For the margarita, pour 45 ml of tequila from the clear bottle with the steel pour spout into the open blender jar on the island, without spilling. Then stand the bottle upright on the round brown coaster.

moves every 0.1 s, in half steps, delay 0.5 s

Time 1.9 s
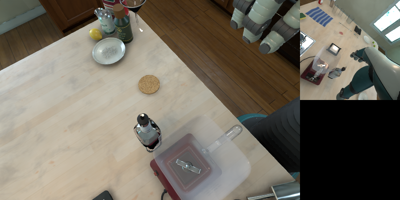C566 R535531285500600499417500445096t515488623i521606624m504606625r487607622l472604602e600545308

R504496499
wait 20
R503498500
R500500500498502501500
R494504500497502503500
R490506501494504502500
R486508502493506504500
R481512503490508504500
R477516504488508505500
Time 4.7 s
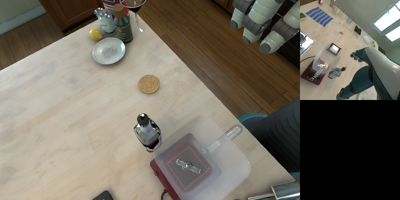C566 R534531285500600499417500445096t515488623i521606624m504606625r487607622l472604602e600544308

R476520505488508505500
R474524507487510506500
R473528508487512506500
R470534511486514505500
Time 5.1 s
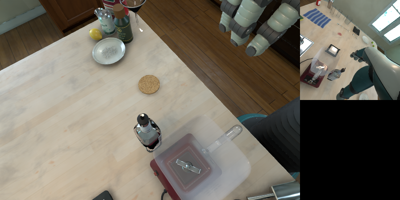C566 R532532285499600496415497447096t515488623i521606624m504606625r487607622l472604602e597548308

R469540514486516505500
R472546517484516506500
R473550518484516506500
R473554518483518505500
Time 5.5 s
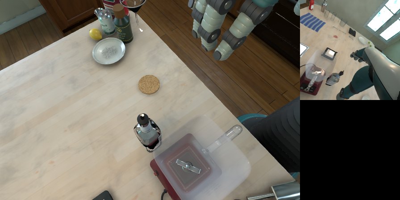C566 R526537286495599488413490452096t515488623i521606624m504606625r487607622l472604602e592557307

R475558520483520505500
R479562518483520505500
R482566521484520506500
R486566523483520505500
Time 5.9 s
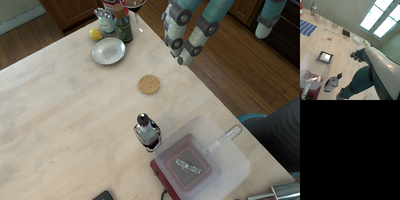C566 R519545288489597479409482463096t515488623i521606624m504606625r487607622l472604602e585570308

R489570523483520505500
R490572522484520503500
R493572519484520503500
R496570520481520503500
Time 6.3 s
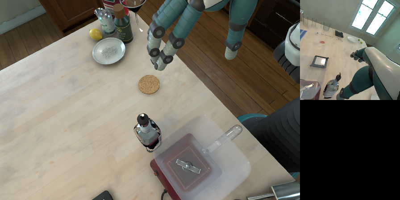C566 R513557292483593469406475478096t515488623i521606624m504606625r487607622l472604602e580588311

R499572517481520503500
R499572517480520502500
R499570514480520502500
R499568511479520500500
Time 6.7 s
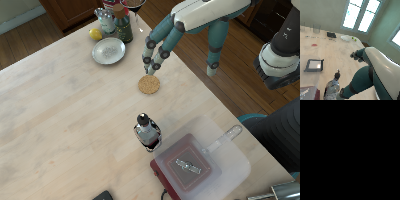C566 R510571296475589461405470494096t515488623i521606624m504606625r487607622l472604602e578607318

R501566510479520500500
R502564509477518501500
R502564509476518503500
R499564508474518501500
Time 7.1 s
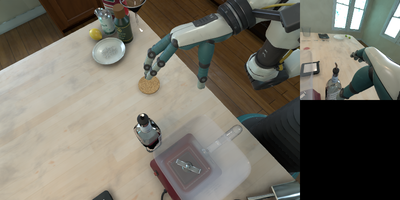C566 R508586300467583455406469512096t515488623i521606624m504606625r487607622l472604602e581625326

R498562507474518501500
R498560504473518502500
R500558503473518502500
R498556504473516502500
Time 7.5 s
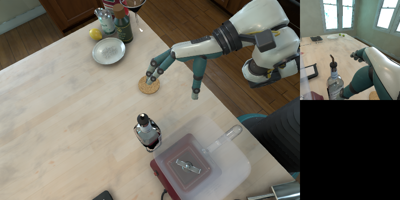C566 R507599302460575447409472529096t515488623i521606624m504606625r487607622l472604602e587639335

R495554504474516504500
R495554504474516504500
R496552501476514505500
R497550503476514505500
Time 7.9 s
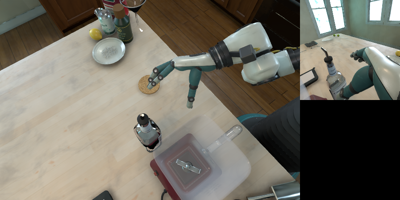C566 R506612303452565440413477545096t515488623i521606624m504606625r487607622l472604602e595650342

R500548503478512506500
R501546502478510506500
R501546502481508506500
R502542499483506505500
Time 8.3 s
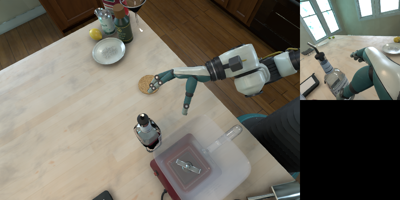C566 R505623304444552436420485557096t515488623i521606624m504606625r487607622l472604602e603658346

R505538496484506503500
R506532495487504503500
R506528492490504504500
R506522492491502502500
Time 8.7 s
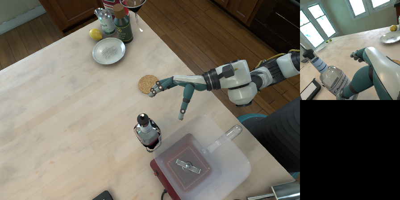C566 R504633304437540433425492566096t515488623i521606624m504606625r487607622l472604602e611664348

R506520492491500502500
R505514496494500502500
R503508497
hold
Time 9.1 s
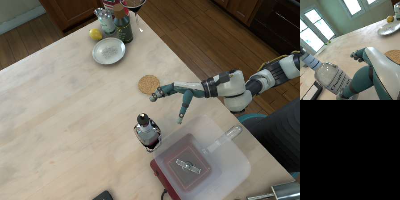C566 R504641303434531432428497569096t515488623i521606624m504606625r487607622l472604602e616667348

hold
hold
hold
hold
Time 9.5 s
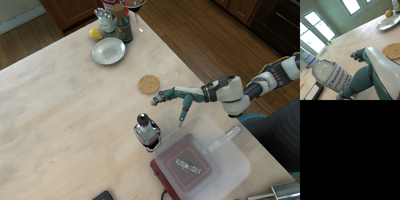C566 R504646302433526431428500570096t515488623i521606624m504606625r487607622l472604602e619669348

R504494499
R506492498
hold
hold
R503496500
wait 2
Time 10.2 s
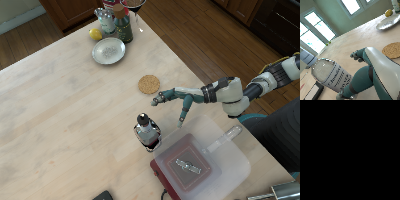C566 R504646302432526431429500570096t515488623i521606624m504606625r487607622l472604602e620669347

R500496497
R499498496
R498500491500502500500
R495502488
R491502484500504500500
R487502479498504501500
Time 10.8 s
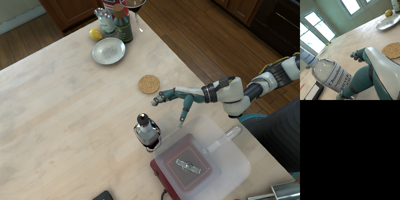C566 R504646302432526431429500570096t515488623i521606624m504606625r487607622l472604602e620669347

R483504478500504500500
R482506476500504500500
R480504475500504500500
R479504473498504501500
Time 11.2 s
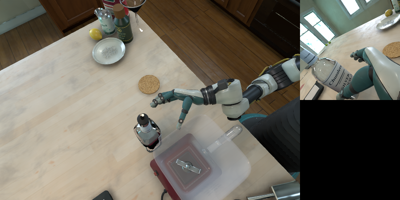C566 R503646300432526432429500571096t515488623i521606624m504606625r487607622l472604602e619669345

R476502473500506500500
R476502473
R478500474
R477502477
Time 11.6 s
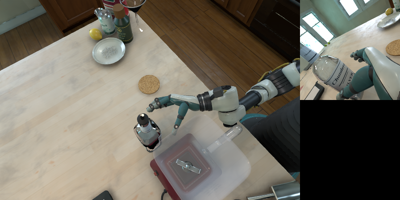C566 R499648296430526434431500573096t515488623i521606624m504606625r487607622l472604602e618668339

R479500479
R480498477
R483496480
R487496485
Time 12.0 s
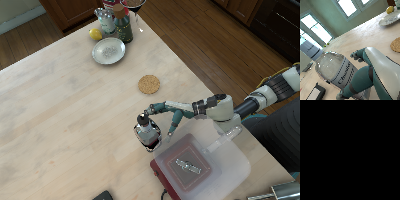C566 R494649291428526436433500575096t515488623i521606624m504606625r487607622l472604602e615666331

R492498491
R496498495
R500498497
hold
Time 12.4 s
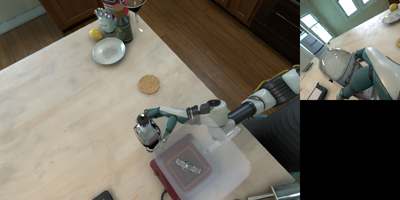C566 R489650286428526436433500575096t515488623i521606624m504606625r487607622l472604602e611663327

hold
R503496500t500502501i500498501m500498500r500498500l500498501
R501496502t500505501i500495501m500495500r500495500l500497502
Rt500504501
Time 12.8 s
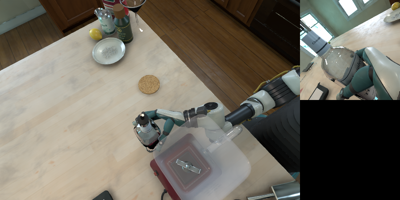C566 R487650285428526436434500575096t515488623i521606624m504606625r487607622l472604602e609661324

Rt500507501i500494501m500495500r500495500
Rt500505500i500495500m500495500r500495500l500497502
Rt500501500i500495500m500495500r500495500l500496502
Ri500496500m500495500r500495500
Ri500496500m500495500r500495500
Ri500496500m500495500r500495500l500498501
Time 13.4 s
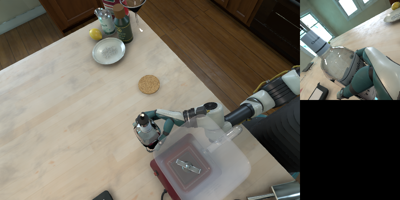C566 R487651285428526436433500575094t515492624i521601625m504602625r488602622l472602604e609661324

Ri500496500m500495500r500495500
Ri500496500m500495500r500495500l501498501
Ri500496500m500495500r500495500l501496501
Ri500501500m500499500r500499500l500496502
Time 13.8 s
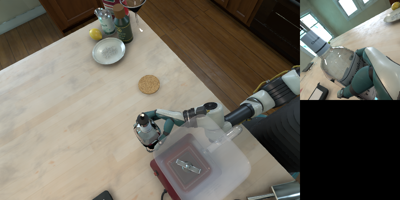C566 R487650285428526436434500575086t515494624i521594626m504596625r488596622l472598606e609661325

Rt500514502i500495500m500498500r500499500l500493502
Rt500528502i500489500m500495499r500497500
Rt501537500i500482499m500491499r500495500
Rt501531499i499481499m500489498r500493500
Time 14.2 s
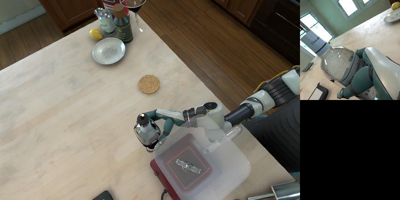C566 R487650285428526436434500575082t515493624i521590626m504590625r488590622l472596607e609661325

Rt502529498i499480498m500487498l500496501
Ri499480499
R503494500m500487499
R503492500r500493500
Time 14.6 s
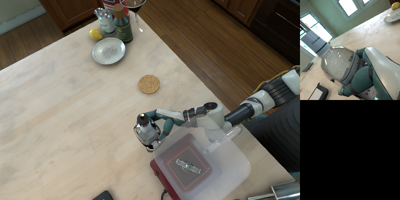C566 R487650285428526436434500575073t515502625i521589625m504590625r488590622l472589609e609661325

R503488500498500501500
R503484503
R503478503
R503472503
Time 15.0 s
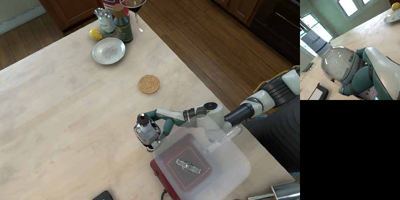C566 R487650285428526436434500575070t515503625i521588625m504589625r487590622l472588609e609661325

R503468503
R504470505
R505468506
R504470505
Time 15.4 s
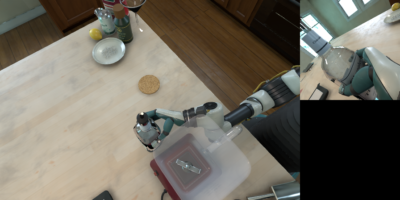C566 R486650286428526436434500575070t515503625i520588625m503589625r487589622l472587609e609661325

R503474503
R504482502
R504486502
hold
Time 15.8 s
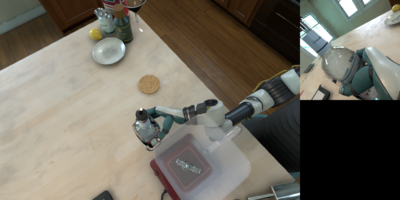C566 R486646286428525436434500575070t515503625i520588625m503589625r487589622l472587609e608661325

hold
Rt501529499r501493500
hold
hold
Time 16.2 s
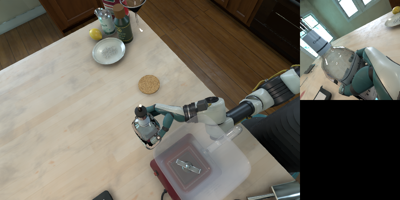C566 R486643287428525436434500575070t515503625i520588625m503589625r487589622l472587609e608660325

hold
hold
hold
hold
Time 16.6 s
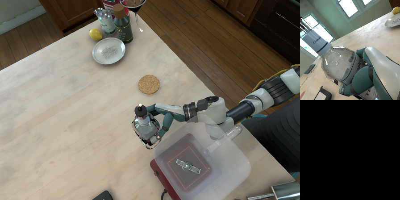C566 R486643287428525436434500575070t514503625i520588625m503589625r487589622l472587609e607660325

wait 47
Rt502528499i501480499l500498500
hold
hold
hold
Rl500497501
hold
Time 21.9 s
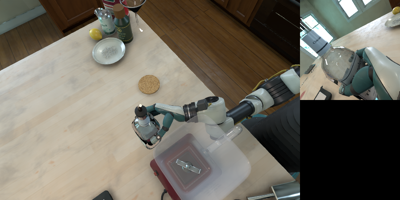C566 R486643287428525436434500575070t514503625i520588625m503589625r487589622l472587609e607660325

hold
hold
hold
hold
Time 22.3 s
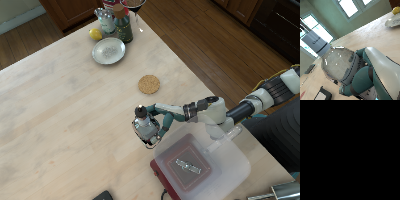C566 R486643287428525436434500575070t514502625i520588626m503588625r487589622l471587609e607660325

hold
hold
hold
hold
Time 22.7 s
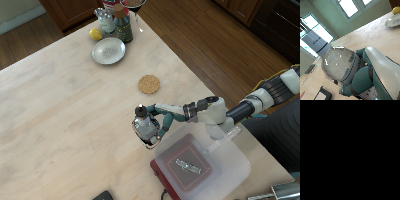C566 R486643287428525436434500575070t514502625i520588626m503588625r487589622l471587609e607660325

hold
Rl501498500
hold
hold
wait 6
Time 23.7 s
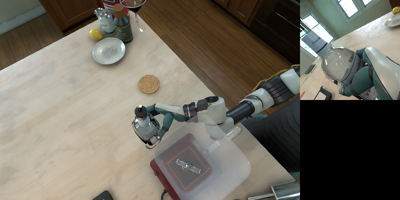C566 R486643287428525436434500575070t514502625i520588626m503588625r487589622l472587609e607660325

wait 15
R504490502l500497501
R505488506
R505486509502500499500
R506486510
R506484513503500500500
R506482516
R506478519504500502500
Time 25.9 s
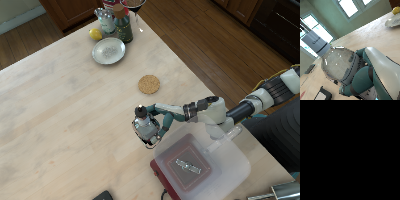C566 R486643287428525436434500575070t514502625i520588626m503588625r487589622l471587609e607660325

R506474519505500503500
R507474520505500503500
R507470520505500503500
R504468523508502503500
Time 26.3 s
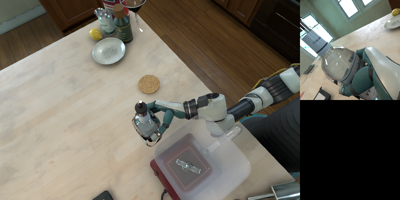C566 R487641290428526436434499575070t514502625i520588626m503588625r487589622l471587609e607660327

R504464523510500505500
R506462522511500504500
R507458523511500504500
R507454523512500505500
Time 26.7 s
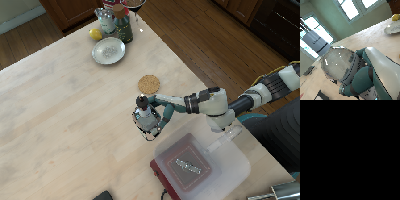C566 R487638294427527437434496575070t514502625i520588626m503588626r487588622l471587609e607660330

R505454524514500507500
R505454524515500508500
R507450523517500507500l501499500
R506448522517500507500
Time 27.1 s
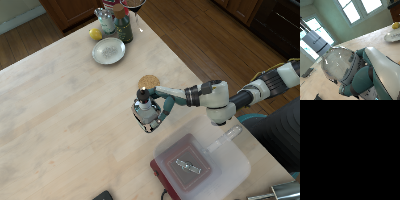C566 R487632298426529439434489574070t514502625i520587626m503588626r487588622l471587609e605660333

R507446520518500508500
R506448519519500510500
R506446519521500508500
R506448516521500508500
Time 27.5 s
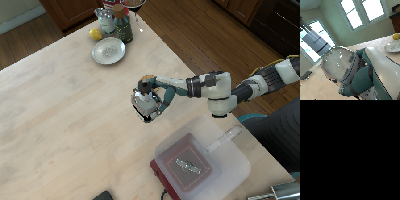C566 R487625303425531441435480573070t515502625i520587626m503588626r487588622l471586609e603658337

R506450516522502510500
R506450513523502511500
R505446512525500510500
R505448509525500510500
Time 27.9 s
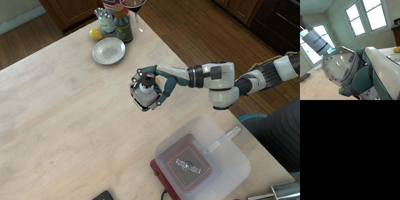C566 R487616308423534445436467570070t515502625i520587626m503588626r487588622l472587609e601656340

R507452508525500510500
R507458505525500510500
R507458505523500511500
R507460502523500511500t499528499m502490499l500498500
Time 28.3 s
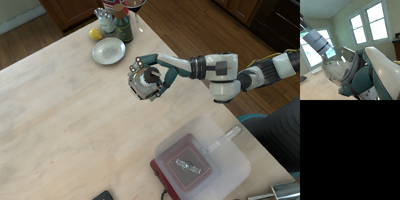C566 R487608311421537451439453564070t515502625i520587626m503588626r487588622l472586609e598654341

R508462501525500510500
R509462498525500510500t498529499
R510464496523500511500
R510468496522500510500
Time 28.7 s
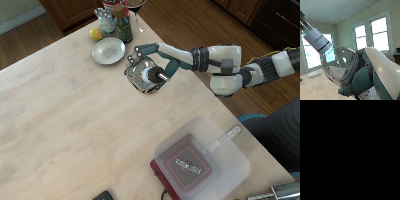C566 R487600313418539457442440555070t516502625i520587626m503587626r487587622l472586609e596651342

R510474494522500510500
R510478494522500510500t497530499i500482499l501501500
R510480494522500510500
R510482494521500508500
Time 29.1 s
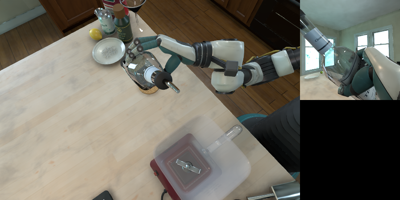C566 R488594313416539464447428545070t516501625i520587626m504587626r487587622l472585609e594649342

R510484494518500508500t496529499l500499500
R510486494517500507500
R510488494515500505500
R510488494514498507500
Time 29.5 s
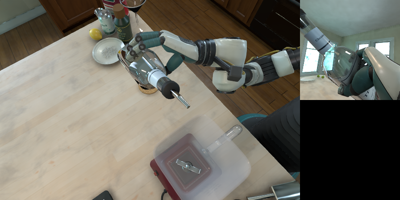C566 R489591312413539469452419534070t516501625i520587626m504587626r487587622l472585609e594649341

R509490495511498506500
R507492496510500505500t495530499i501483499r501495499
hold
R506492498504500502500
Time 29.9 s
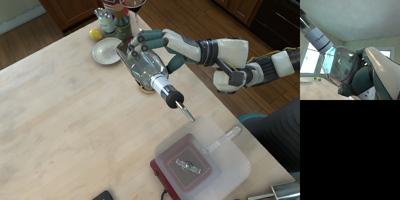C566 R489589311411538474456414525070t516501625i520586626m504587626r487587622l473585609e594649341

R506490498504500502500
hold
hold
hold
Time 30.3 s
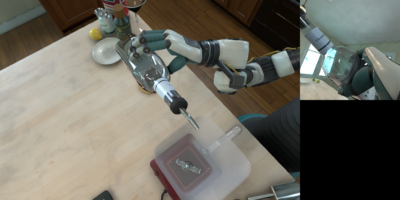C566 R490589311410537476459411519070t516501625i520586626m504587626r487586622l473585609e594649341

Rt494530498r501494500
hold
R507492499
hold
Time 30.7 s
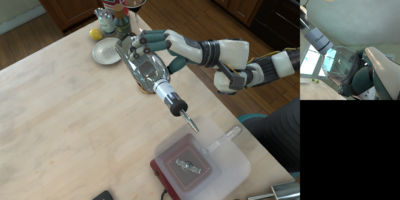C566 R490588310410536476459410518070t516501625i520586626m504587626r488587622l473585609e594649341

hold
R507492499
hold
hold
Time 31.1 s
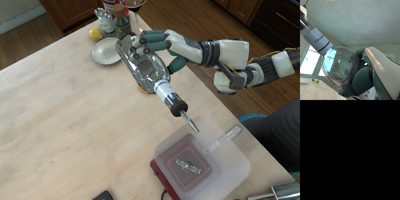C566 R490588310410536476459411518070t515500624i520586626m505586626r488586622l473585609e594649341

hold
hold
hold
hold
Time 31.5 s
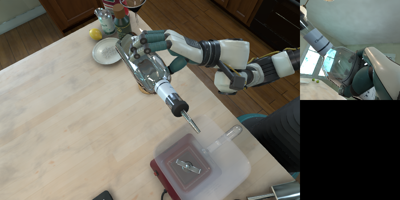C566 R490588310410537476459411518070t515500624i520586626m505586626r488586622l473585609e594649341

Rt497531499m500492498r500495500
hold
hold
hold
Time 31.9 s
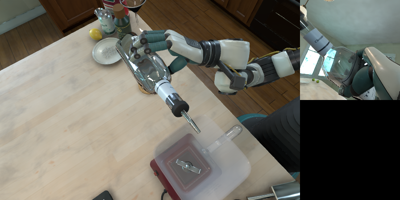C566 R490588310410537476459411518070t515500624i520586626m505586626r488586622l473585609e594649341

hold
hold
hold
hold
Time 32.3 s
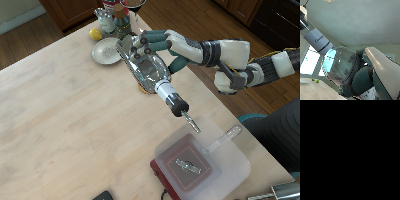C566 R490588310410537476459411518070t515500624i520586626m504586626r488586622l473585609e594649341

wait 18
Rt498531499i502484499m500492499r500495500
hold
hold
hold
hold
hold
hold
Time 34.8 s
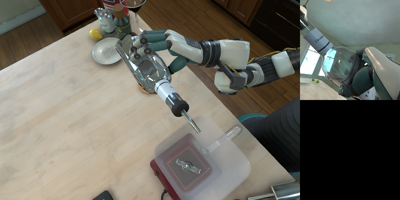C566 R490588310410537476459411518070t515500624i521586626m504586626r488586622l473585609e594649341

hold
hold
hold
hold
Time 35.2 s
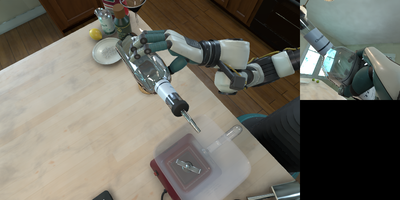C566 R490588310410537476459411518070t515500624i522586626m504586626r487586622l473585609e594649341

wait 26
Rt498531499i499484498
hold
hold
hold
hold
hold
hold
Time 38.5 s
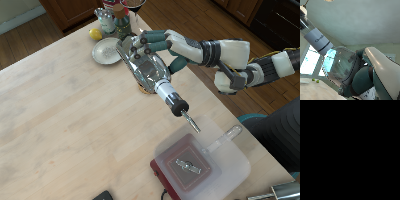C566 R490588310410537476459411518070t515500624i521586626m504586626r487586622l473585609e594649341

hold
hold
hold
hold
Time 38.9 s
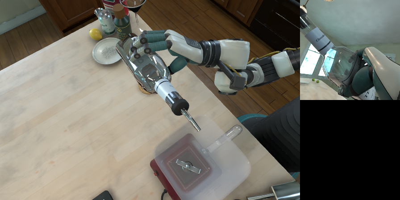C566 R490588310410537476459411518070t516500624i520586626m504586626r487586622l473585609e594649341

hold
Rt496531499i501484499
hold
hold
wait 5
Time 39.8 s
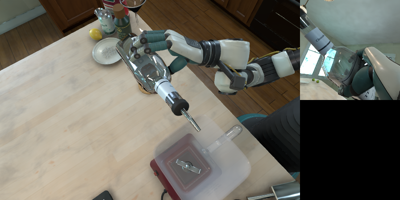C566 R490588310410537476459411518070t516500624i521586626m504586626r487586622l473585609e594649341

hold
hold
hold
Rt495531499r501495499
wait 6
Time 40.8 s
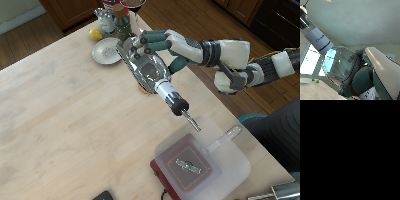C566 R490588310410537476459411518070t516500624i521586626m504586626r487586622l473585609e594649341

hold
hold
hold
hold
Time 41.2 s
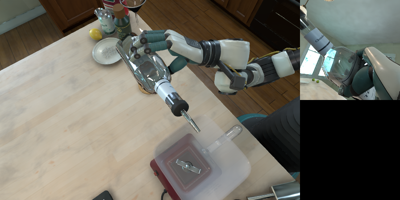C566 R490588310410537476459411518070t515500624i521586626m504586626r488586622l473585609e594649341

hold
hold
hold
hold
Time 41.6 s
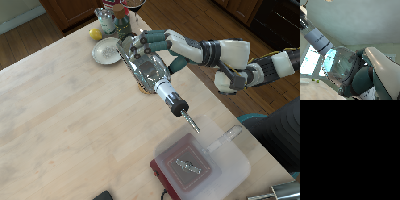C566 R490588310410537476459411518070t515500624i521586626m504586626r488586622l473585609e594649341

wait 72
Rm501492498r500495500
hold
hold
hold
hold
hold
hold
hold
hold
hold
hold
hold
hold
hold
hold
hold
hold
hold
hold
hold
hold
hold
hold
hold
hold
hold
hold
hold
hold
hold
hold
hold
hold
hold
hold
hold
hold
hold
hold
hold
hold
hold
hold
hold
hold
hold
hold
hold
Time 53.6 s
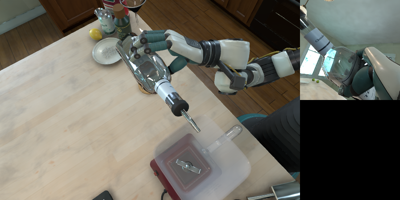C566 R490588310410537476459411518070t515500624i521586626m504586625r487586622l473585609e594649341

hold
hold
hold
hold
hold
Rt497532499r501495500
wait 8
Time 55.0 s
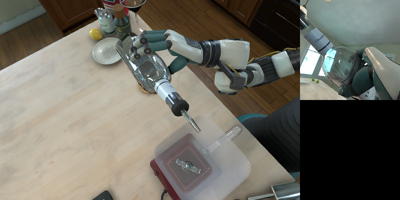C566 R490588310410537476459411518070t515500624i521586626m504586625r488586622l473585609e594649341

hold
R504490502504500502500
R504486502507500502500
R504478505512500505500
R503472503517500507500
R501466502521500508500
R502462499522500510500
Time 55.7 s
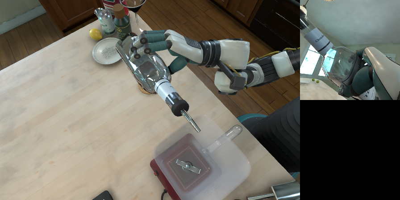C566 R490588310410537476459411518070t515500624i521586626m504586625r488586622l473585609e594649341

R502458496525500513500
R502458493527500513500
R502456493529500512500
R505456493529500512500
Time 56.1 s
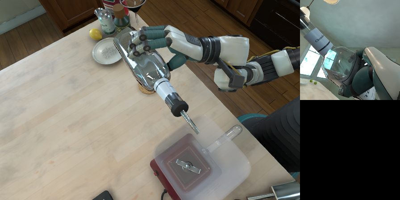C566 R490585311409536479462408511070t515500624i521586626m504586625r488586622l473585609e593648341

R507458496526500512500
R509458498523500511500
R509462498522498510500
R509466495518498508500
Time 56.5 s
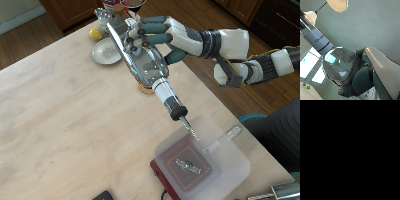C566 R489579311406531485469405495070t515500624i521586626m504586625r488586622l473585609e591645340

R509476495514500507500
R507480496508500503500
R506486498
hold
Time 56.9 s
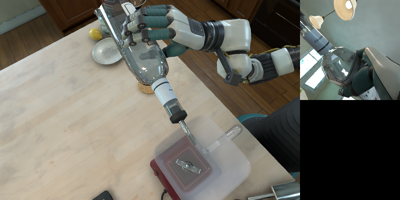C566 R489572310404527490476405479070t515500624i521586626m505586625r488586622l473585609e589642339

hold
hold
hold
hold
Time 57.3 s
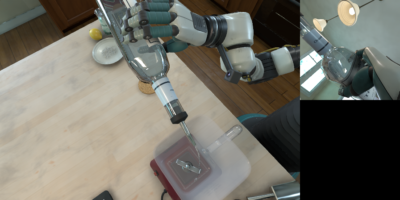C566 R489568310403524492479407471070t515500624i521586626m505586625r488586622l473585609e588640338

hold
Rt498532499m499492498
hold
hold
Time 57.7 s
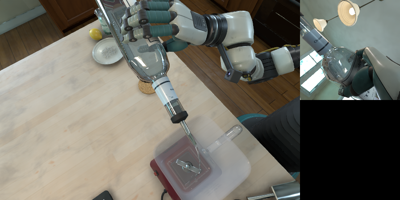C566 R489568310403524491479407471070t515500624i521586626m505586625r488586622l473585609e587640338

hold
hold
hold
hold
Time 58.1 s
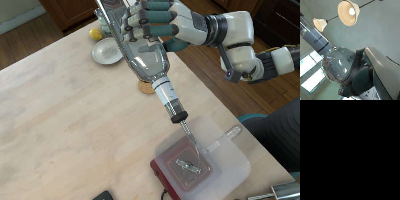C566 R489568310403524491479407471070t515500624i521586626m504586625r488586622l473585609e587640338

R504510502488500495500
R502530506474500488500
R502548506464500483500
R504546505463500485500
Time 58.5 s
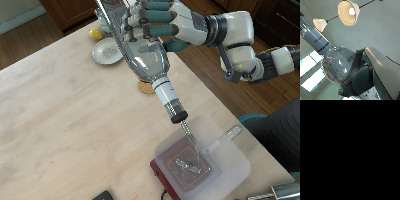C566 R489568310403524491479407471070t515500624i521586626m504586625r488586622l473585609e587640338

R507544505463502485500
R510540505466502485500
R513534502470500487500
R513526499475500490500
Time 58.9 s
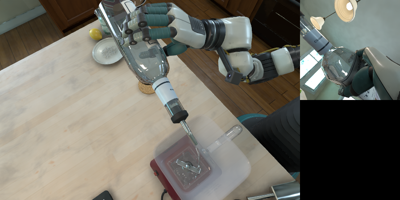C566 R489573310405528488474405482070t515500624i521586626m504586625r488586622l473585609e588642339

R510518496482500492500
R509508495489500494500
R507502496
R507496499500500500500
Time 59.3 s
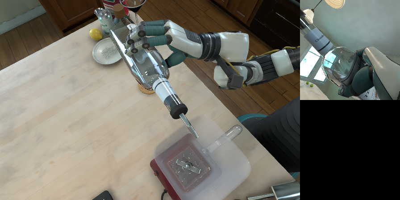C566 R489583311408534481464407507070t516500624i521586626m504586625r488586622l473585609e592646341

hold
hold
hold
hold
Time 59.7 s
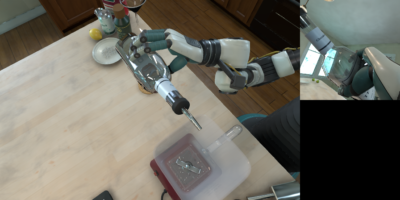C566 R490588310410537476459411518070t516500624i521586626m503586625r488586622l473585609e594649341

hold
Rt496532499i500484499m501492499
hold
hold
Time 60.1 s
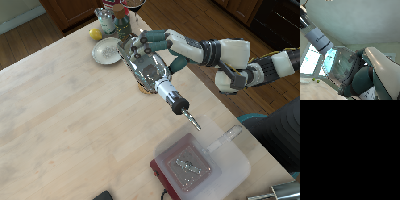C566 R491588311410537476459411518070t516500624i521586626m503586625r488586622l473585609e594649341

hold
hold
hold
hold
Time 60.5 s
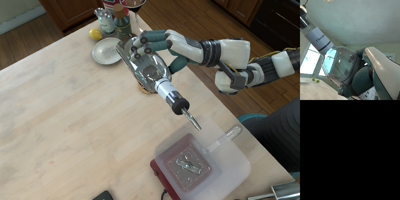C566 R491588311410537476459411518070t516500624i521586626m504586625r488586622l473585609e594649341

hold
hold
Rt495531499
hold
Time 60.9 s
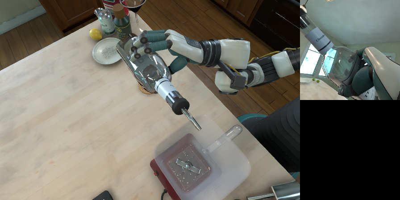C566 R491588311410537476459411518070t516500624i521586626m504586625r488586622l473585609e594649341

hold
hold
hold
hold
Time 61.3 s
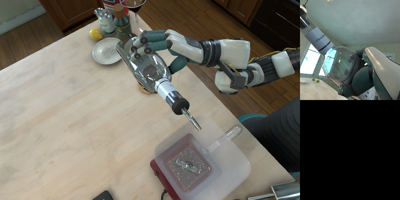C566 R491588311410537476459411518070t516500624i521586626m504586625r488586622l473585609e594649341

hold
hold
hold
hold
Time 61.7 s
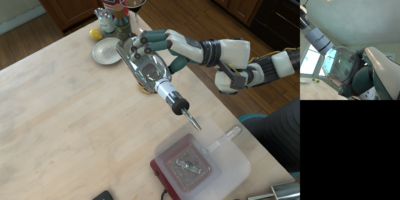C566 R491588311410537476459411518070t515500624i521586626m504586625r488586622l473585609e594649341

hold
hold
hold
hold
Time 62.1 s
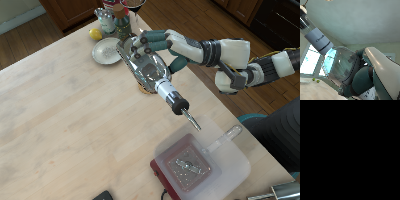C566 R491588311410537476459411518070t515500624i521586626m504586625r488586622l473585609e594649341

hold
hold
hold
hold
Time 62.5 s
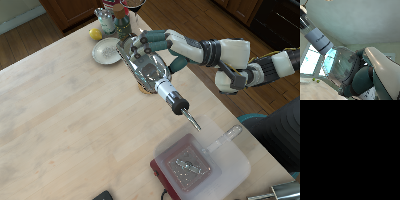C566 R491588311410537476459411518070t515500624i521586626m504586625r488586622l473585609e594649341

hold
hold
hold
hold
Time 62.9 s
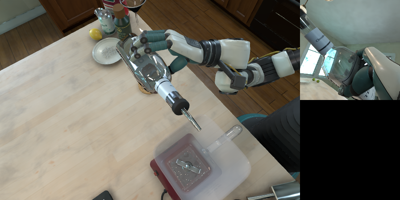C566 R491588311410537476459411518070t515500624i521586626m504586625r488586622l473585609e594649341

hold
hold
hold
hold
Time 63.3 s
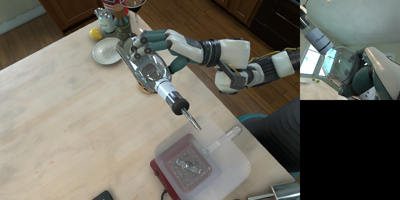C566 R491588311410537476459411518070t515500624i521586626m504586625r488586622l473585609e594649341

hold
hold
hold
hold
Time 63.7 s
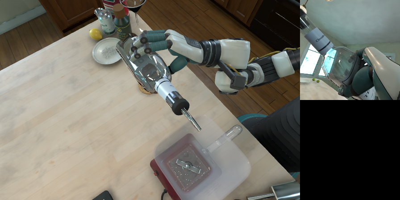C566 R491588311410537476459411518070t515500624i521586626m504586625r488586622l473585609e594649341

hold
hold
hold
hold
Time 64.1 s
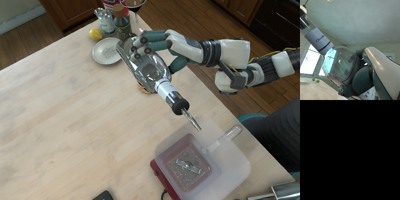C566 R491588311410537476459411518070t515500624i521586626m504586625r488586622l473585609e594649341

Rt494531499
hold
hold
hold
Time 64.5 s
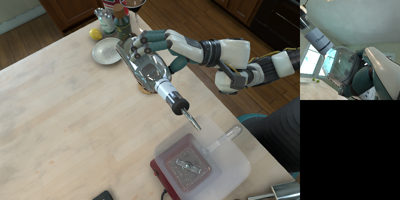C566 R491588311410537476459411518070t515500624i521586626m504586625r488586622l473585609e594649341

hold
hold
Rt497532499
hold
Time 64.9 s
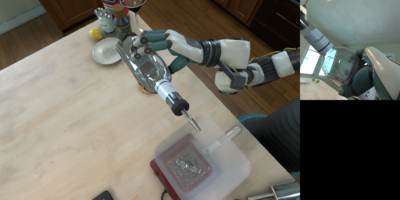C566 R491588311410537476459411518071t514500624i521586626m504586625r488586622l473585609e594649341

hold
hold
hold
hold
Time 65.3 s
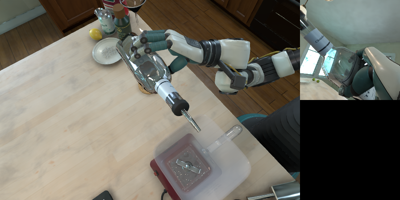C566 R491588311410537476459411518071t514500624i521586626m504586625r488586622l473585609e594649341

hold
hold
hold
hold
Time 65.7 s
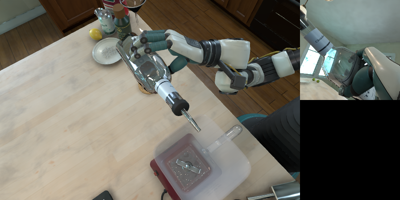C566 R491588311410537476459411518071t514500624i521586626m504586625r488586622l473585609e594649341

hold
hold
hold
Rt498532499
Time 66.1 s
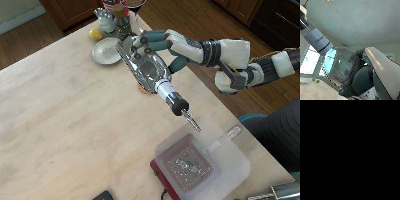C566 R491588311410537476459411518071t514500624i521586626m504586625r488586622l473585609e594649341

hold
hold
hold
hold
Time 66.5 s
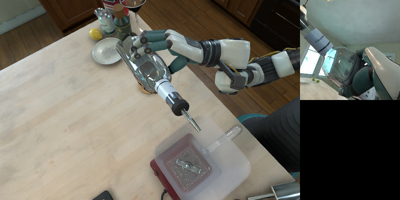C566 R491588311410537476459411518071t514500624i521586626m504586625r488586622l473585609e594649341

hold
hold
hold
hold
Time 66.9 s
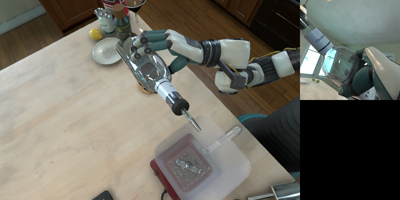C566 R491588311410537476459411518071t515500624i521586626m504586625r488586622l473585609e594649341

hold
hold
hold
hold
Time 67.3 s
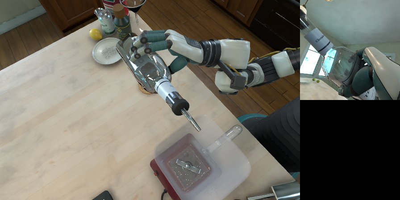C566 R491588311410537476459411518071t515500624i521586626m504586625r488586622l473585609e594649341

hold
hold
hold
hold
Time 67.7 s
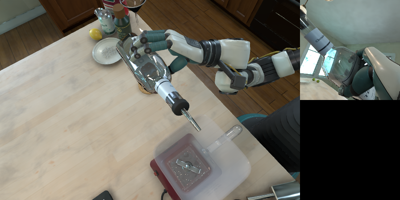C566 R491588311410537476459411518071t515500624i521586626m504586625r488586622l473585609e594649341

hold
hold
hold
hold
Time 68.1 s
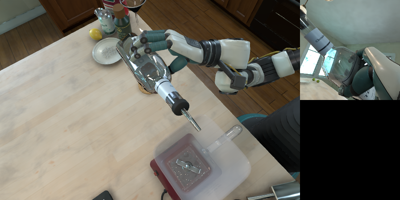C566 R491588311410537476459411518071t515500624i521586626m504586625r488586622l473585609e594649341

hold
Rt499532499m501493499r500495499
hold
hold
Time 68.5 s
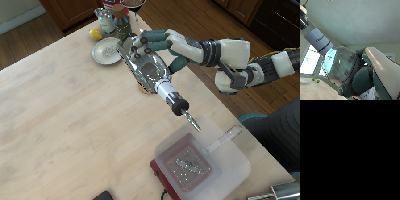C566 R491588311410537476459411518071t515500624i521586626m504586625r488586622l473585609e594649341

hold
hold
hold
hold
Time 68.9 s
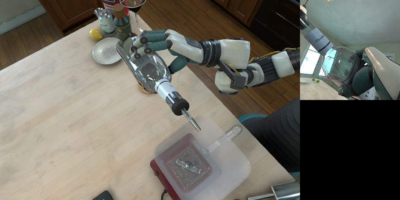C566 R491588311410537476459411518071t515500624i521586626m504586625r487586622l473585609e594649341

Rt496532499r500495500
hold
hold
hold
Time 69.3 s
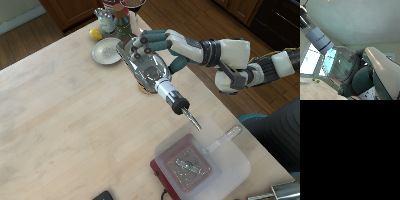C566 R491588311410537476459411518071t516500624i521586626m504586625r487585622l473585609e594649341

hold
hold
hold
hold
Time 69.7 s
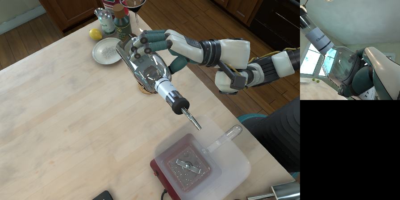C566 R491588311410537476459411518070t516500624i520586626m504586625r487585622l473585609e594649341

hold
hold
Rt495531499
hold
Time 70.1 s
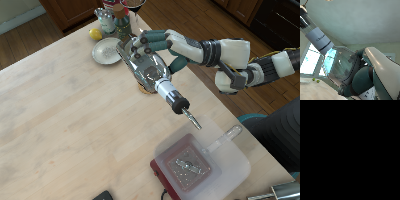C566 R491588311410537476459411518070t516500624i520586626m504586625r487585622l473585609e594649341

hold
hold
hold
hold
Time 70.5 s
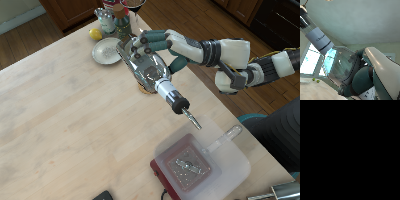C566 R491588311410537476459411518070t516500624i520586626m504586625r487585622l473585609e594649341

hold
hold
hold
hold
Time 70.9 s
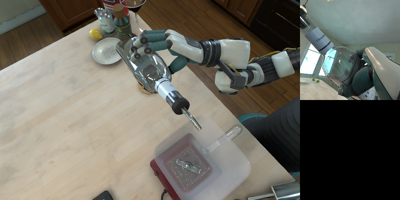C566 R491588311410537476459411518071t515500624i520586626m504586625r487586622l473585609e594649341

hold
hold
hold
Rt494531499i501484499r501495500
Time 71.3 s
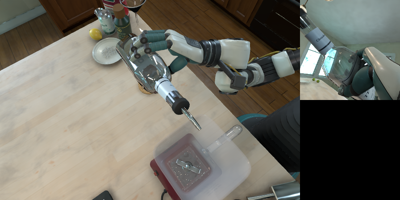C566 R491588311410537476459411518071t515500624i520586626m504586625r487586622l473585609e594649341

hold
hold
hold
hold
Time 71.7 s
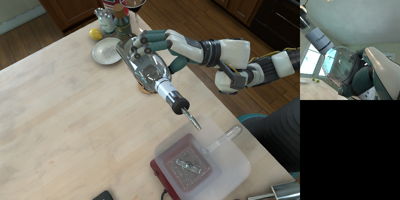C566 R491588311410537476459411518071t515500624i520586626m504586625r487586622l473585609e594649341

hold
hold
Rt497531499
hold
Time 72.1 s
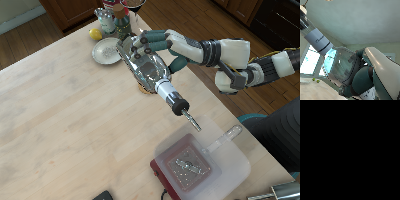C566 R491588311410537476459411518071t514500624i521586626m504586625r488586622l473585609e594649341

hold
hold
hold
hold
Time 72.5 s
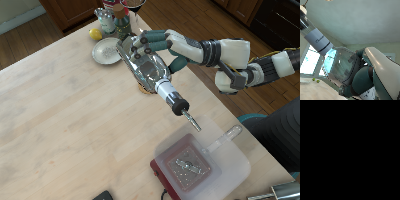C566 R491588311410537476459411518071t514500624i521586626m504586625r488586622l473585609e594649341

hold
hold
hold
Rt498531499m500493500
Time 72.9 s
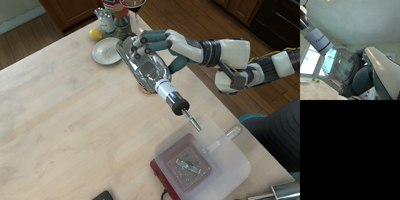C566 R491588311410537476459411518071t514500624i521586626m504586625r488586622l473585609e594649341

hold
hold
hold
hold
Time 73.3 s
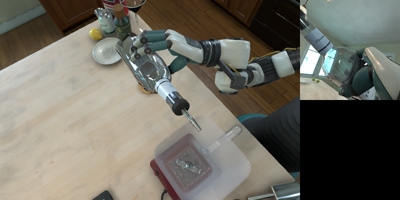C566 R491588311410537476459411518071t514500624i521586626m504586625r488586622l473585609e594649341

hold
hold
hold
hold
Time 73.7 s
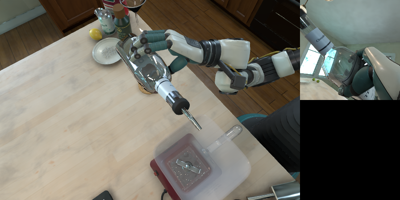C566 R491588311410537476459411518071t515500624i521586626m504586626r488586622l473585609e594649341

hold
hold
hold
hold
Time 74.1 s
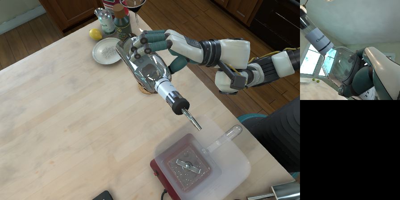C566 R491588311410537476459411518071t515500624i521586626m504586626r488586622l473585609e594649341

hold
hold
hold
hold
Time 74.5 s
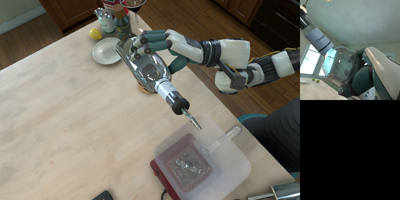C566 R491588311410537476459411518071t515500624i521586626m504586626r488586622l473585609e594649341

hold
hold
Rt499532499m500493499
hold
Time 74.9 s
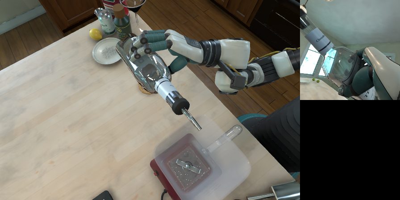C566 R491588311410537476459411518071t515500624i521586626m504586626r488586622l473585609e594649341

hold
hold
hold
hold
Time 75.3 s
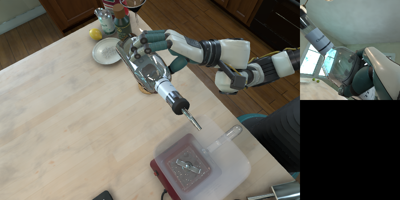C566 R491588311410537476459411518071t515500624i521586626m504586626r488586622l473585609e594649341

Rt496532499
hold
hold
hold
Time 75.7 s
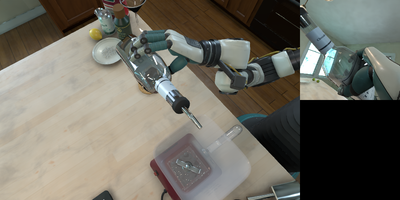C566 R491588311410537476459411518070t516500624i521586626m504586626r488585622l473585609e594649341

hold
hold
hold
hold
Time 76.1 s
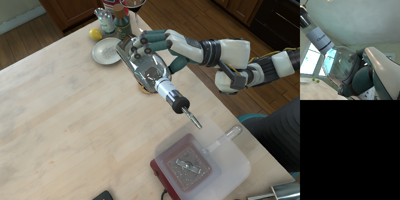C566 R491588311410537476459411518070t516500624i521586626m504586626r488585622l473585609e594649341

hold
Rt495532499
hold
hold
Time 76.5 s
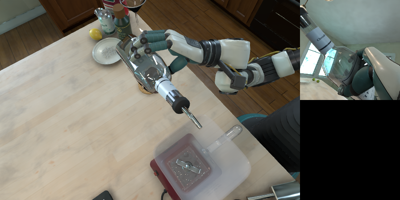C566 R491588311410537476459411518070t516500624i521586626m504586626r488585622l473585609e594649341

hold
hold
hold
hold
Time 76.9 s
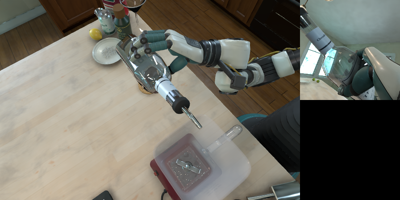C566 R491588311410537476459411518070t516500624i521586626m504586626r488585622l473585609e594649341

hold
hold
hold
hold
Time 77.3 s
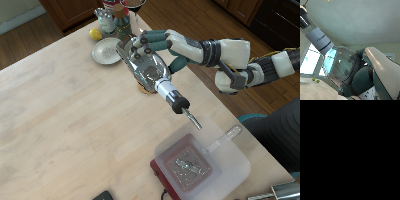C566 R491588311410537476459411518070t516500624i521586626m504586626r488585622l473585609e594649341

hold
hold
hold
hold
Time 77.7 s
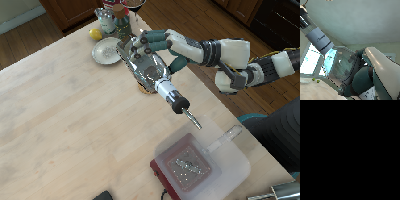C566 R491588311410537476459411518070t516500624i521586626m504586626r488585622l473585609e594649341

hold
hold
Rt495532498
hold
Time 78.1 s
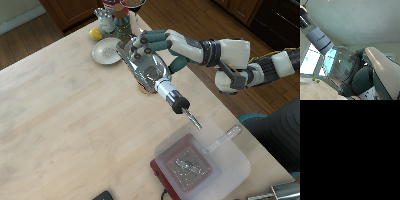C566 R491588311410537476459411518070t516500624i521586626m504586626r488585622l473585609e594649341

hold
hold
hold
hold
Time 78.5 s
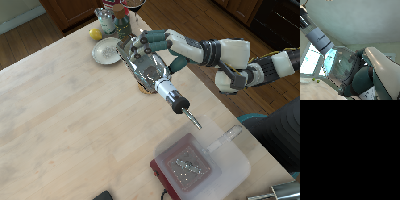C566 R491588311410537476459411518070t516500624i521586626m504586626r488585622l473585609e594649341

hold
hold
hold
hold
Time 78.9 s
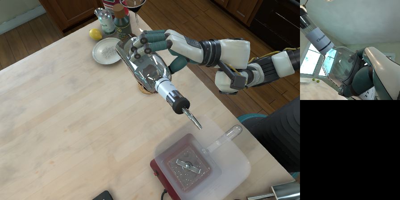C566 R491588311410537476459411518070t515500624i521586626m504586626r488586622l473585609e594649341

hold
hold
hold
hold
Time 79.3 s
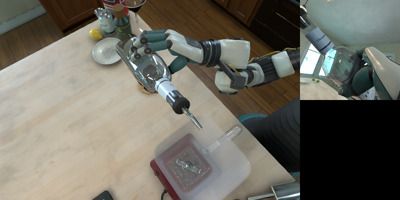C566 R491588311410537476459411518070t515500624i521586626m504586626r488586622l473585609e594649341

hold
hold
hold
hold
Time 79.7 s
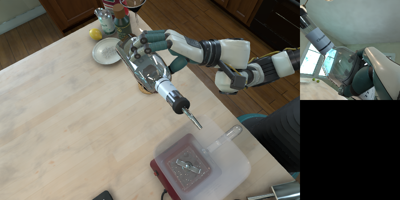C566 R491588311410537476459411518070t515500624i521586626m504586626r488586622l473585609e594649341

hold
hold
hold
hold
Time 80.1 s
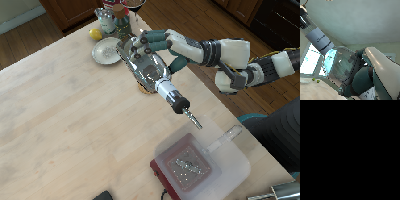C566 R491588311410537476459411518070t515500624i521586626m504586626r488586622l473585609e594649341

hold
hold
hold
hold
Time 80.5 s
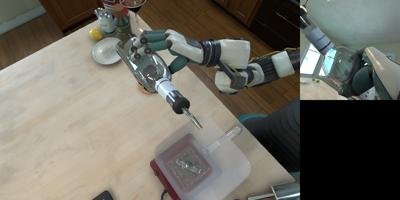C566 R491588311410537476459411518070t515500624i521586626m504586626r488586622l473585609e594649341

Rm501492498
hold
hold
hold
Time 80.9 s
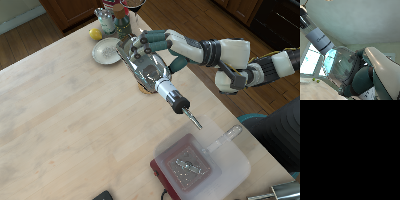C566 R491588311410537476459411518070t515500624i521586626m504586626r488586622l473585609e594649341

hold
hold
hold
hold
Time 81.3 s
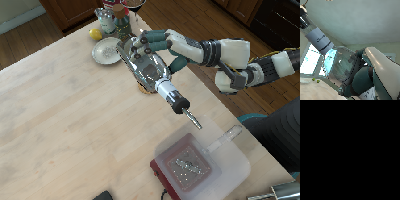C566 R491588311410537476459411518070t515500624i521586626m504586626r488586622l473585609e594649341

hold
hold
hold
hold
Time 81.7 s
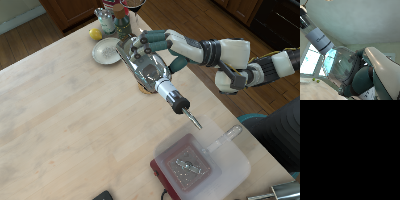C566 R491588311410537476459411518070t515500624i521586626m504586626r488586622l473585609e594649341

hold
hold
hold
hold
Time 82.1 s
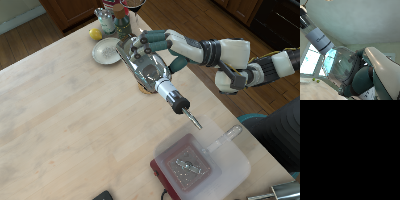C566 R491588311410537476459411518070t515500624i521586626m504586626r488586622l473585609e594649341

hold
hold
hold
hold
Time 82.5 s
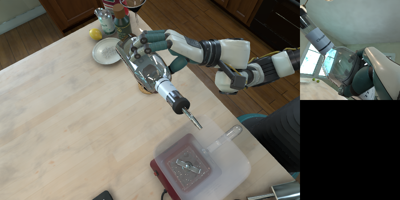C566 R491588311410537476459411518070t515500624i521586626m504586626r488586622l473585609e594649341

hold
hold
hold
hold
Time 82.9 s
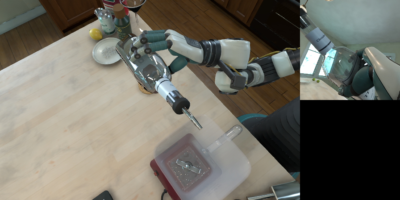C566 R491588311410537476459411518070t515500624i521586626m504586626r488586622l473585609e594649341

hold
hold
hold
hold
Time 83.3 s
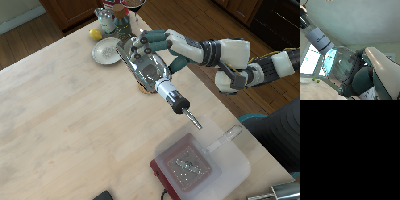C566 R491588311410537476459411518070t515500624i521586626m504586626r488586622l473585609e594649341

hold
hold
hold
Rt497532499
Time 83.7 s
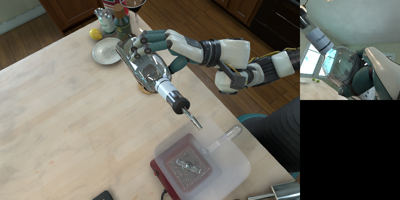C566 R491588311410537476459411518070t515500624i521586626m504586626r488586622l473585609e594649341

hold
hold
hold
hold
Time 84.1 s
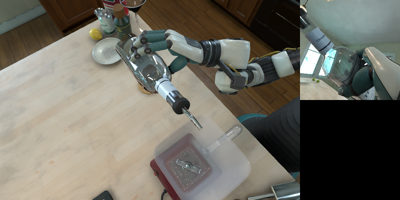C566 R491588311410537476459411518070t515500624i521586626m504586626r488586622l473585609e594649341

hold
hold
hold
hold
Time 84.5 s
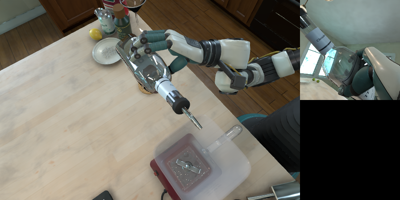C566 R491588311410537476459411518070t515500624i521586626m504586626r488586622l473585609e594649341

hold
hold
hold
hold
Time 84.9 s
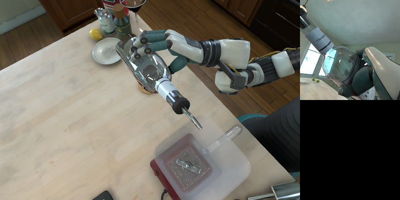C566 R491588311410537476459411518070t515500624i521586626m504586626r488586622l473585609e594649341

hold
hold
hold
hold
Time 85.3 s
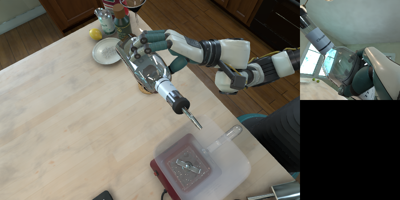C566 R491588311410537476459411518070t515500624i521586626m504586626r488586622l473585609e594649341

hold
hold
hold
hold
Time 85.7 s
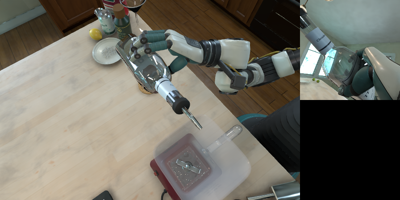C566 R491588311410537476459411518070t515500624i521586626m504586626r488586622l473585609e594649341

hold
hold
hold
hold
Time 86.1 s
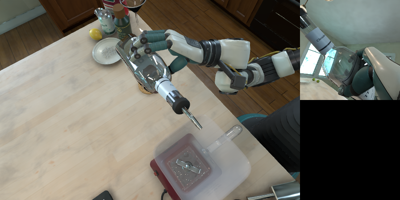C566 R491588311410537476459411518070t515500624i521586626m504586626r488586622l473585609e594649341

hold
hold
hold
hold
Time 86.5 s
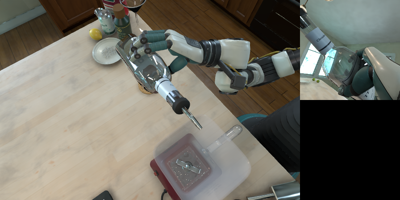C566 R491588311410537476459411518070t515500624i521586626m504586626r488586622l473585609e594649341

hold
hold
hold
hold
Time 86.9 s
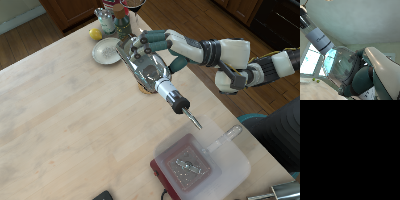C566 R491588311410537476459411518070t515500624i521586626m504586626r488586622l473585609e594649341

hold
hold
hold
hold
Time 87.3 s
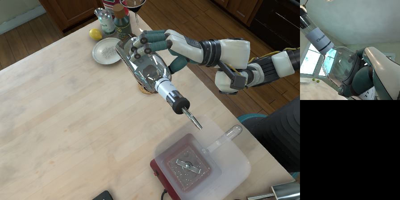C566 R491588311410537476459411518070t515500624i521586626m504586626r488586622l473585609e594649341

hold
hold
hold
hold
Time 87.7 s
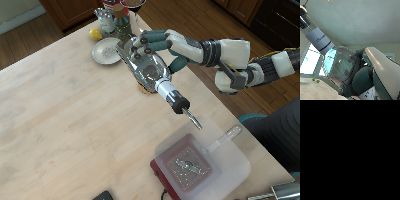C566 R491588311410537476459411518070t515500624i521586626m504586626r488586622l473585609e594649341

hold
hold
hold
hold
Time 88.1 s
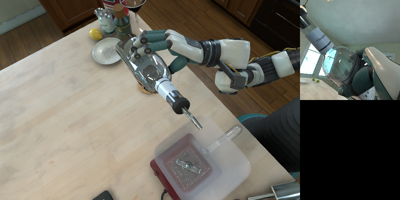C566 R491588311410537476459411518070t515500624i521586626m504586626r488586622l473585609e594649341

hold
hold
hold
hold
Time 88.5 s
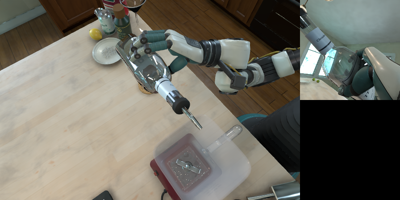C566 R491588311410537476459411518070t515500624i521586626m504586626r488586622l473585609e594649341

hold
hold
hold
hold
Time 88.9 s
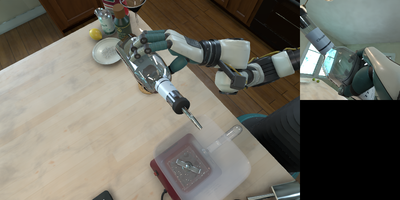C566 R491588311410537476459411518070t515500624i521586626m504586626r488586622l473585609e594649341

hold
hold
hold
hold
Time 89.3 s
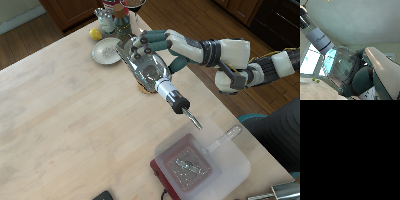C566 R491588311410537476459411518070t515500624i521586626m504586626r488586622l473585609e594649341

hold
hold
hold
hold
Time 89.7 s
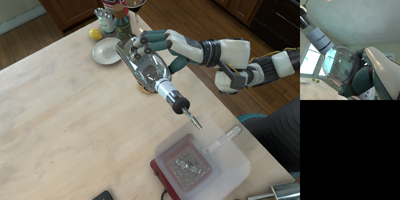C566 R491588311410537476459411518070t515500624i521586626m504586626r488586622l473585609e594649341

hold
hold
hold
hold
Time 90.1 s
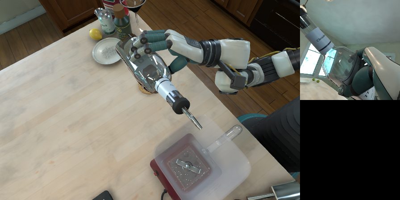C566 R491588311410537476459411518070t515500624i521586626m504586626r488586622l473585609e594649341

hold
hold
hold
hold
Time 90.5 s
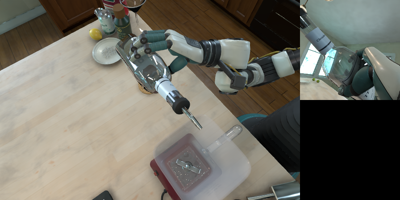C566 R491588311410537476459411518070t515500624i521586626m504586626r488586622l473585609e594649341

hold
hold
hold
hold
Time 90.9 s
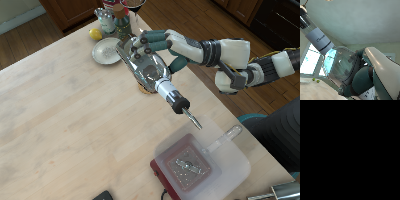C566 R491588311410537476459411518070t515500624i521586626m504586626r488586622l473585609e594649341

hold
hold
hold
hold
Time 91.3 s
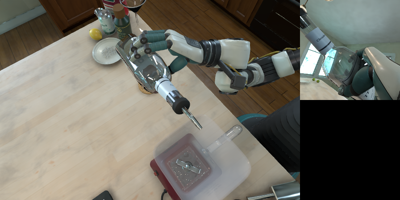C566 R491588311410537476459411518070t515500624i521586626m504586626r488586622l473585609e594649341

hold
hold
hold
hold
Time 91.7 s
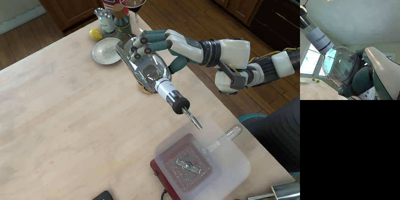C566 R491588311410537476459411518070t515500624i521586626m504586626r488586622l473585609e594649341

hold
hold
hold
hold
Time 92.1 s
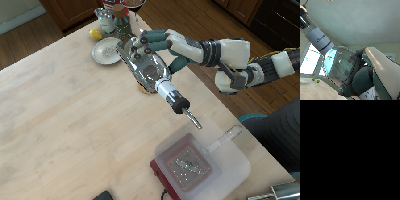C566 R491588311410537476459411518070t515500624i521586626m504586626r488586622l473585609e594649341

hold
hold
hold
hold
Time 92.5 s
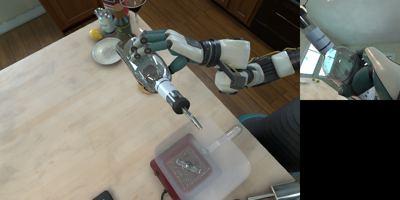C566 R491588311410537476459411518070t515500624i521586626m504586626r488586622l473585609e594649341

Rt498532499i499484498m500493499r501495499
hold
hold
hold
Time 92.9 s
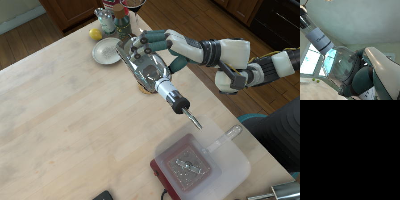C566 R491588311410537476459411518070t515500624i521586626m504586626r488586622l473585609e594649341

hold
hold
hold
Rt496532499r501495500
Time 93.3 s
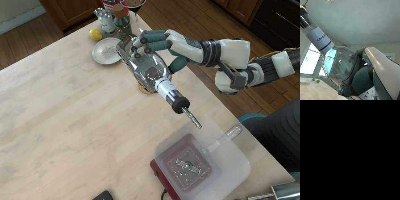C566 R491588311410537476459411518070t516500624i520586626m504586626r488585622l473585609e594649341

hold
hold
hold
hold
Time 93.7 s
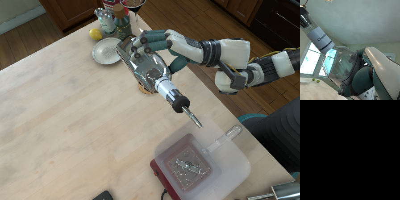C566 R491588311410537476459411518070t516500624i520586626m504586626r488585621l473585609e594649341

hold
hold
Rt495532499i501484499
hold
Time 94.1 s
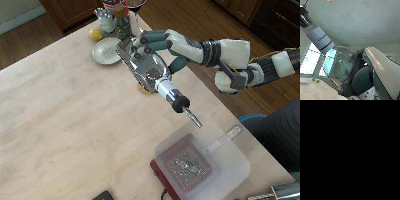C566 R491588311410537476459411518070t516500624i520586626m504586626r488585622l473585609e594649341

hold
hold
hold
hold
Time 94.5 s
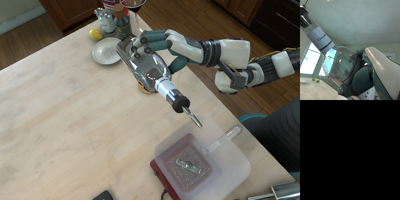C566 R491588311410537476459411518070t516500624i520586626m504586626r488585622l473585609e594649341

hold
hold
hold
hold
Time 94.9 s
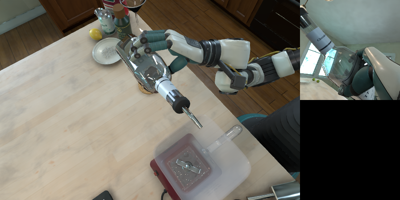C566 R491588311410537476459411518070t515500624i520586626m504586626r488585622l473585609e594649341

hold
hold
hold
hold
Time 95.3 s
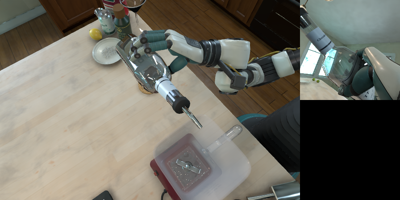C566 R491588311410537476459411518070t515500624i520586626m504586626r488585622l473585609e594649341

hold
hold
hold
hold
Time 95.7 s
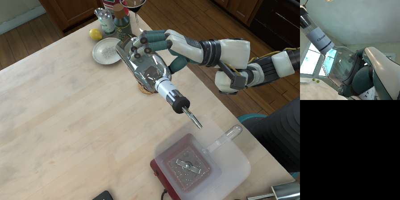C566 R491588311410537476459411518070t515500624i520586626m504586626r488585622l473585609e594649341

Rt494532499r500495500
hold
hold
hold
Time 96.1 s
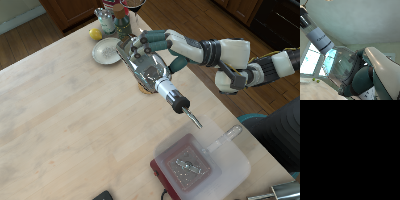C566 R491588311410537476459411518070t515500624i520586626m504586626r488585622l473585609e594649341

hold
hold
hold
hold
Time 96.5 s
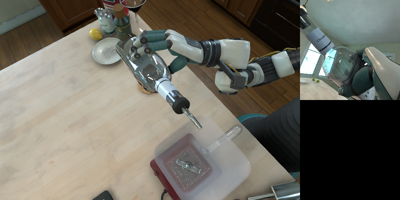C566 R491588311410537476459411518071t514500624i520586626m504586626r488586622l473585609e594649341

Rt497532499m501492499
hold
hold
hold
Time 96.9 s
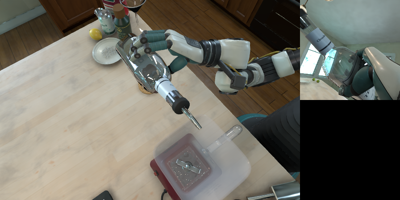C566 R491588311410537476459411518071t514500624i520586626m504586626r488586622l473585609e594649341

hold
hold
hold
hold
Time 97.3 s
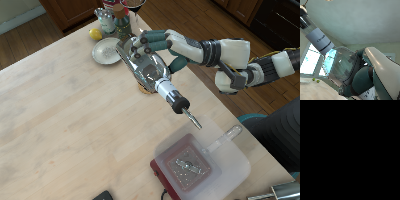C566 R491588311410537476459411518071t514500625i521586626m504586626r488586622l473585609e594649341

hold
hold
hold
hold
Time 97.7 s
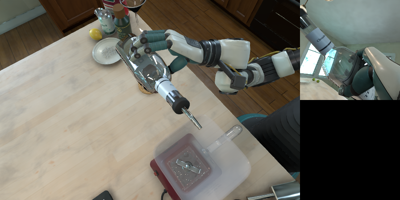C566 R491588311410537476459411518071t514500625i521586626m504586626r488586622l473585609e594649341

hold
hold
hold
Rt498532499r500495500
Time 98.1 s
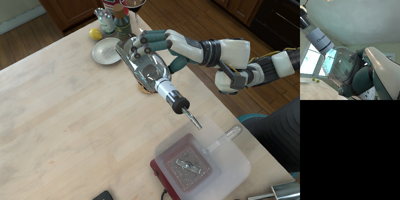C566 R491588311410537476459411518071t514500625i521586626m504586626r488586622l473585609e594649341

hold
hold
hold
hold
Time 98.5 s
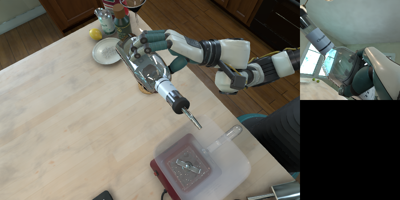C566 R491588311410537476459411518071t514500625i521586626m504586626r488586622l473585609e594649341

hold
hold
hold
hold
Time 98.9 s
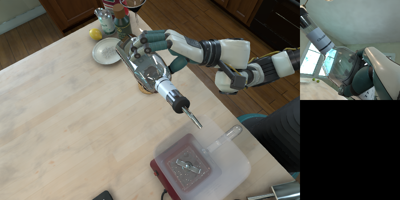C566 R491588311410537476459411518071t515500625i520586626m504586626r487586622l473585609e594649341

hold
hold
hold
hold
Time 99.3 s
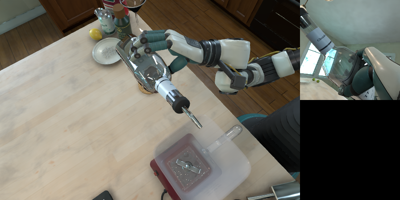C566 R491588311410537476459411518071t515500625i520586626m504586626r487586622l473585609e594649341

hold
hold
hold
hold
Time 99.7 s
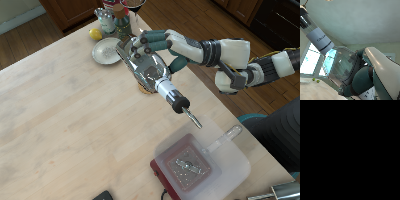C566 R491588311410537476459411518071t515500625i520586626m504586626r487586622l473585609e594649341

hold
hold
hold
hold
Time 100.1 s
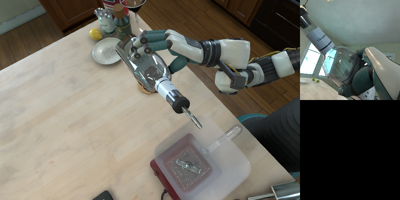C566 R491588311410537476459411518071t515500625i520586626m504586626r487586622l473585609e594649341

hold
hold
hold
hold
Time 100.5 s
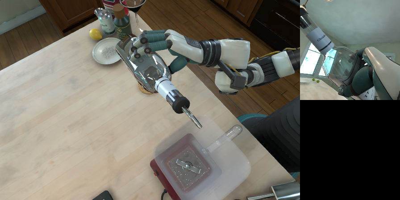C566 R491588311410537476459411518071t515500625i520586626m504586626r487586622l473585609e594649341

hold
hold
hold
hold
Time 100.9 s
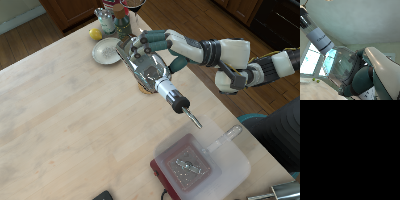C566 R491588311410537476459411518071t515500625i520586626m504586626r487586622l473585609e594649341

hold
hold
hold
hold
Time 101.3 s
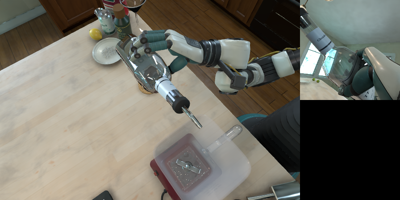C566 R491588311410537476459411518071t515500625i520586626m504586626r487586622l473585609e594649341

hold
hold
hold
hold
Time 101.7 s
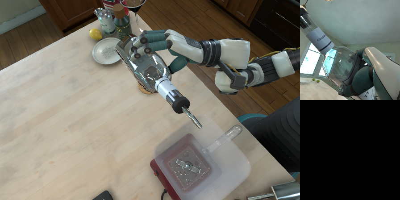C566 R491588311410537476459411518071t515500625i520586626m504586626r487586622l473585609e594649341

hold
hold
hold
hold
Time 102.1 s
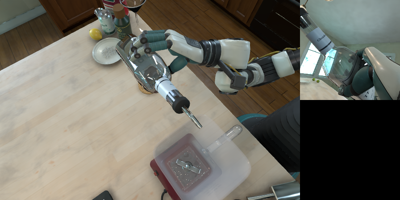C566 R491588311410537476459411518071t515500625i520586626m504586626r487586622l473585609e594649341

hold
hold
hold
hold
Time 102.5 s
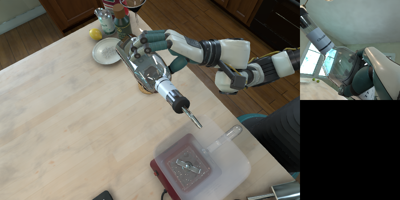C566 R491588311410537476459411518071t515500625i520586626m504586626r487586622l473585609e594649341

hold
hold
hold
hold
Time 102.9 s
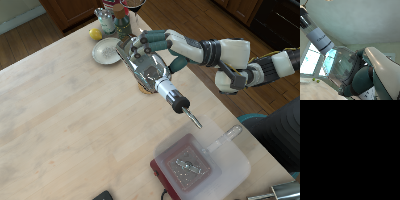C566 R491588311410537476459411518071t515500625i520586626m504586626r487586622l473585609e594649341

hold
hold
hold
hold
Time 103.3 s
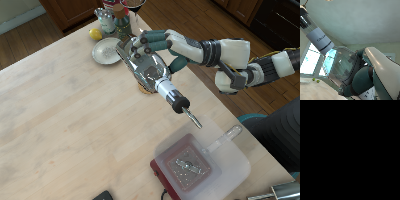C566 R491588311410537476459411518071t515500625i520586626m504586626r487586622l473585609e594649341

hold
hold
hold
hold
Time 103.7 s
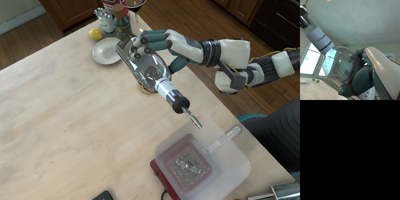C566 R491588311410537476459411518071t515500625i520586626m504586626r487586622l473585609e594649341

hold
hold
hold
hold
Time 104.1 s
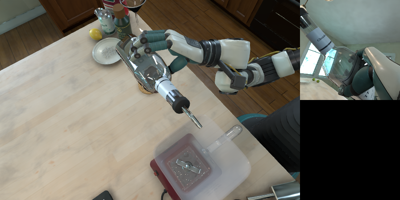C566 R491588311410537476459411518071t515500625i520586626m504586626r487586622l473585609e594649341

hold
hold
hold
hold
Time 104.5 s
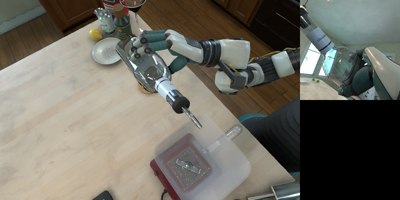C566 R491588311410537476459411518071t515500625i520586626m504586626r487586622l473585609e594649341

hold
hold
hold
hold
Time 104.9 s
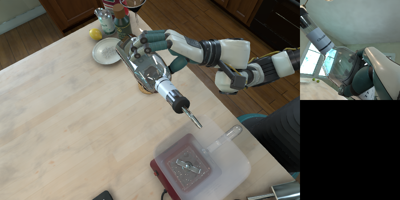C566 R491588311410537476459411518071t515500625i520586626m504586626r487586622l473585609e594649341

hold
Rt496532499i501484499
hold
hold
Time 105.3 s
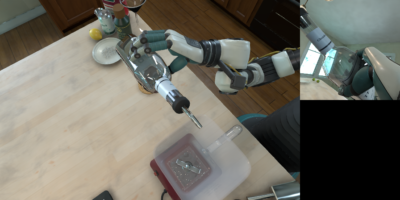C566 R491588311410537476459411518071t515500625i520586626m504586626r487586622l473585609e594649341

hold
hold
hold
hold
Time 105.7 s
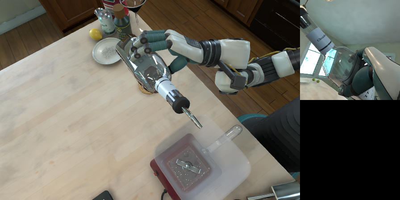C566 R491588311410537476459411518071t515500625i521586626m504586626r487586622l473585609e594649341

hold
hold
hold
hold
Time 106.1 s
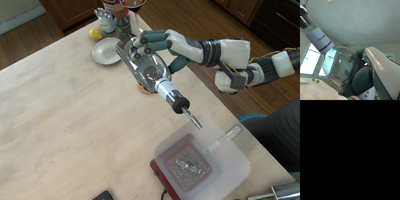C566 R491588311410537476459411518071t515500625i521586626m504586626r487586622l473585609e594649341

hold
hold
hold
hold
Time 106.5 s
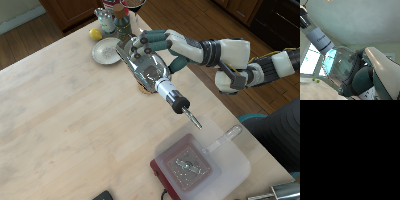C566 R491588311410537476459411518071t515500625i521586626m504586626r487586622l473585609e594649341

hold
hold
hold
hold
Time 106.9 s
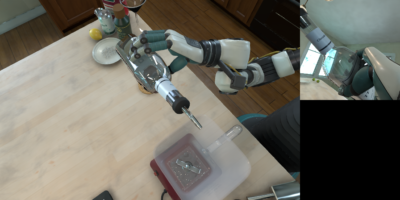C566 R491588311410537476459411518071t515500625i521586626m504586626r487586622l473585609e594649341

hold
hold
hold
hold
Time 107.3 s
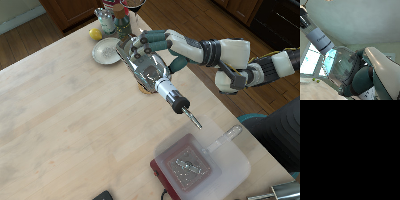C566 R491588311410537476459411518071t515500625i521586626m504586626r487586622l473585609e594649341

hold
hold
hold
hold
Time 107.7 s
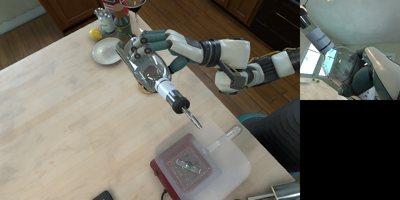C566 R491588311410537476459411518071t515500625i521586626m504586626r487586622l473585609e594649341

hold
hold
hold
hold
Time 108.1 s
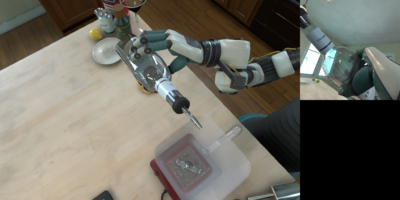C566 R491588311410537476459411518071t515500625i521586626m504586626r487586622l473585609e594649341

hold
hold
hold
Rt497531499m500492498
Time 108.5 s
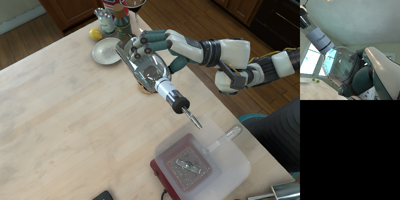C566 R491588311410537476459411518071t515500625i521586626m504586626r487586622l473585609e594649341

hold
hold
hold
hold
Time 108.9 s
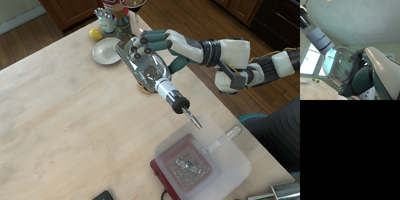C566 R491588311410537476459411518071t515500625i521586626m504586626r487586622l473585609e594649341

hold
hold
hold
hold
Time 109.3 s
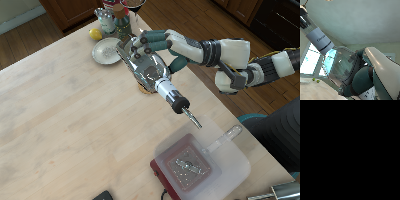C566 R491588311410537476459411518071t515500625i521586626m504586626r487586622l473585609e594649341

hold
hold
hold
hold
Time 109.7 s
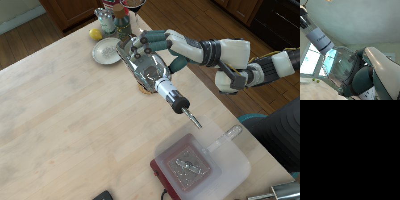C566 R491588311410537476459411518071t515500625i521586626m504586626r487586622l473585609e594649341

hold
hold
hold
hold
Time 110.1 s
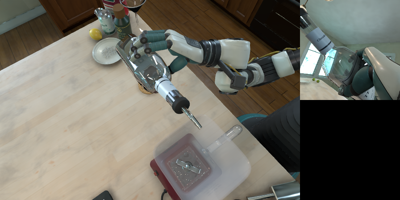C566 R491588311410537476459411518071t515500625i521586626m504586626r487586622l473585609e594649341

hold
hold
hold
hold
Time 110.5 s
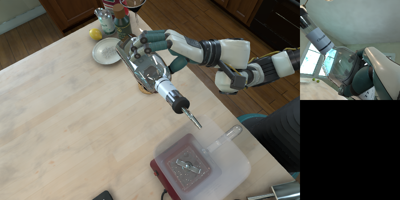C566 R491588311410537476459411518071t515500625i521586626m504586626r487586622l473585609e594649341

hold
hold
hold
hold
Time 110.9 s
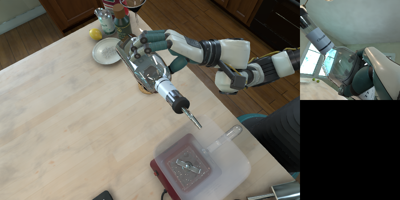C566 R491588311410537476459411518071t515500625i521586626m504586626r487586622l473585609e594649341

hold
hold
hold
hold
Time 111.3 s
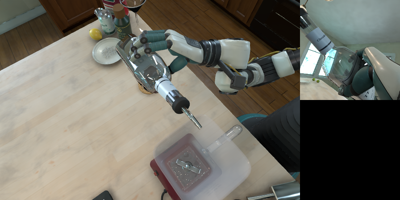C566 R491588311410537476459411518071t515500625i521586626m504586626r487586622l473585609e594649341

hold
hold
hold
hold
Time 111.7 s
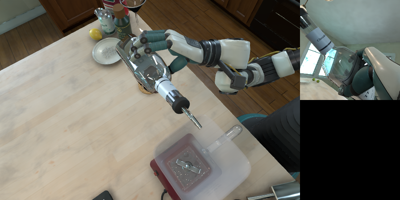C566 R491588311410537476459411518071t515500625i521586626m504586626r487586622l473585609e594649341

hold
hold
hold
hold
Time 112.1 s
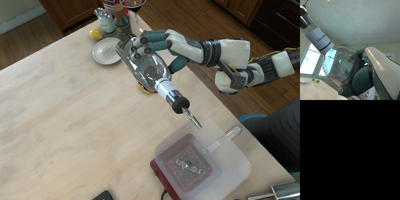C566 R491588311410537476459411518071t515500625i521586626m504586626r487586622l473585609e594649341

hold
hold
hold
hold
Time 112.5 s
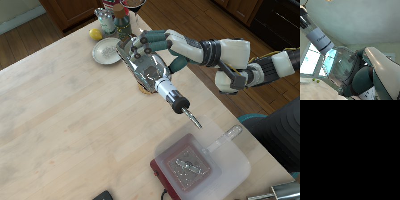C566 R491588311410537476459411518071t515500625i521586626m504586626r487586622l473585609e594649341

hold
hold
hold
hold
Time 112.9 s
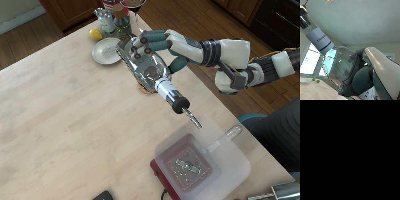C566 R491588311410537476459411518071t515500625i521586626m504586626r487586622l473585609e594649341

hold
hold
hold
hold
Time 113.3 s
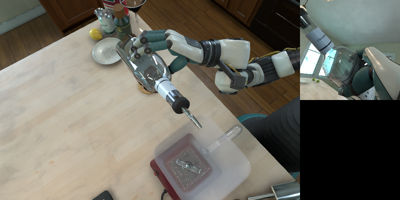C566 R491588311410537476459411518071t515500625i521586626m504586626r487586622l473585609e594649341

hold
hold
hold
hold
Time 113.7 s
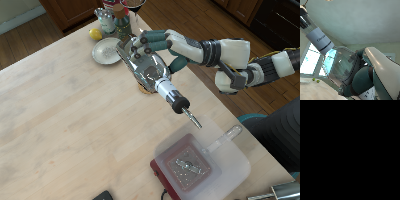C566 R491588311410537476459411518071t515500625i521586626m504586626r487586622l473585609e594649341

hold
hold
hold
hold
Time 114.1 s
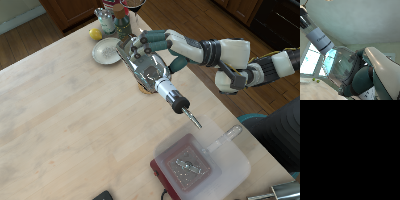C566 R491588311410537476459411518071t515500625i521586626m504586626r487586622l473585609e594649341

hold
hold
hold
hold
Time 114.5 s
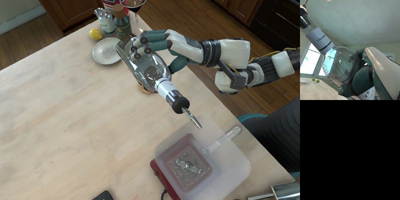C566 R491588311410537476459411518071t515500625i521586626m504586626r487586622l473585609e594649341

hold
hold
hold
hold
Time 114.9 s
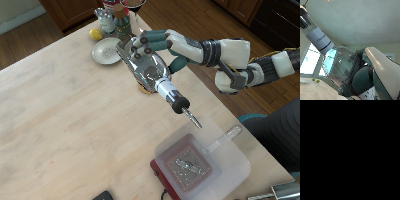C566 R491588311410537476459411518071t515500625i521586626m504586626r487586622l473585609e594649341

hold
hold
hold
hold
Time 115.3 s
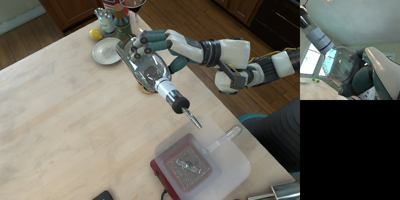C566 R491588311410537476459411518071t515500625i521586626m504586626r487586622l473585609e594649341

hold
hold
hold
hold
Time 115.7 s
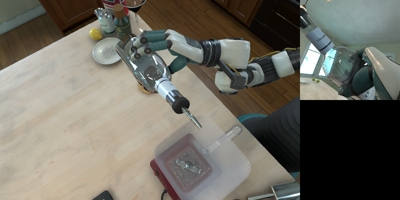C566 R491588311410537476459411518071t515500625i521586626m504586626r487586622l473585609e594649341

hold
hold
hold
hold
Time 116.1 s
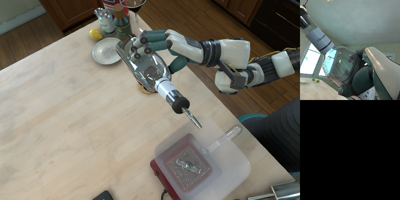C566 R491588311410537476459411518071t515500625i521586626m504586626r487586622l473585609e594649341

hold
Ri500484499m502492499
hold
hold
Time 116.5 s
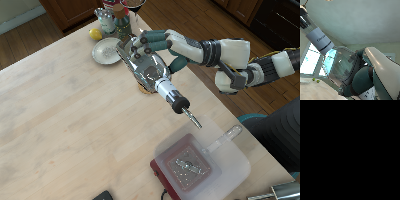C566 R491588311410537476459411518071t515500625i521586626m504586626r487586622l473585609e594649341

hold
hold
hold
hold
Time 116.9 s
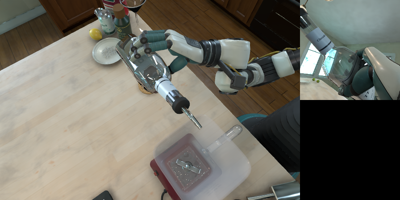C566 R491588311410537476459411518071t515500625i521586626m504586626r487586622l473585609e594649341

hold
hold
hold
hold
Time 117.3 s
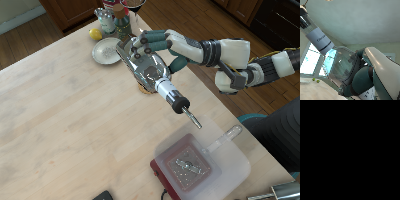C566 R491588311410537476459411518071t515500625i521586626m505586626r487586622l473585609e594649341

hold
hold
hold
hold
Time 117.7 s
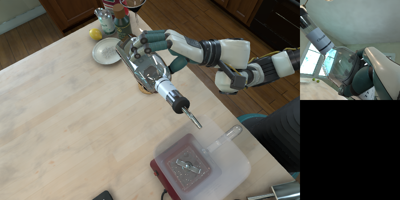C566 R491588311410537476459411518071t515500625i521586626m505586626r487586622l473585609e594649341

hold
hold
hold
hold
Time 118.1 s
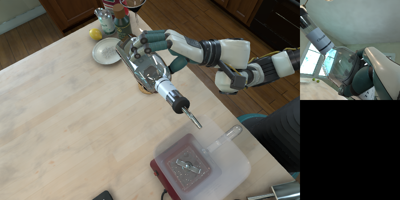C566 R491588311410537476459411518071t515500625i521586626m505586626r487586622l473585609e594649341

hold
hold
hold
Rt498531499m500492499
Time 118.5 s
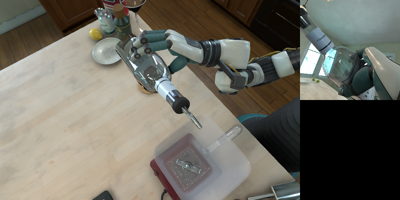C566 R491588311410537476459411518071t515500625i521586626m505586626r487586622l473585609e594649341

hold
hold
hold
hold
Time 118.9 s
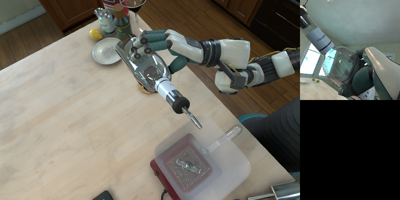C566 R491588311410537476459411518071t515500625i521586626m505586626r487586622l473585609e594649341

hold
hold
hold
hold
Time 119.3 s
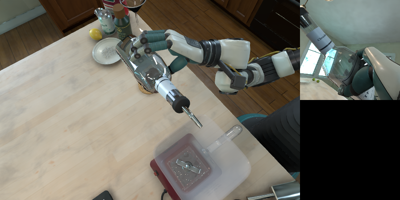C566 R491588311410537476459411518071t516500625i521586626m505586626r487585622l473585609e594649341

hold
hold
hold
hold
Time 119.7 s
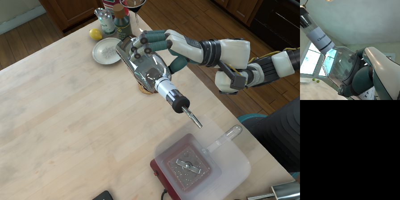C566 R491588311410537476459411518071t516500625i521586626m505586626r487585622l473585609e594649341

hold
hold
hold
hold
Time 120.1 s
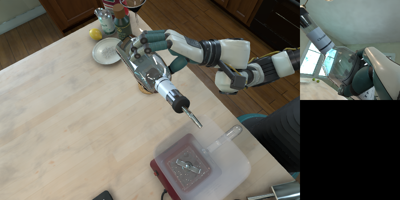C566 R491588311410537476459411518071t516500625i521586626m505586626r487585622l473585609e594649341

hold
Rt496531499m500493499r501495499
hold
hold
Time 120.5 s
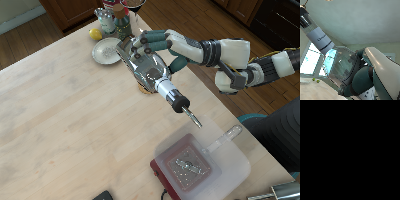C566 R491588311410537476459411518071t516500625i521586626m505586626r487585622l473585609e594649341

hold
hold
hold
hold
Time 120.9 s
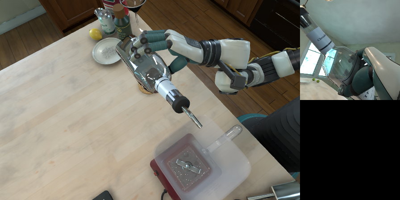C566 R491588311410537476459411518071t516500625i521586626m504586626r488585622l473585609e594649341

hold
hold
hold
hold
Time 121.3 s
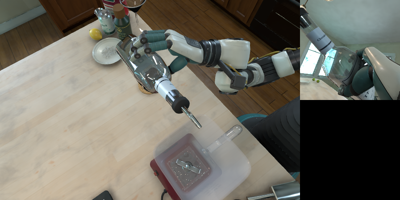C566 R491588311410537476459411518071t516500625i521586626m504586626r488585622l473585609e594649341

hold
hold
hold
hold
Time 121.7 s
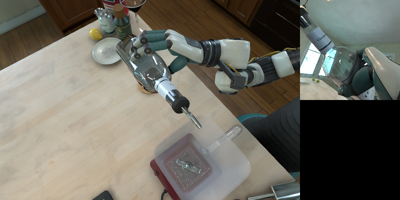C566 R491588311410537476459411518071t516500625i521586626m504586626r488585622l473585609e594649341

hold
hold
hold
Rt495531499
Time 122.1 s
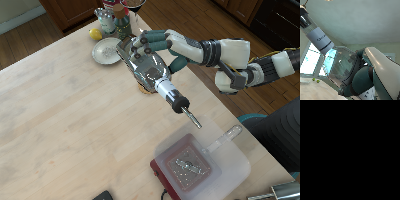C566 R491588311410537476459411518071t516500625i521586626m504586626r488585622l473585609e594649341

hold
hold
hold
hold
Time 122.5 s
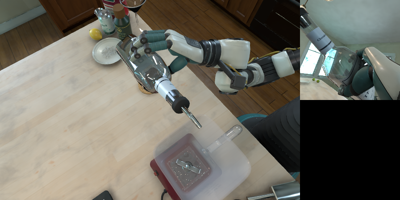C566 R491588311410537476459411518071t516500625i521586626m504586626r488585622l473585609e594649341

hold
hold
hold
hold
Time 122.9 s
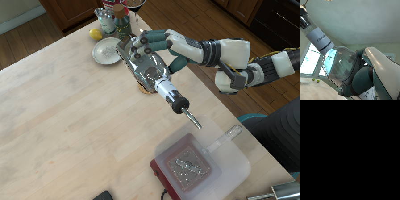C566 R491588311410537476459411518071t515500625i521586626m504586626r488585622l473585609e594649341

hold
hold
hold
hold
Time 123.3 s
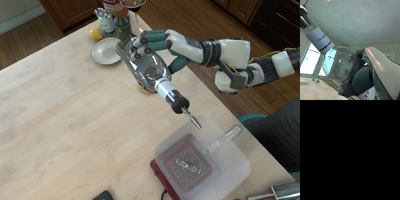C566 R491588311410537476459411518071t515500625i521586626m504586626r488585622l473585609e594649341

hold
hold
hold
hold
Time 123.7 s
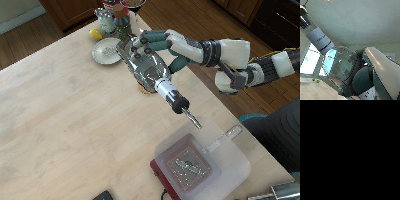C566 R491588311410537476459411518071t515500625i521586626m504586626r488585622l473585609e594649341

hold
hold
hold
hold
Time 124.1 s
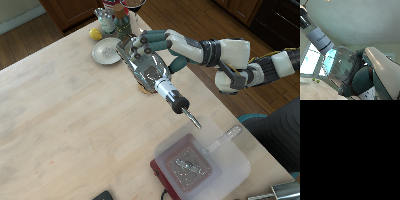C566 R491588311410537476459411518071t515500625i521586626m504586626r488585622l473585609e594649341

hold
hold
hold
hold
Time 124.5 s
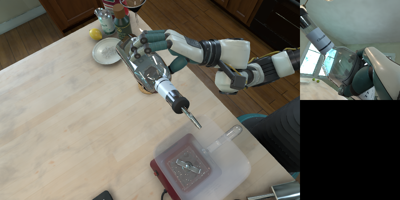C566 R491588311410537476459411518071t515500625i521586626m504586626r488585622l473585609e594649341

hold
hold
hold
hold
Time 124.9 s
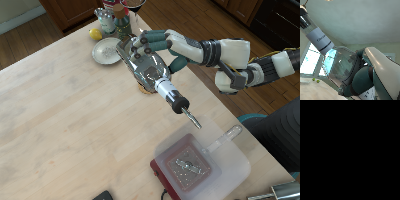C566 R491588311410537476459411518071t515500625i521586626m504586626r488585622l473585609e594649341

hold
hold
hold
hold
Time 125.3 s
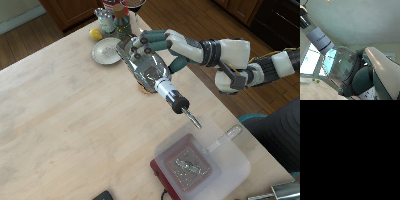C566 R491588311410537476459411518071t515500625i521586626m504586626r488585622l473585609e594649341

hold
hold
hold
hold
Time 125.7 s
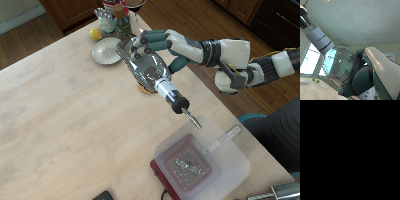C566 R491588311410537476459411518071t515500625i521586626m504586626r488585622l473585609e594649341

hold
hold
hold
hold
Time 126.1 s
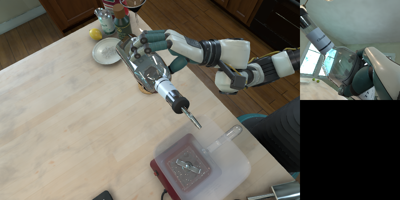C566 R491588311410537476459411518071t515500625i521586626m504586626r488585622l473585609e594649341

hold
hold
hold
hold
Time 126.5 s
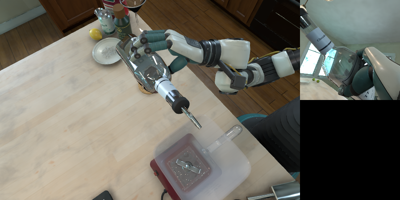C566 R491588311410537476459411518071t515500625i521586626m504586626r488585622l473585609e594649341

hold
hold
hold
hold
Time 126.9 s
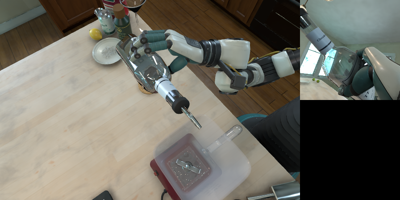C566 R491588311410537476459411518071t515500625i521586626m504586626r488585622l473585609e594649341

hold
hold
hold
hold
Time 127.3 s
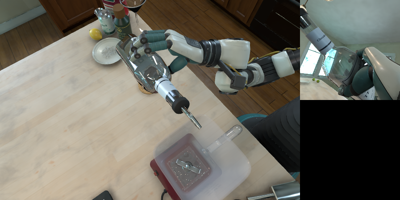C566 R491588311410537476459411518071t515500625i521586626m504586626r488585622l473585609e594649341

hold
hold
hold
hold
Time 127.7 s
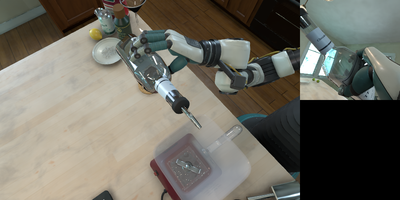C566 R491588311410537476459411518071t515500625i521586626m504586626r488585622l473585609e594649341

hold
hold
hold
hold
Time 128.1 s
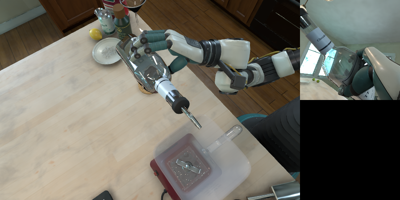C566 R491588311410537476459411518071t515500625i521586626m504586626r488585622l473585609e594649341

hold
hold
hold
hold
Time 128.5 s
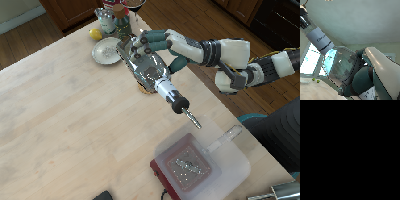C566 R491588311410537476459411518071t515500625i521586626m504586626r488585622l473585609e594649341

hold
hold
hold
hold
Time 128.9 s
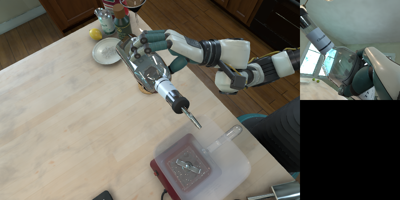C566 R491588311410537476459411518071t515500625i521586626m504586626r488585622l473585609e594649341

hold
hold
hold
hold
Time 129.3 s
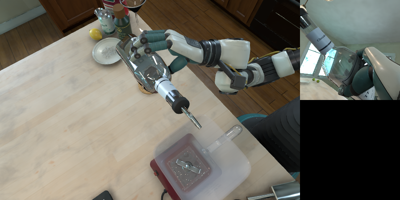C566 R491588311410537476459411518071t515500625i521586626m504586626r488585622l473585609e594649341

hold
hold
hold
hold
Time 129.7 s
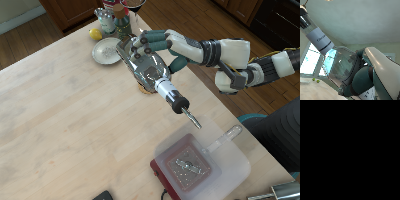C566 R491588311410537476459411518071t515500625i521586626m504586626r488585622l473585609e594649341

hold
hold
hold
hold
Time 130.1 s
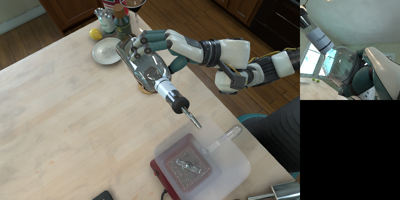C566 R491588311410537476459411518071t515500625i521586626m504586626r488585622l473585609e594649341

hold
hold
hold
hold
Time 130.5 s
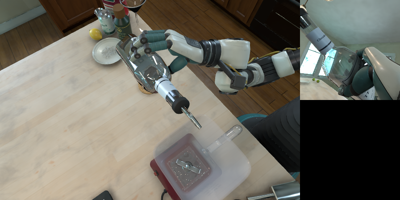C566 R491588311410537476459411518071t515500625i521586626m504586626r488585622l473585609e594649341

hold
hold
hold
hold
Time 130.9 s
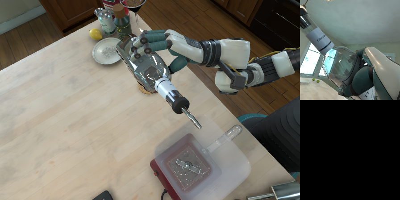C566 R491588311410537476459411518071t515500625i521586626m504586626r488585622l473585609e594649341

hold
hold
hold
Rt496531499i501484499r500495500
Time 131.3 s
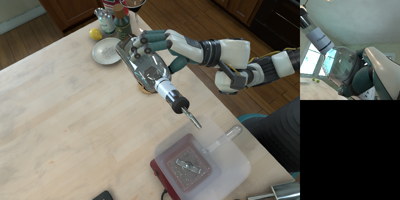C566 R491588311410537476459411518071t515500625i521586626m504586626r488585622l473585609e594649341

hold
hold
hold
hold
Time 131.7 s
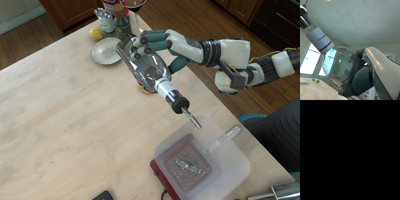C566 R491588311410537476459411518071t515500625i521586626m504586626r488585622l473585609e594649341

hold
hold
hold
hold
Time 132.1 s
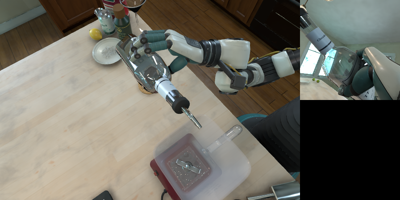C566 R491588311410537476459411518071t515500625i521586626m504586626r488585622l473585609e594649341

hold
hold
hold
hold
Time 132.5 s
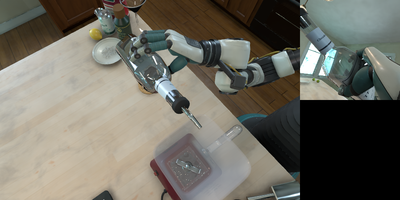C566 R491588311410537476459411518071t515500625i521586626m504586626r488585622l473585609e594649341

hold
hold
hold
hold
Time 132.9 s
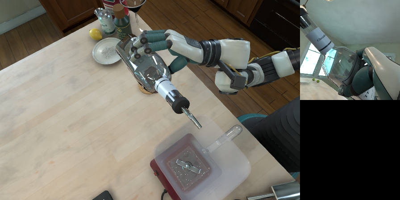C566 R491588311410537476459411518071t515500625i521586626m504586626r488585622l473585609e594649341

hold
hold
hold
hold
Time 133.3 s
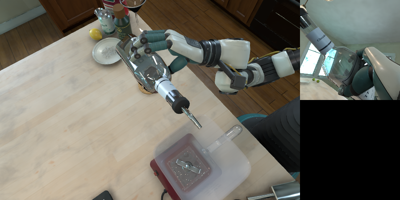C566 R491588311410537476459411518071t515500625i521586626m504586626r488585622l473585609e594649341

hold
hold
hold
hold
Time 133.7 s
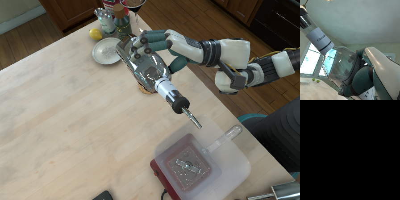C566 R491588311410537476459411518071t515500625i521586626m504586626r488585622l473585609e594649341

hold
hold
hold
hold
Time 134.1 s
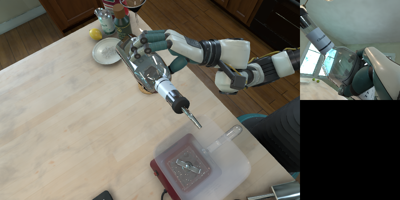C566 R491588311410537476459411518071t515500625i521586626m504586626r488585622l473585609e594649341

hold
hold
hold
hold
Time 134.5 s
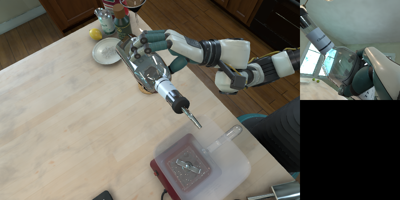C566 R491588311410537476459411518071t515500625i521586626m504586626r488585622l473585609e594649341

hold
hold
hold
hold
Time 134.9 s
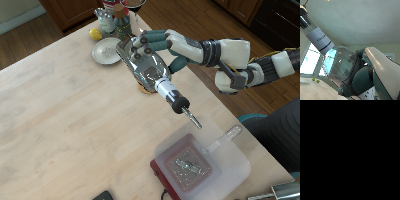C566 R491588311410537476459411518071t515500625i521586626m504586626r488585622l473585609e594649341

hold
hold
hold
hold
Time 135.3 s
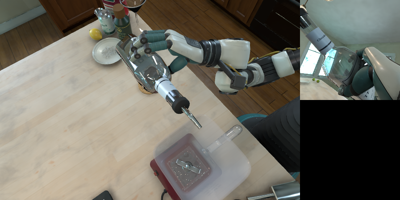C566 R491588311410537476459411518071t515500625i521586626m504586626r488585622l473585609e594649341

hold
hold
hold
hold
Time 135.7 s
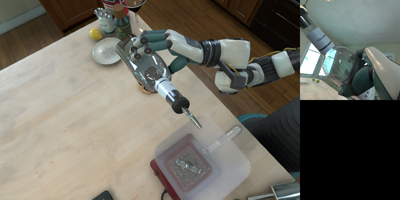C566 R491588311410537476459411518071t515500625i521586626m504586626r488585622l473585609e594649341

hold
hold
hold
hold
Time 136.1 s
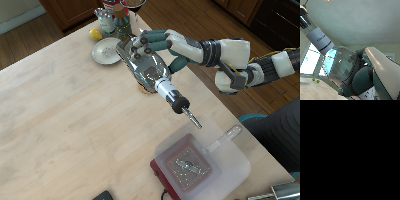C566 R491588311410537476459411518071t515500625i521586626m504586626r488585622l473585609e594649341

hold
hold
Rt497530499m500492499
hold
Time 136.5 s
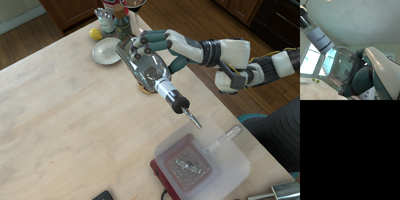C566 R491588311410537476459411518071t515500625i521586626m504586626r488585622l473585609e594649341

hold
hold
hold
hold
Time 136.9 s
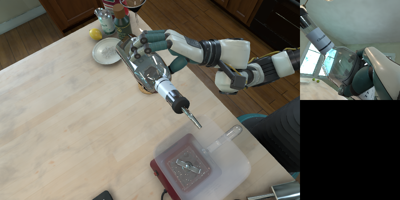C566 R491588311410537476459411518071t515500625i521586626m504586626r488585622l473585609e594649341

hold
hold
hold
hold
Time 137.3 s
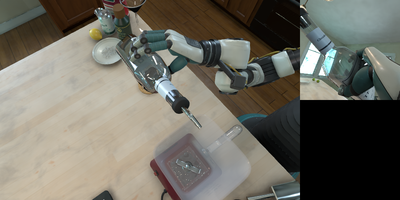C566 R491588311410537476459411518071t515500625i521586626m504586626r487585622l473585609e594649341

hold
hold
hold
hold
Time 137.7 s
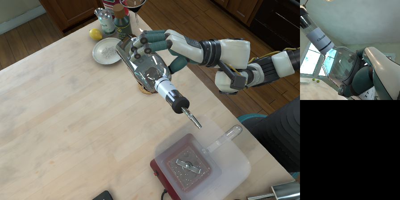C566 R491588311410537476459411518071t515500625i521586626m504586626r487585622l473585609e594649341

hold
hold
hold
hold
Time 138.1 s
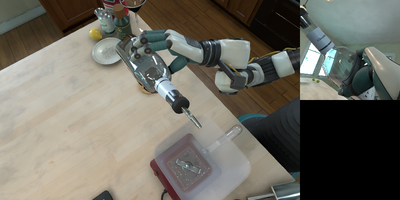C566 R491588311410537476459411518071t515500625i521586626m504586626r487585622l473585609e594649341

hold
hold
hold
hold
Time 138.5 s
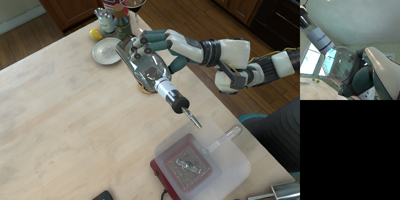C566 R491588311410537476459411518071t515500625i521586626m504586626r487585622l473585609e594649341

hold
hold
hold
hold
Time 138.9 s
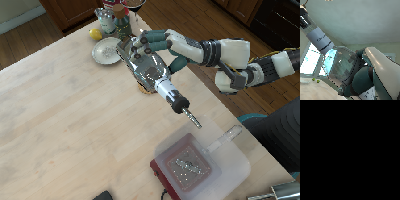C566 R491588311410537476459411518071t515500625i521586626m504586626r487585622l473585609e594649341

hold
hold
hold
hold
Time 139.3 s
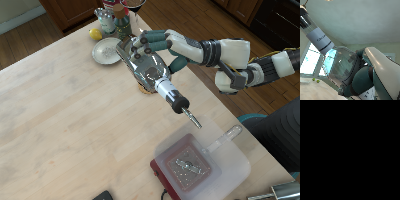C566 R491588311410537476459411518071t515500625i521586626m504586626r487585622l473585609e594649341

hold
hold
hold
hold
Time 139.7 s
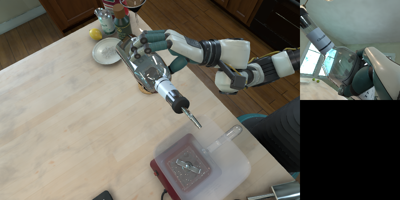C566 R491588311410537476459411518071t515500625i521586626m504586626r487585622l473585609e594649341

hold
hold
hold
hold
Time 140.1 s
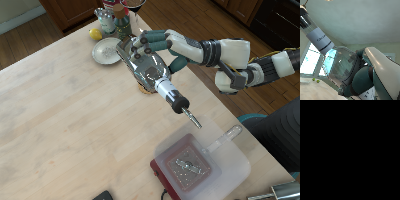C566 R491588311410537476459411518071t515500625i521586626m504586626r487585622l473585609e594649341

hold
hold
hold
hold
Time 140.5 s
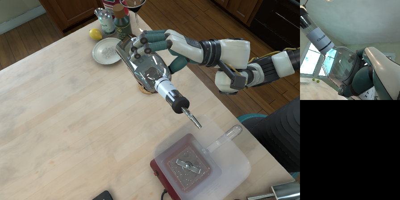C566 R491588311410537476459411518071t515500625i521586626m504586626r487585622l473585609e594649341

hold
hold
hold
hold
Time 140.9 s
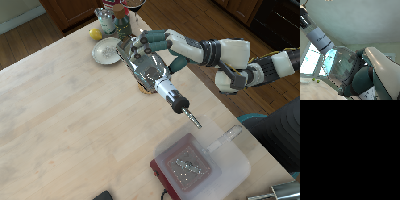C566 R491588311410537476459411518071t515500625i521586626m504586626r487585622l473585609e594649341

hold
hold
hold
hold
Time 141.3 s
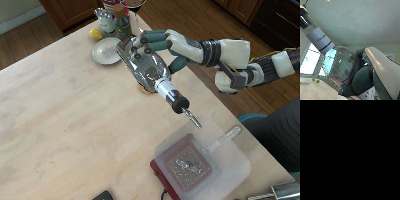C566 R491588311410537476459411518071t515500625i521586626m504586626r487585622l473585609e594649341

hold
hold
hold
hold
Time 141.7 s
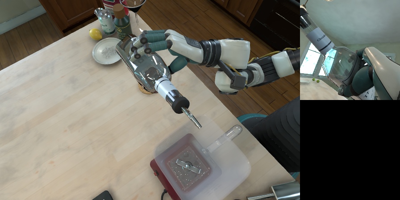C566 R491588311410537476459411518071t515500625i521586626m504586626r487585622l473585609e594649341

hold
hold
hold
hold
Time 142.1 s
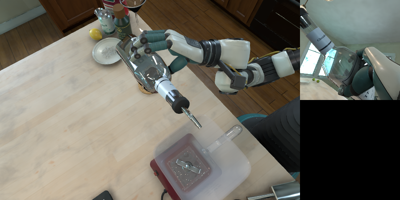C566 R491588311410537476459411518071t515500625i521586626m504586626r487585622l473585609e594649341

hold
hold
hold
hold
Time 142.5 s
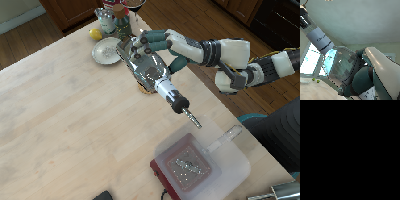C566 R491588311410537476459411518071t515500625i521586626m504586626r487585622l473585609e594649341

hold
hold
hold
hold
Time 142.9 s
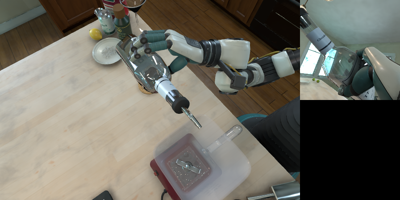C566 R491588311410537476459411518071t515500625i521586626m504586626r487585622l473585609e594649341

hold
Rt496530499i500484499
hold
hold
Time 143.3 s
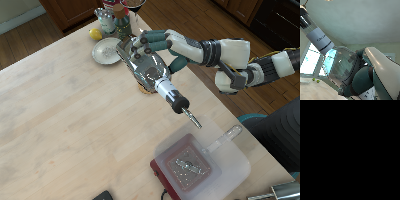C566 R491588311410537476459411518071t515500625i521586626m504586626r487585622l473585609e594649341

hold
hold
hold
hold
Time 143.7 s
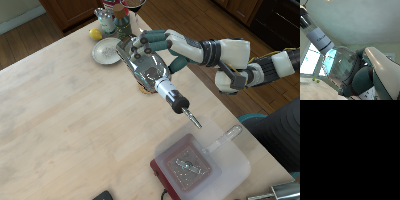C566 R491588311410537476459411518071t515500625i521586626m504586626r487585622l473585609e594649341

hold
hold
hold
hold
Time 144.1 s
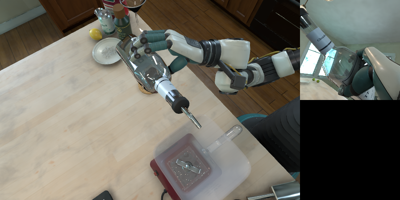C566 R491588311410537476459411518071t515500624i521586626m504586626r487585622l473585609e594649341

hold
hold
hold
hold
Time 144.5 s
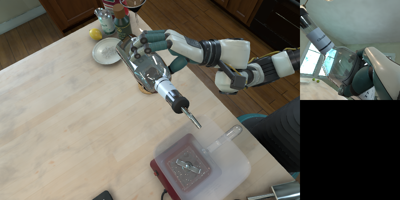C566 R491588311410537476459411518071t515500625i521586626m504586626r487585622l473585609e594649341

hold
hold
hold
hold
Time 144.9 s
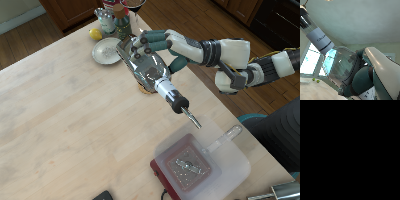C566 R491588311410537476459411518071t515500625i521586626m504586626r487585622l473585609e594649341

hold
hold
hold
hold
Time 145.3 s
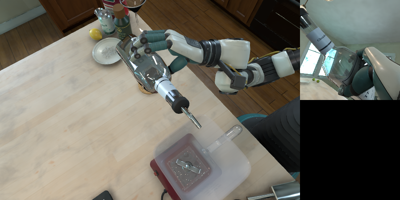C566 R491588311410537476459411518071t515500625i521586626m504586626r487585622l473585609e594649341

hold
hold
hold
hold
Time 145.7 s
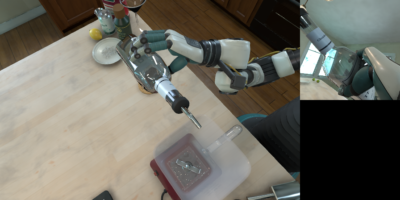C566 R491588311410537476459411518071t515500625i521586626m504586626r487585622l473585609e594649341

hold
hold
hold
Rt495530499r501495500
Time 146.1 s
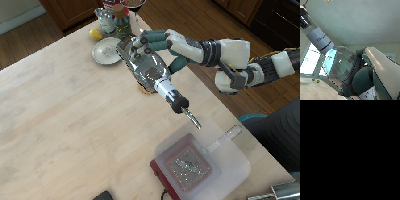C566 R491588311410537476459411518071t515500624i521586626m504586626r487585622l473585609e594649341

hold
hold
hold
hold
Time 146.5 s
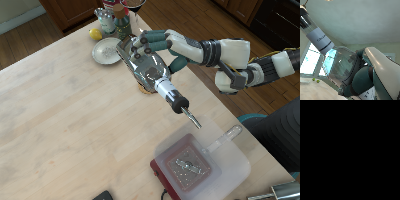C566 R491588311410537476459411518071t515500625i521586626m504586626r487585622l473585609e594649341

hold
hold
hold
hold
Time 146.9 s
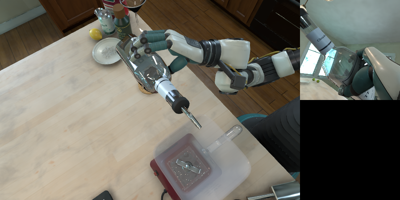C566 R491588311410537476459411518071t515500624i521586626m504586626r488585622l473585609e594649341

hold
hold
hold
hold
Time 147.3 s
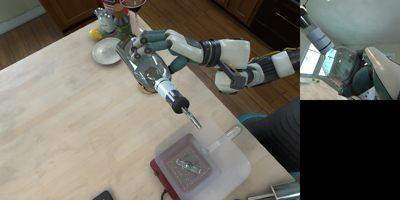C566 R491588311410537476459411518071t515500624i521586626m504586626r488585622l473585609e594649341

hold
hold
hold
hold
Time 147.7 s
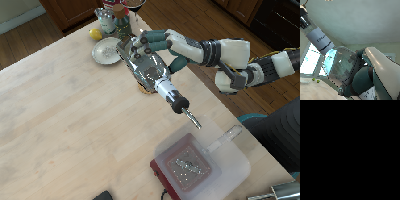C566 R491588311410537476459411518071t515500624i521586626m504586626r488585622l473585609e594649341

hold
hold
hold
hold
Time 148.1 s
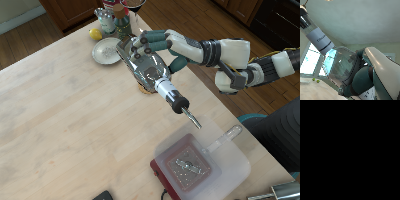C566 R491588311410537476459411518071t515500624i521586626m504586626r488585622l473585609e594649341

hold
hold
hold
hold
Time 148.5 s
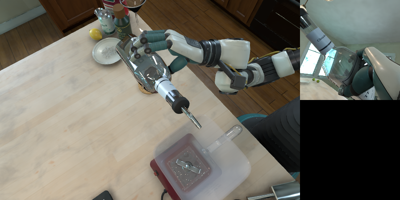C566 R491588311410537476459411518071t515500624i521586626m504586626r488585622l473585609e594649341

hold
hold
hold
hold
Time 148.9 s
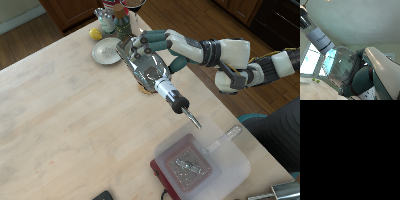C566 R491588311410537476459411518071t515500624i521586626m504586626r488585622l473585609e594649341

hold
hold
hold
hold
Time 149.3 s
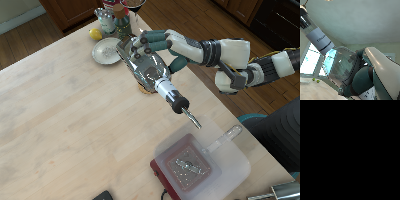C566 R491588311410537476459411518071t515500624i521586626m504586626r488585622l473585609e594649341

hold
hold
hold
hold
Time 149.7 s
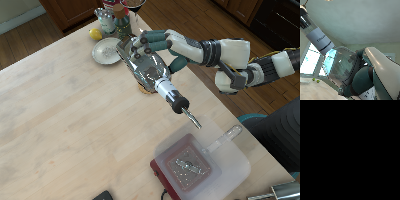C566 R491588311410537476459411518071t515500624i521586626m504586626r488585622l473585609e594649341

hold
hold
Rt497530499r500496500
hold
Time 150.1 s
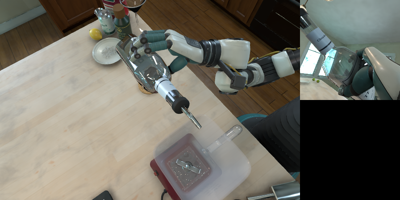C566 R491588311410537476459411518071t515500624i521586626m504586626r488585622l473585609e594649341

hold
hold
hold
hold
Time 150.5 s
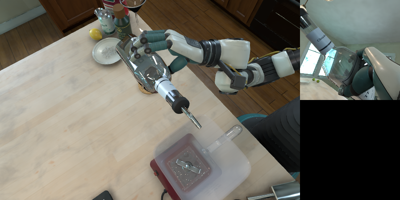C566 R491588311410537476459411518071t515500624i521586626m504586626r488585622l473585609e594649341

hold
hold
hold
hold
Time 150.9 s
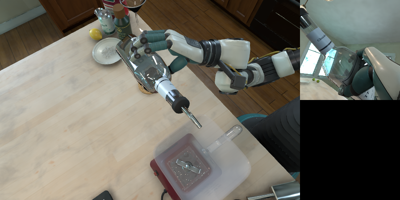C566 R491588311410537476459411518071t515500624i521586626m504586626r487585622l473585609e594649341

hold
hold
hold
hold
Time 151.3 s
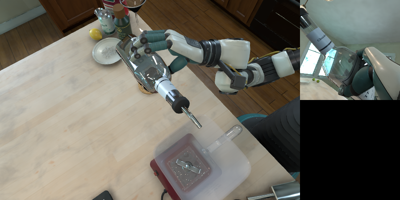C566 R491588311410537476459411518071t515500624i521586626m504586626r487585622l473585609e594649341

hold
hold
hold
hold
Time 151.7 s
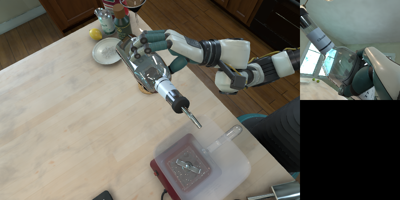C566 R491588311410537476459411518071t515500624i521586626m504586626r487585622l473585609e594649341

hold
hold
hold
hold
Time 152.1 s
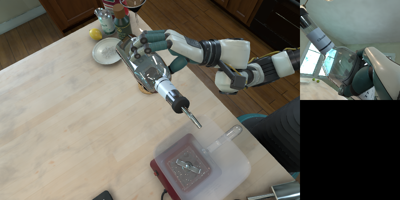C566 R491588311410537476459411518071t515500624i521586626m504586626r487585622l473585609e594649341

hold
hold
hold
hold
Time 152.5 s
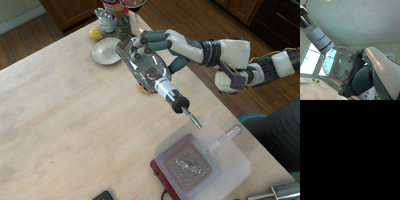C566 R491588311410537476459411518071t515500624i521586626m504586626r487585622l473585609e594649341

hold
hold
hold
hold
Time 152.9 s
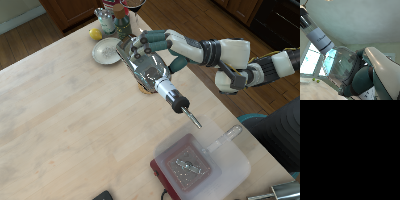C566 R491588311410537476459411518071t515500624i521586626m504586626r487585622l473585609e594649341

hold
hold
hold
hold
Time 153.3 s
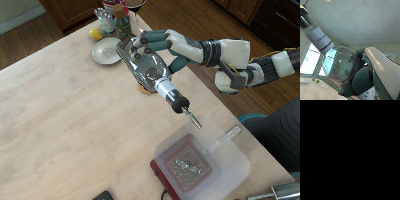C566 R491588311410537476459411518071t515500624i521586626m504586626r487585622l473585609e594649341

hold
hold
hold
hold
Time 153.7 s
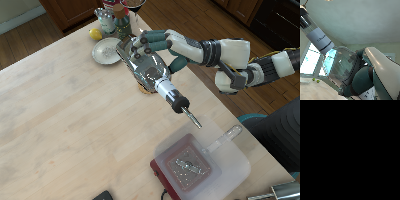C566 R491588311410537476459411518071t515500624i521586626m504586626r487585622l473585609e594649341

hold
hold
hold
hold
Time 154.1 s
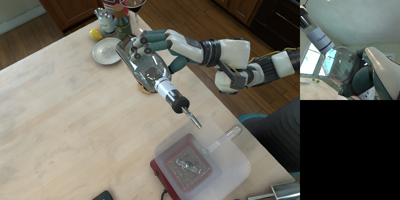C566 R491588311410537476459411518071t515500624i521586626m504586626r487585622l473585609e594649341

hold
hold
hold
hold
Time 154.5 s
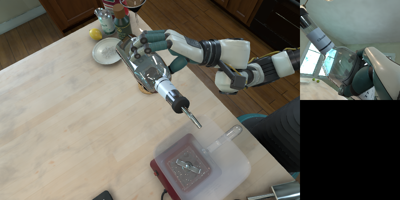C566 R491588311410537476459411518071t515500624i521586626m504586626r487585622l473585609e594649341

hold
hold
hold
hold
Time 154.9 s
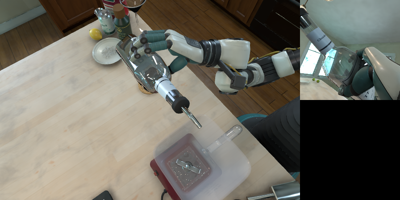C566 R491588311410537476459411518071t515500624i521586626m504586626r487585622l473585609e594649341

hold
hold
hold
hold
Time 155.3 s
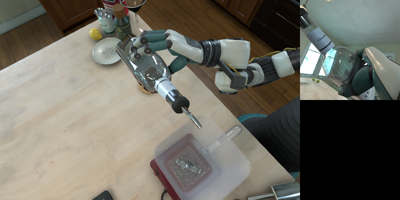C566 R491588311410537476459411518071t515500624i521586626m504586626r487585622l473585609e594649341

hold
hold
hold
hold
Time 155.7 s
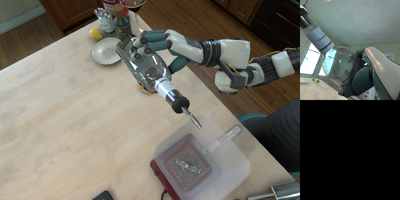C566 R491588311410537476459411518071t515500624i521586626m504586626r487585622l473585609e594649341

hold
hold
hold
hold
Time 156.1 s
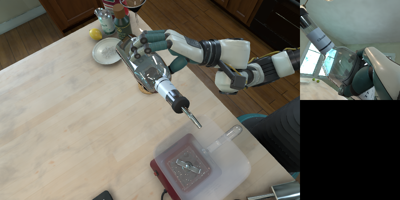C566 R491588311410537476459411518071t515500624i521586626m504586626r487585622l473585609e594649341

hold
hold
hold
hold
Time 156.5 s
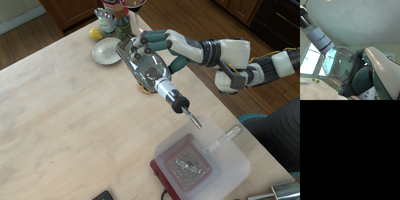C566 R491588311410537476459411518071t515500624i521586626m504586626r487585622l473585609e594649341

hold
hold
hold
hold
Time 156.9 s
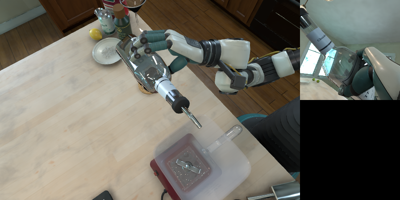C566 R491588311410537476459411518071t515500624i521586626m504586626r487585622l473585609e594649341

hold
hold
hold
hold
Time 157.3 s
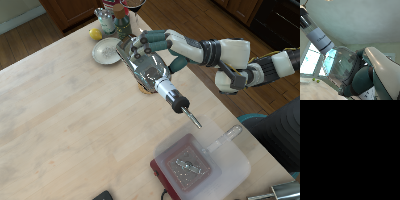C566 R491588311410537476459411518071t515500624i521586626m504586626r487585622l473585609e594649341

hold
R506488500505500503500
R504486502508500503500
R501480504514500507500
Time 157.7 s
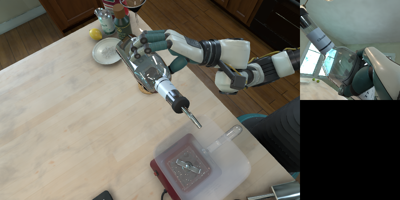C566 R491588311410537476459411518071t515500624i521586626m504586626r487585622l473585609e594649341

R498474504518500508500
R497466503522500510500
R496460498525500510500
R498454494527500513500
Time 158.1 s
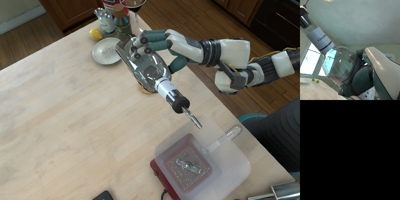C566 R491588311410537477459410517071t515500624i521586626m504586626r487585622l473585609e594649341

R499454490529500512500
R501452492530500513500
R500454494530500513500
R503456497527500513500
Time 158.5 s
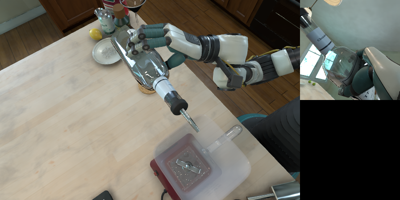C566 R489584312408534481464407506071t515500625i521586626m504586626r487585622l473585609e593648341

R506458498526500512500
R507462496523500511500
R508466493519500510500
R506474495514500507500
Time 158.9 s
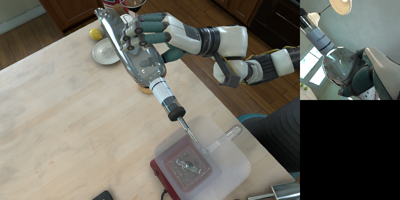C566 R487576310405530487471405488071t515500625i521586626m504586626r487585622l473585609e590644339

R506482495510498502500
R506488498
R507490499501500502500
hold
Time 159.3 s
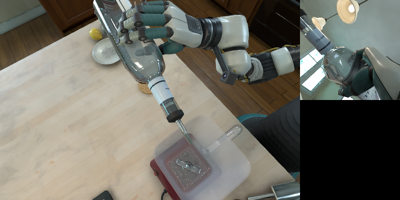C566 R487569310403524492479406473071t515500624i521586626m504586626r488585622l473585609e588640338

hold
hold
hold
hold
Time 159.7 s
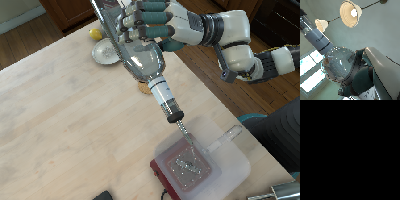C566 R487567309403523492481407468071t515500624i521586626m504586626r488585622l473585609e587639338

hold
hold
hold
hold
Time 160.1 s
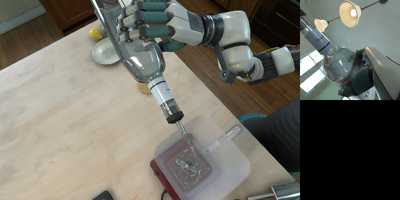C566 R487567309403523493481407468071t515500624i521586626m504586626r488585622l473585609e587639338

hold
hold
hold
hold
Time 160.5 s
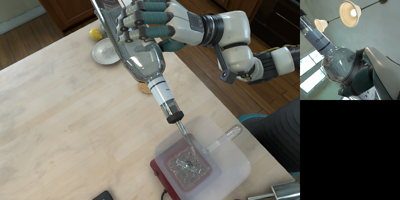C566 R487567309403523493481407468071t515500624i521586626m504586626r488585622l473585609e587639338

hold
hold
hold
hold
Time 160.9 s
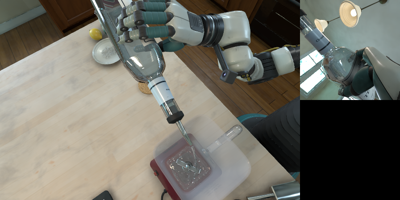C566 R487567309403523493481407468071t515500624i521586626m504586626r488585622l473585609e587639338

hold
hold
hold
hold
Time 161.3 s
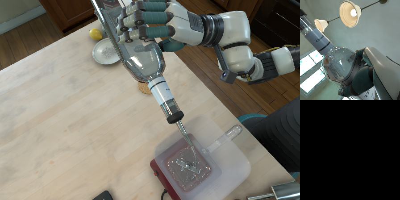C566 R487567309403523493481407468071t515500624i521586626m504586626r488585622l473585609e587639338

hold
hold
R506494500499500498500
R505510503488500495500
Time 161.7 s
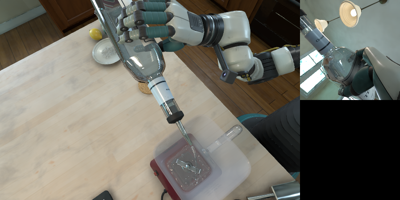C566 R487567309403523493481407468071t515500624i521586626m504586626r488585622l473585609e587639338

R504526507475500490500
R502542506466500485500
R504544505464500483500
R508544503464500483500
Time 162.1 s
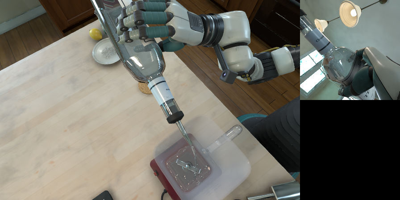C566 R487567309403523493481407468071t515500624i521586626m504586626r488585622l473585609e587639338

R514540507466500485500
R518534505468500488500
R517528504474500488500
R514520498481500490500
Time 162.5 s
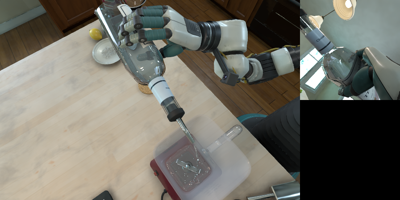C566 R487574311405528488473405485071t515500624i521586626m504586626r488585622l473585609e589642339

R512516495485500492500
R509508492490500495500
R508502493495500497500
hold
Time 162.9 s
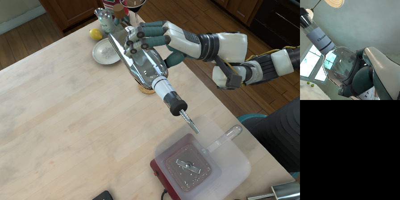C566 R489584311408534480464407507071t515500624i521586626m504586626r487585622l473585609e592647341

hold
hold
R506492500
hold
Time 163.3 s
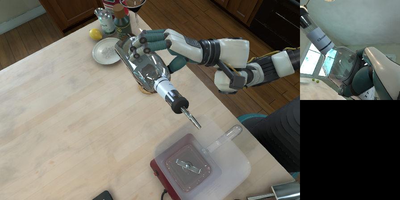C566 R490588310410537476459411517071t515500624i521586626m504586626r487585622l473585609e594649341

hold
hold
hold
hold
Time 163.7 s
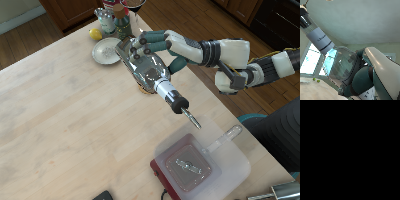C566 R490588310410537476458411518071t515500624i521586626m504586626r487585622l473585609e594649340

hold
hold
hold
hold
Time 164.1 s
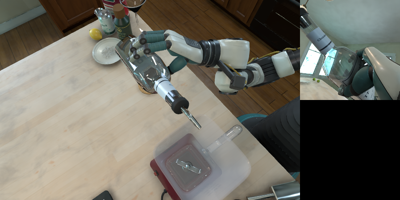C566 R490588310410537476458411518071t515500624i521586626m504586626r487585622l473585609e594649340

hold
hold
hold
hold
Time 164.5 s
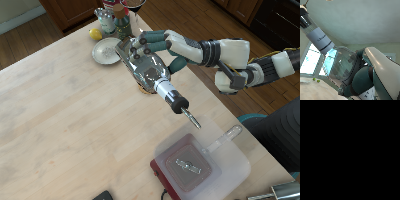C566 R490588310410537476458411518071t515500624i521586626m504586626r487585622l473585609e594649340

hold
hold
hold
hold
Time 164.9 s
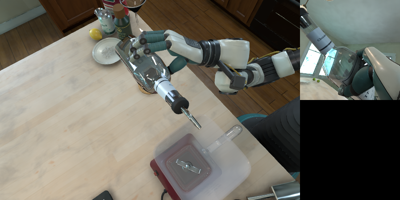C566 R490588310410537476458411518071t515500624i521586626m504586626r487585622l473585609e594649340

Rt495531499
hold
hold
hold
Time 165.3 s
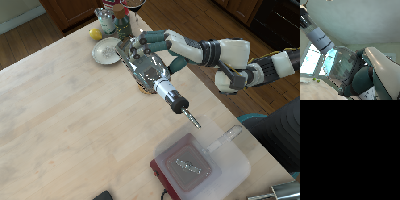C566 R490588310410537476458411518071t515500624i521586626m504586626r487585622l473585609e594649340

hold
hold
hold
hold
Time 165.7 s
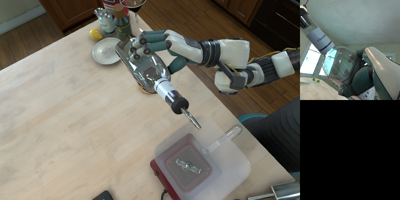C566 R490588310410537476458411518070t515500624i521586626m504586626r487585622l473585609e594649340

hold
hold
hold
hold
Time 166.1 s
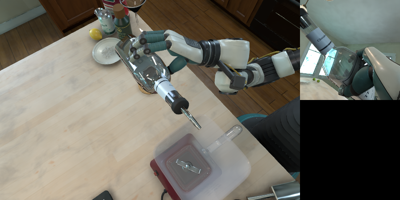C566 R490588310410537476458411518070t515500624i521586626m504586626r487585622l473585609e594649340

hold
hold
hold
Rt497530499
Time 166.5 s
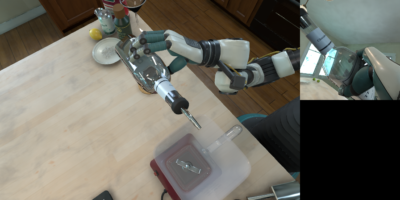C566 R490588310410537476458411518070t515500624i521586626m504586626r487585622l473585609e594649340

hold
hold
hold
hold
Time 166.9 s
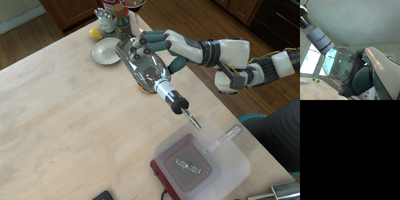C566 R490588310410537476458411518070t515500624i521586626m504586626r487585622l473585609e594649340

hold
hold
hold
hold
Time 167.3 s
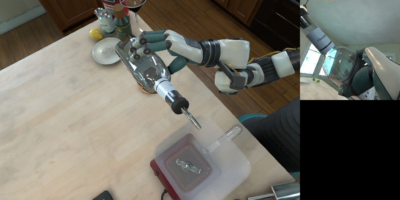C566 R490588310410537476458411518071t515500624i521586626m504586626r487585622l473585609e594649340

hold
hold
hold
hold
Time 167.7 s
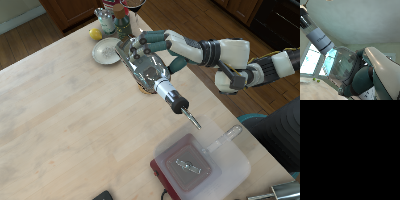C566 R490588310410537476458411518071t515500624i521586626m504586626r487585622l473585609e594649340

hold
hold
hold
hold
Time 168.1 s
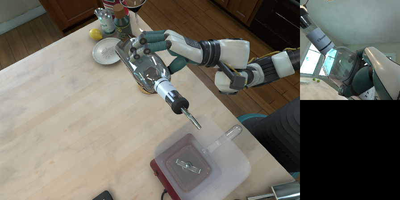C566 R490588310410537476458411518071t515500624i521586626m504586626r487585622l473585609e594649340

hold
hold
hold
hold
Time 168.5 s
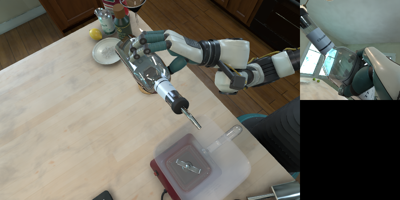C566 R490588310410537476458411518071t515500624i521586626m504586626r487585622l473585609e594649340

hold
hold
hold
hold
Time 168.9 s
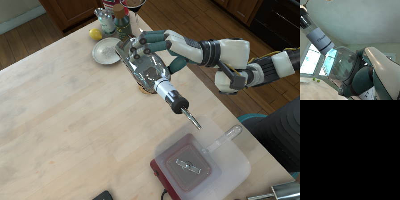C566 R490588310410537476458411518071t515500624i521586626m504586626r487585622l473585609e594649340

hold
hold
hold
hold
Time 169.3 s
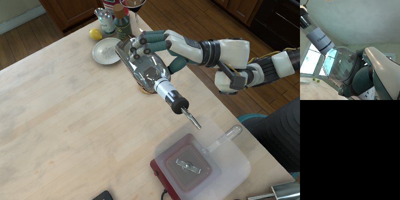C566 R490588310410537476458411518071t515500624i521586626m504586626r487585622l473585609e594649340

hold
hold
hold
hold
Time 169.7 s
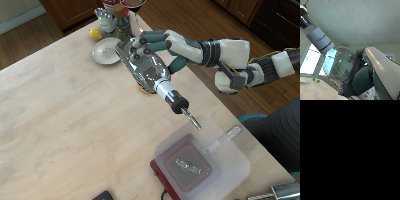C566 R490588310410537476458411518071t515500624i521586626m504586626r487585622l473585609e594649340

hold
hold
hold
hold
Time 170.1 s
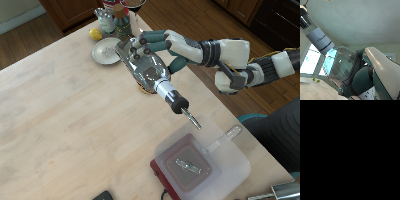C566 R490588310410537476458411518071t515500624i521586626m504586626r487585622l473585609e594649340

hold
hold
hold
hold
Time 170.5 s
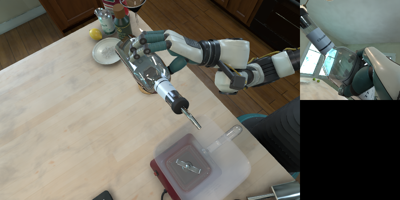C566 R490588310410537476458411518071t515500624i521586626m504586626r487585622l473585609e594649340

Rt498531499i500484499
hold
hold
hold
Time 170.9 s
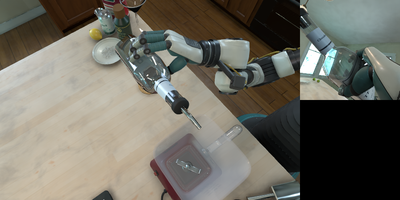C566 R490588310410537476458411518071t515500624i521586626m504586626r487585622l473585609e594649340

hold
hold
hold
hold
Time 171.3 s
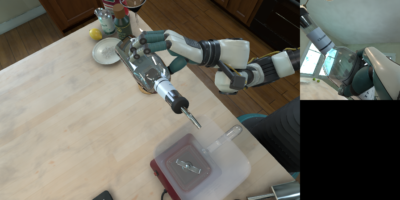C566 R490588310410537476458411518071t515500625i521586626m504586626r487585622l473585609e594649340

hold
hold
hold
hold
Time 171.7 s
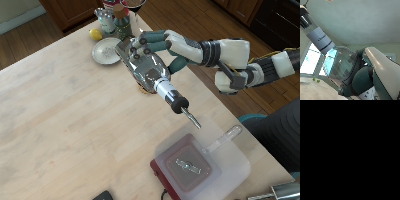C566 R490588310410537476458411518071t515500625i520586626m504586626r487585622l473585609e594649340

hold
hold
hold
hold
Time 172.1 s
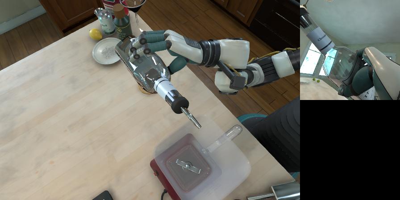C566 R490588310410537476458411518071t515500625i520586626m504586626r487585622l473585609e594649340

hold
hold
Rt496531499
hold
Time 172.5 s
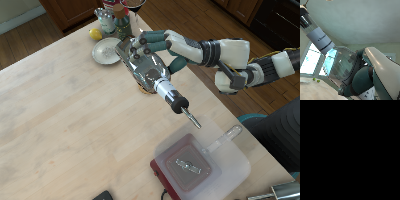C566 R490588310410537476458411518071t515500625i520586626m504586626r487585622l473585609e594649340

hold
hold
hold
hold
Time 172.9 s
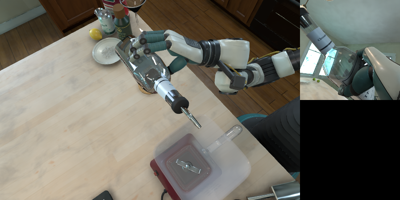C566 R490588310410537476458411518071t515500625i520586626m504586626r487585622l473585609e594649340

hold
hold
hold
hold
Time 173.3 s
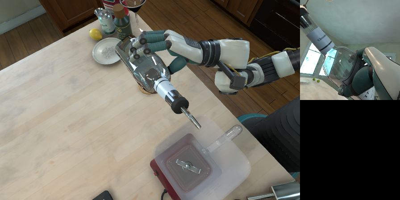C566 R490588310410537476458411518071t515500625i520586626m504586626r487585622l473585609e594649340

hold
hold
hold
hold
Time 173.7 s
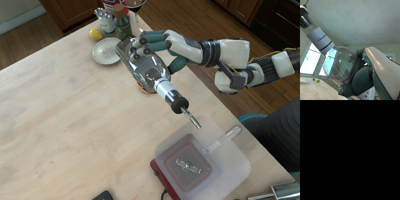C566 R490588310410537476458411518071t515500625i520586626m504586626r487585622l473585609e594649340

hold
hold
hold
hold
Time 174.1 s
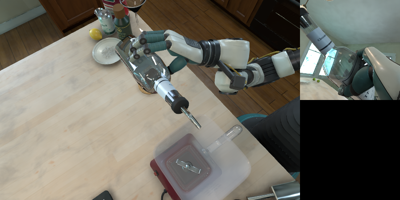C566 R490588310410537476458411518071t515500625i520586626m504586626r487585622l473585609e594649340

hold
hold
hold
hold
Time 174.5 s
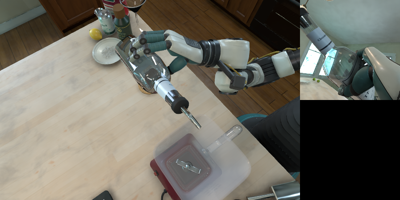C566 R490588310410537476458411518071t515500625i520586626m504586626r487585622l473585609e594649340

hold
Rt495531499
hold
hold
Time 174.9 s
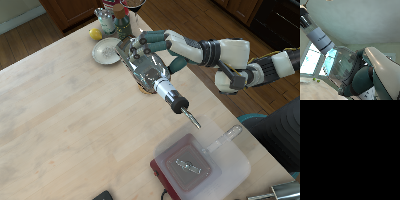C566 R490588310410537476458411518071t515500625i520586626m504586626r487585622l473585609e594649340

hold
hold
hold
hold
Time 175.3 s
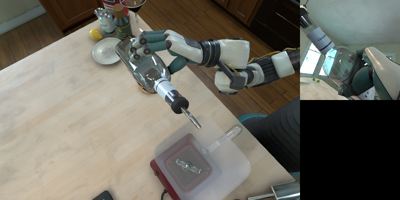C566 R490588310410537476458411518071t515500625i520586626m504586626r487585622l473585609e594649340

hold
hold
hold
hold
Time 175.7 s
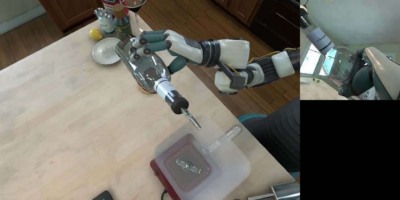C566 R490588310410537476458411518071t515500625i520586626m504586626r487585622l473585609e594649340

hold
hold
hold
hold
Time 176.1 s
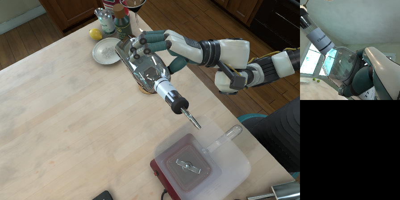C566 R490588310410537476458411518071t515500625i520586626m504586626r487585622l473585609e594649340

hold
hold
hold
hold
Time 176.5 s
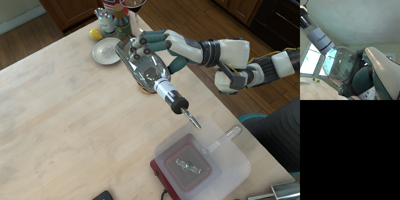C566 R490588310410537476458411518071t515500625i520586626m504586626r487585622l473585609e594649340

hold
hold
hold
hold
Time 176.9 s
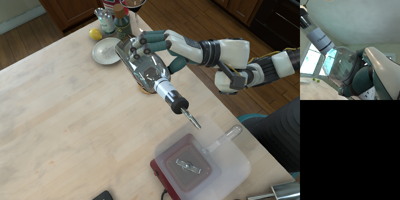C566 R490588310410537476458411518071t515500625i520586626m504586626r487585622l473585609e594649340

hold
hold
hold
hold
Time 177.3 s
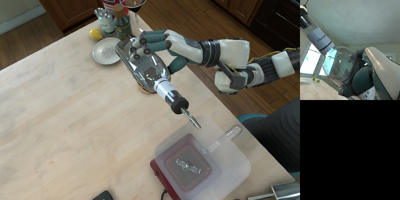C566 R490588310410537476458411518071t515500625i520586626m504586626r487585622l473585609e594649340

hold
hold
hold
hold
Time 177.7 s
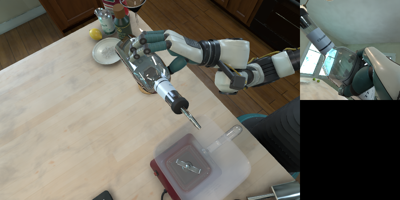C566 R490588310410537476458411518071t515500625i520586626m504586626r487585622l473585609e594649340

hold
hold
hold
hold
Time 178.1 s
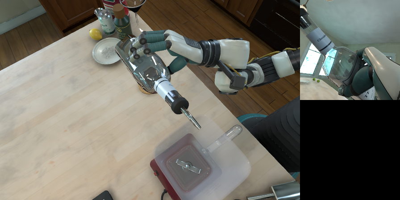C566 R490588310410537476458411518071t515500625i520586626m504586626r487585622l473585609e594649340

hold
hold
hold
hold
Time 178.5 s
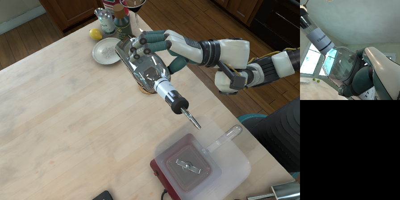C566 R490588310410537476458411518071t515500625i520586626m504586626r487585622l473585609e594649340

hold
hold
hold
hold
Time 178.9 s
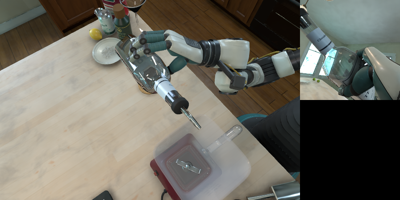C566 R490588310410537476458411518071t515500625i520586626m504586626r487585622l473585609e594649340

Rt497531499
hold
hold
hold
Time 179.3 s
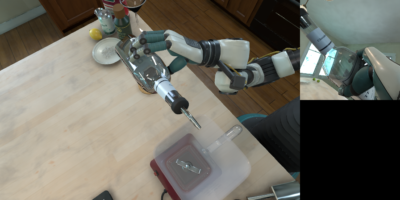C566 R490588310410537476458411518071t515500625i520586626m504586626r487585622l473585609e594649340

hold
hold
hold
hold
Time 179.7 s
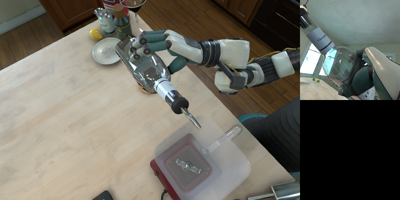C566 R490588310410537476458411518070t515500625i520586626m504586626r487585622l473585609e594649340

hold
hold
hold
hold
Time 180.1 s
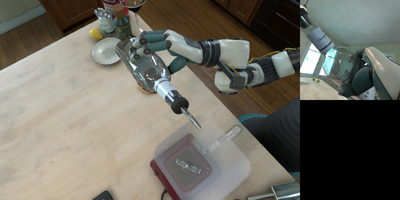C566 R490588310410537476458411518070t515500625i520586626m504586626r487585622l473585609e594649340

hold
hold
hold
hold
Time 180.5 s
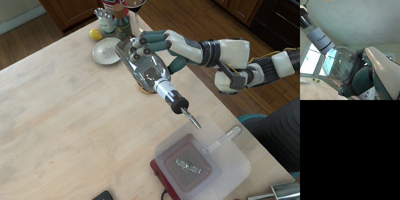C566 R490588310410537476458411518070t515500625i520586626m504586626r487585622l473585609e594649340

hold
hold
hold
hold
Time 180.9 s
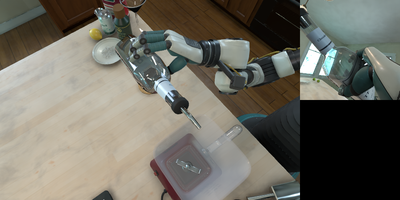C566 R490588310410537476458411518070t515500625i520586626m504586626r487585622l473585609e594649340

hold
hold
hold
hold
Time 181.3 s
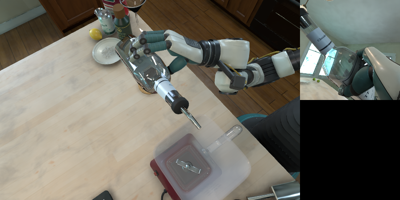C566 R490588310410537476458411518070t515500625i520586626m504586626r487585622l473585609e594649340

hold
hold
hold
hold
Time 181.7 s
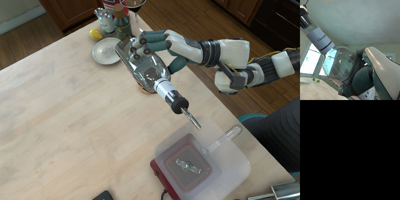C566 R490588310410537476458411518070t515500625i520586626m504586626r487585622l473585609e594649340

hold
hold
hold
hold
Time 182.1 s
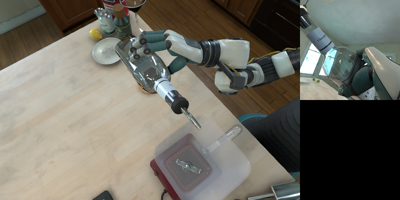C566 R490588310410537476458411518070t515500625i520586626m504586626r487585622l473585609e594649340

hold
hold
hold
hold
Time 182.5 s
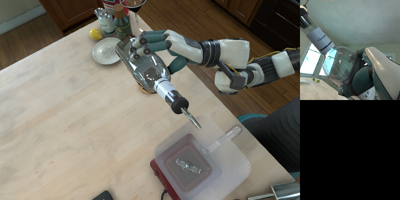C566 R490588310410537476458411518070t515500625i520586626m504586626r487585622l473585609e594649340

hold
hold
hold
hold
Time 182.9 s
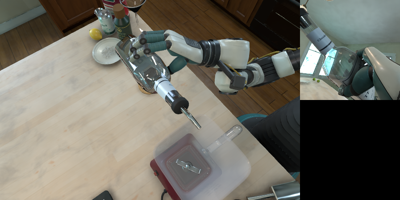C566 R490588310410537476458411518070t515500625i520586626m504586626r487585622l473585609e594649340

hold
hold
hold
hold
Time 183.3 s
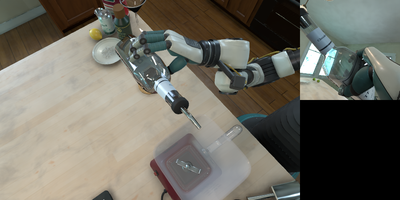C566 R490588310410537476458411518070t515500625i520586626m504586626r487585622l473585609e594649340

hold
hold
hold
hold
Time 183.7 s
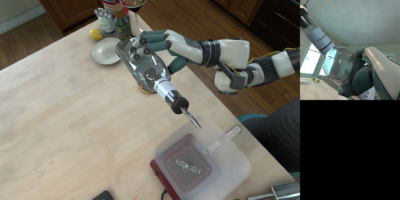C566 R490588310410537476458411518070t515500625i520586626m504586626r487585622l473585609e594649340

hold
hold
hold
hold
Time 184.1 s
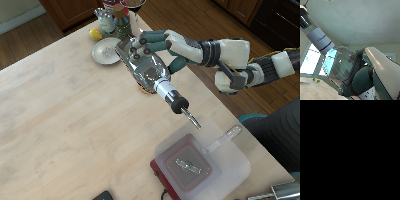C566 R490588310410537476458411518070t515500625i520586626m504586626r487585622l473585609e594649340

hold
hold
hold
hold
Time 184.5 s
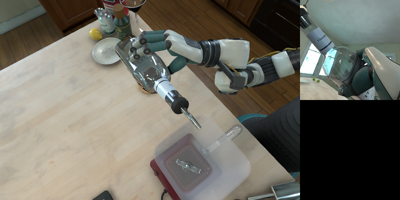C566 R490588310410537476458411518070t515500625i520586626m504586626r487585622l473585609e594649340

hold
hold
hold
hold
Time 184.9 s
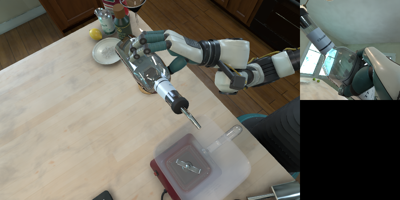C566 R490588310410537476458411518070t515500625i520586626m504586626r487585622l473585609e594649340

hold
hold
hold
hold
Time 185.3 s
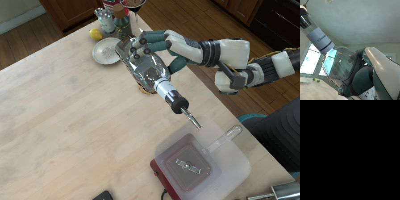C566 R490588310410537476458411518070t515500625i520586626m504586626r487585622l473585609e594649340

hold
hold
hold
hold
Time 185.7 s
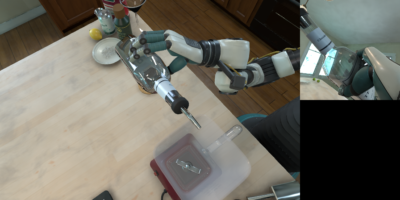C566 R490588310410537476458411518070t515500625i520586626m504586626r487585622l473585609e594649340

hold
hold
hold
hold
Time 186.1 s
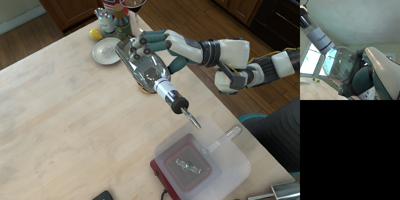C566 R490588310410537476458411518070t515500625i520586626m504586626r487585622l473585609e594649340

hold
hold
hold
hold
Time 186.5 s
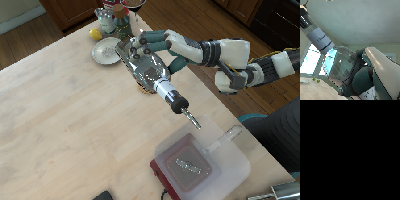C566 R490588310410537476458411518070t515500625i520586626m504586626r487585622l473585609e594649340

hold
hold
hold
hold
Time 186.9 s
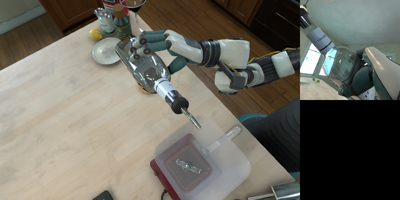C566 R490588310410537476458411518070t515500625i520586626m504586626r487585622l473585609e594649340

hold
hold
hold
hold
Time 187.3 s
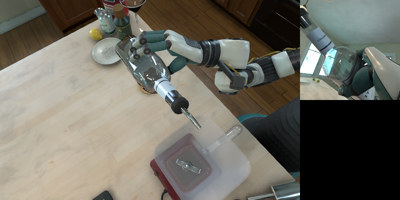C566 R490588310410537476458411518070t515500625i520586626m504586626r487585622l473585609e594649340

hold
hold
hold
hold
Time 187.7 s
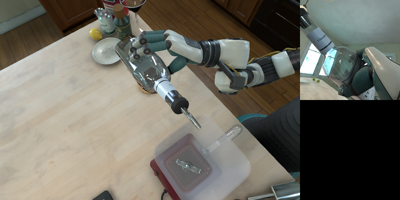C566 R490588310410537476458411518070t515500625i520586626m504586626r487585622l473585609e594649340

hold
hold
hold
hold
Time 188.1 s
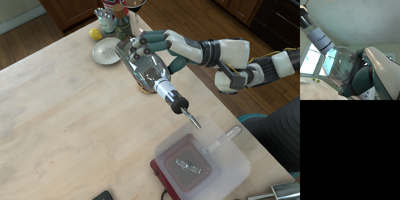C566 R490588310410537476458411518070t515500625i520586626m504586626r487585622l473585609e594649340

hold
hold
hold
hold
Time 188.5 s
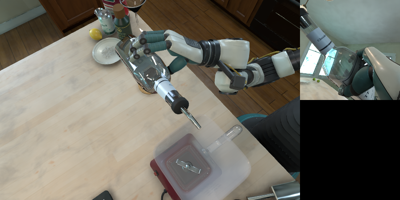C566 R490588310410537476458411518070t515500625i520586626m504586626r487585622l473585609e594649340

hold
hold
hold
hold
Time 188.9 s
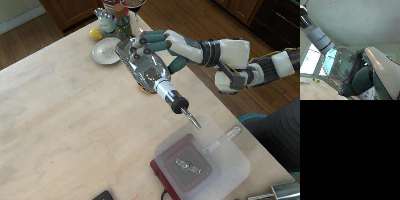C566 R490588310410537476458411518070t515500625i520586626m504586626r487585622l473585609e594649340

hold
hold
hold
hold
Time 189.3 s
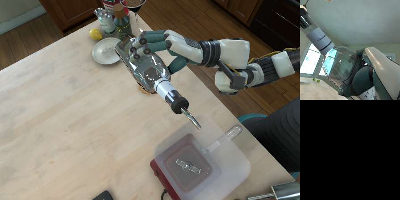C566 R490588310410537476458411518070t515500625i520586626m504586626r487585622l473585609e594649340

hold
hold
hold
hold
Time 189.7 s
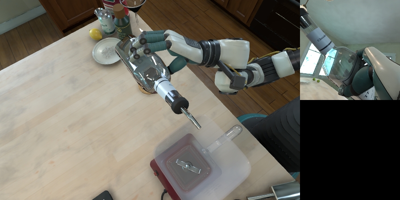C566 R490588310410537476458411518070t515500625i520586626m504586626r487585622l473585609e594649340

hold
hold
hold
hold
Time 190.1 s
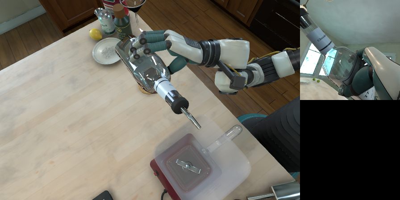C566 R490588310410537476458411518070t515500625i520586626m504586626r487585622l473585609e594649340

hold
hold
hold
hold
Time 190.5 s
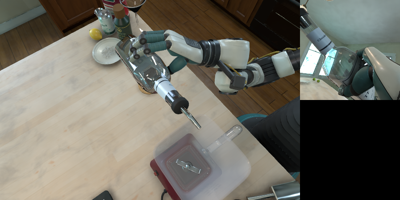C566 R490588310410537476458411518070t515500625i520586626m504586626r487585622l473585609e594649340

hold
hold
hold
hold
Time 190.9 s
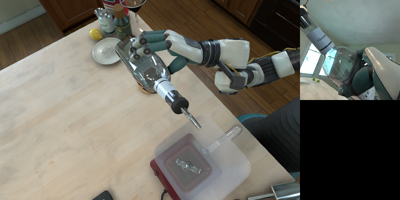C566 R490588310410537476458411518070t515500625i520586626m504586626r487585622l473585609e594649340

hold
hold
hold
hold
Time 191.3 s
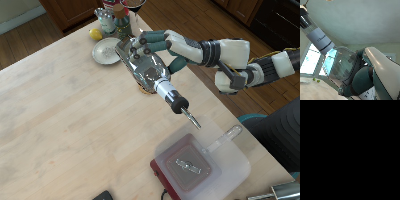C566 R490588310410537476458411518070t515500625i520586626m504586626r487585622l473585609e594649340

hold
hold
hold
hold
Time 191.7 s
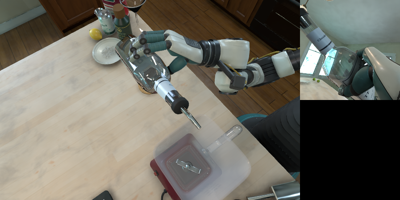C566 R490588310410537476458411518070t515500625i520586626m504586626r487585622l473585609e594649340

hold
hold
hold
hold
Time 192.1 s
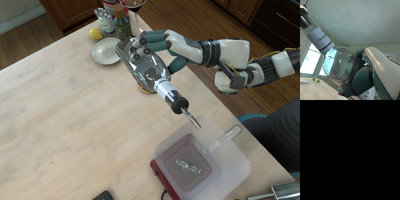C566 R490588310410537476458411518070t515500625i520586626m504586626r487585622l473585609e594649340

hold
hold
hold
hold
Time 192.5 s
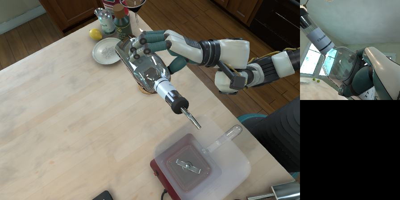C566 R490588310410537476458411518070t515500625i520586626m504586626r487585622l473585609e594649340

hold
hold
hold
hold
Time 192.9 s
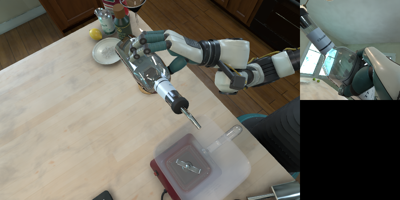C566 R490588310410537476458411518070t515500625i520586626m504586626r487585622l473585609e594649340

hold
hold
hold
hold
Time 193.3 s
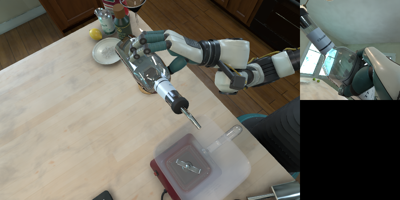C566 R490588310410537476458411518070t515500625i520586626m504586626r487585622l473585609e594649340

hold
hold
hold
hold
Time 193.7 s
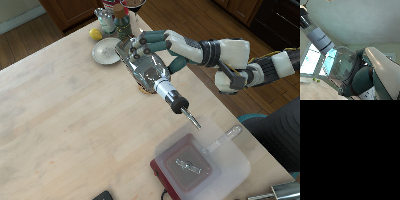C566 R490588310410537476458411518070t515500625i520586626m504586626r487585622l473585609e594649340

hold
hold
hold
hold
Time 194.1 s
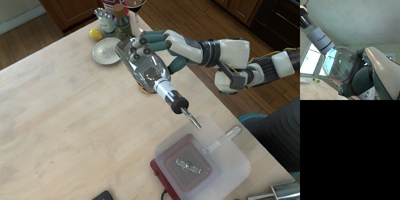C566 R490588310410537476458411518070t515500625i520586626m504586626r487585622l473585609e594649340

hold
hold
hold
hold
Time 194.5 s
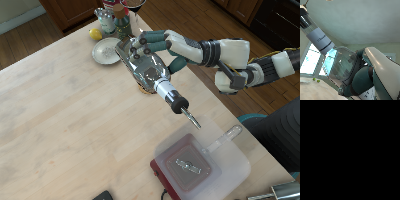C566 R490588310410537476458411518070t515500625i520586626m504586626r487585622l473585609e594649340

hold
hold
hold
hold
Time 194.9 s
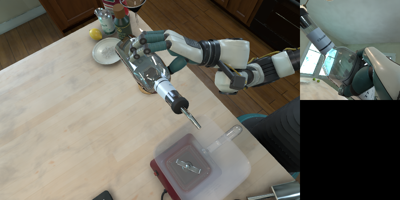C566 R490588310410537476458411518070t515500625i520586626m504586626r487585622l473585609e594649340

hold
hold
hold
hold
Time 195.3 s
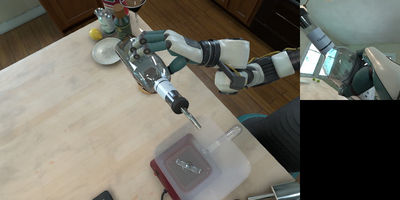C566 R490588310410537476458411518070t515500625i520586626m504586626r487585622l473585609e594649340

hold
hold
hold
Rt498531499i501484499r500496499
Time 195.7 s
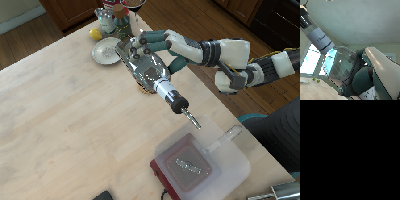C566 R490588310410537476458411518070t515500625i520586626m504586626r487585622l473585609e594649340

hold
hold
hold
hold
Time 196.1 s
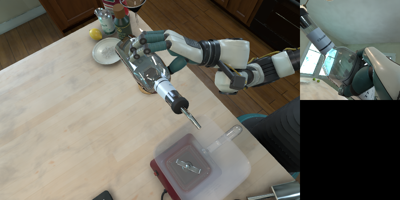C566 R490588310410537476458411518070t515500625i520586626m504586626r487585622l473585609e594649340

hold
hold
hold
hold
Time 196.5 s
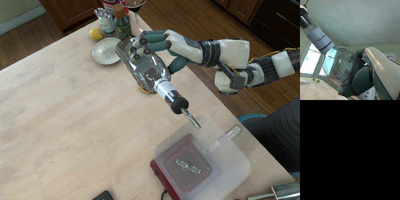C566 R490588310410537476458411518071t515500625i521586626m504586626r487585622l473585609e594649340

hold
hold
hold
hold
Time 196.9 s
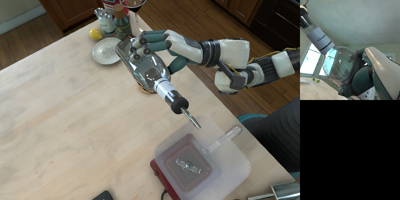C566 R490588310410537476458411518071t515500625i521586626m504586626r487585622l473585609e594649340

hold
hold
hold
hold
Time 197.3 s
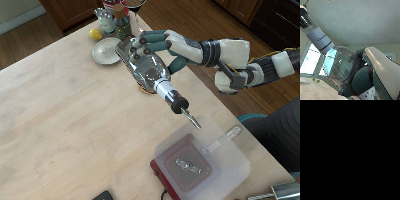C566 R490588310410537476458411518071t515500625i521586626m504586626r487585622l473585609e594649340

hold
hold
hold
hold
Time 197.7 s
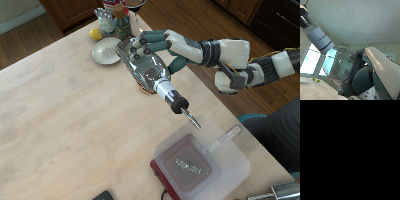C566 R490588310410537476458411518071t515500625i521586626m504586626r487585622l473585609e594649340

hold
Rt496531499r501495500
hold
hold
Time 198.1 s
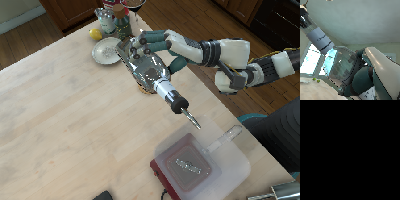C566 R490588310410537476458411518071t515500625i521586626m504586626r487585622l473585609e594649340

hold
hold
hold
hold
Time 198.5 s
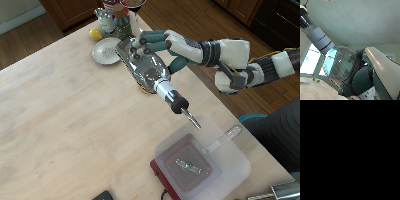C566 R490588310410537476458411518071t515500625i521586626m504586626r487585622l473585609e594649340

hold
hold
hold
hold
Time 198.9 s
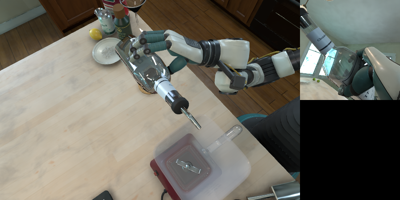C566 R490588310410537476458411518071t515500625i521586626m504586626r488585622l473585609e594649340

hold
hold
hold
hold
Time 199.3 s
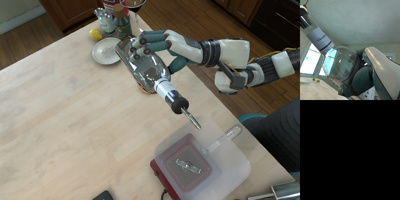C566 R490588310410537476458411518071t515500625i521586626m504586626r488585622l473585609e594649340

hold
hold
hold
hold
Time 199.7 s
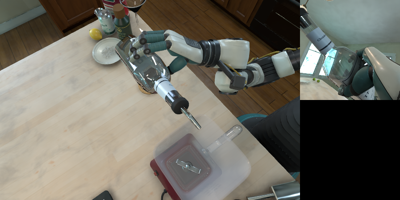C566 R490588310410537476458411518071t515500625i521586626m504586626r488585622l473585609e594649340

hold
hold
hold
hold
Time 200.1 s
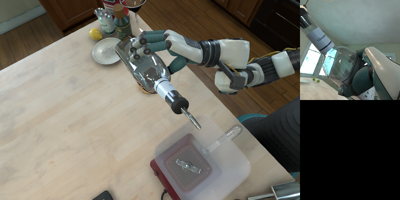C566 R490588310410537476458411518071t515500625i521586626m504586626r488585622l473585609e594649340

hold
hold
hold
hold
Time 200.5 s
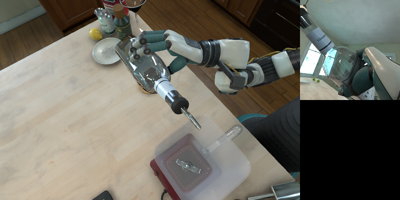C566 R490588310410537476458411518071t515500625i521586626m504586626r488585622l473585609e594649340

hold
hold
hold
hold
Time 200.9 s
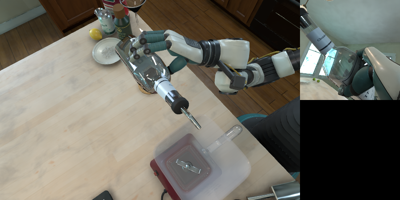C566 R490588310410537476458411518071t515500625i521586626m504586626r488585622l473585609e594649340

hold
hold
hold
hold
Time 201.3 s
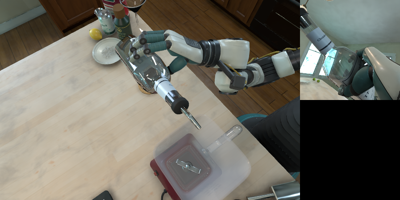C566 R490588310410537476458411518071t515500625i521586626m504586626r488585622l473585609e594649340

hold
hold
hold
hold
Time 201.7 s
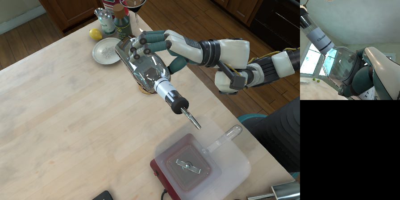C566 R490588310410537476458411518071t515500625i521586626m504586626r488585622l473585609e594649340

hold
hold
hold
hold
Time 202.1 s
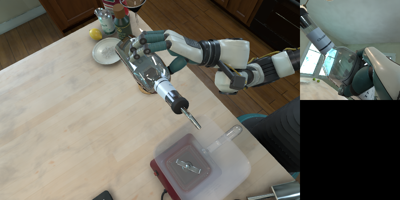C566 R490588310410537476458411518071t515500625i521586626m504586626r488585622l473585609e594649340

hold
hold
hold
hold
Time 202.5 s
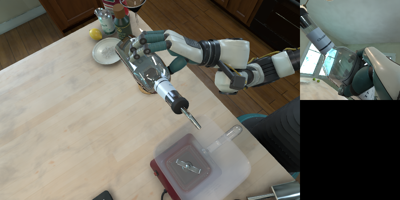C566 R490588310410537476458411518071t515500625i521586626m504586626r488585622l473585609e594649340

hold
hold
hold
hold
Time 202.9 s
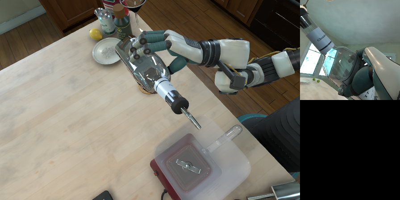C566 R490588310410537476458411518071t515500625i521586626m504586626r488585622l473585609e594649340

hold
hold
hold
hold
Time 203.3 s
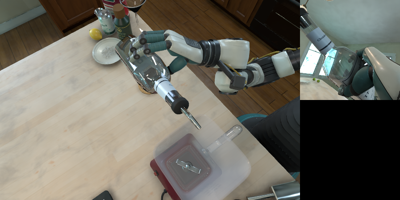C566 R490588310410537476458411518071t515500625i521586626m504586626r488585622l473585609e594649340

hold
hold
hold
hold
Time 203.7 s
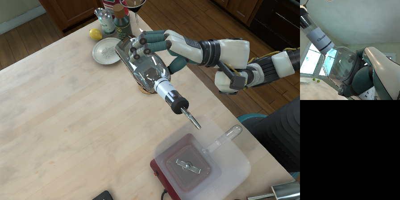C566 R490588310410537476458411518071t515500625i521586626m504586626r488585622l473585609e594649340

hold
hold
hold
hold
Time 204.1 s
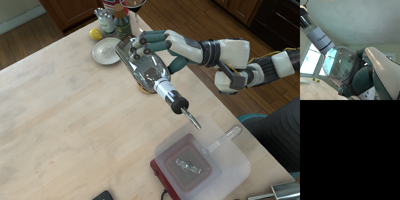C566 R490588310410537476458411518071t515500625i521586626m504586626r488585622l473585609e594649340

hold
hold
Rt495531498m501492498
hold
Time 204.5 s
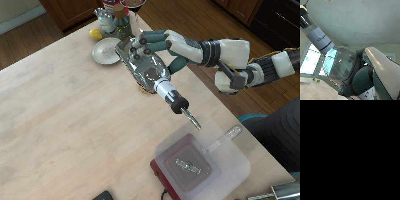C566 R490588310410537476458411518071t515500625i521586626m504586626r488585622l473585609e594649340

hold
hold
hold
hold
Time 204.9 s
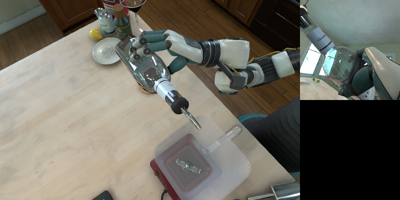C566 R490588310410537476458411518071t515500625i521586626m504586626r488585622l473585609e594649340

hold
hold
Rt497531499r500495500
hold
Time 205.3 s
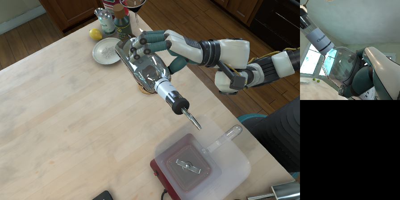C566 R490588310410537476458411518070t514500624i521585626m504586625r488585622l473585609e594649340

hold
hold
hold
hold
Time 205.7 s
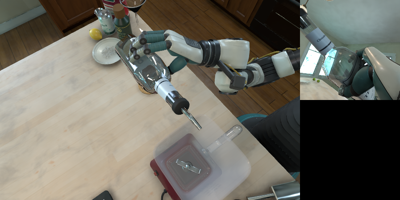C566 R490588310410537476458411518070t514500624i521585626m504586625r488585622l473585609e594649340

hold
hold
hold
hold
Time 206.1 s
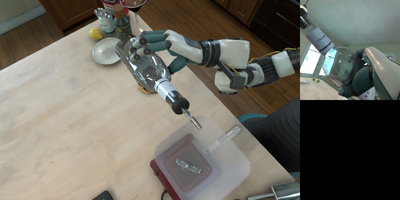C566 R490588310410537476458411518070t515500624i521585626m504585625r487585622l473585609e594649340

Rt498532499i500485499m501493499
hold
hold
hold
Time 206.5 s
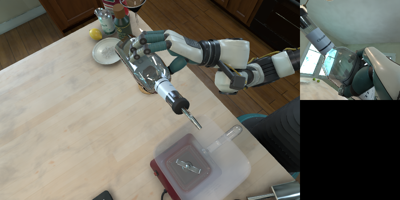C566 R490588310410537476458411518070t515500624i521585626m504585625r487585622l473585609e594649340

hold
hold
hold
hold
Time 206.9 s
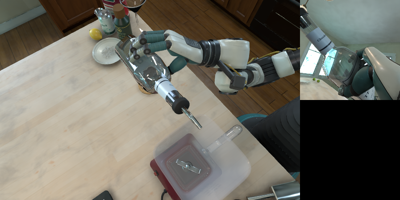C566 R490588310410537476458411518070t515500624i521585626m505586625r487585622l473585609e594649340

hold
hold
hold
hold
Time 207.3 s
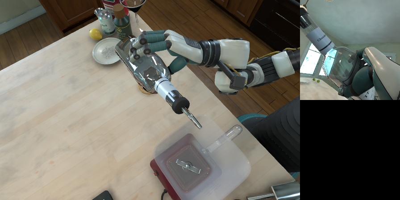C566 R490588310410537476458411518070t515500624i521585626m505586625r487585622l473585609e594649340

hold
hold
hold
hold
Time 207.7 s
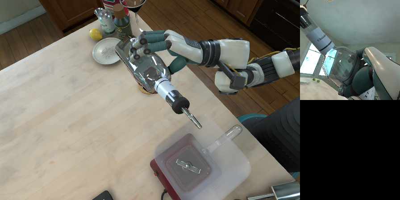C566 R490588310410537476458411518070t515500624i521585626m505586625r487585622l473585609e594649340

hold
hold
hold
hold
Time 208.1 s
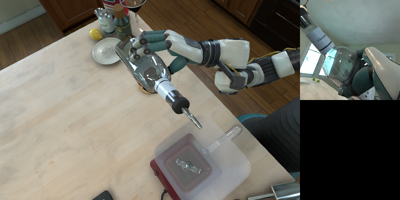C566 R490588310410537476458411518070t515500624i521585626m505586625r487585622l473585609e594649340

hold
hold
hold
Rt499532499m500493499
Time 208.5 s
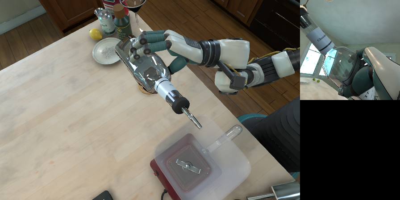C566 R490588310410537476458411518070t515500624i521585626m505586625r487585622l473585609e594649340

hold
hold
hold
hold
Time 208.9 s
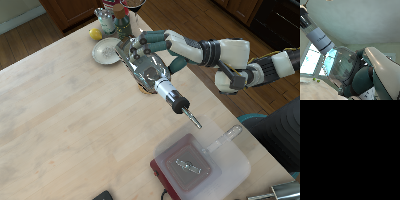C566 R490588310410537476458411518070t515500624i521585626m505586625r487585622l473585609e594649340

hold
hold
hold
Rt496532499
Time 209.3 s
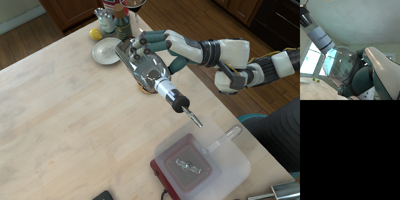C566 R490588310410537476458411518070t516500624i521585626m504585625r487585622l473585609e594649340

hold
hold
hold
hold
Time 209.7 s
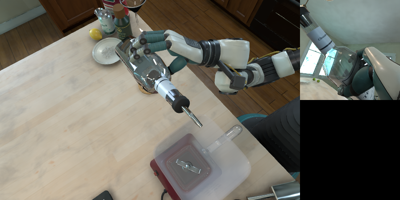C566 R490588310410537476458411518070t516500624i521585626m504585625r487585622l473585609e594649340

hold
hold
hold
hold
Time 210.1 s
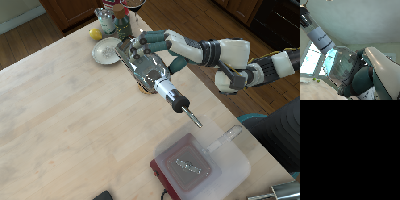C566 R490588310410537476458411518070t516500624i521585626m504585625r487585622l473585609e594649340

hold
hold
Rt495532499m500493499
hold
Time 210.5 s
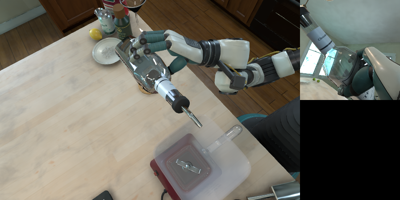C566 R490588310410537476458411518070t516500624i521585626m504585625r487585622l473585609e594649340

hold
hold
hold
hold
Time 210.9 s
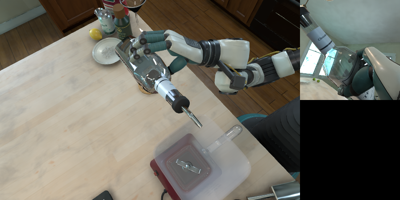C566 R490588310410537476458411518070t516500624i521585626m504585625r487585622l473585609e594649340

hold
hold
hold
hold
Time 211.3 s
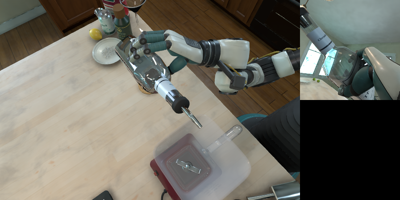C566 R490588310410537476458411518070t515500624i521585626m504585626r487585622l473585609e594649340

hold
hold
hold
hold
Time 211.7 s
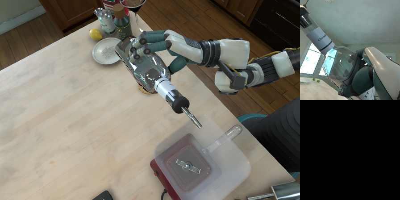C566 R490588310410537476458411518070t515500624i521585626m504585626r487585622l473585609e594649340

hold
hold
hold
hold
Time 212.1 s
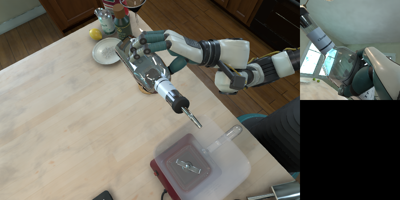C566 R490588310410537476458411518070t515500624i521585626m504585626r487585622l473585609e594649340

hold
hold
hold
hold
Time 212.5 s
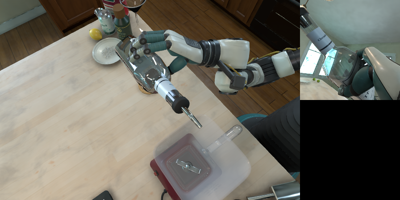C566 R490588310410537476458411518070t515500624i521585626m504585626r487585622l473585609e594649340

Rt495532499r501496499
hold
hold
hold
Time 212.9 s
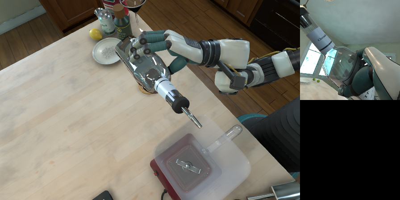C566 R490588310410537476458411518070t515500624i521585626m504585626r487585622l473585609e594649340

hold
hold
hold
hold
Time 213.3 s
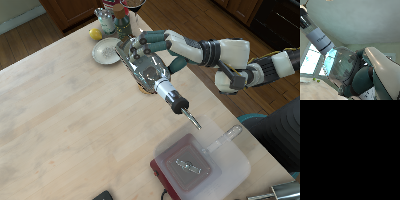C566 R490588310410537476458411518071t514500624i521585626m504586626r488585622l473585609e594649340

R506488500505500503500
R505484503508500503500
R502478506514500507500
R500472506518500508500
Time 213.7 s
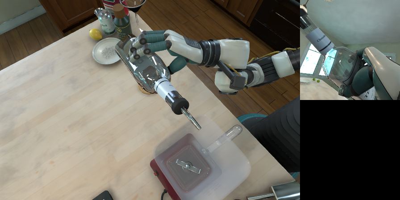C566 R490588310410537476458411518071t514500624i521585626m504586626r488585622l473585609e594649340

R497466503522500510500
R497462497523500511500
R496458493527500513500
R496456490530500513500t497532499
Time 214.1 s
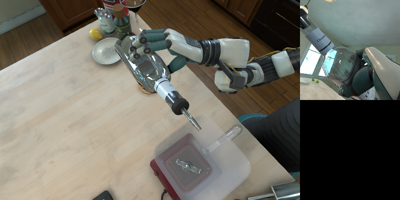C566 R490587311410537477459410515071t514500624i521585626m504586626r488585621l473585609e594649341

R501452492530500513500
R502454493529500512500
R505456496527500513500
R507458496526500512500
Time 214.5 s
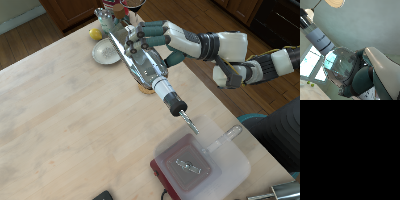C566 R488582311408534482465406503071t514500624i521585626m504586626r488585621l473585609e592646341

R509464495523500511500
R509466495519500510500
R507474496514500507500t498532499r500495500
R507480496510500505500
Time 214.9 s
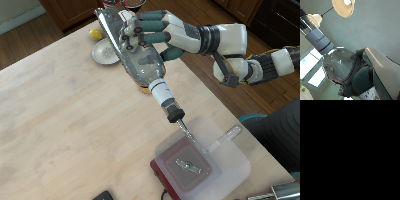C566 R487574310405529488473405484071t514500624i521585626m504586626r488585621l473585609e589643339

hold
hold
hold
hold
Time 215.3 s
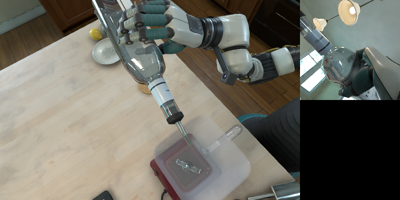C566 R487569309403524492480407470071t514500624i521585626m504586626r488586621l473585609e587640338

Rt499532499m499493499
hold
hold
hold
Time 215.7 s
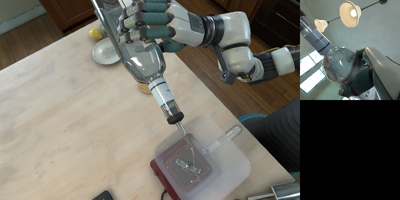C566 R487567309403522493481407468071t514500624i521585626m504586626r488585622l473585609e587639337

hold
R506494500499500498500
R504508502486500493500
R502526506474500488500
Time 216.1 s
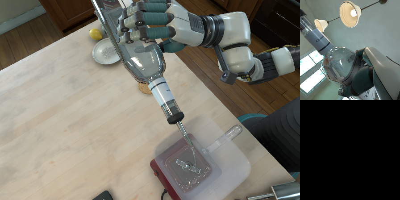C566 R487567309403522493481407468071t515500624i521585626m504586626r488585622l473585609e587639337

R502542506466500485500
R505546509464500483500
R511544509464500483500
R516542510466500485500
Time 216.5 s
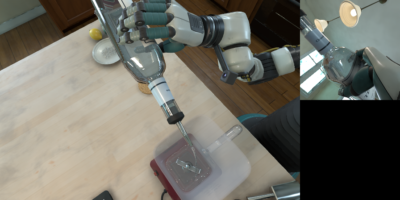C566 R487568309403523492480407469071t515500624i521585626m504586626r488585622l473585609e587639337

R518534505470500487500
R515526502474500488500
R513518499481500493500
R510514496486500493500
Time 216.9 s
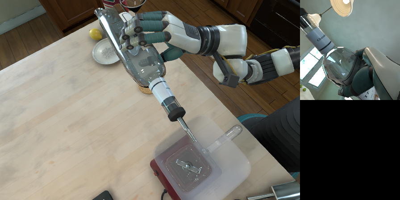C566 R487577311406531486470405491071t516500624i521585626m504585626r488585622l473585609e589643339

R509508495490500495500
R508500493495500497500
R507496496
hold
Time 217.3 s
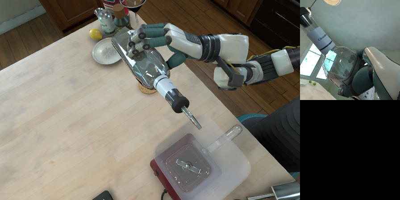C566 R490585312409536478461408511071t516500624i521585626m503585626r488585622l473585609e593648342

hold
hold
hold
hold
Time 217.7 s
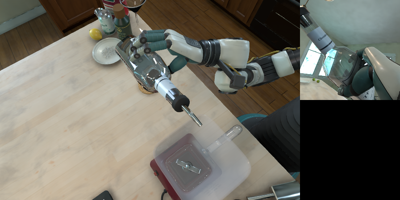C566 R490588311410537476458411518071t516500624i521585626m503585626r488585622l473585609e594649341

Rt496532499m501493499
hold
hold
hold
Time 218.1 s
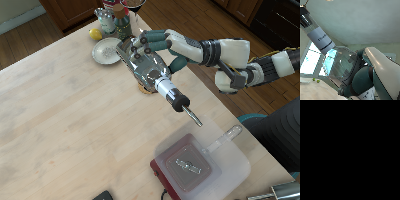C566 R490588311410537476458411518071t516500624i521585626m503585626r488585622l473585609e594649341

hold
hold
hold
hold
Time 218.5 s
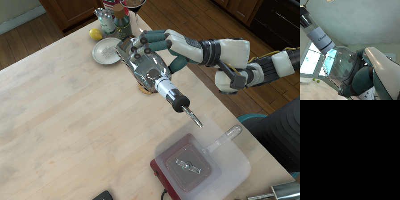C566 R490588311410537476458411518071t516500624i521585626m504585626r488585622l473585609e594649341

hold
hold
hold
hold
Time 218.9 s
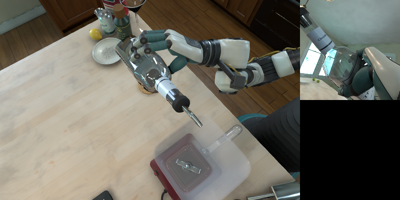C566 R490588311410537476459411518071t516500624i521585626m504585626r488585622l473585609e594649341

Rt495532499
hold
hold
hold
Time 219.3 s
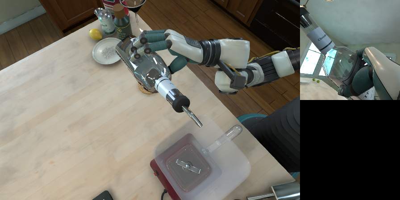C566 R490588311410537476459411518071t516500624i521585626m504585626r488585622l473585609e594649341

hold
hold
hold
hold
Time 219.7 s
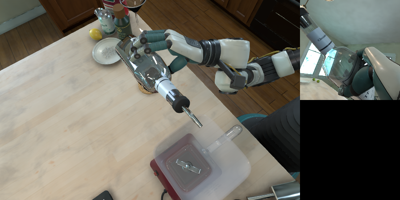C566 R490588311410537476458411518070t515500624i521585626m504585626r488585622l473585609e594649341

hold
hold
hold
hold
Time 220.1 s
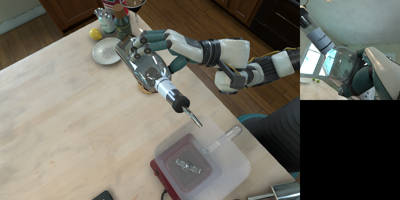C566 R490588311410537476458411518070t515500624i521585626m504585626r488585622l473585609e594649341

hold
hold
hold
hold
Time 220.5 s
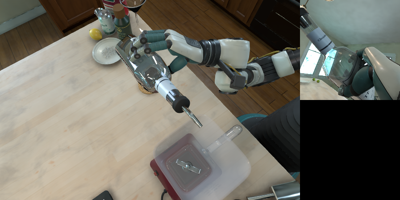C566 R490588311410537476458411518070t515500624i521585626m504585626r488585622l473585609e594649341

hold
hold
hold
hold
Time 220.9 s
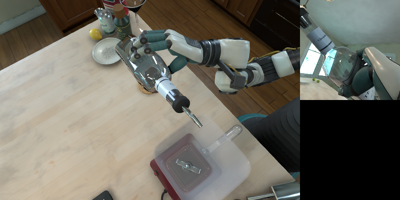C566 R490588311410537476458411518070t515500624i521585626m504585626r488585622l473585609e594649341

hold
hold
hold
hold
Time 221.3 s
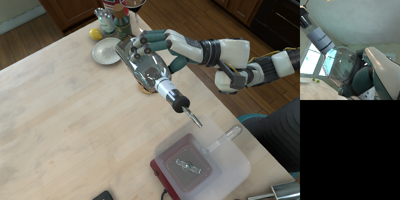C566 R490588311410537476458411518070t515500624i521585626m504585626r488585622l473585609e594649341

hold
hold
hold
hold
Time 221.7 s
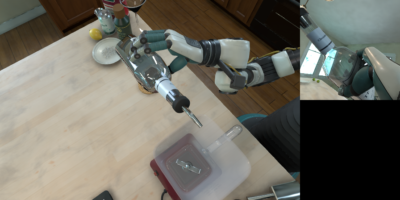C566 R490588311410537476458411518070t515500624i521585626m504585626r488585622l473585609e594649341

hold
hold
hold
hold
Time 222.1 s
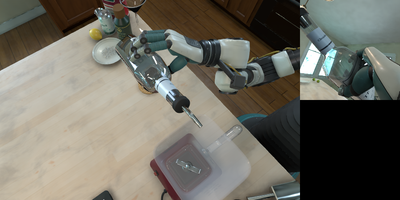C566 R490588311410537476458411518070t515500624i521585626m504585626r488585622l473585609e594649341

hold
hold
hold
hold
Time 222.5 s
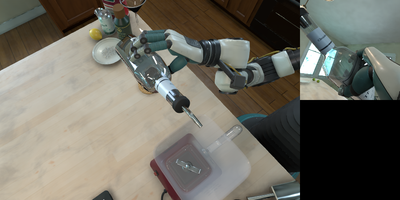C566 R490588311410537476458411518070t515500624i521585626m504585626r488585622l473585609e594649341

hold
hold
hold
hold
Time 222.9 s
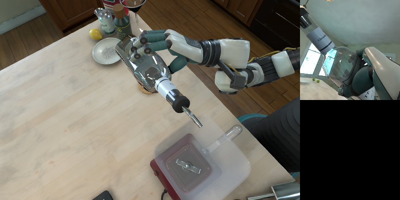C566 R490588311410537476458411518070t515500624i521585626m504585626r488585622l473585609e594649341

hold
hold
hold
hold
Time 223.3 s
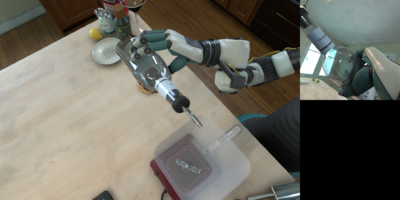C566 R490588311410537476458411518070t515500624i521585626m504585626r488585622l473585609e594649341

hold
hold
hold
hold
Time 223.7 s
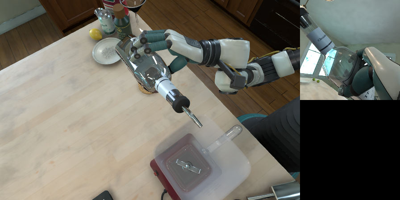C566 R490588311410537476458411518070t515500624i521585626m504585626r488585622l473585609e594649341

hold
hold
hold
hold
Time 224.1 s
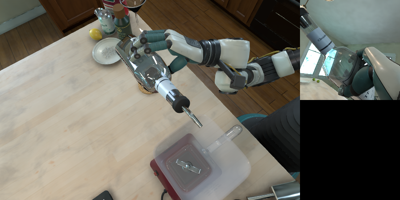C566 R490588311410537476458411518070t515500624i521585626m504585626r488585622l473585609e594649341

hold
hold
hold
hold
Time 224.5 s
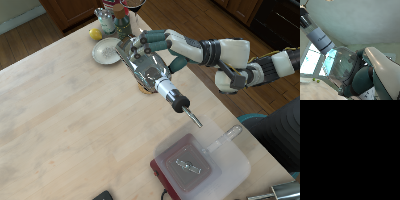C566 R490588311410537476458411518070t515500624i521585626m504585626r488585622l473585609e594649341

hold
hold
hold
hold
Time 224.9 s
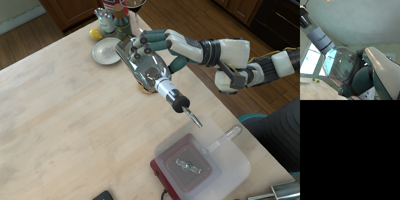C566 R490588311410537476458411518070t515500624i521585626m504585626r488585622l473585609e594649341

hold
hold
hold
hold
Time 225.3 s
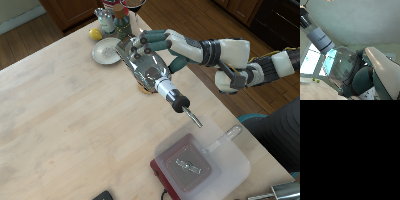C566 R490588311410537476458411518070t515500624i521585626m504585626r488585622l473585609e594649341

hold
hold
hold
Rt497532499r500496500
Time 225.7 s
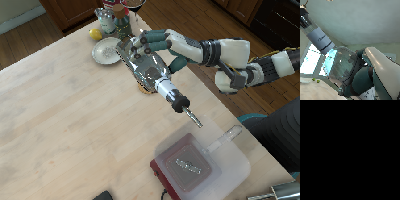C566 R490588311410537476458411518070t515500624i521585626m504585626r488585622l473585609e594649341

hold
hold
hold
hold
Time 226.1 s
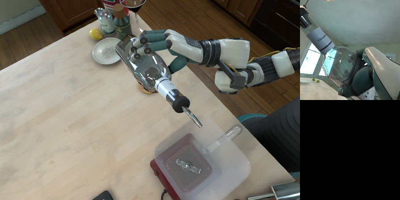C566 R490588311410537476458411518070t515500624i521585626m504585626r488585622l473585609e594649341

hold
hold
hold
hold
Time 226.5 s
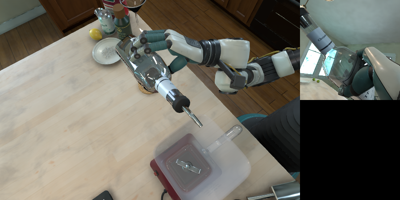C566 R490588311410537476458411518070t515500624i521585626m504586626r487585622l473585609e594649341

hold
hold
hold
hold
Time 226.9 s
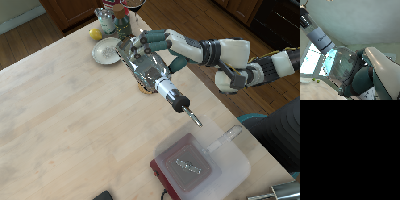C566 R490588311410537476458411518070t515500624i521585626m504586626r487585622l473585609e594649341

hold
hold
hold
hold
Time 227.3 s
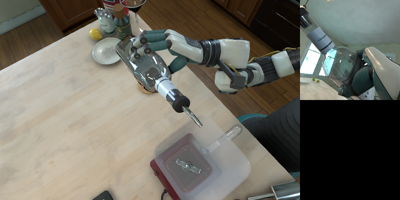C566 R490588311410537476458411518070t515500624i521585626m504586626r487585622l473585609e594649341

hold
hold
hold
hold
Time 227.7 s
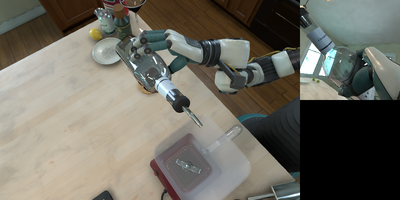C566 R490588311410537476458411518070t515500624i521585626m504586626r487585622l473585609e594649341

hold
hold
hold
hold
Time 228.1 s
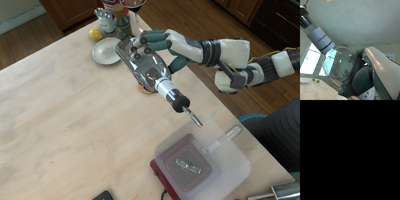C566 R490588311410537476458411518070t515500624i521585626m504586626r487585622l473585609e594649341

hold
hold
hold
hold
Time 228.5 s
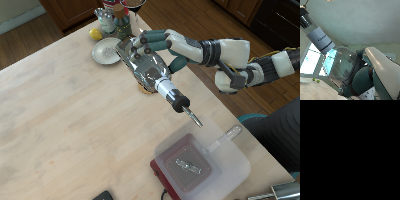C566 R490588311410537476458411518070t515500624i521585626m504586626r487585622l473585609e594649341

hold
hold
hold
hold
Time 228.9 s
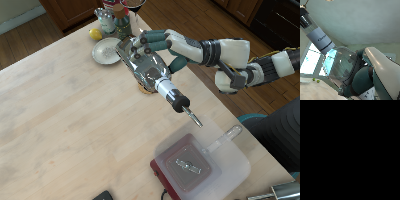C566 R490588311410537476458411518070t515500624i521585626m504586626r487585622l473585609e594649341

hold
hold
hold
hold
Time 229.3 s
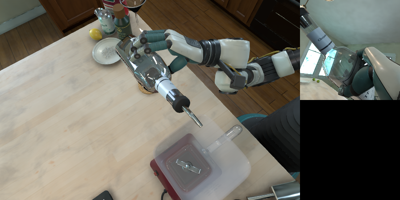C566 R490588311410537476458411518070t515500624i521585626m504586626r487585622l473585609e594649341

hold
hold
hold
hold
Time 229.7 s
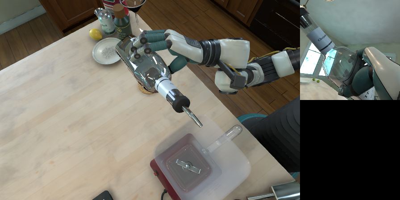C566 R490588311410537476458411518070t515500624i521585626m504586626r487585622l473585609e594649341

hold
hold
hold
hold
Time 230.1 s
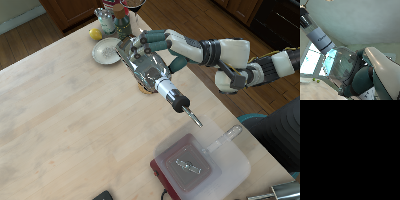C566 R490588311410537476458411518070t515500624i521585626m504586626r487585622l473585609e594649341

hold
hold
hold
hold
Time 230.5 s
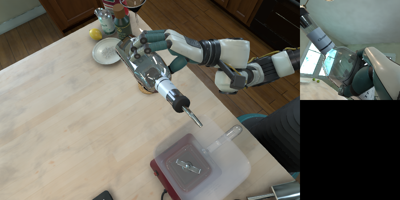C566 R490588311410537476458411518070t515500624i521585626m504586626r487585622l473585609e594649341

hold
hold
hold
hold
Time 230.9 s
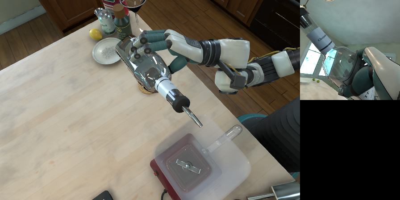C566 R490588311410537476458411518070t515500624i521585626m504586626r487585622l473585609e594649341

hold
hold
hold
hold
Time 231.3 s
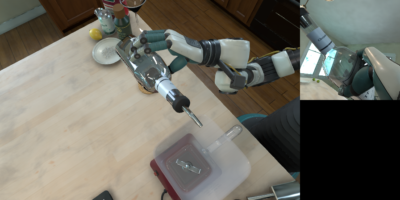C566 R490588311410537476458411518070t515500624i521585626m504586626r487585622l473585609e594649341

hold
hold
hold
hold
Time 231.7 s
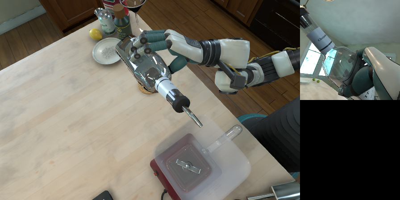C566 R490588311410537476458411518070t515500624i521585626m504586626r487585622l473585609e594649341

hold
hold
hold
hold
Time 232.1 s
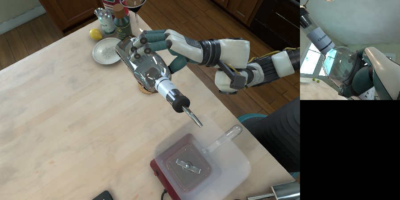C566 R490588311410537476458411518070t515500624i521585626m504586626r487585622l473585609e594649341

hold
hold
hold
hold
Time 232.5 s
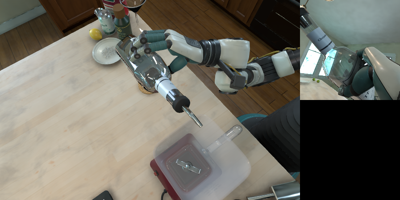C566 R490588311410537476458411518070t515500624i521585626m504586626r487585622l473585609e594649341

hold
hold
hold
hold
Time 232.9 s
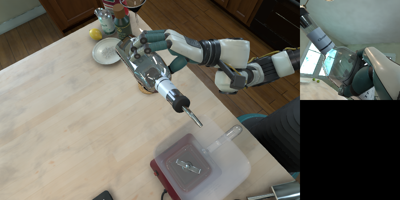C566 R490588311410537476458411518070t515500624i521585626m504586626r487585622l473585609e594649341

hold
hold
hold
hold
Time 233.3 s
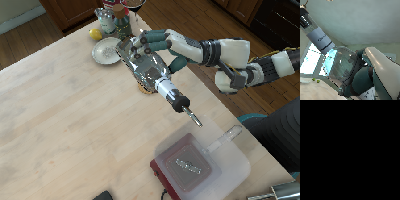C566 R490588311410537476458411518070t515500624i521585626m504586626r487585622l473585609e594649341

hold
hold
hold
hold
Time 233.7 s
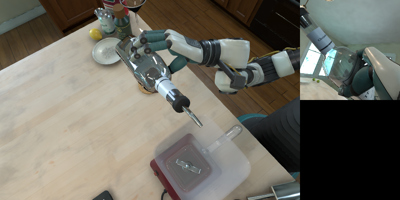C566 R490588311410537476458411518070t515500624i521585626m504586626r487585622l473585609e594649341

hold
hold
hold
hold
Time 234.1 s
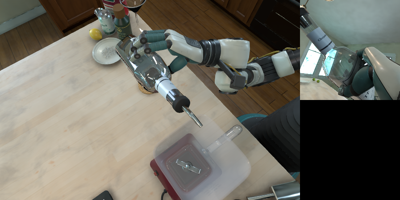C566 R490588311410537476458411518070t515500624i521585626m504586626r487585622l473585609e594649341

hold
hold
hold
hold
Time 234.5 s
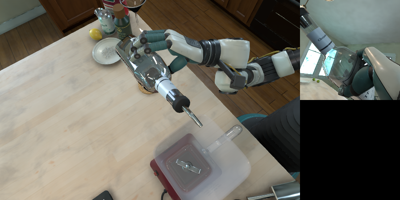C566 R490588311410537476458411518070t515500624i521585626m504586626r487585622l473585609e594649341

hold
hold
hold
hold
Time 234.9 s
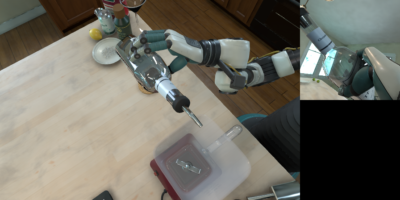C566 R490588311410537476458411518070t515500624i521585626m504586626r487585622l473585609e594649341

hold
hold
hold
hold
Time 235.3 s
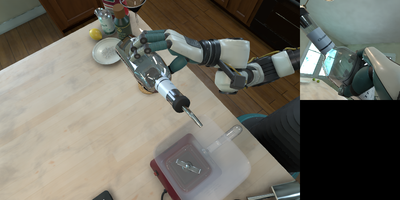C566 R490588311410537476458411518070t515500624i521585626m504586626r487585622l473585609e594649341

hold
hold
hold
hold
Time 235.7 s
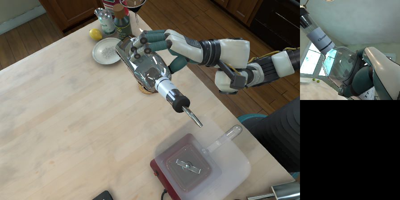C566 R490588311410537476458411518070t515500624i521585626m504586626r487585622l473585609e594649341

hold
hold
hold
hold
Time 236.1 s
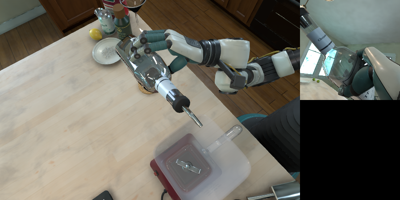C566 R490588311410537476458411518070t515500624i521585626m504586626r487585622l473585609e594649341

hold
hold
hold
hold
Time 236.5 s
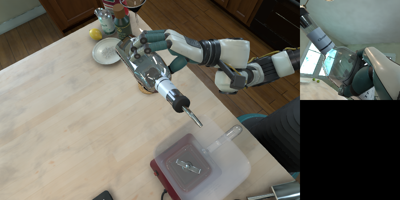C566 R490588311410537476458411518070t515500624i521585626m504586626r487585622l473585609e594649341

hold
hold
hold
hold
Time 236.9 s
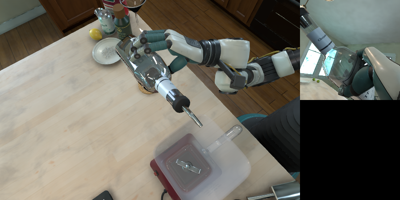C566 R490588311410537476458411518070t515500624i521585626m504586626r487585622l473585609e594649341

hold
hold
hold
hold
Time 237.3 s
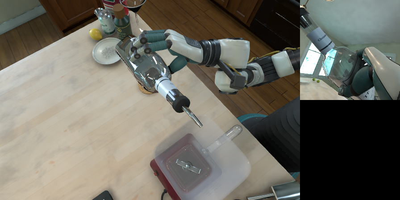C566 R490588311410537476458411518070t515500624i521585626m504586626r487585622l473585609e594649341

hold
hold
hold
hold
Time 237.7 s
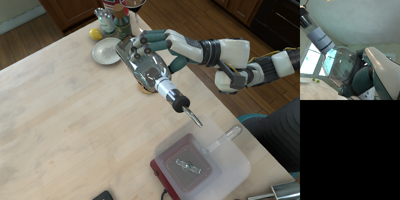C566 R490588311410537476458411518070t515500624i521585626m504586626r487585622l473585609e594649341

hold
hold
hold
hold
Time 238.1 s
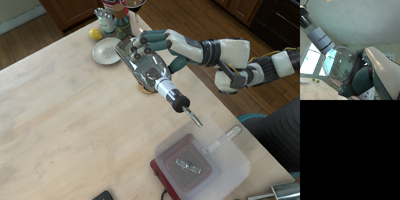C566 R490588311410537476458411518070t515500624i521585626m504586626r487585622l473585609e594649341

hold
hold
hold
hold
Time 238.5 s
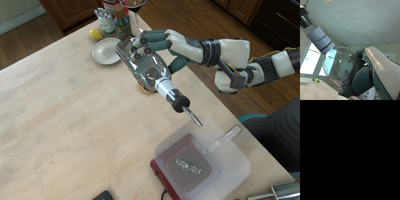C566 R490588311410537476458411518070t515500624i521585626m504586626r487585622l473585609e594649341

Rt496532499
hold
hold
hold
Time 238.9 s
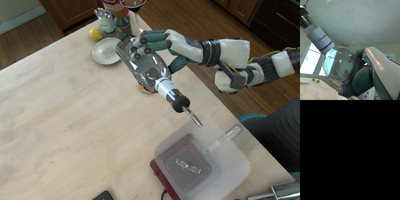C566 R490588311410537476458411518070t515500624i521585626m504586626r487585622l473585609e594649341

hold
hold
hold
hold
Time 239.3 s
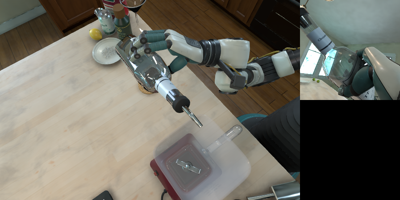C566 R490588311410537476458411518070t515500624i521585626m504586626r487585622l473585609e594649341

hold
hold
hold
hold
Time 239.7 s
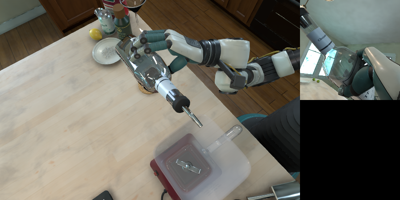C566 R490588311410537476458411518070t515500624i521585626m504586626r487585622l473585609e594649341

hold
hold
hold
hold
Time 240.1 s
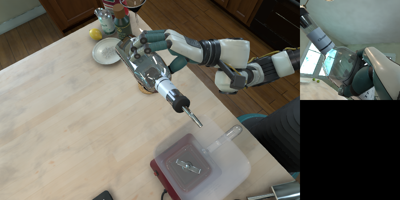C566 R490588311410537476458411518070t515500624i521585626m504586626r487585622l473585609e594649341

hold
hold
hold
hold
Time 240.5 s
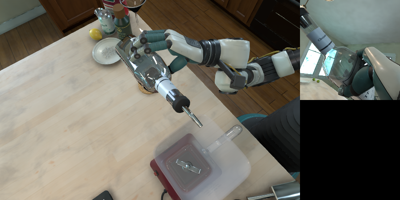C566 R490588311410537476458411518070t515500624i521585626m504586626r487585622l473585609e594649341

hold
hold
hold
hold
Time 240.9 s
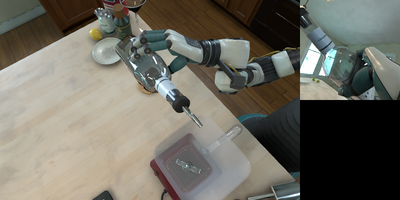C566 R490588311410537476458411518070t515500624i521585626m504586626r487585622l473585609e594649341

hold
hold
hold
hold
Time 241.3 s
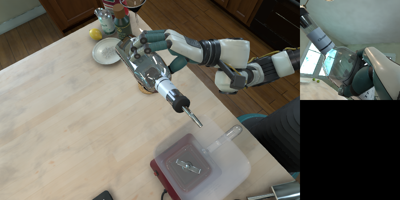C566 R490588311410537476458411518070t515500624i521585626m504586626r487585622l473585609e594649341

hold
hold
hold
hold
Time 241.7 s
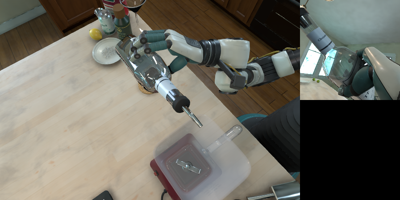C566 R490588311410537476458411518070t515500624i521585626m504586626r487585622l473585609e594649341

hold
hold
hold
hold
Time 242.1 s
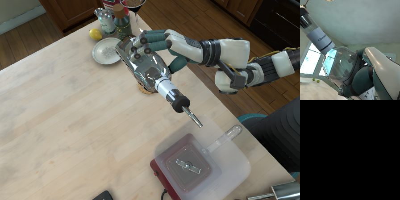C566 R490588311410537476458411518070t515500624i521585626m504586626r487585622l473585609e594649341

hold
hold
hold
hold
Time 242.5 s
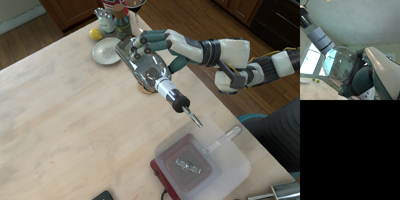C566 R490588311410537476458411518070t515500624i521585626m504586626r487585622l473585609e594649341

hold
hold
hold
hold
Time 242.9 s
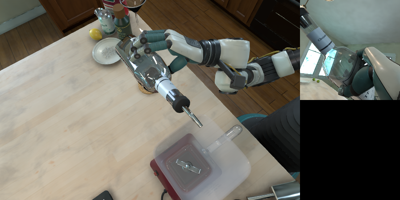C566 R490588311410537476458411518070t515500624i521585626m504586626r487585622l473585609e594649341

hold
hold
hold
hold
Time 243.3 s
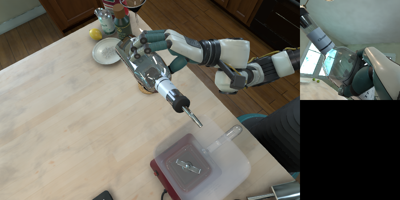C566 R490588311410537476458411518070t515500624i521585626m504586626r487585622l473585609e594649341

hold
hold
hold
hold
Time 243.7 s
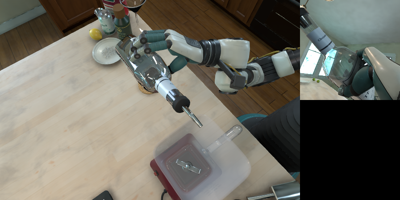C566 R490588311410537476458411518070t515500624i521585626m504586626r487585622l473585609e594649341

hold
hold
hold
hold
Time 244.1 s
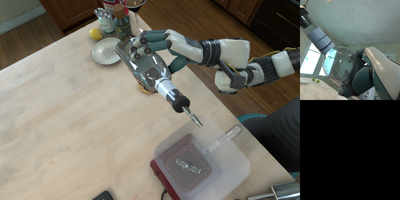C566 R490588311410537476458411518070t515500624i521585626m504586626r487585622l473585609e594649341

hold
hold
hold
hold
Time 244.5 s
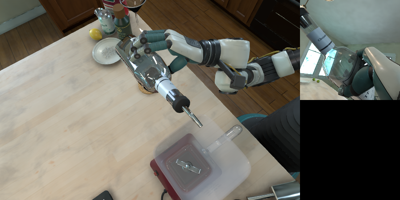C566 R490588311410537476458411518070t515500624i521585626m504586626r487585622l473585609e594649341

hold
hold
hold
hold
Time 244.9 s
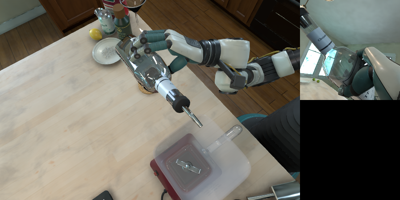C566 R490588311410537476458411518070t515500624i521585626m504586626r487585622l473585609e594649341

hold
hold
hold
hold
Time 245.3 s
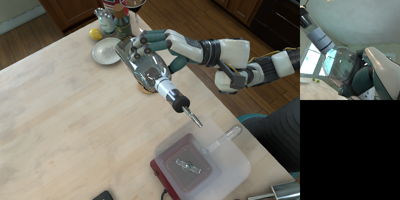C566 R490588311410537476458411518070t515500624i521585626m504586626r487585622l473585609e594649341

hold
hold
hold
hold
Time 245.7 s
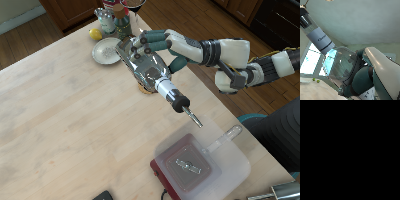C566 R490588311410537476458411518070t515500624i521585626m504586626r487585622l473585609e594649341

hold
hold
hold
hold
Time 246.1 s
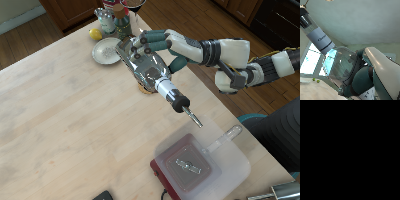C566 R490588311410537476458411518070t515500624i521585626m504586626r487585622l473585609e594649341

hold
hold
hold
hold
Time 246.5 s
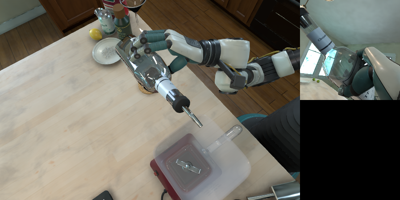C566 R490588311410537476458411518070t515500624i521585626m504586626r487585622l473585609e594649341

hold
hold
hold
hold
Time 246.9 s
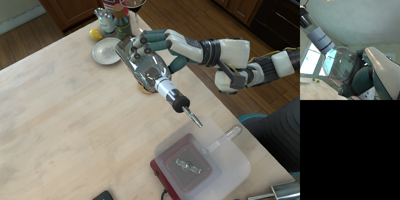C566 R490588311410537476458411518070t515500624i521585626m504586626r487585622l473585609e594649341

hold
hold
hold
hold
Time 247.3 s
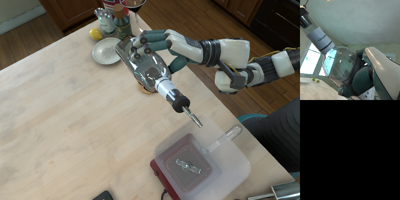C566 R490588311410537476458411518070t515500624i521585626m504586626r487585622l473585609e594649341

hold
hold
hold
hold
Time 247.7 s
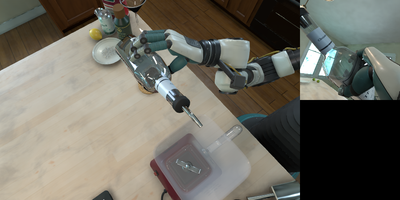C566 R490588311410537476458411518070t515500624i521585626m504586626r487585622l473585609e594649341

hold
hold
hold
hold
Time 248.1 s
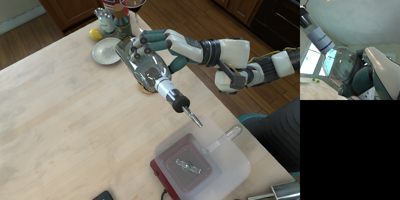C566 R490588311410537476458411518070t515500624i521585626m504586626r487585622l473585609e594649341

hold
hold
hold
hold
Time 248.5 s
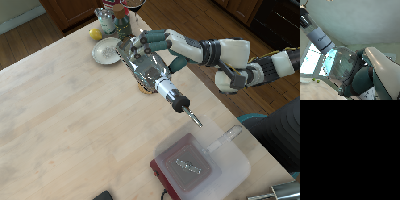C566 R490588311410537476458411518070t515500624i521585626m504586626r487585622l473585609e594649341

hold
hold
hold
hold
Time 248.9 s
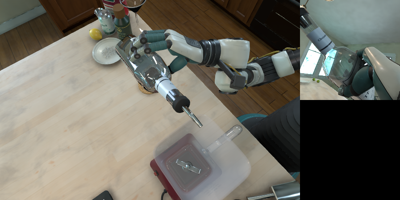C566 R490588311410537476458411518070t515500624i521585626m504586626r487585622l473585609e594649341

hold
hold
hold
hold
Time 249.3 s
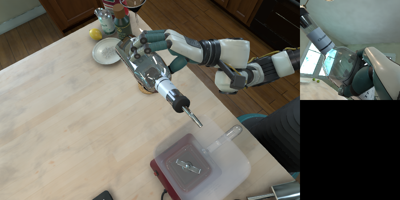C566 R490588311410537476458411518070t515500624i521585626m504586626r487585622l473585609e594649341

hold
hold
hold
hold
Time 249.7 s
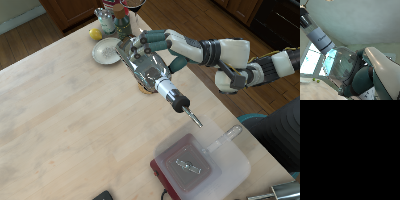C566 R490588311410537476458411518070t515500624i521585626m504586626r487585622l473585609e594649341

hold
hold
hold
hold
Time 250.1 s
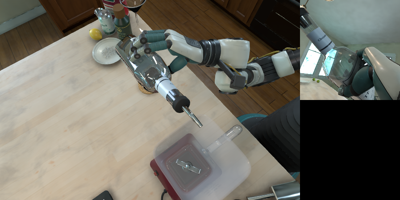C566 R490588311410537476458411518070t515500624i521585626m504586626r487585622l473585609e594649341

hold
hold
hold
hold
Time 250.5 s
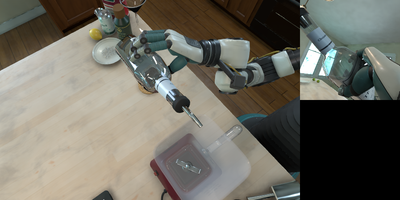C566 R490588311410537476458411518070t515500624i521585626m504586626r487585622l473585609e594649341

hold
hold
hold
hold
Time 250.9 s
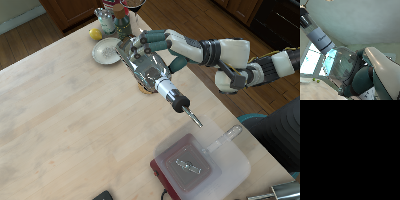C566 R490588311410537476458411518070t515500624i521585626m504586626r487585622l473585609e594649341

hold
hold
Ri501485499m500493499
hold
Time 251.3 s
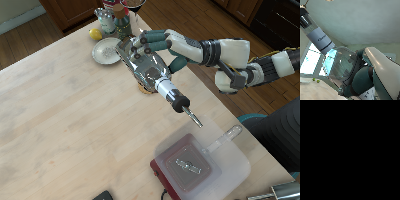C566 R490588311410537476458411518070t515500624i521585626m504586626r487585622l473585609e594649341

hold
hold
hold
hold
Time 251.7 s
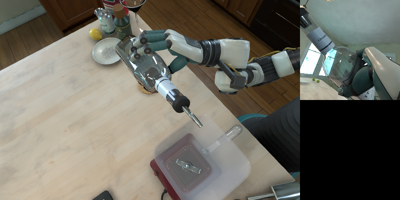C566 R490588311410537476458411518070t515500624i521585626m504586626r487585622l473585609e594649341

hold
hold
hold
hold
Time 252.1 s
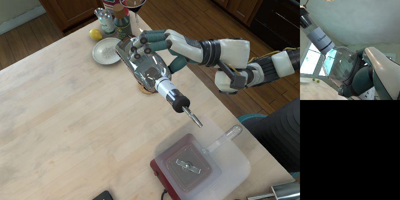C566 R490588311410537476458411518070t515500624i521585626m504586626r487585622l473585609e594649341

hold
hold
hold
hold
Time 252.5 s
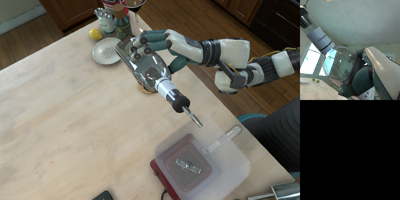C566 R490588311410537476458411518070t515500624i521585626m504586626r487585622l473585609e594649341

hold
hold
hold
hold
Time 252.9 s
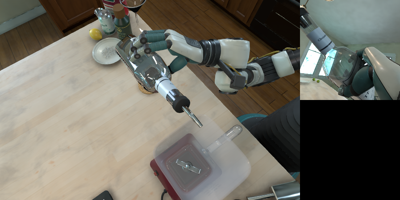C566 R490588311410537476458411518070t515500624i521585626m504586626r487585622l473585609e594649341

hold
hold
hold
hold
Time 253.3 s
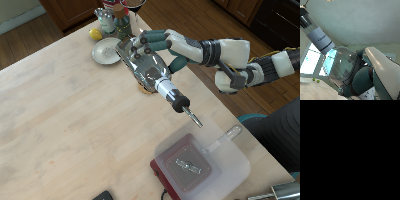C566 R490588311410537476458411518070t515500624i521585626m504586626r487585622l473585609e594649341

hold
hold
hold
hold
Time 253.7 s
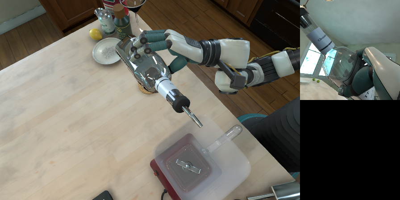C566 R490588311410537476458411518070t515500624i521585626m504586626r487585622l473585609e594649341

hold
hold
hold
hold
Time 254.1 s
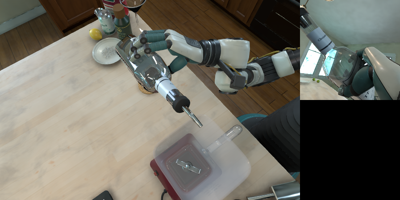C566 R490588311410537476458411518070t515500624i521585626m504586626r487585622l473585609e594649341

hold
hold
hold
hold
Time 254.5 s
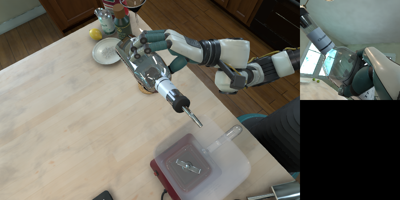C566 R490588311410537476458411518070t515500624i521585626m504586626r487585622l473585609e594649341

hold
hold
hold
hold
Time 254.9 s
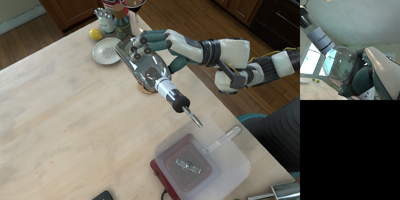C566 R490588311410537476458411518070t515500624i521585626m504586626r487585622l473585609e594649341

hold
hold
hold
hold
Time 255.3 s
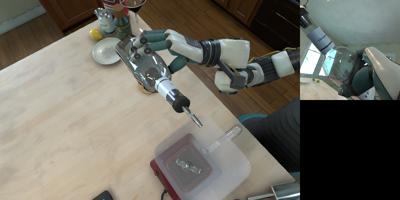C566 R490588311410537476458411518070t515500624i521585626m504586626r487585622l473585609e594649341

hold
hold
hold
hold
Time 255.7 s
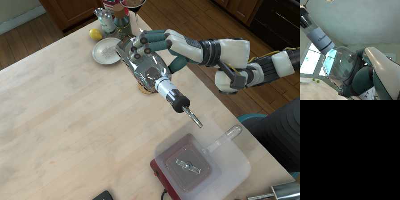C566 R490588311410537476458411518070t515500624i521585626m504586626r487585622l473585609e594649341

hold
hold
hold
hold
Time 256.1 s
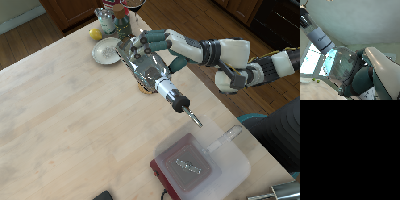C566 R490588311410537476458411518070t515500624i521585626m504586626r487585622l473585609e594649341

hold
hold
hold
hold
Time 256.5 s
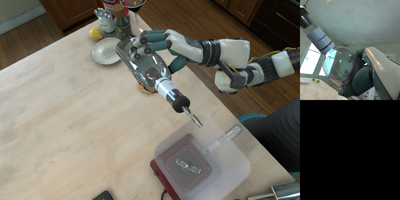C566 R490588311410537476458411518070t515500624i521585626m504586626r487585622l473585609e594649341

hold
hold
hold
hold
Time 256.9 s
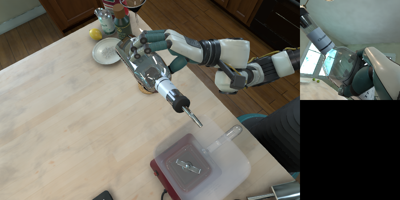C566 R490588311410537476458411518070t515500624i521585626m504586626r487585622l473585609e594649341

hold
hold
hold
hold
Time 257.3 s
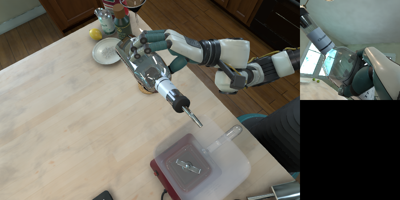C566 R490588311410537476458411518070t515500624i521585626m504586626r487585622l473585609e594649341

hold
hold
hold
hold
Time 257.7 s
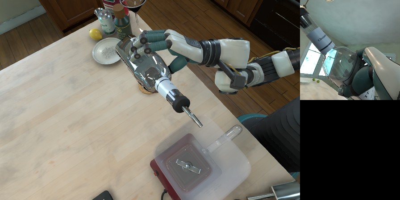C566 R490588311410537476458411518070t515500624i521585626m504586626r487585622l473585609e594649341

hold
hold
hold
hold
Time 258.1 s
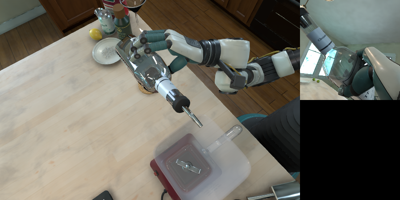C566 R490588311410537476458411518070t515500624i521585626m504586626r487585622l473585609e594649341

hold
hold
hold
hold
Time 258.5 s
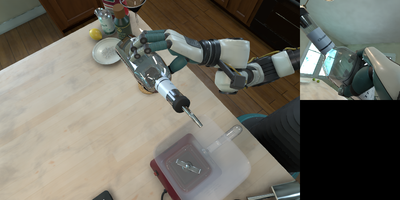C566 R490588311410537476458411518070t515500624i521585626m504586626r487585622l473585609e594649341

hold
hold
hold
hold
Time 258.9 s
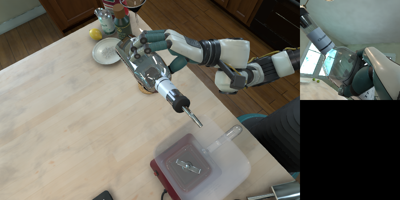C566 R490588311410537476458411518070t515500624i521585626m504586626r487585622l473585609e594649341

hold
hold
hold
hold
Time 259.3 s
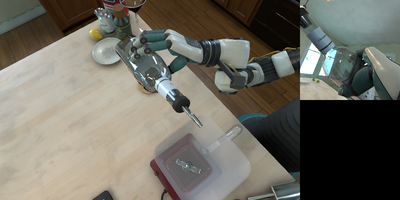C566 R490588311410537476458411518070t515500624i521585626m504586626r487585622l473585609e594649341

hold
hold
hold
hold
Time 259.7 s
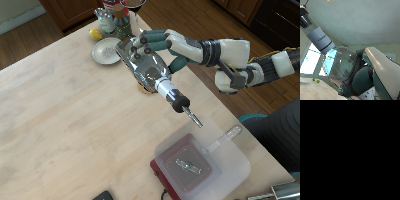C566 R490588311410537476458411518070t515500624i521585626m504586626r487585622l473585609e594649341

hold
hold
hold
hold
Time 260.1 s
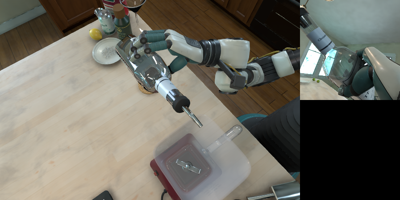C566 R490588311410537476458411518070t515500624i521585626m504586626r487585622l473585609e594649341

hold
hold
hold
hold
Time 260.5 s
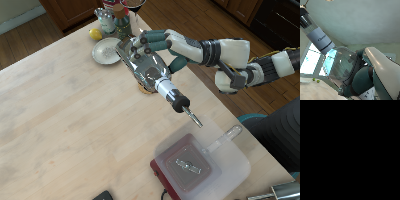C566 R490588311410537476458411518070t515500624i521585626m504586626r487585622l473585609e594649341

hold
hold
hold
hold
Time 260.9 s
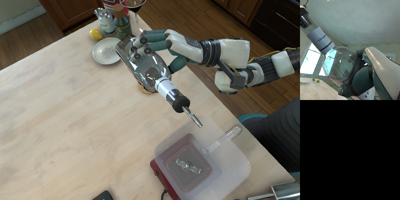C566 R490588311410537476458411518070t515500624i521585626m504586626r487585622l473585609e594649341

hold
hold
hold
hold
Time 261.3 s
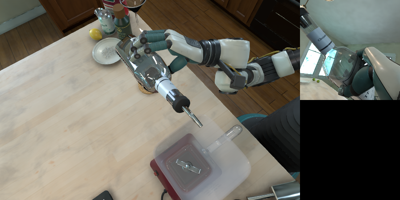C566 R490588311410537476458411518070t515500624i521585626m504586626r487585622l473585609e594649341

hold
hold
hold
hold
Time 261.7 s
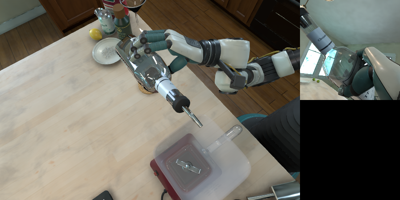C566 R490588311410537476458411518070t515500624i521585626m504586626r487585622l473585609e594649341

hold
hold
hold
hold
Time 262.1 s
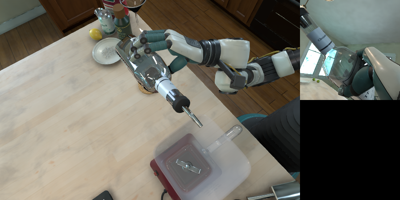C566 R490588311410537476458411518070t515500624i521585626m504586626r487585622l473585609e594649341

hold
hold
hold
hold
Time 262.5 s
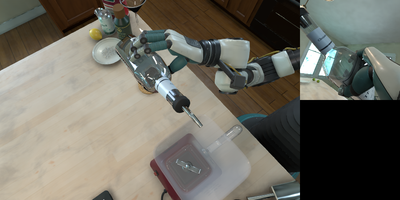C566 R490588311410537476458411518070t515500624i521585626m504586626r487585622l473585609e594649341

hold
hold
hold
hold
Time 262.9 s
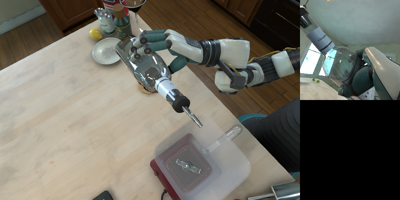C566 R490588311410537476458411518070t515500624i521585626m504586626r487585622l473585609e594649341

hold
hold
hold
hold
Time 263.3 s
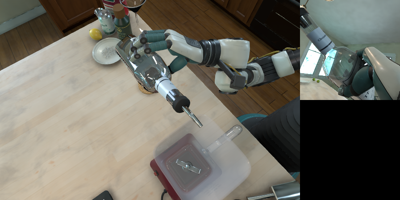C566 R490588311410537476458411518070t515500624i521585626m504586626r487585622l473585609e594649341

hold
hold
hold
hold
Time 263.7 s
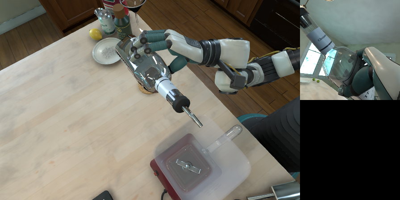C566 R490588311410537476458411518070t515500624i521585626m504586626r487585622l473585609e594649341

hold
hold
hold
hold
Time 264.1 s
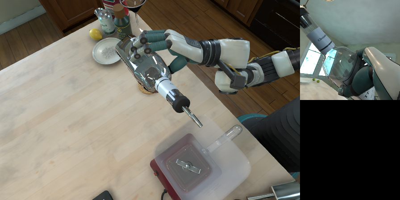C566 R490588311410537476458411518070t515500624i521585626m504586626r487585622l473585609e594649341

hold
hold
hold
hold
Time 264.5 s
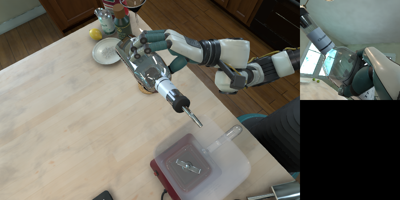C566 R490588311410537476458411518070t515500624i521585626m504586626r487585622l473585609e594649341

hold
hold
hold
hold
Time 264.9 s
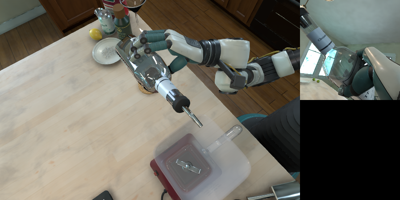C566 R490588311410537476458411518070t515500624i521585626m504586626r487585622l473585609e594649341

hold
hold
hold
hold
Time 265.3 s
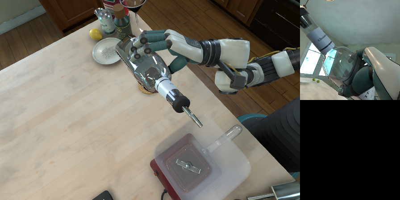C566 R490588311410537476458411518070t515500624i521585626m504586626r487585622l473585609e594649341

hold
Rt497532499i500485498m501493499r501496501
hold
hold
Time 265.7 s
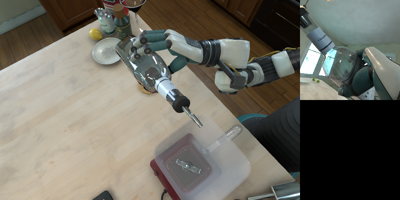C566 R490588311410537476458411518070t515500624i521585626m504586626r487585622l473585609e594649341

hold
hold
hold
hold
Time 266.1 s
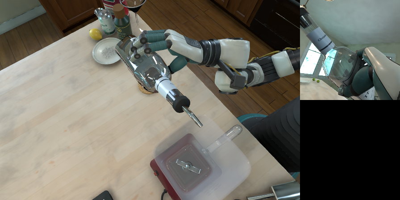C566 R490588311410537476458411518070t515500624i521585626m504586626r488585622l473585609e594649341

hold
hold
hold
hold
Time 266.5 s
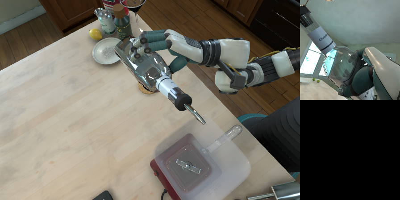C566 R490588311410537476458411518071t515500624i521586626m504586626r488585623l473585609e594649341

hold
hold
hold
hold
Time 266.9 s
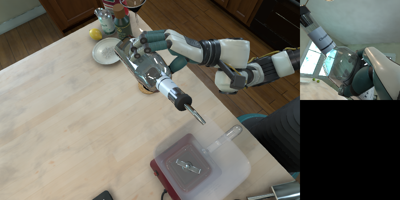C566 R490588311410537476458411518071t515500624i521586626m504586626r488585623l473585609e594649341

hold
hold
hold
hold
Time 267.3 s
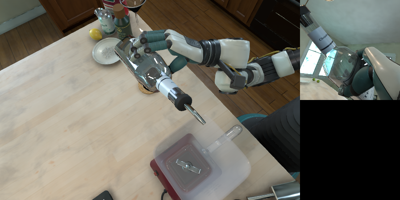C566 R490588311410537476458411518071t515500624i521586626m504586626r488585623l473585609e594649341

hold
hold
hold
R504492502500500500500
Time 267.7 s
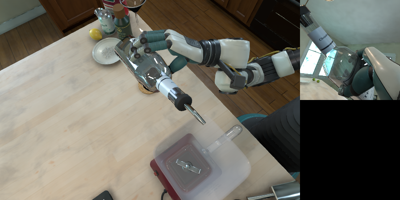C566 R490588311410537476458411518071t515500624i521586626m504586626r488585623l473585609e594649341

R504494505497502500500
R504494507496502498500
R502494509495502497500
R501492513492500497500
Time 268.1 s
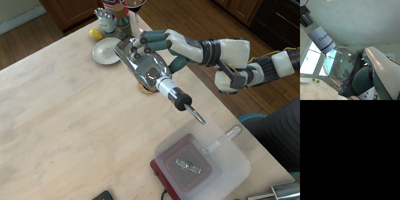C566 R490588311410537476458411518071t515500624i521586626m504586626r488585623l473585609e594649341

R499494514489500494500
R499496517488502495500
R499498520486502493500
R499500523486502493500
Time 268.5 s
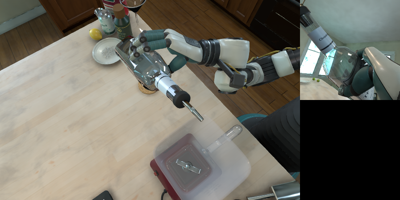C566 R490589312411537475457412521070t515500624i521586626m504586626r488585623l473585609e594649341

R498500525484502490500
R500500527482502492500
R500502527482502492500
R499506530482502492500
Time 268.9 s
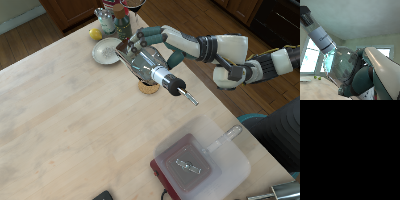C566 R489589315412539473454416529070t515500624i521586626m504586626r488585623l473585609e593648343

R498508528481502490500t498532499r500497499
R498512531479502489500
R498514531479504489500
R499516533481504490500
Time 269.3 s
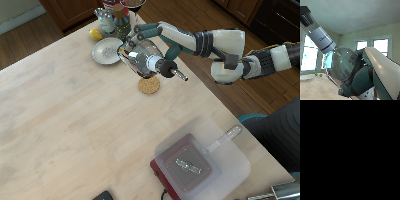C566 R488591320414540469449423539070t515500624i521586626m504586626r488585623l473585609e593647347

R501516531481502490500
R502520533481502490500
R502520533481502490500
R502522533481502490500t500532499r500495500
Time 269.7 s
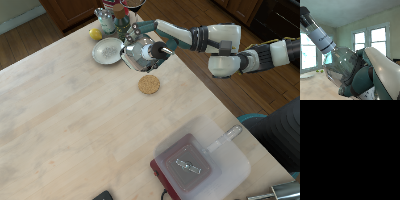C566 R486595325417542464444434551070t514500624i520586626m504586626r487586622l473585609e593646353

R502524530481502490500
R504530531481502490500
R502530530482502492500t501531499
R502530527484502490500
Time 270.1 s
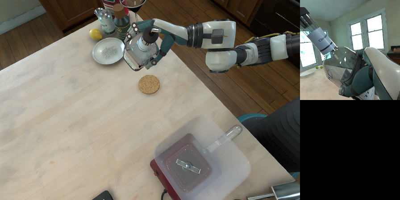C566 R485600332419542459441446560070t514501624i520586626m504586626r487586622l473585609e594645360

R503532524485502492500
R503536524485502492500
R503536524485502492500t502531499m500491499l499500500
R503532524486502493500
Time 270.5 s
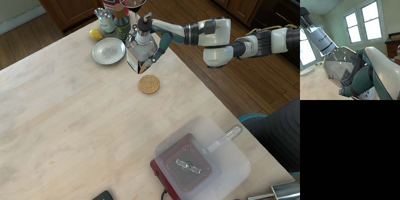C566 R485606338422542454439459568070t514501624i520586625m504587626r487586622l473585609e597644369

R503534521489502494500
R503534519489502494500
R505534514489500494500
R505532512490500495500
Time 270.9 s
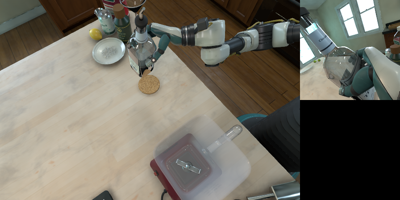C566 R484614342423541450437471572070t514501624i520586625m504587626r487586622l473585609e600643376

R505534512492500497500t503531499m500491498l501500500
R506534510492502497500
R506530510495502497500
R507528508495500497500
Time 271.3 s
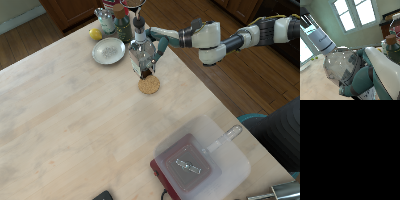C566 R484623347425540448437481575070t514501625i520586625m504587626r487586622l472585609e603642382

R505524506496500498500
R504524505497500497500
R504522502497500497500
R504520502
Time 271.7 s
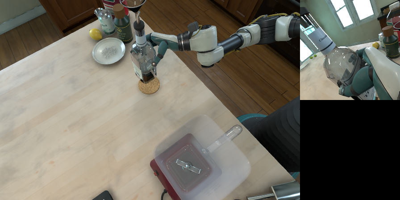C566 R484631349425538445437487577070t514501625i520587625m503587625r487586622l473585609e606643385

R506516500
R506512500500500500500
R506508500
R506504500
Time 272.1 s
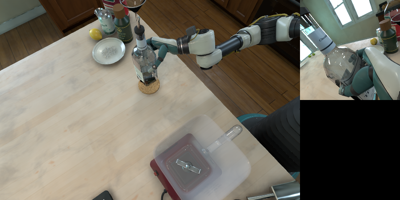C566 R484637350426538444437490577070t514501625i520587625m503587625r487586622l473585609e608644385

R506500500
R506498500
hold
hold
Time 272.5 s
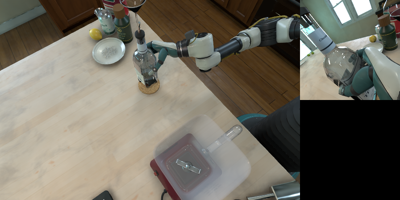C566 R484642350426538444437491577070t514501625i520587625m503587625r487587622l473585609e609646385

hold
hold
hold
R504490499
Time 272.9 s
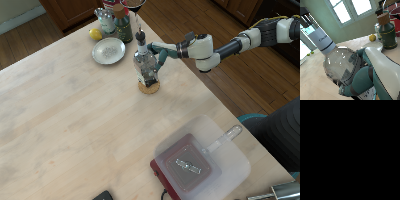C566 R485644350426538444437491577070t514501625i520587625m503587625r487587622l473585609e609647385

hold
Rt504530499i501483499
R503492500
hold
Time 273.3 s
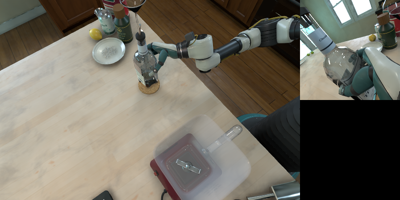C566 R485644350426538444437491577070t514501625i520587625m503587625r487587622l473585609e609647385

hold
hold
R504494499497500500500
R504498499
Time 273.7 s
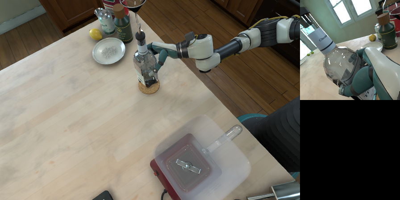C566 R485643350426538444437491577070t515501625i520587625m503587625r487586622l473585609e609647384

R504502499
R506504500498500501500
R506504500
R506504500
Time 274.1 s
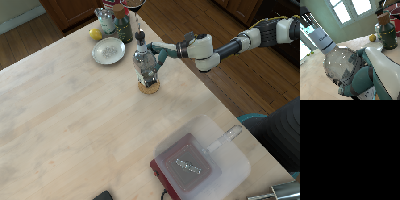C566 R484643350426538444437491577070t515501625i520587625m503587625r487586622l473585609e609647384

R506504500497500500500
R506502500
R504500499
hold
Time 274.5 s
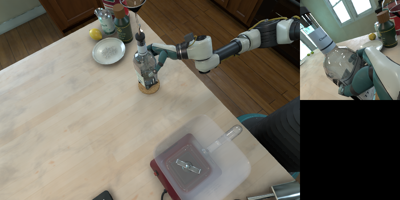C566 R484645350426537443437493577070t515501625i520587625m503587625r487586622l473585609e610647384

R504496499t502530499
R506496500
R506498500
R504496499
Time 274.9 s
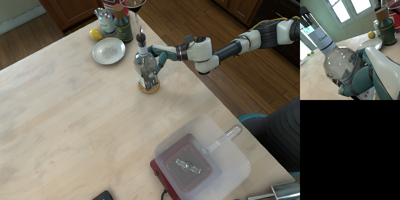C566 R485647351426536443437494577070t515501625i520587625m503587625r487586622l473585609e610648384

R504496499
hold
R503498500
R503500500
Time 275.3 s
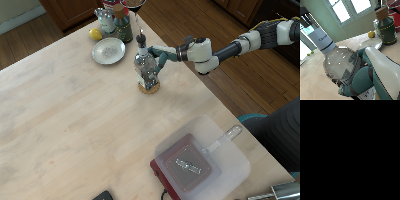C566 R485648350426536443437494577070t515501625i520587625m503587625r487586622l473585609e610648383

hold
R503492500
R503492500
hold
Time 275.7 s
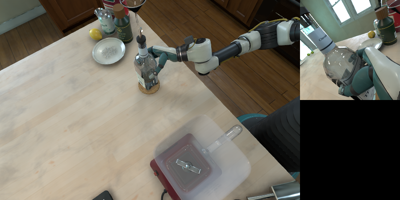C566 R485648350426536443437494577070t515501625i521587626m504587625r487587622l473585609e611649383

hold
hold
Rt500530499
hold
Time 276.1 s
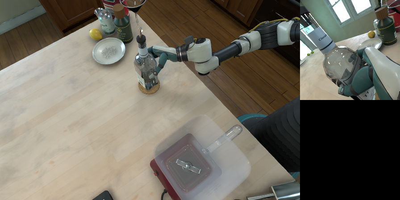C566 R485648351426536443437494577070t516501625i521587626m504587625r487586622l473585609e610649383

hold
hold
hold
hold
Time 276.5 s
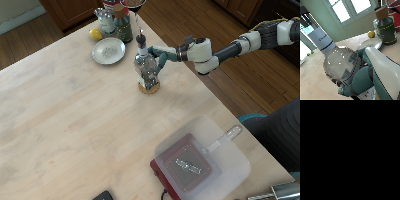C566 R485648351426536443437494577070t516501625i521587626m504587625r487586622l473585609e610649383

hold
R503498500t500522500i500487499m500493499r500496500
Rt500508501i500496500m500498500r500499500
Rt500499500i500501500m500501500r500501500l500501500
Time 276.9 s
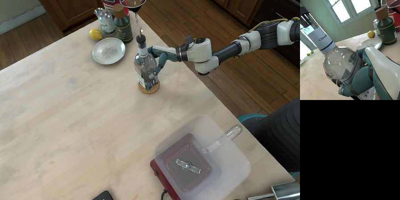C566 R485648351426536443437494577070t515501625i521587626m504587625r487587622l473585609e610649383

Rt500497500i500503500m500503500r500503500l500503500
R503498500t500495500i500505500m500505500r500505500l500506500
Rt500489498i500518498m500520499r500520499l499518493
Rt500488497m500517499r500517500l500515494
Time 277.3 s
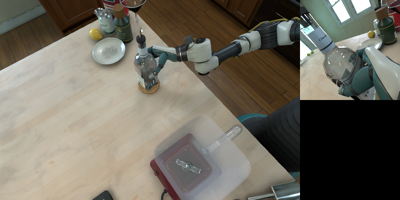C566 R484648350426536443437494577071t515501625i521587625m504587625r487587622l473585609e610649383

Rt500489497i500511499m500511500r500512499l500511495
Rt500497499l500504498
Rt500501501
hold
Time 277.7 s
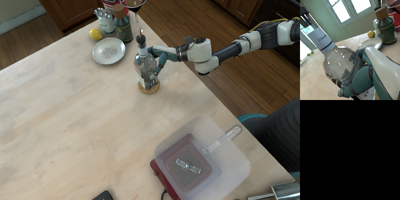C566 R485649351426536443437494577081t515496624i521592626m504592626r487591622l473590609e610649383

hold
hold
Ri501502499
hold
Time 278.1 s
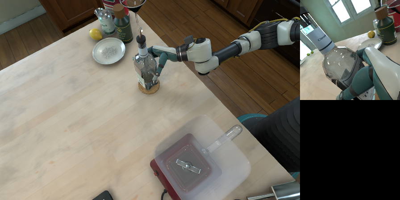C566 R485649351426536443437494577096t515485622i521605624m503606626r487607622l472604602e610649383

hold
hold
Ri500504499
R503498497t500501500i500505498
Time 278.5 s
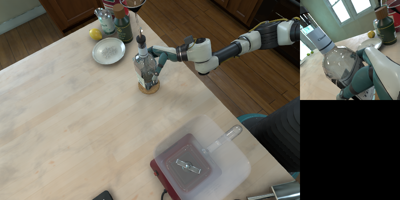C566 R485649351426536443437494577096t515487623i521605625m503606626r487607621l472605602e610649383

R500498497
Ri500501500
R502496499i500499500
Ri500498501
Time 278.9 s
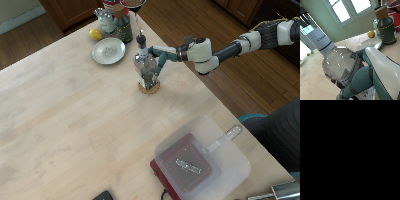C566 R485649351426536443437494577096t515487623i521603625m503606626r487607621l472605602e610649383

hold
hold
hold
hold
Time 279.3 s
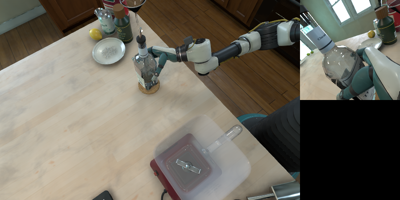C566 R484649351426536443437494577096t515488623i521608623m503606626r487607621l472605602e610649383

hold
hold
hold
hold
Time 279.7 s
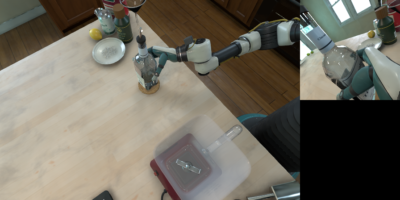C566 R485649351426536443437494577096t515488623i521606624m503606626r487607621l472605602e610649383

hold
hold
hold
hold
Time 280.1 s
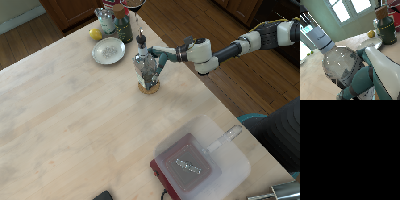C566 R484649351426536443437494577096t515488623i521606624m503606626r487607621l472605602e610649383

hold
hold
hold
hold
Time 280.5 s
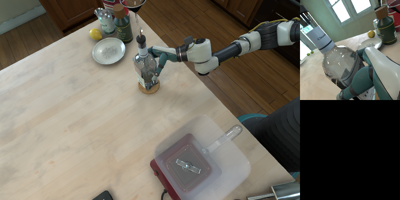C566 R484649351426536443437494577096t515488623i521606624m503606626r487607621l472605602e610649383

hold
hold
hold
hold
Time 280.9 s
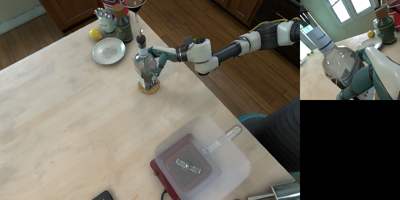C566 R484649351426536443437494577096t515488623i521606624m503606626r487607621l472605602e610649383

hold
hold
hold
hold
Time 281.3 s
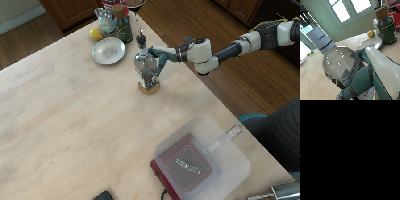C566 R484649351426536443437494577096t515488623i521606624m503606626r487607621l472605602e610649383

hold
hold
R504496499
R506494500501502502500
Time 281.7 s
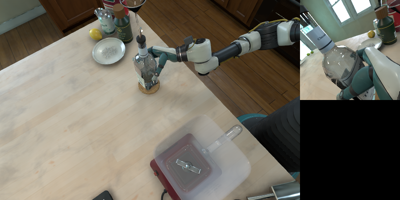C566 R484649351426536443437494577096t515488623i521606624m503606626r487607621l472605602e610649383

R508494503501504502500
R511492504500506500500
R515492505500506500500
R520490504500506500500
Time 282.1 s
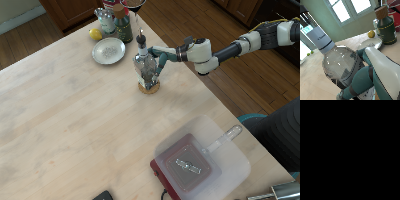C566 R484649351426536443437494577096t515488623i521606624m503606626r487607621l472605602e610649383

R522490507500508500500
R525488507500510500500
R526488509500510500500
R528488508500510500500
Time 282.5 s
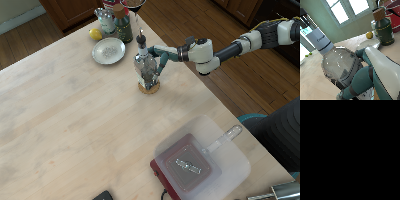C566 R486648351425536445439493579096t515488623i521606624m503606626r487607621l472605602e611649384

R531484505500512500500
R532484504500512500500
R534482502500512500500
R534482502500514500500
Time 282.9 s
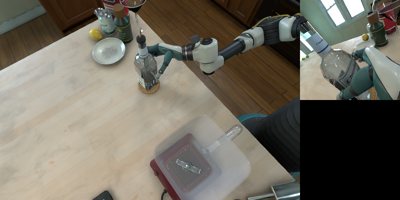C566 R490647353421536450444493583096t515488623i521606624m503606626r487607621l472605602e613647388

R536480498500514500500
R537480497500514500500
R537478494501514502500
R537478494500514500500
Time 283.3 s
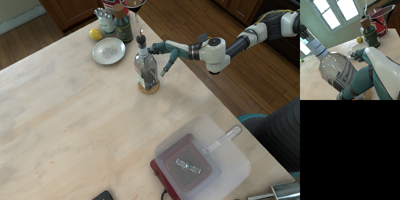C566 R495645355418536456451494587096t515488623i521606624m503606626r487607621l472605602e615645392

R536476490500514500500
R535476488500514500500
R535478485500512500500
R535478485500512500500
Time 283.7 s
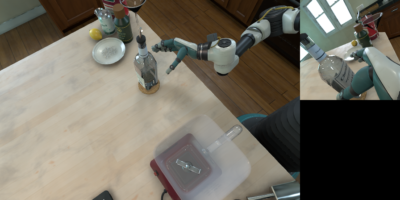C566 R502641355414536464459494591096t515488623i521606624m503606626r487607621l472605602e617643395

R534478484500512500500
R531478484500512500500
R530478482500510500500
R528478483501510502500
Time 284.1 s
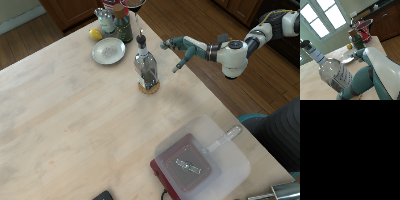C566 R509638354411536473469494595096t515488623i521606624m503606626r487607621l472605602e617646393

R525480483501510502500
R522482483500508500500
R518484484500506500500
R515486487500506500500
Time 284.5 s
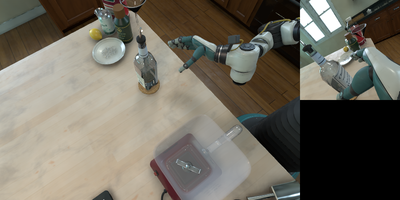C566 R516634352409536480476494597096t515488623i521606624m503606626r487607621l472605602e618652386

R511490491
R508492493
hold
hold
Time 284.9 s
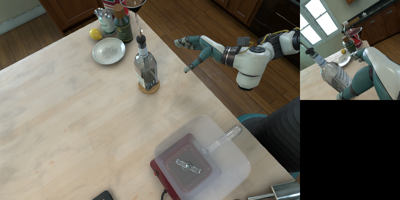C566 R520630349408536485482494598096t515488623i521606624m503606626r487607621l472605602e618659377

hold
hold
hold
hold
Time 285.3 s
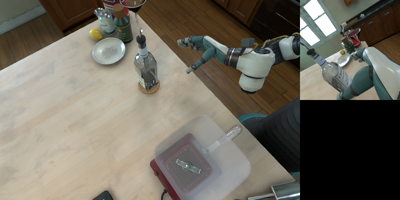C566 R522629348408536487484493599096t515488623i521606624m503606626r487607621l472605602e618661371

hold
hold
hold
hold
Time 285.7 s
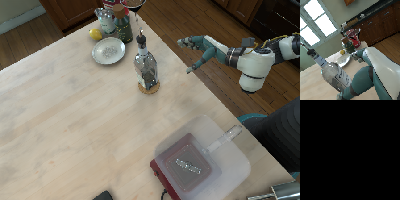C566 R522629348407536487484494599096t515488623i521606624m503606626r487607621l472605602e618661371

hold
hold
hold
hold
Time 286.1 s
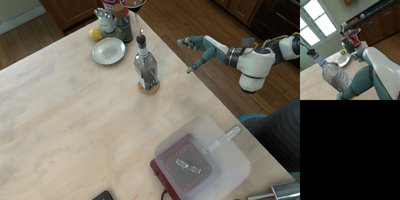C566 R522629348408536487484494599096t515488623i521606624m503606626r487607621l472605602e618661371

hold
hold
hold
hold
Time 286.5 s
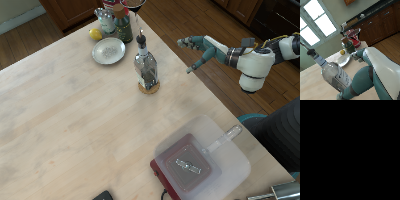C566 R522629348408536487484494599096t515488623i521606624m503606626r487607621l472605602e618661371

hold
hold
hold
hold
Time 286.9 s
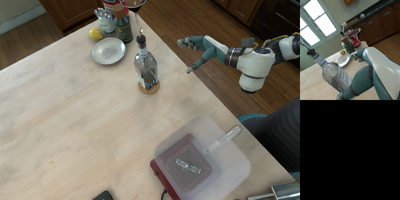C566 R522629348408536487484494599096t515488623i521606624m503606626r487607621l472605602e618661371

hold
hold
hold
hold
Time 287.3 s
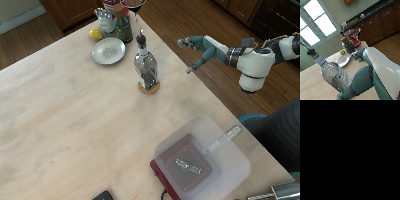C566 R522629348408536487484494599096t515488623i521606624m503606626r487607621l472605602e618661371

hold
hold
hold
hold
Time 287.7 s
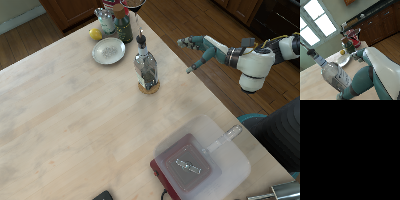C566 R522629348408536487484494599096t515488623i521606624m503606626r487607621l472605602e618661371

hold
hold
hold
hold
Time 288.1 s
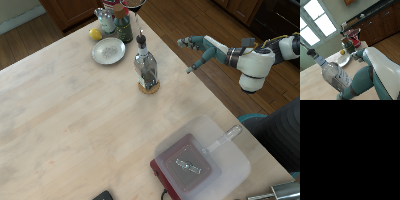C566 R522629348408536487484494599096t515488623i521606624m503606626r487607621l472605602e618661371

hold
hold
hold
hold
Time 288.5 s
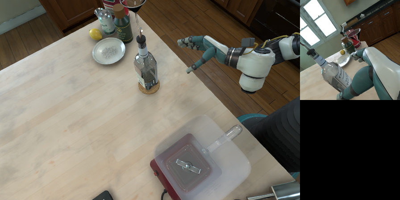C566 R522629348408536487484494599096t515488623i521606624m503606626r487607621l472605602e618661371

hold
hold
hold
hold
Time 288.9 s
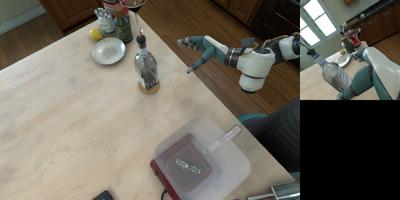C566 R522629348408536487484494599096t515488623i521606624m503606626r487607621l472605602e618661371

hold
hold
hold
hold
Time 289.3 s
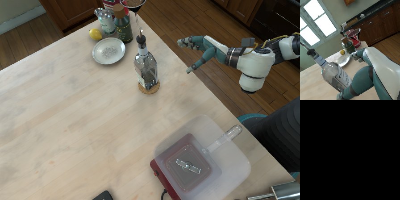C566 R522629348408536487484494599096t515488623i521606624m503606626r487607621l472605602e618661371

hold
hold
hold
hold
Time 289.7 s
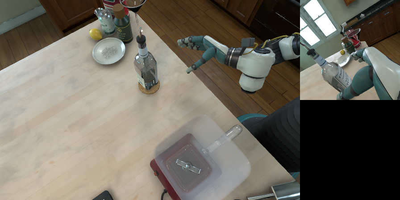C566 R522629348408536487484494599096t515488623i521606624m503606626r487607621l472605602e618661371

hold
hold
hold
hold
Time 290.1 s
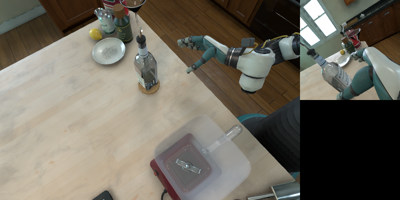C566 R522629348408536487484494599096t515488623i521606624m503606626r487607621l472605602e618661371

hold
hold
hold
hold
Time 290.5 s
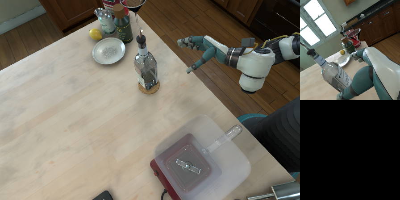C566 R522629348408536487484494599096t515488623i521606624m503606626r487607621l472605602e618661371

hold
hold
hold
hold
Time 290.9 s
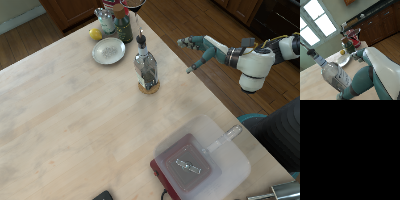C566 R522629348408536487484494599096t515488623i521606624m503606626r487607621l472605602e618661371

hold
hold
hold
hold
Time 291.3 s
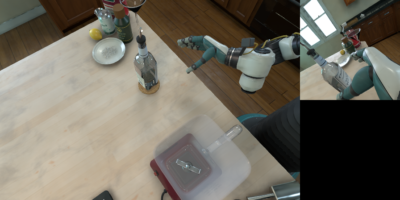C566 R522629348408536487484494599096t515488623i521606624m503606626r487607621l472605602e618661371

hold
hold
hold
hold
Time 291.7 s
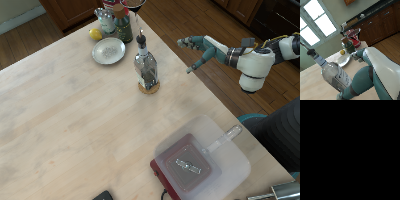C566 R522629348408536487484494599096t515488623i521606624m503606626r487607621l472605602e618661371

hold
hold
hold
hold
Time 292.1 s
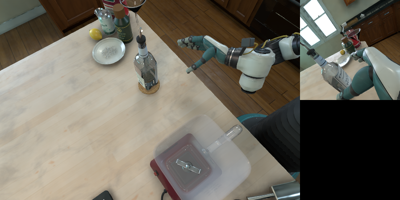C566 R522629348408536487484494599096t515488623i521606624m503606626r487607621l472605602e618661371

hold
hold
hold
hold
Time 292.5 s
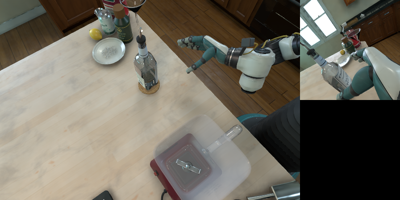C566 R522629348408536487484494599096t515488623i521606624m503606626r487607621l472605602e618661371

hold
hold
hold
hold
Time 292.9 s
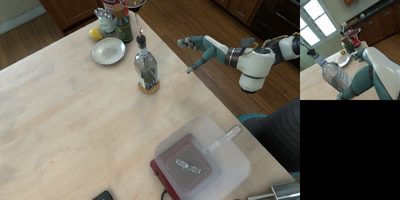C566 R522629348408536487484494599096t515488623i521606624m503606626r487607621l472605602e618661371

hold
hold
hold
hold
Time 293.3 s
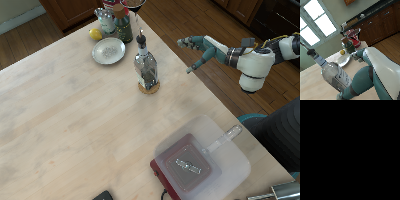C566 R522629348408536487484494599096t515488623i521606624m503606626r487607621l472605602e618661371

hold
hold
hold
hold
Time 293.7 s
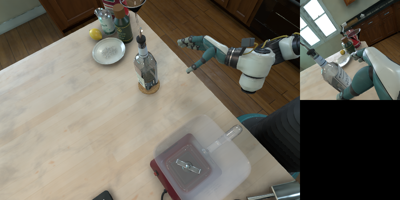C566 R522629348408536487484494599096t515488623i521606624m503606626r487607621l472605602e618661371

hold
hold
hold
hold
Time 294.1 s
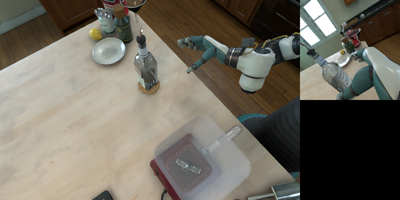C566 R522629348408536487484494599096t515488623i521606624m503606626r487607621l472605602e618661371

hold
hold
hold
hold
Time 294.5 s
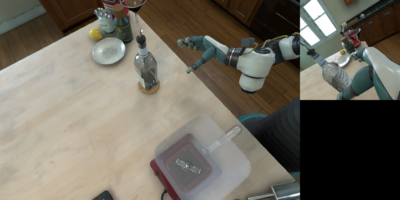C566 R522629348408536487484494599096t515488623i521606624m503606626r487607621l472605602e618661371

hold
hold
hold
hold
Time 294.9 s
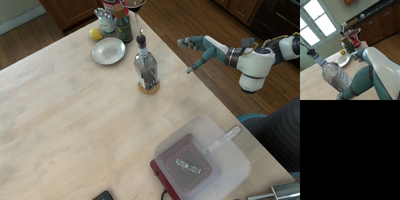C566 R522629348408536487484494599096t515488623i521606624m503606626r487607621l472605602e618661371

hold
hold
hold
hold
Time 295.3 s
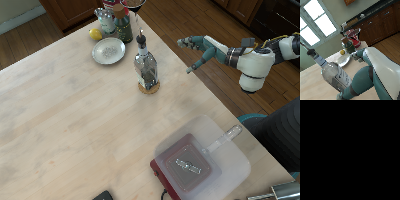C566 R522629348408536487484494599096t515488623i521606624m503606626r487607621l472605602e618661371

hold
hold
hold
hold
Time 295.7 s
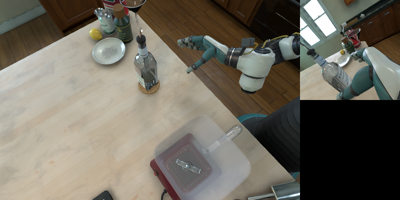C566 R522629348408536487484494599096t515488623i521606624m503606626r487607621l472605602e618661371

hold
hold
hold
hold
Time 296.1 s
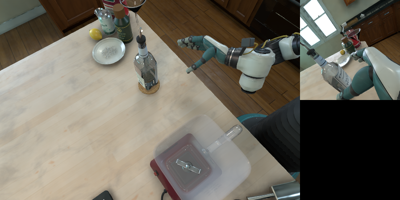C566 R522629348408536487484494599096t515488623i521606624m503606626r487607621l472605602e618661371

hold
hold
hold
hold
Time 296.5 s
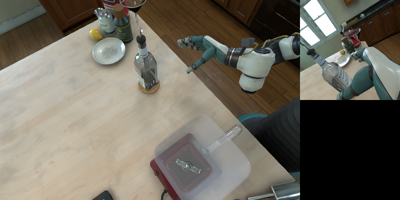C566 R522629348408536487484494599096t515488623i521606624m503606626r487607621l472605602e618661371

hold
hold
hold
hold
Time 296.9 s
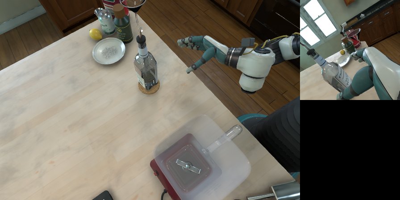C566 R522629348408536487484494599096t515488623i521606624m503606626r487607621l472605602e618661371

hold
hold
hold
hold
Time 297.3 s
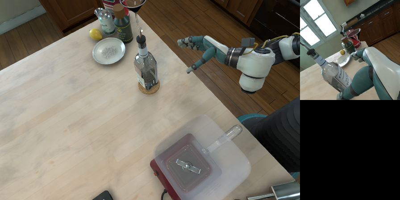C566 R522629348408536487484494599096t515488623i521606624m503606626r487607621l472605602e618661371

hold
hold
hold
hold
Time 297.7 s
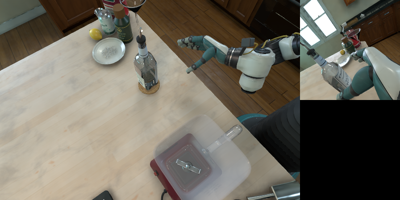C566 R522629348408536487484494599096t515488623i521606624m503606626r487607621l472605602e618661371

hold
hold
hold
hold
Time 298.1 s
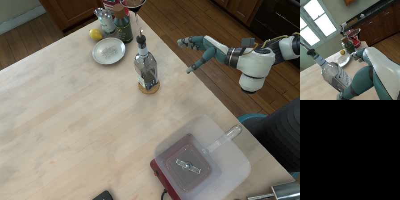C566 R522629348408536487484494599096t515488623i521606624m503606626r487607621l472605602e618661371

hold
hold
hold
hold
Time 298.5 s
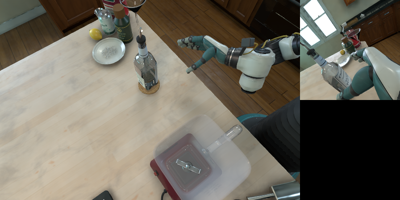C566 R522629348408536487484494599096t515488623i521606624m503606626r487607621l472605602e618661371

hold
hold
hold
hold
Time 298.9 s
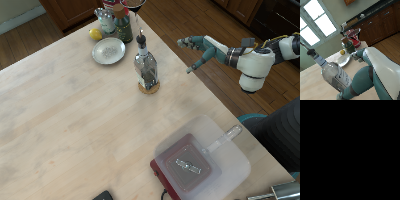C566 R522629348408536487484494599096t515488623i521606624m503606626r487607621l472605602e618661371

hold
hold
hold
hold
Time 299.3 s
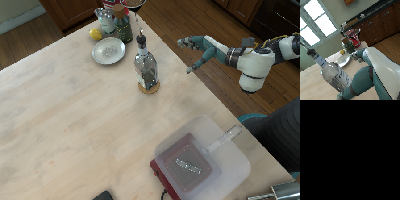C566 R522629348408536487484494599096t515488623i521606624m503606626r487607621l472605602e618661371

hold
hold
hold
hold
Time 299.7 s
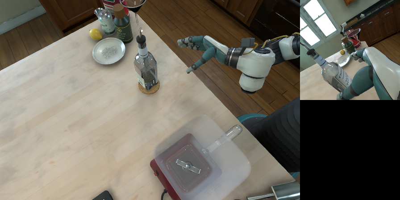C566 R522629348408536487484494599096t515488623i521606624m503606626r487607621l472605602e618661371

hold
hold
hold
hold
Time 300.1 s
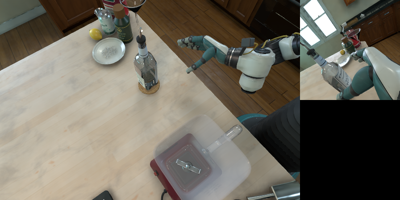C566 R522629348408536487484494599096t515488623i521606624m503606626r487607621l472605602e618661371

hold
hold
hold
hold
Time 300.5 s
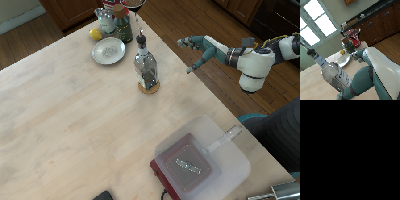C566 R522629348408536487484494599096t515488623i521606624m503606626r487607621l472605602e618661371

hold
hold
hold
hold
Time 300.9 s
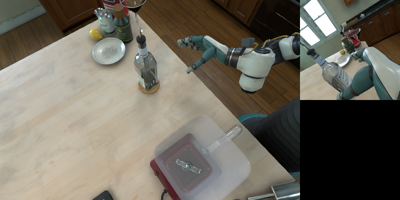C566 R522629348408536487484494599096t515488623i521606624m503606626r487607621l472605602e618661371

done
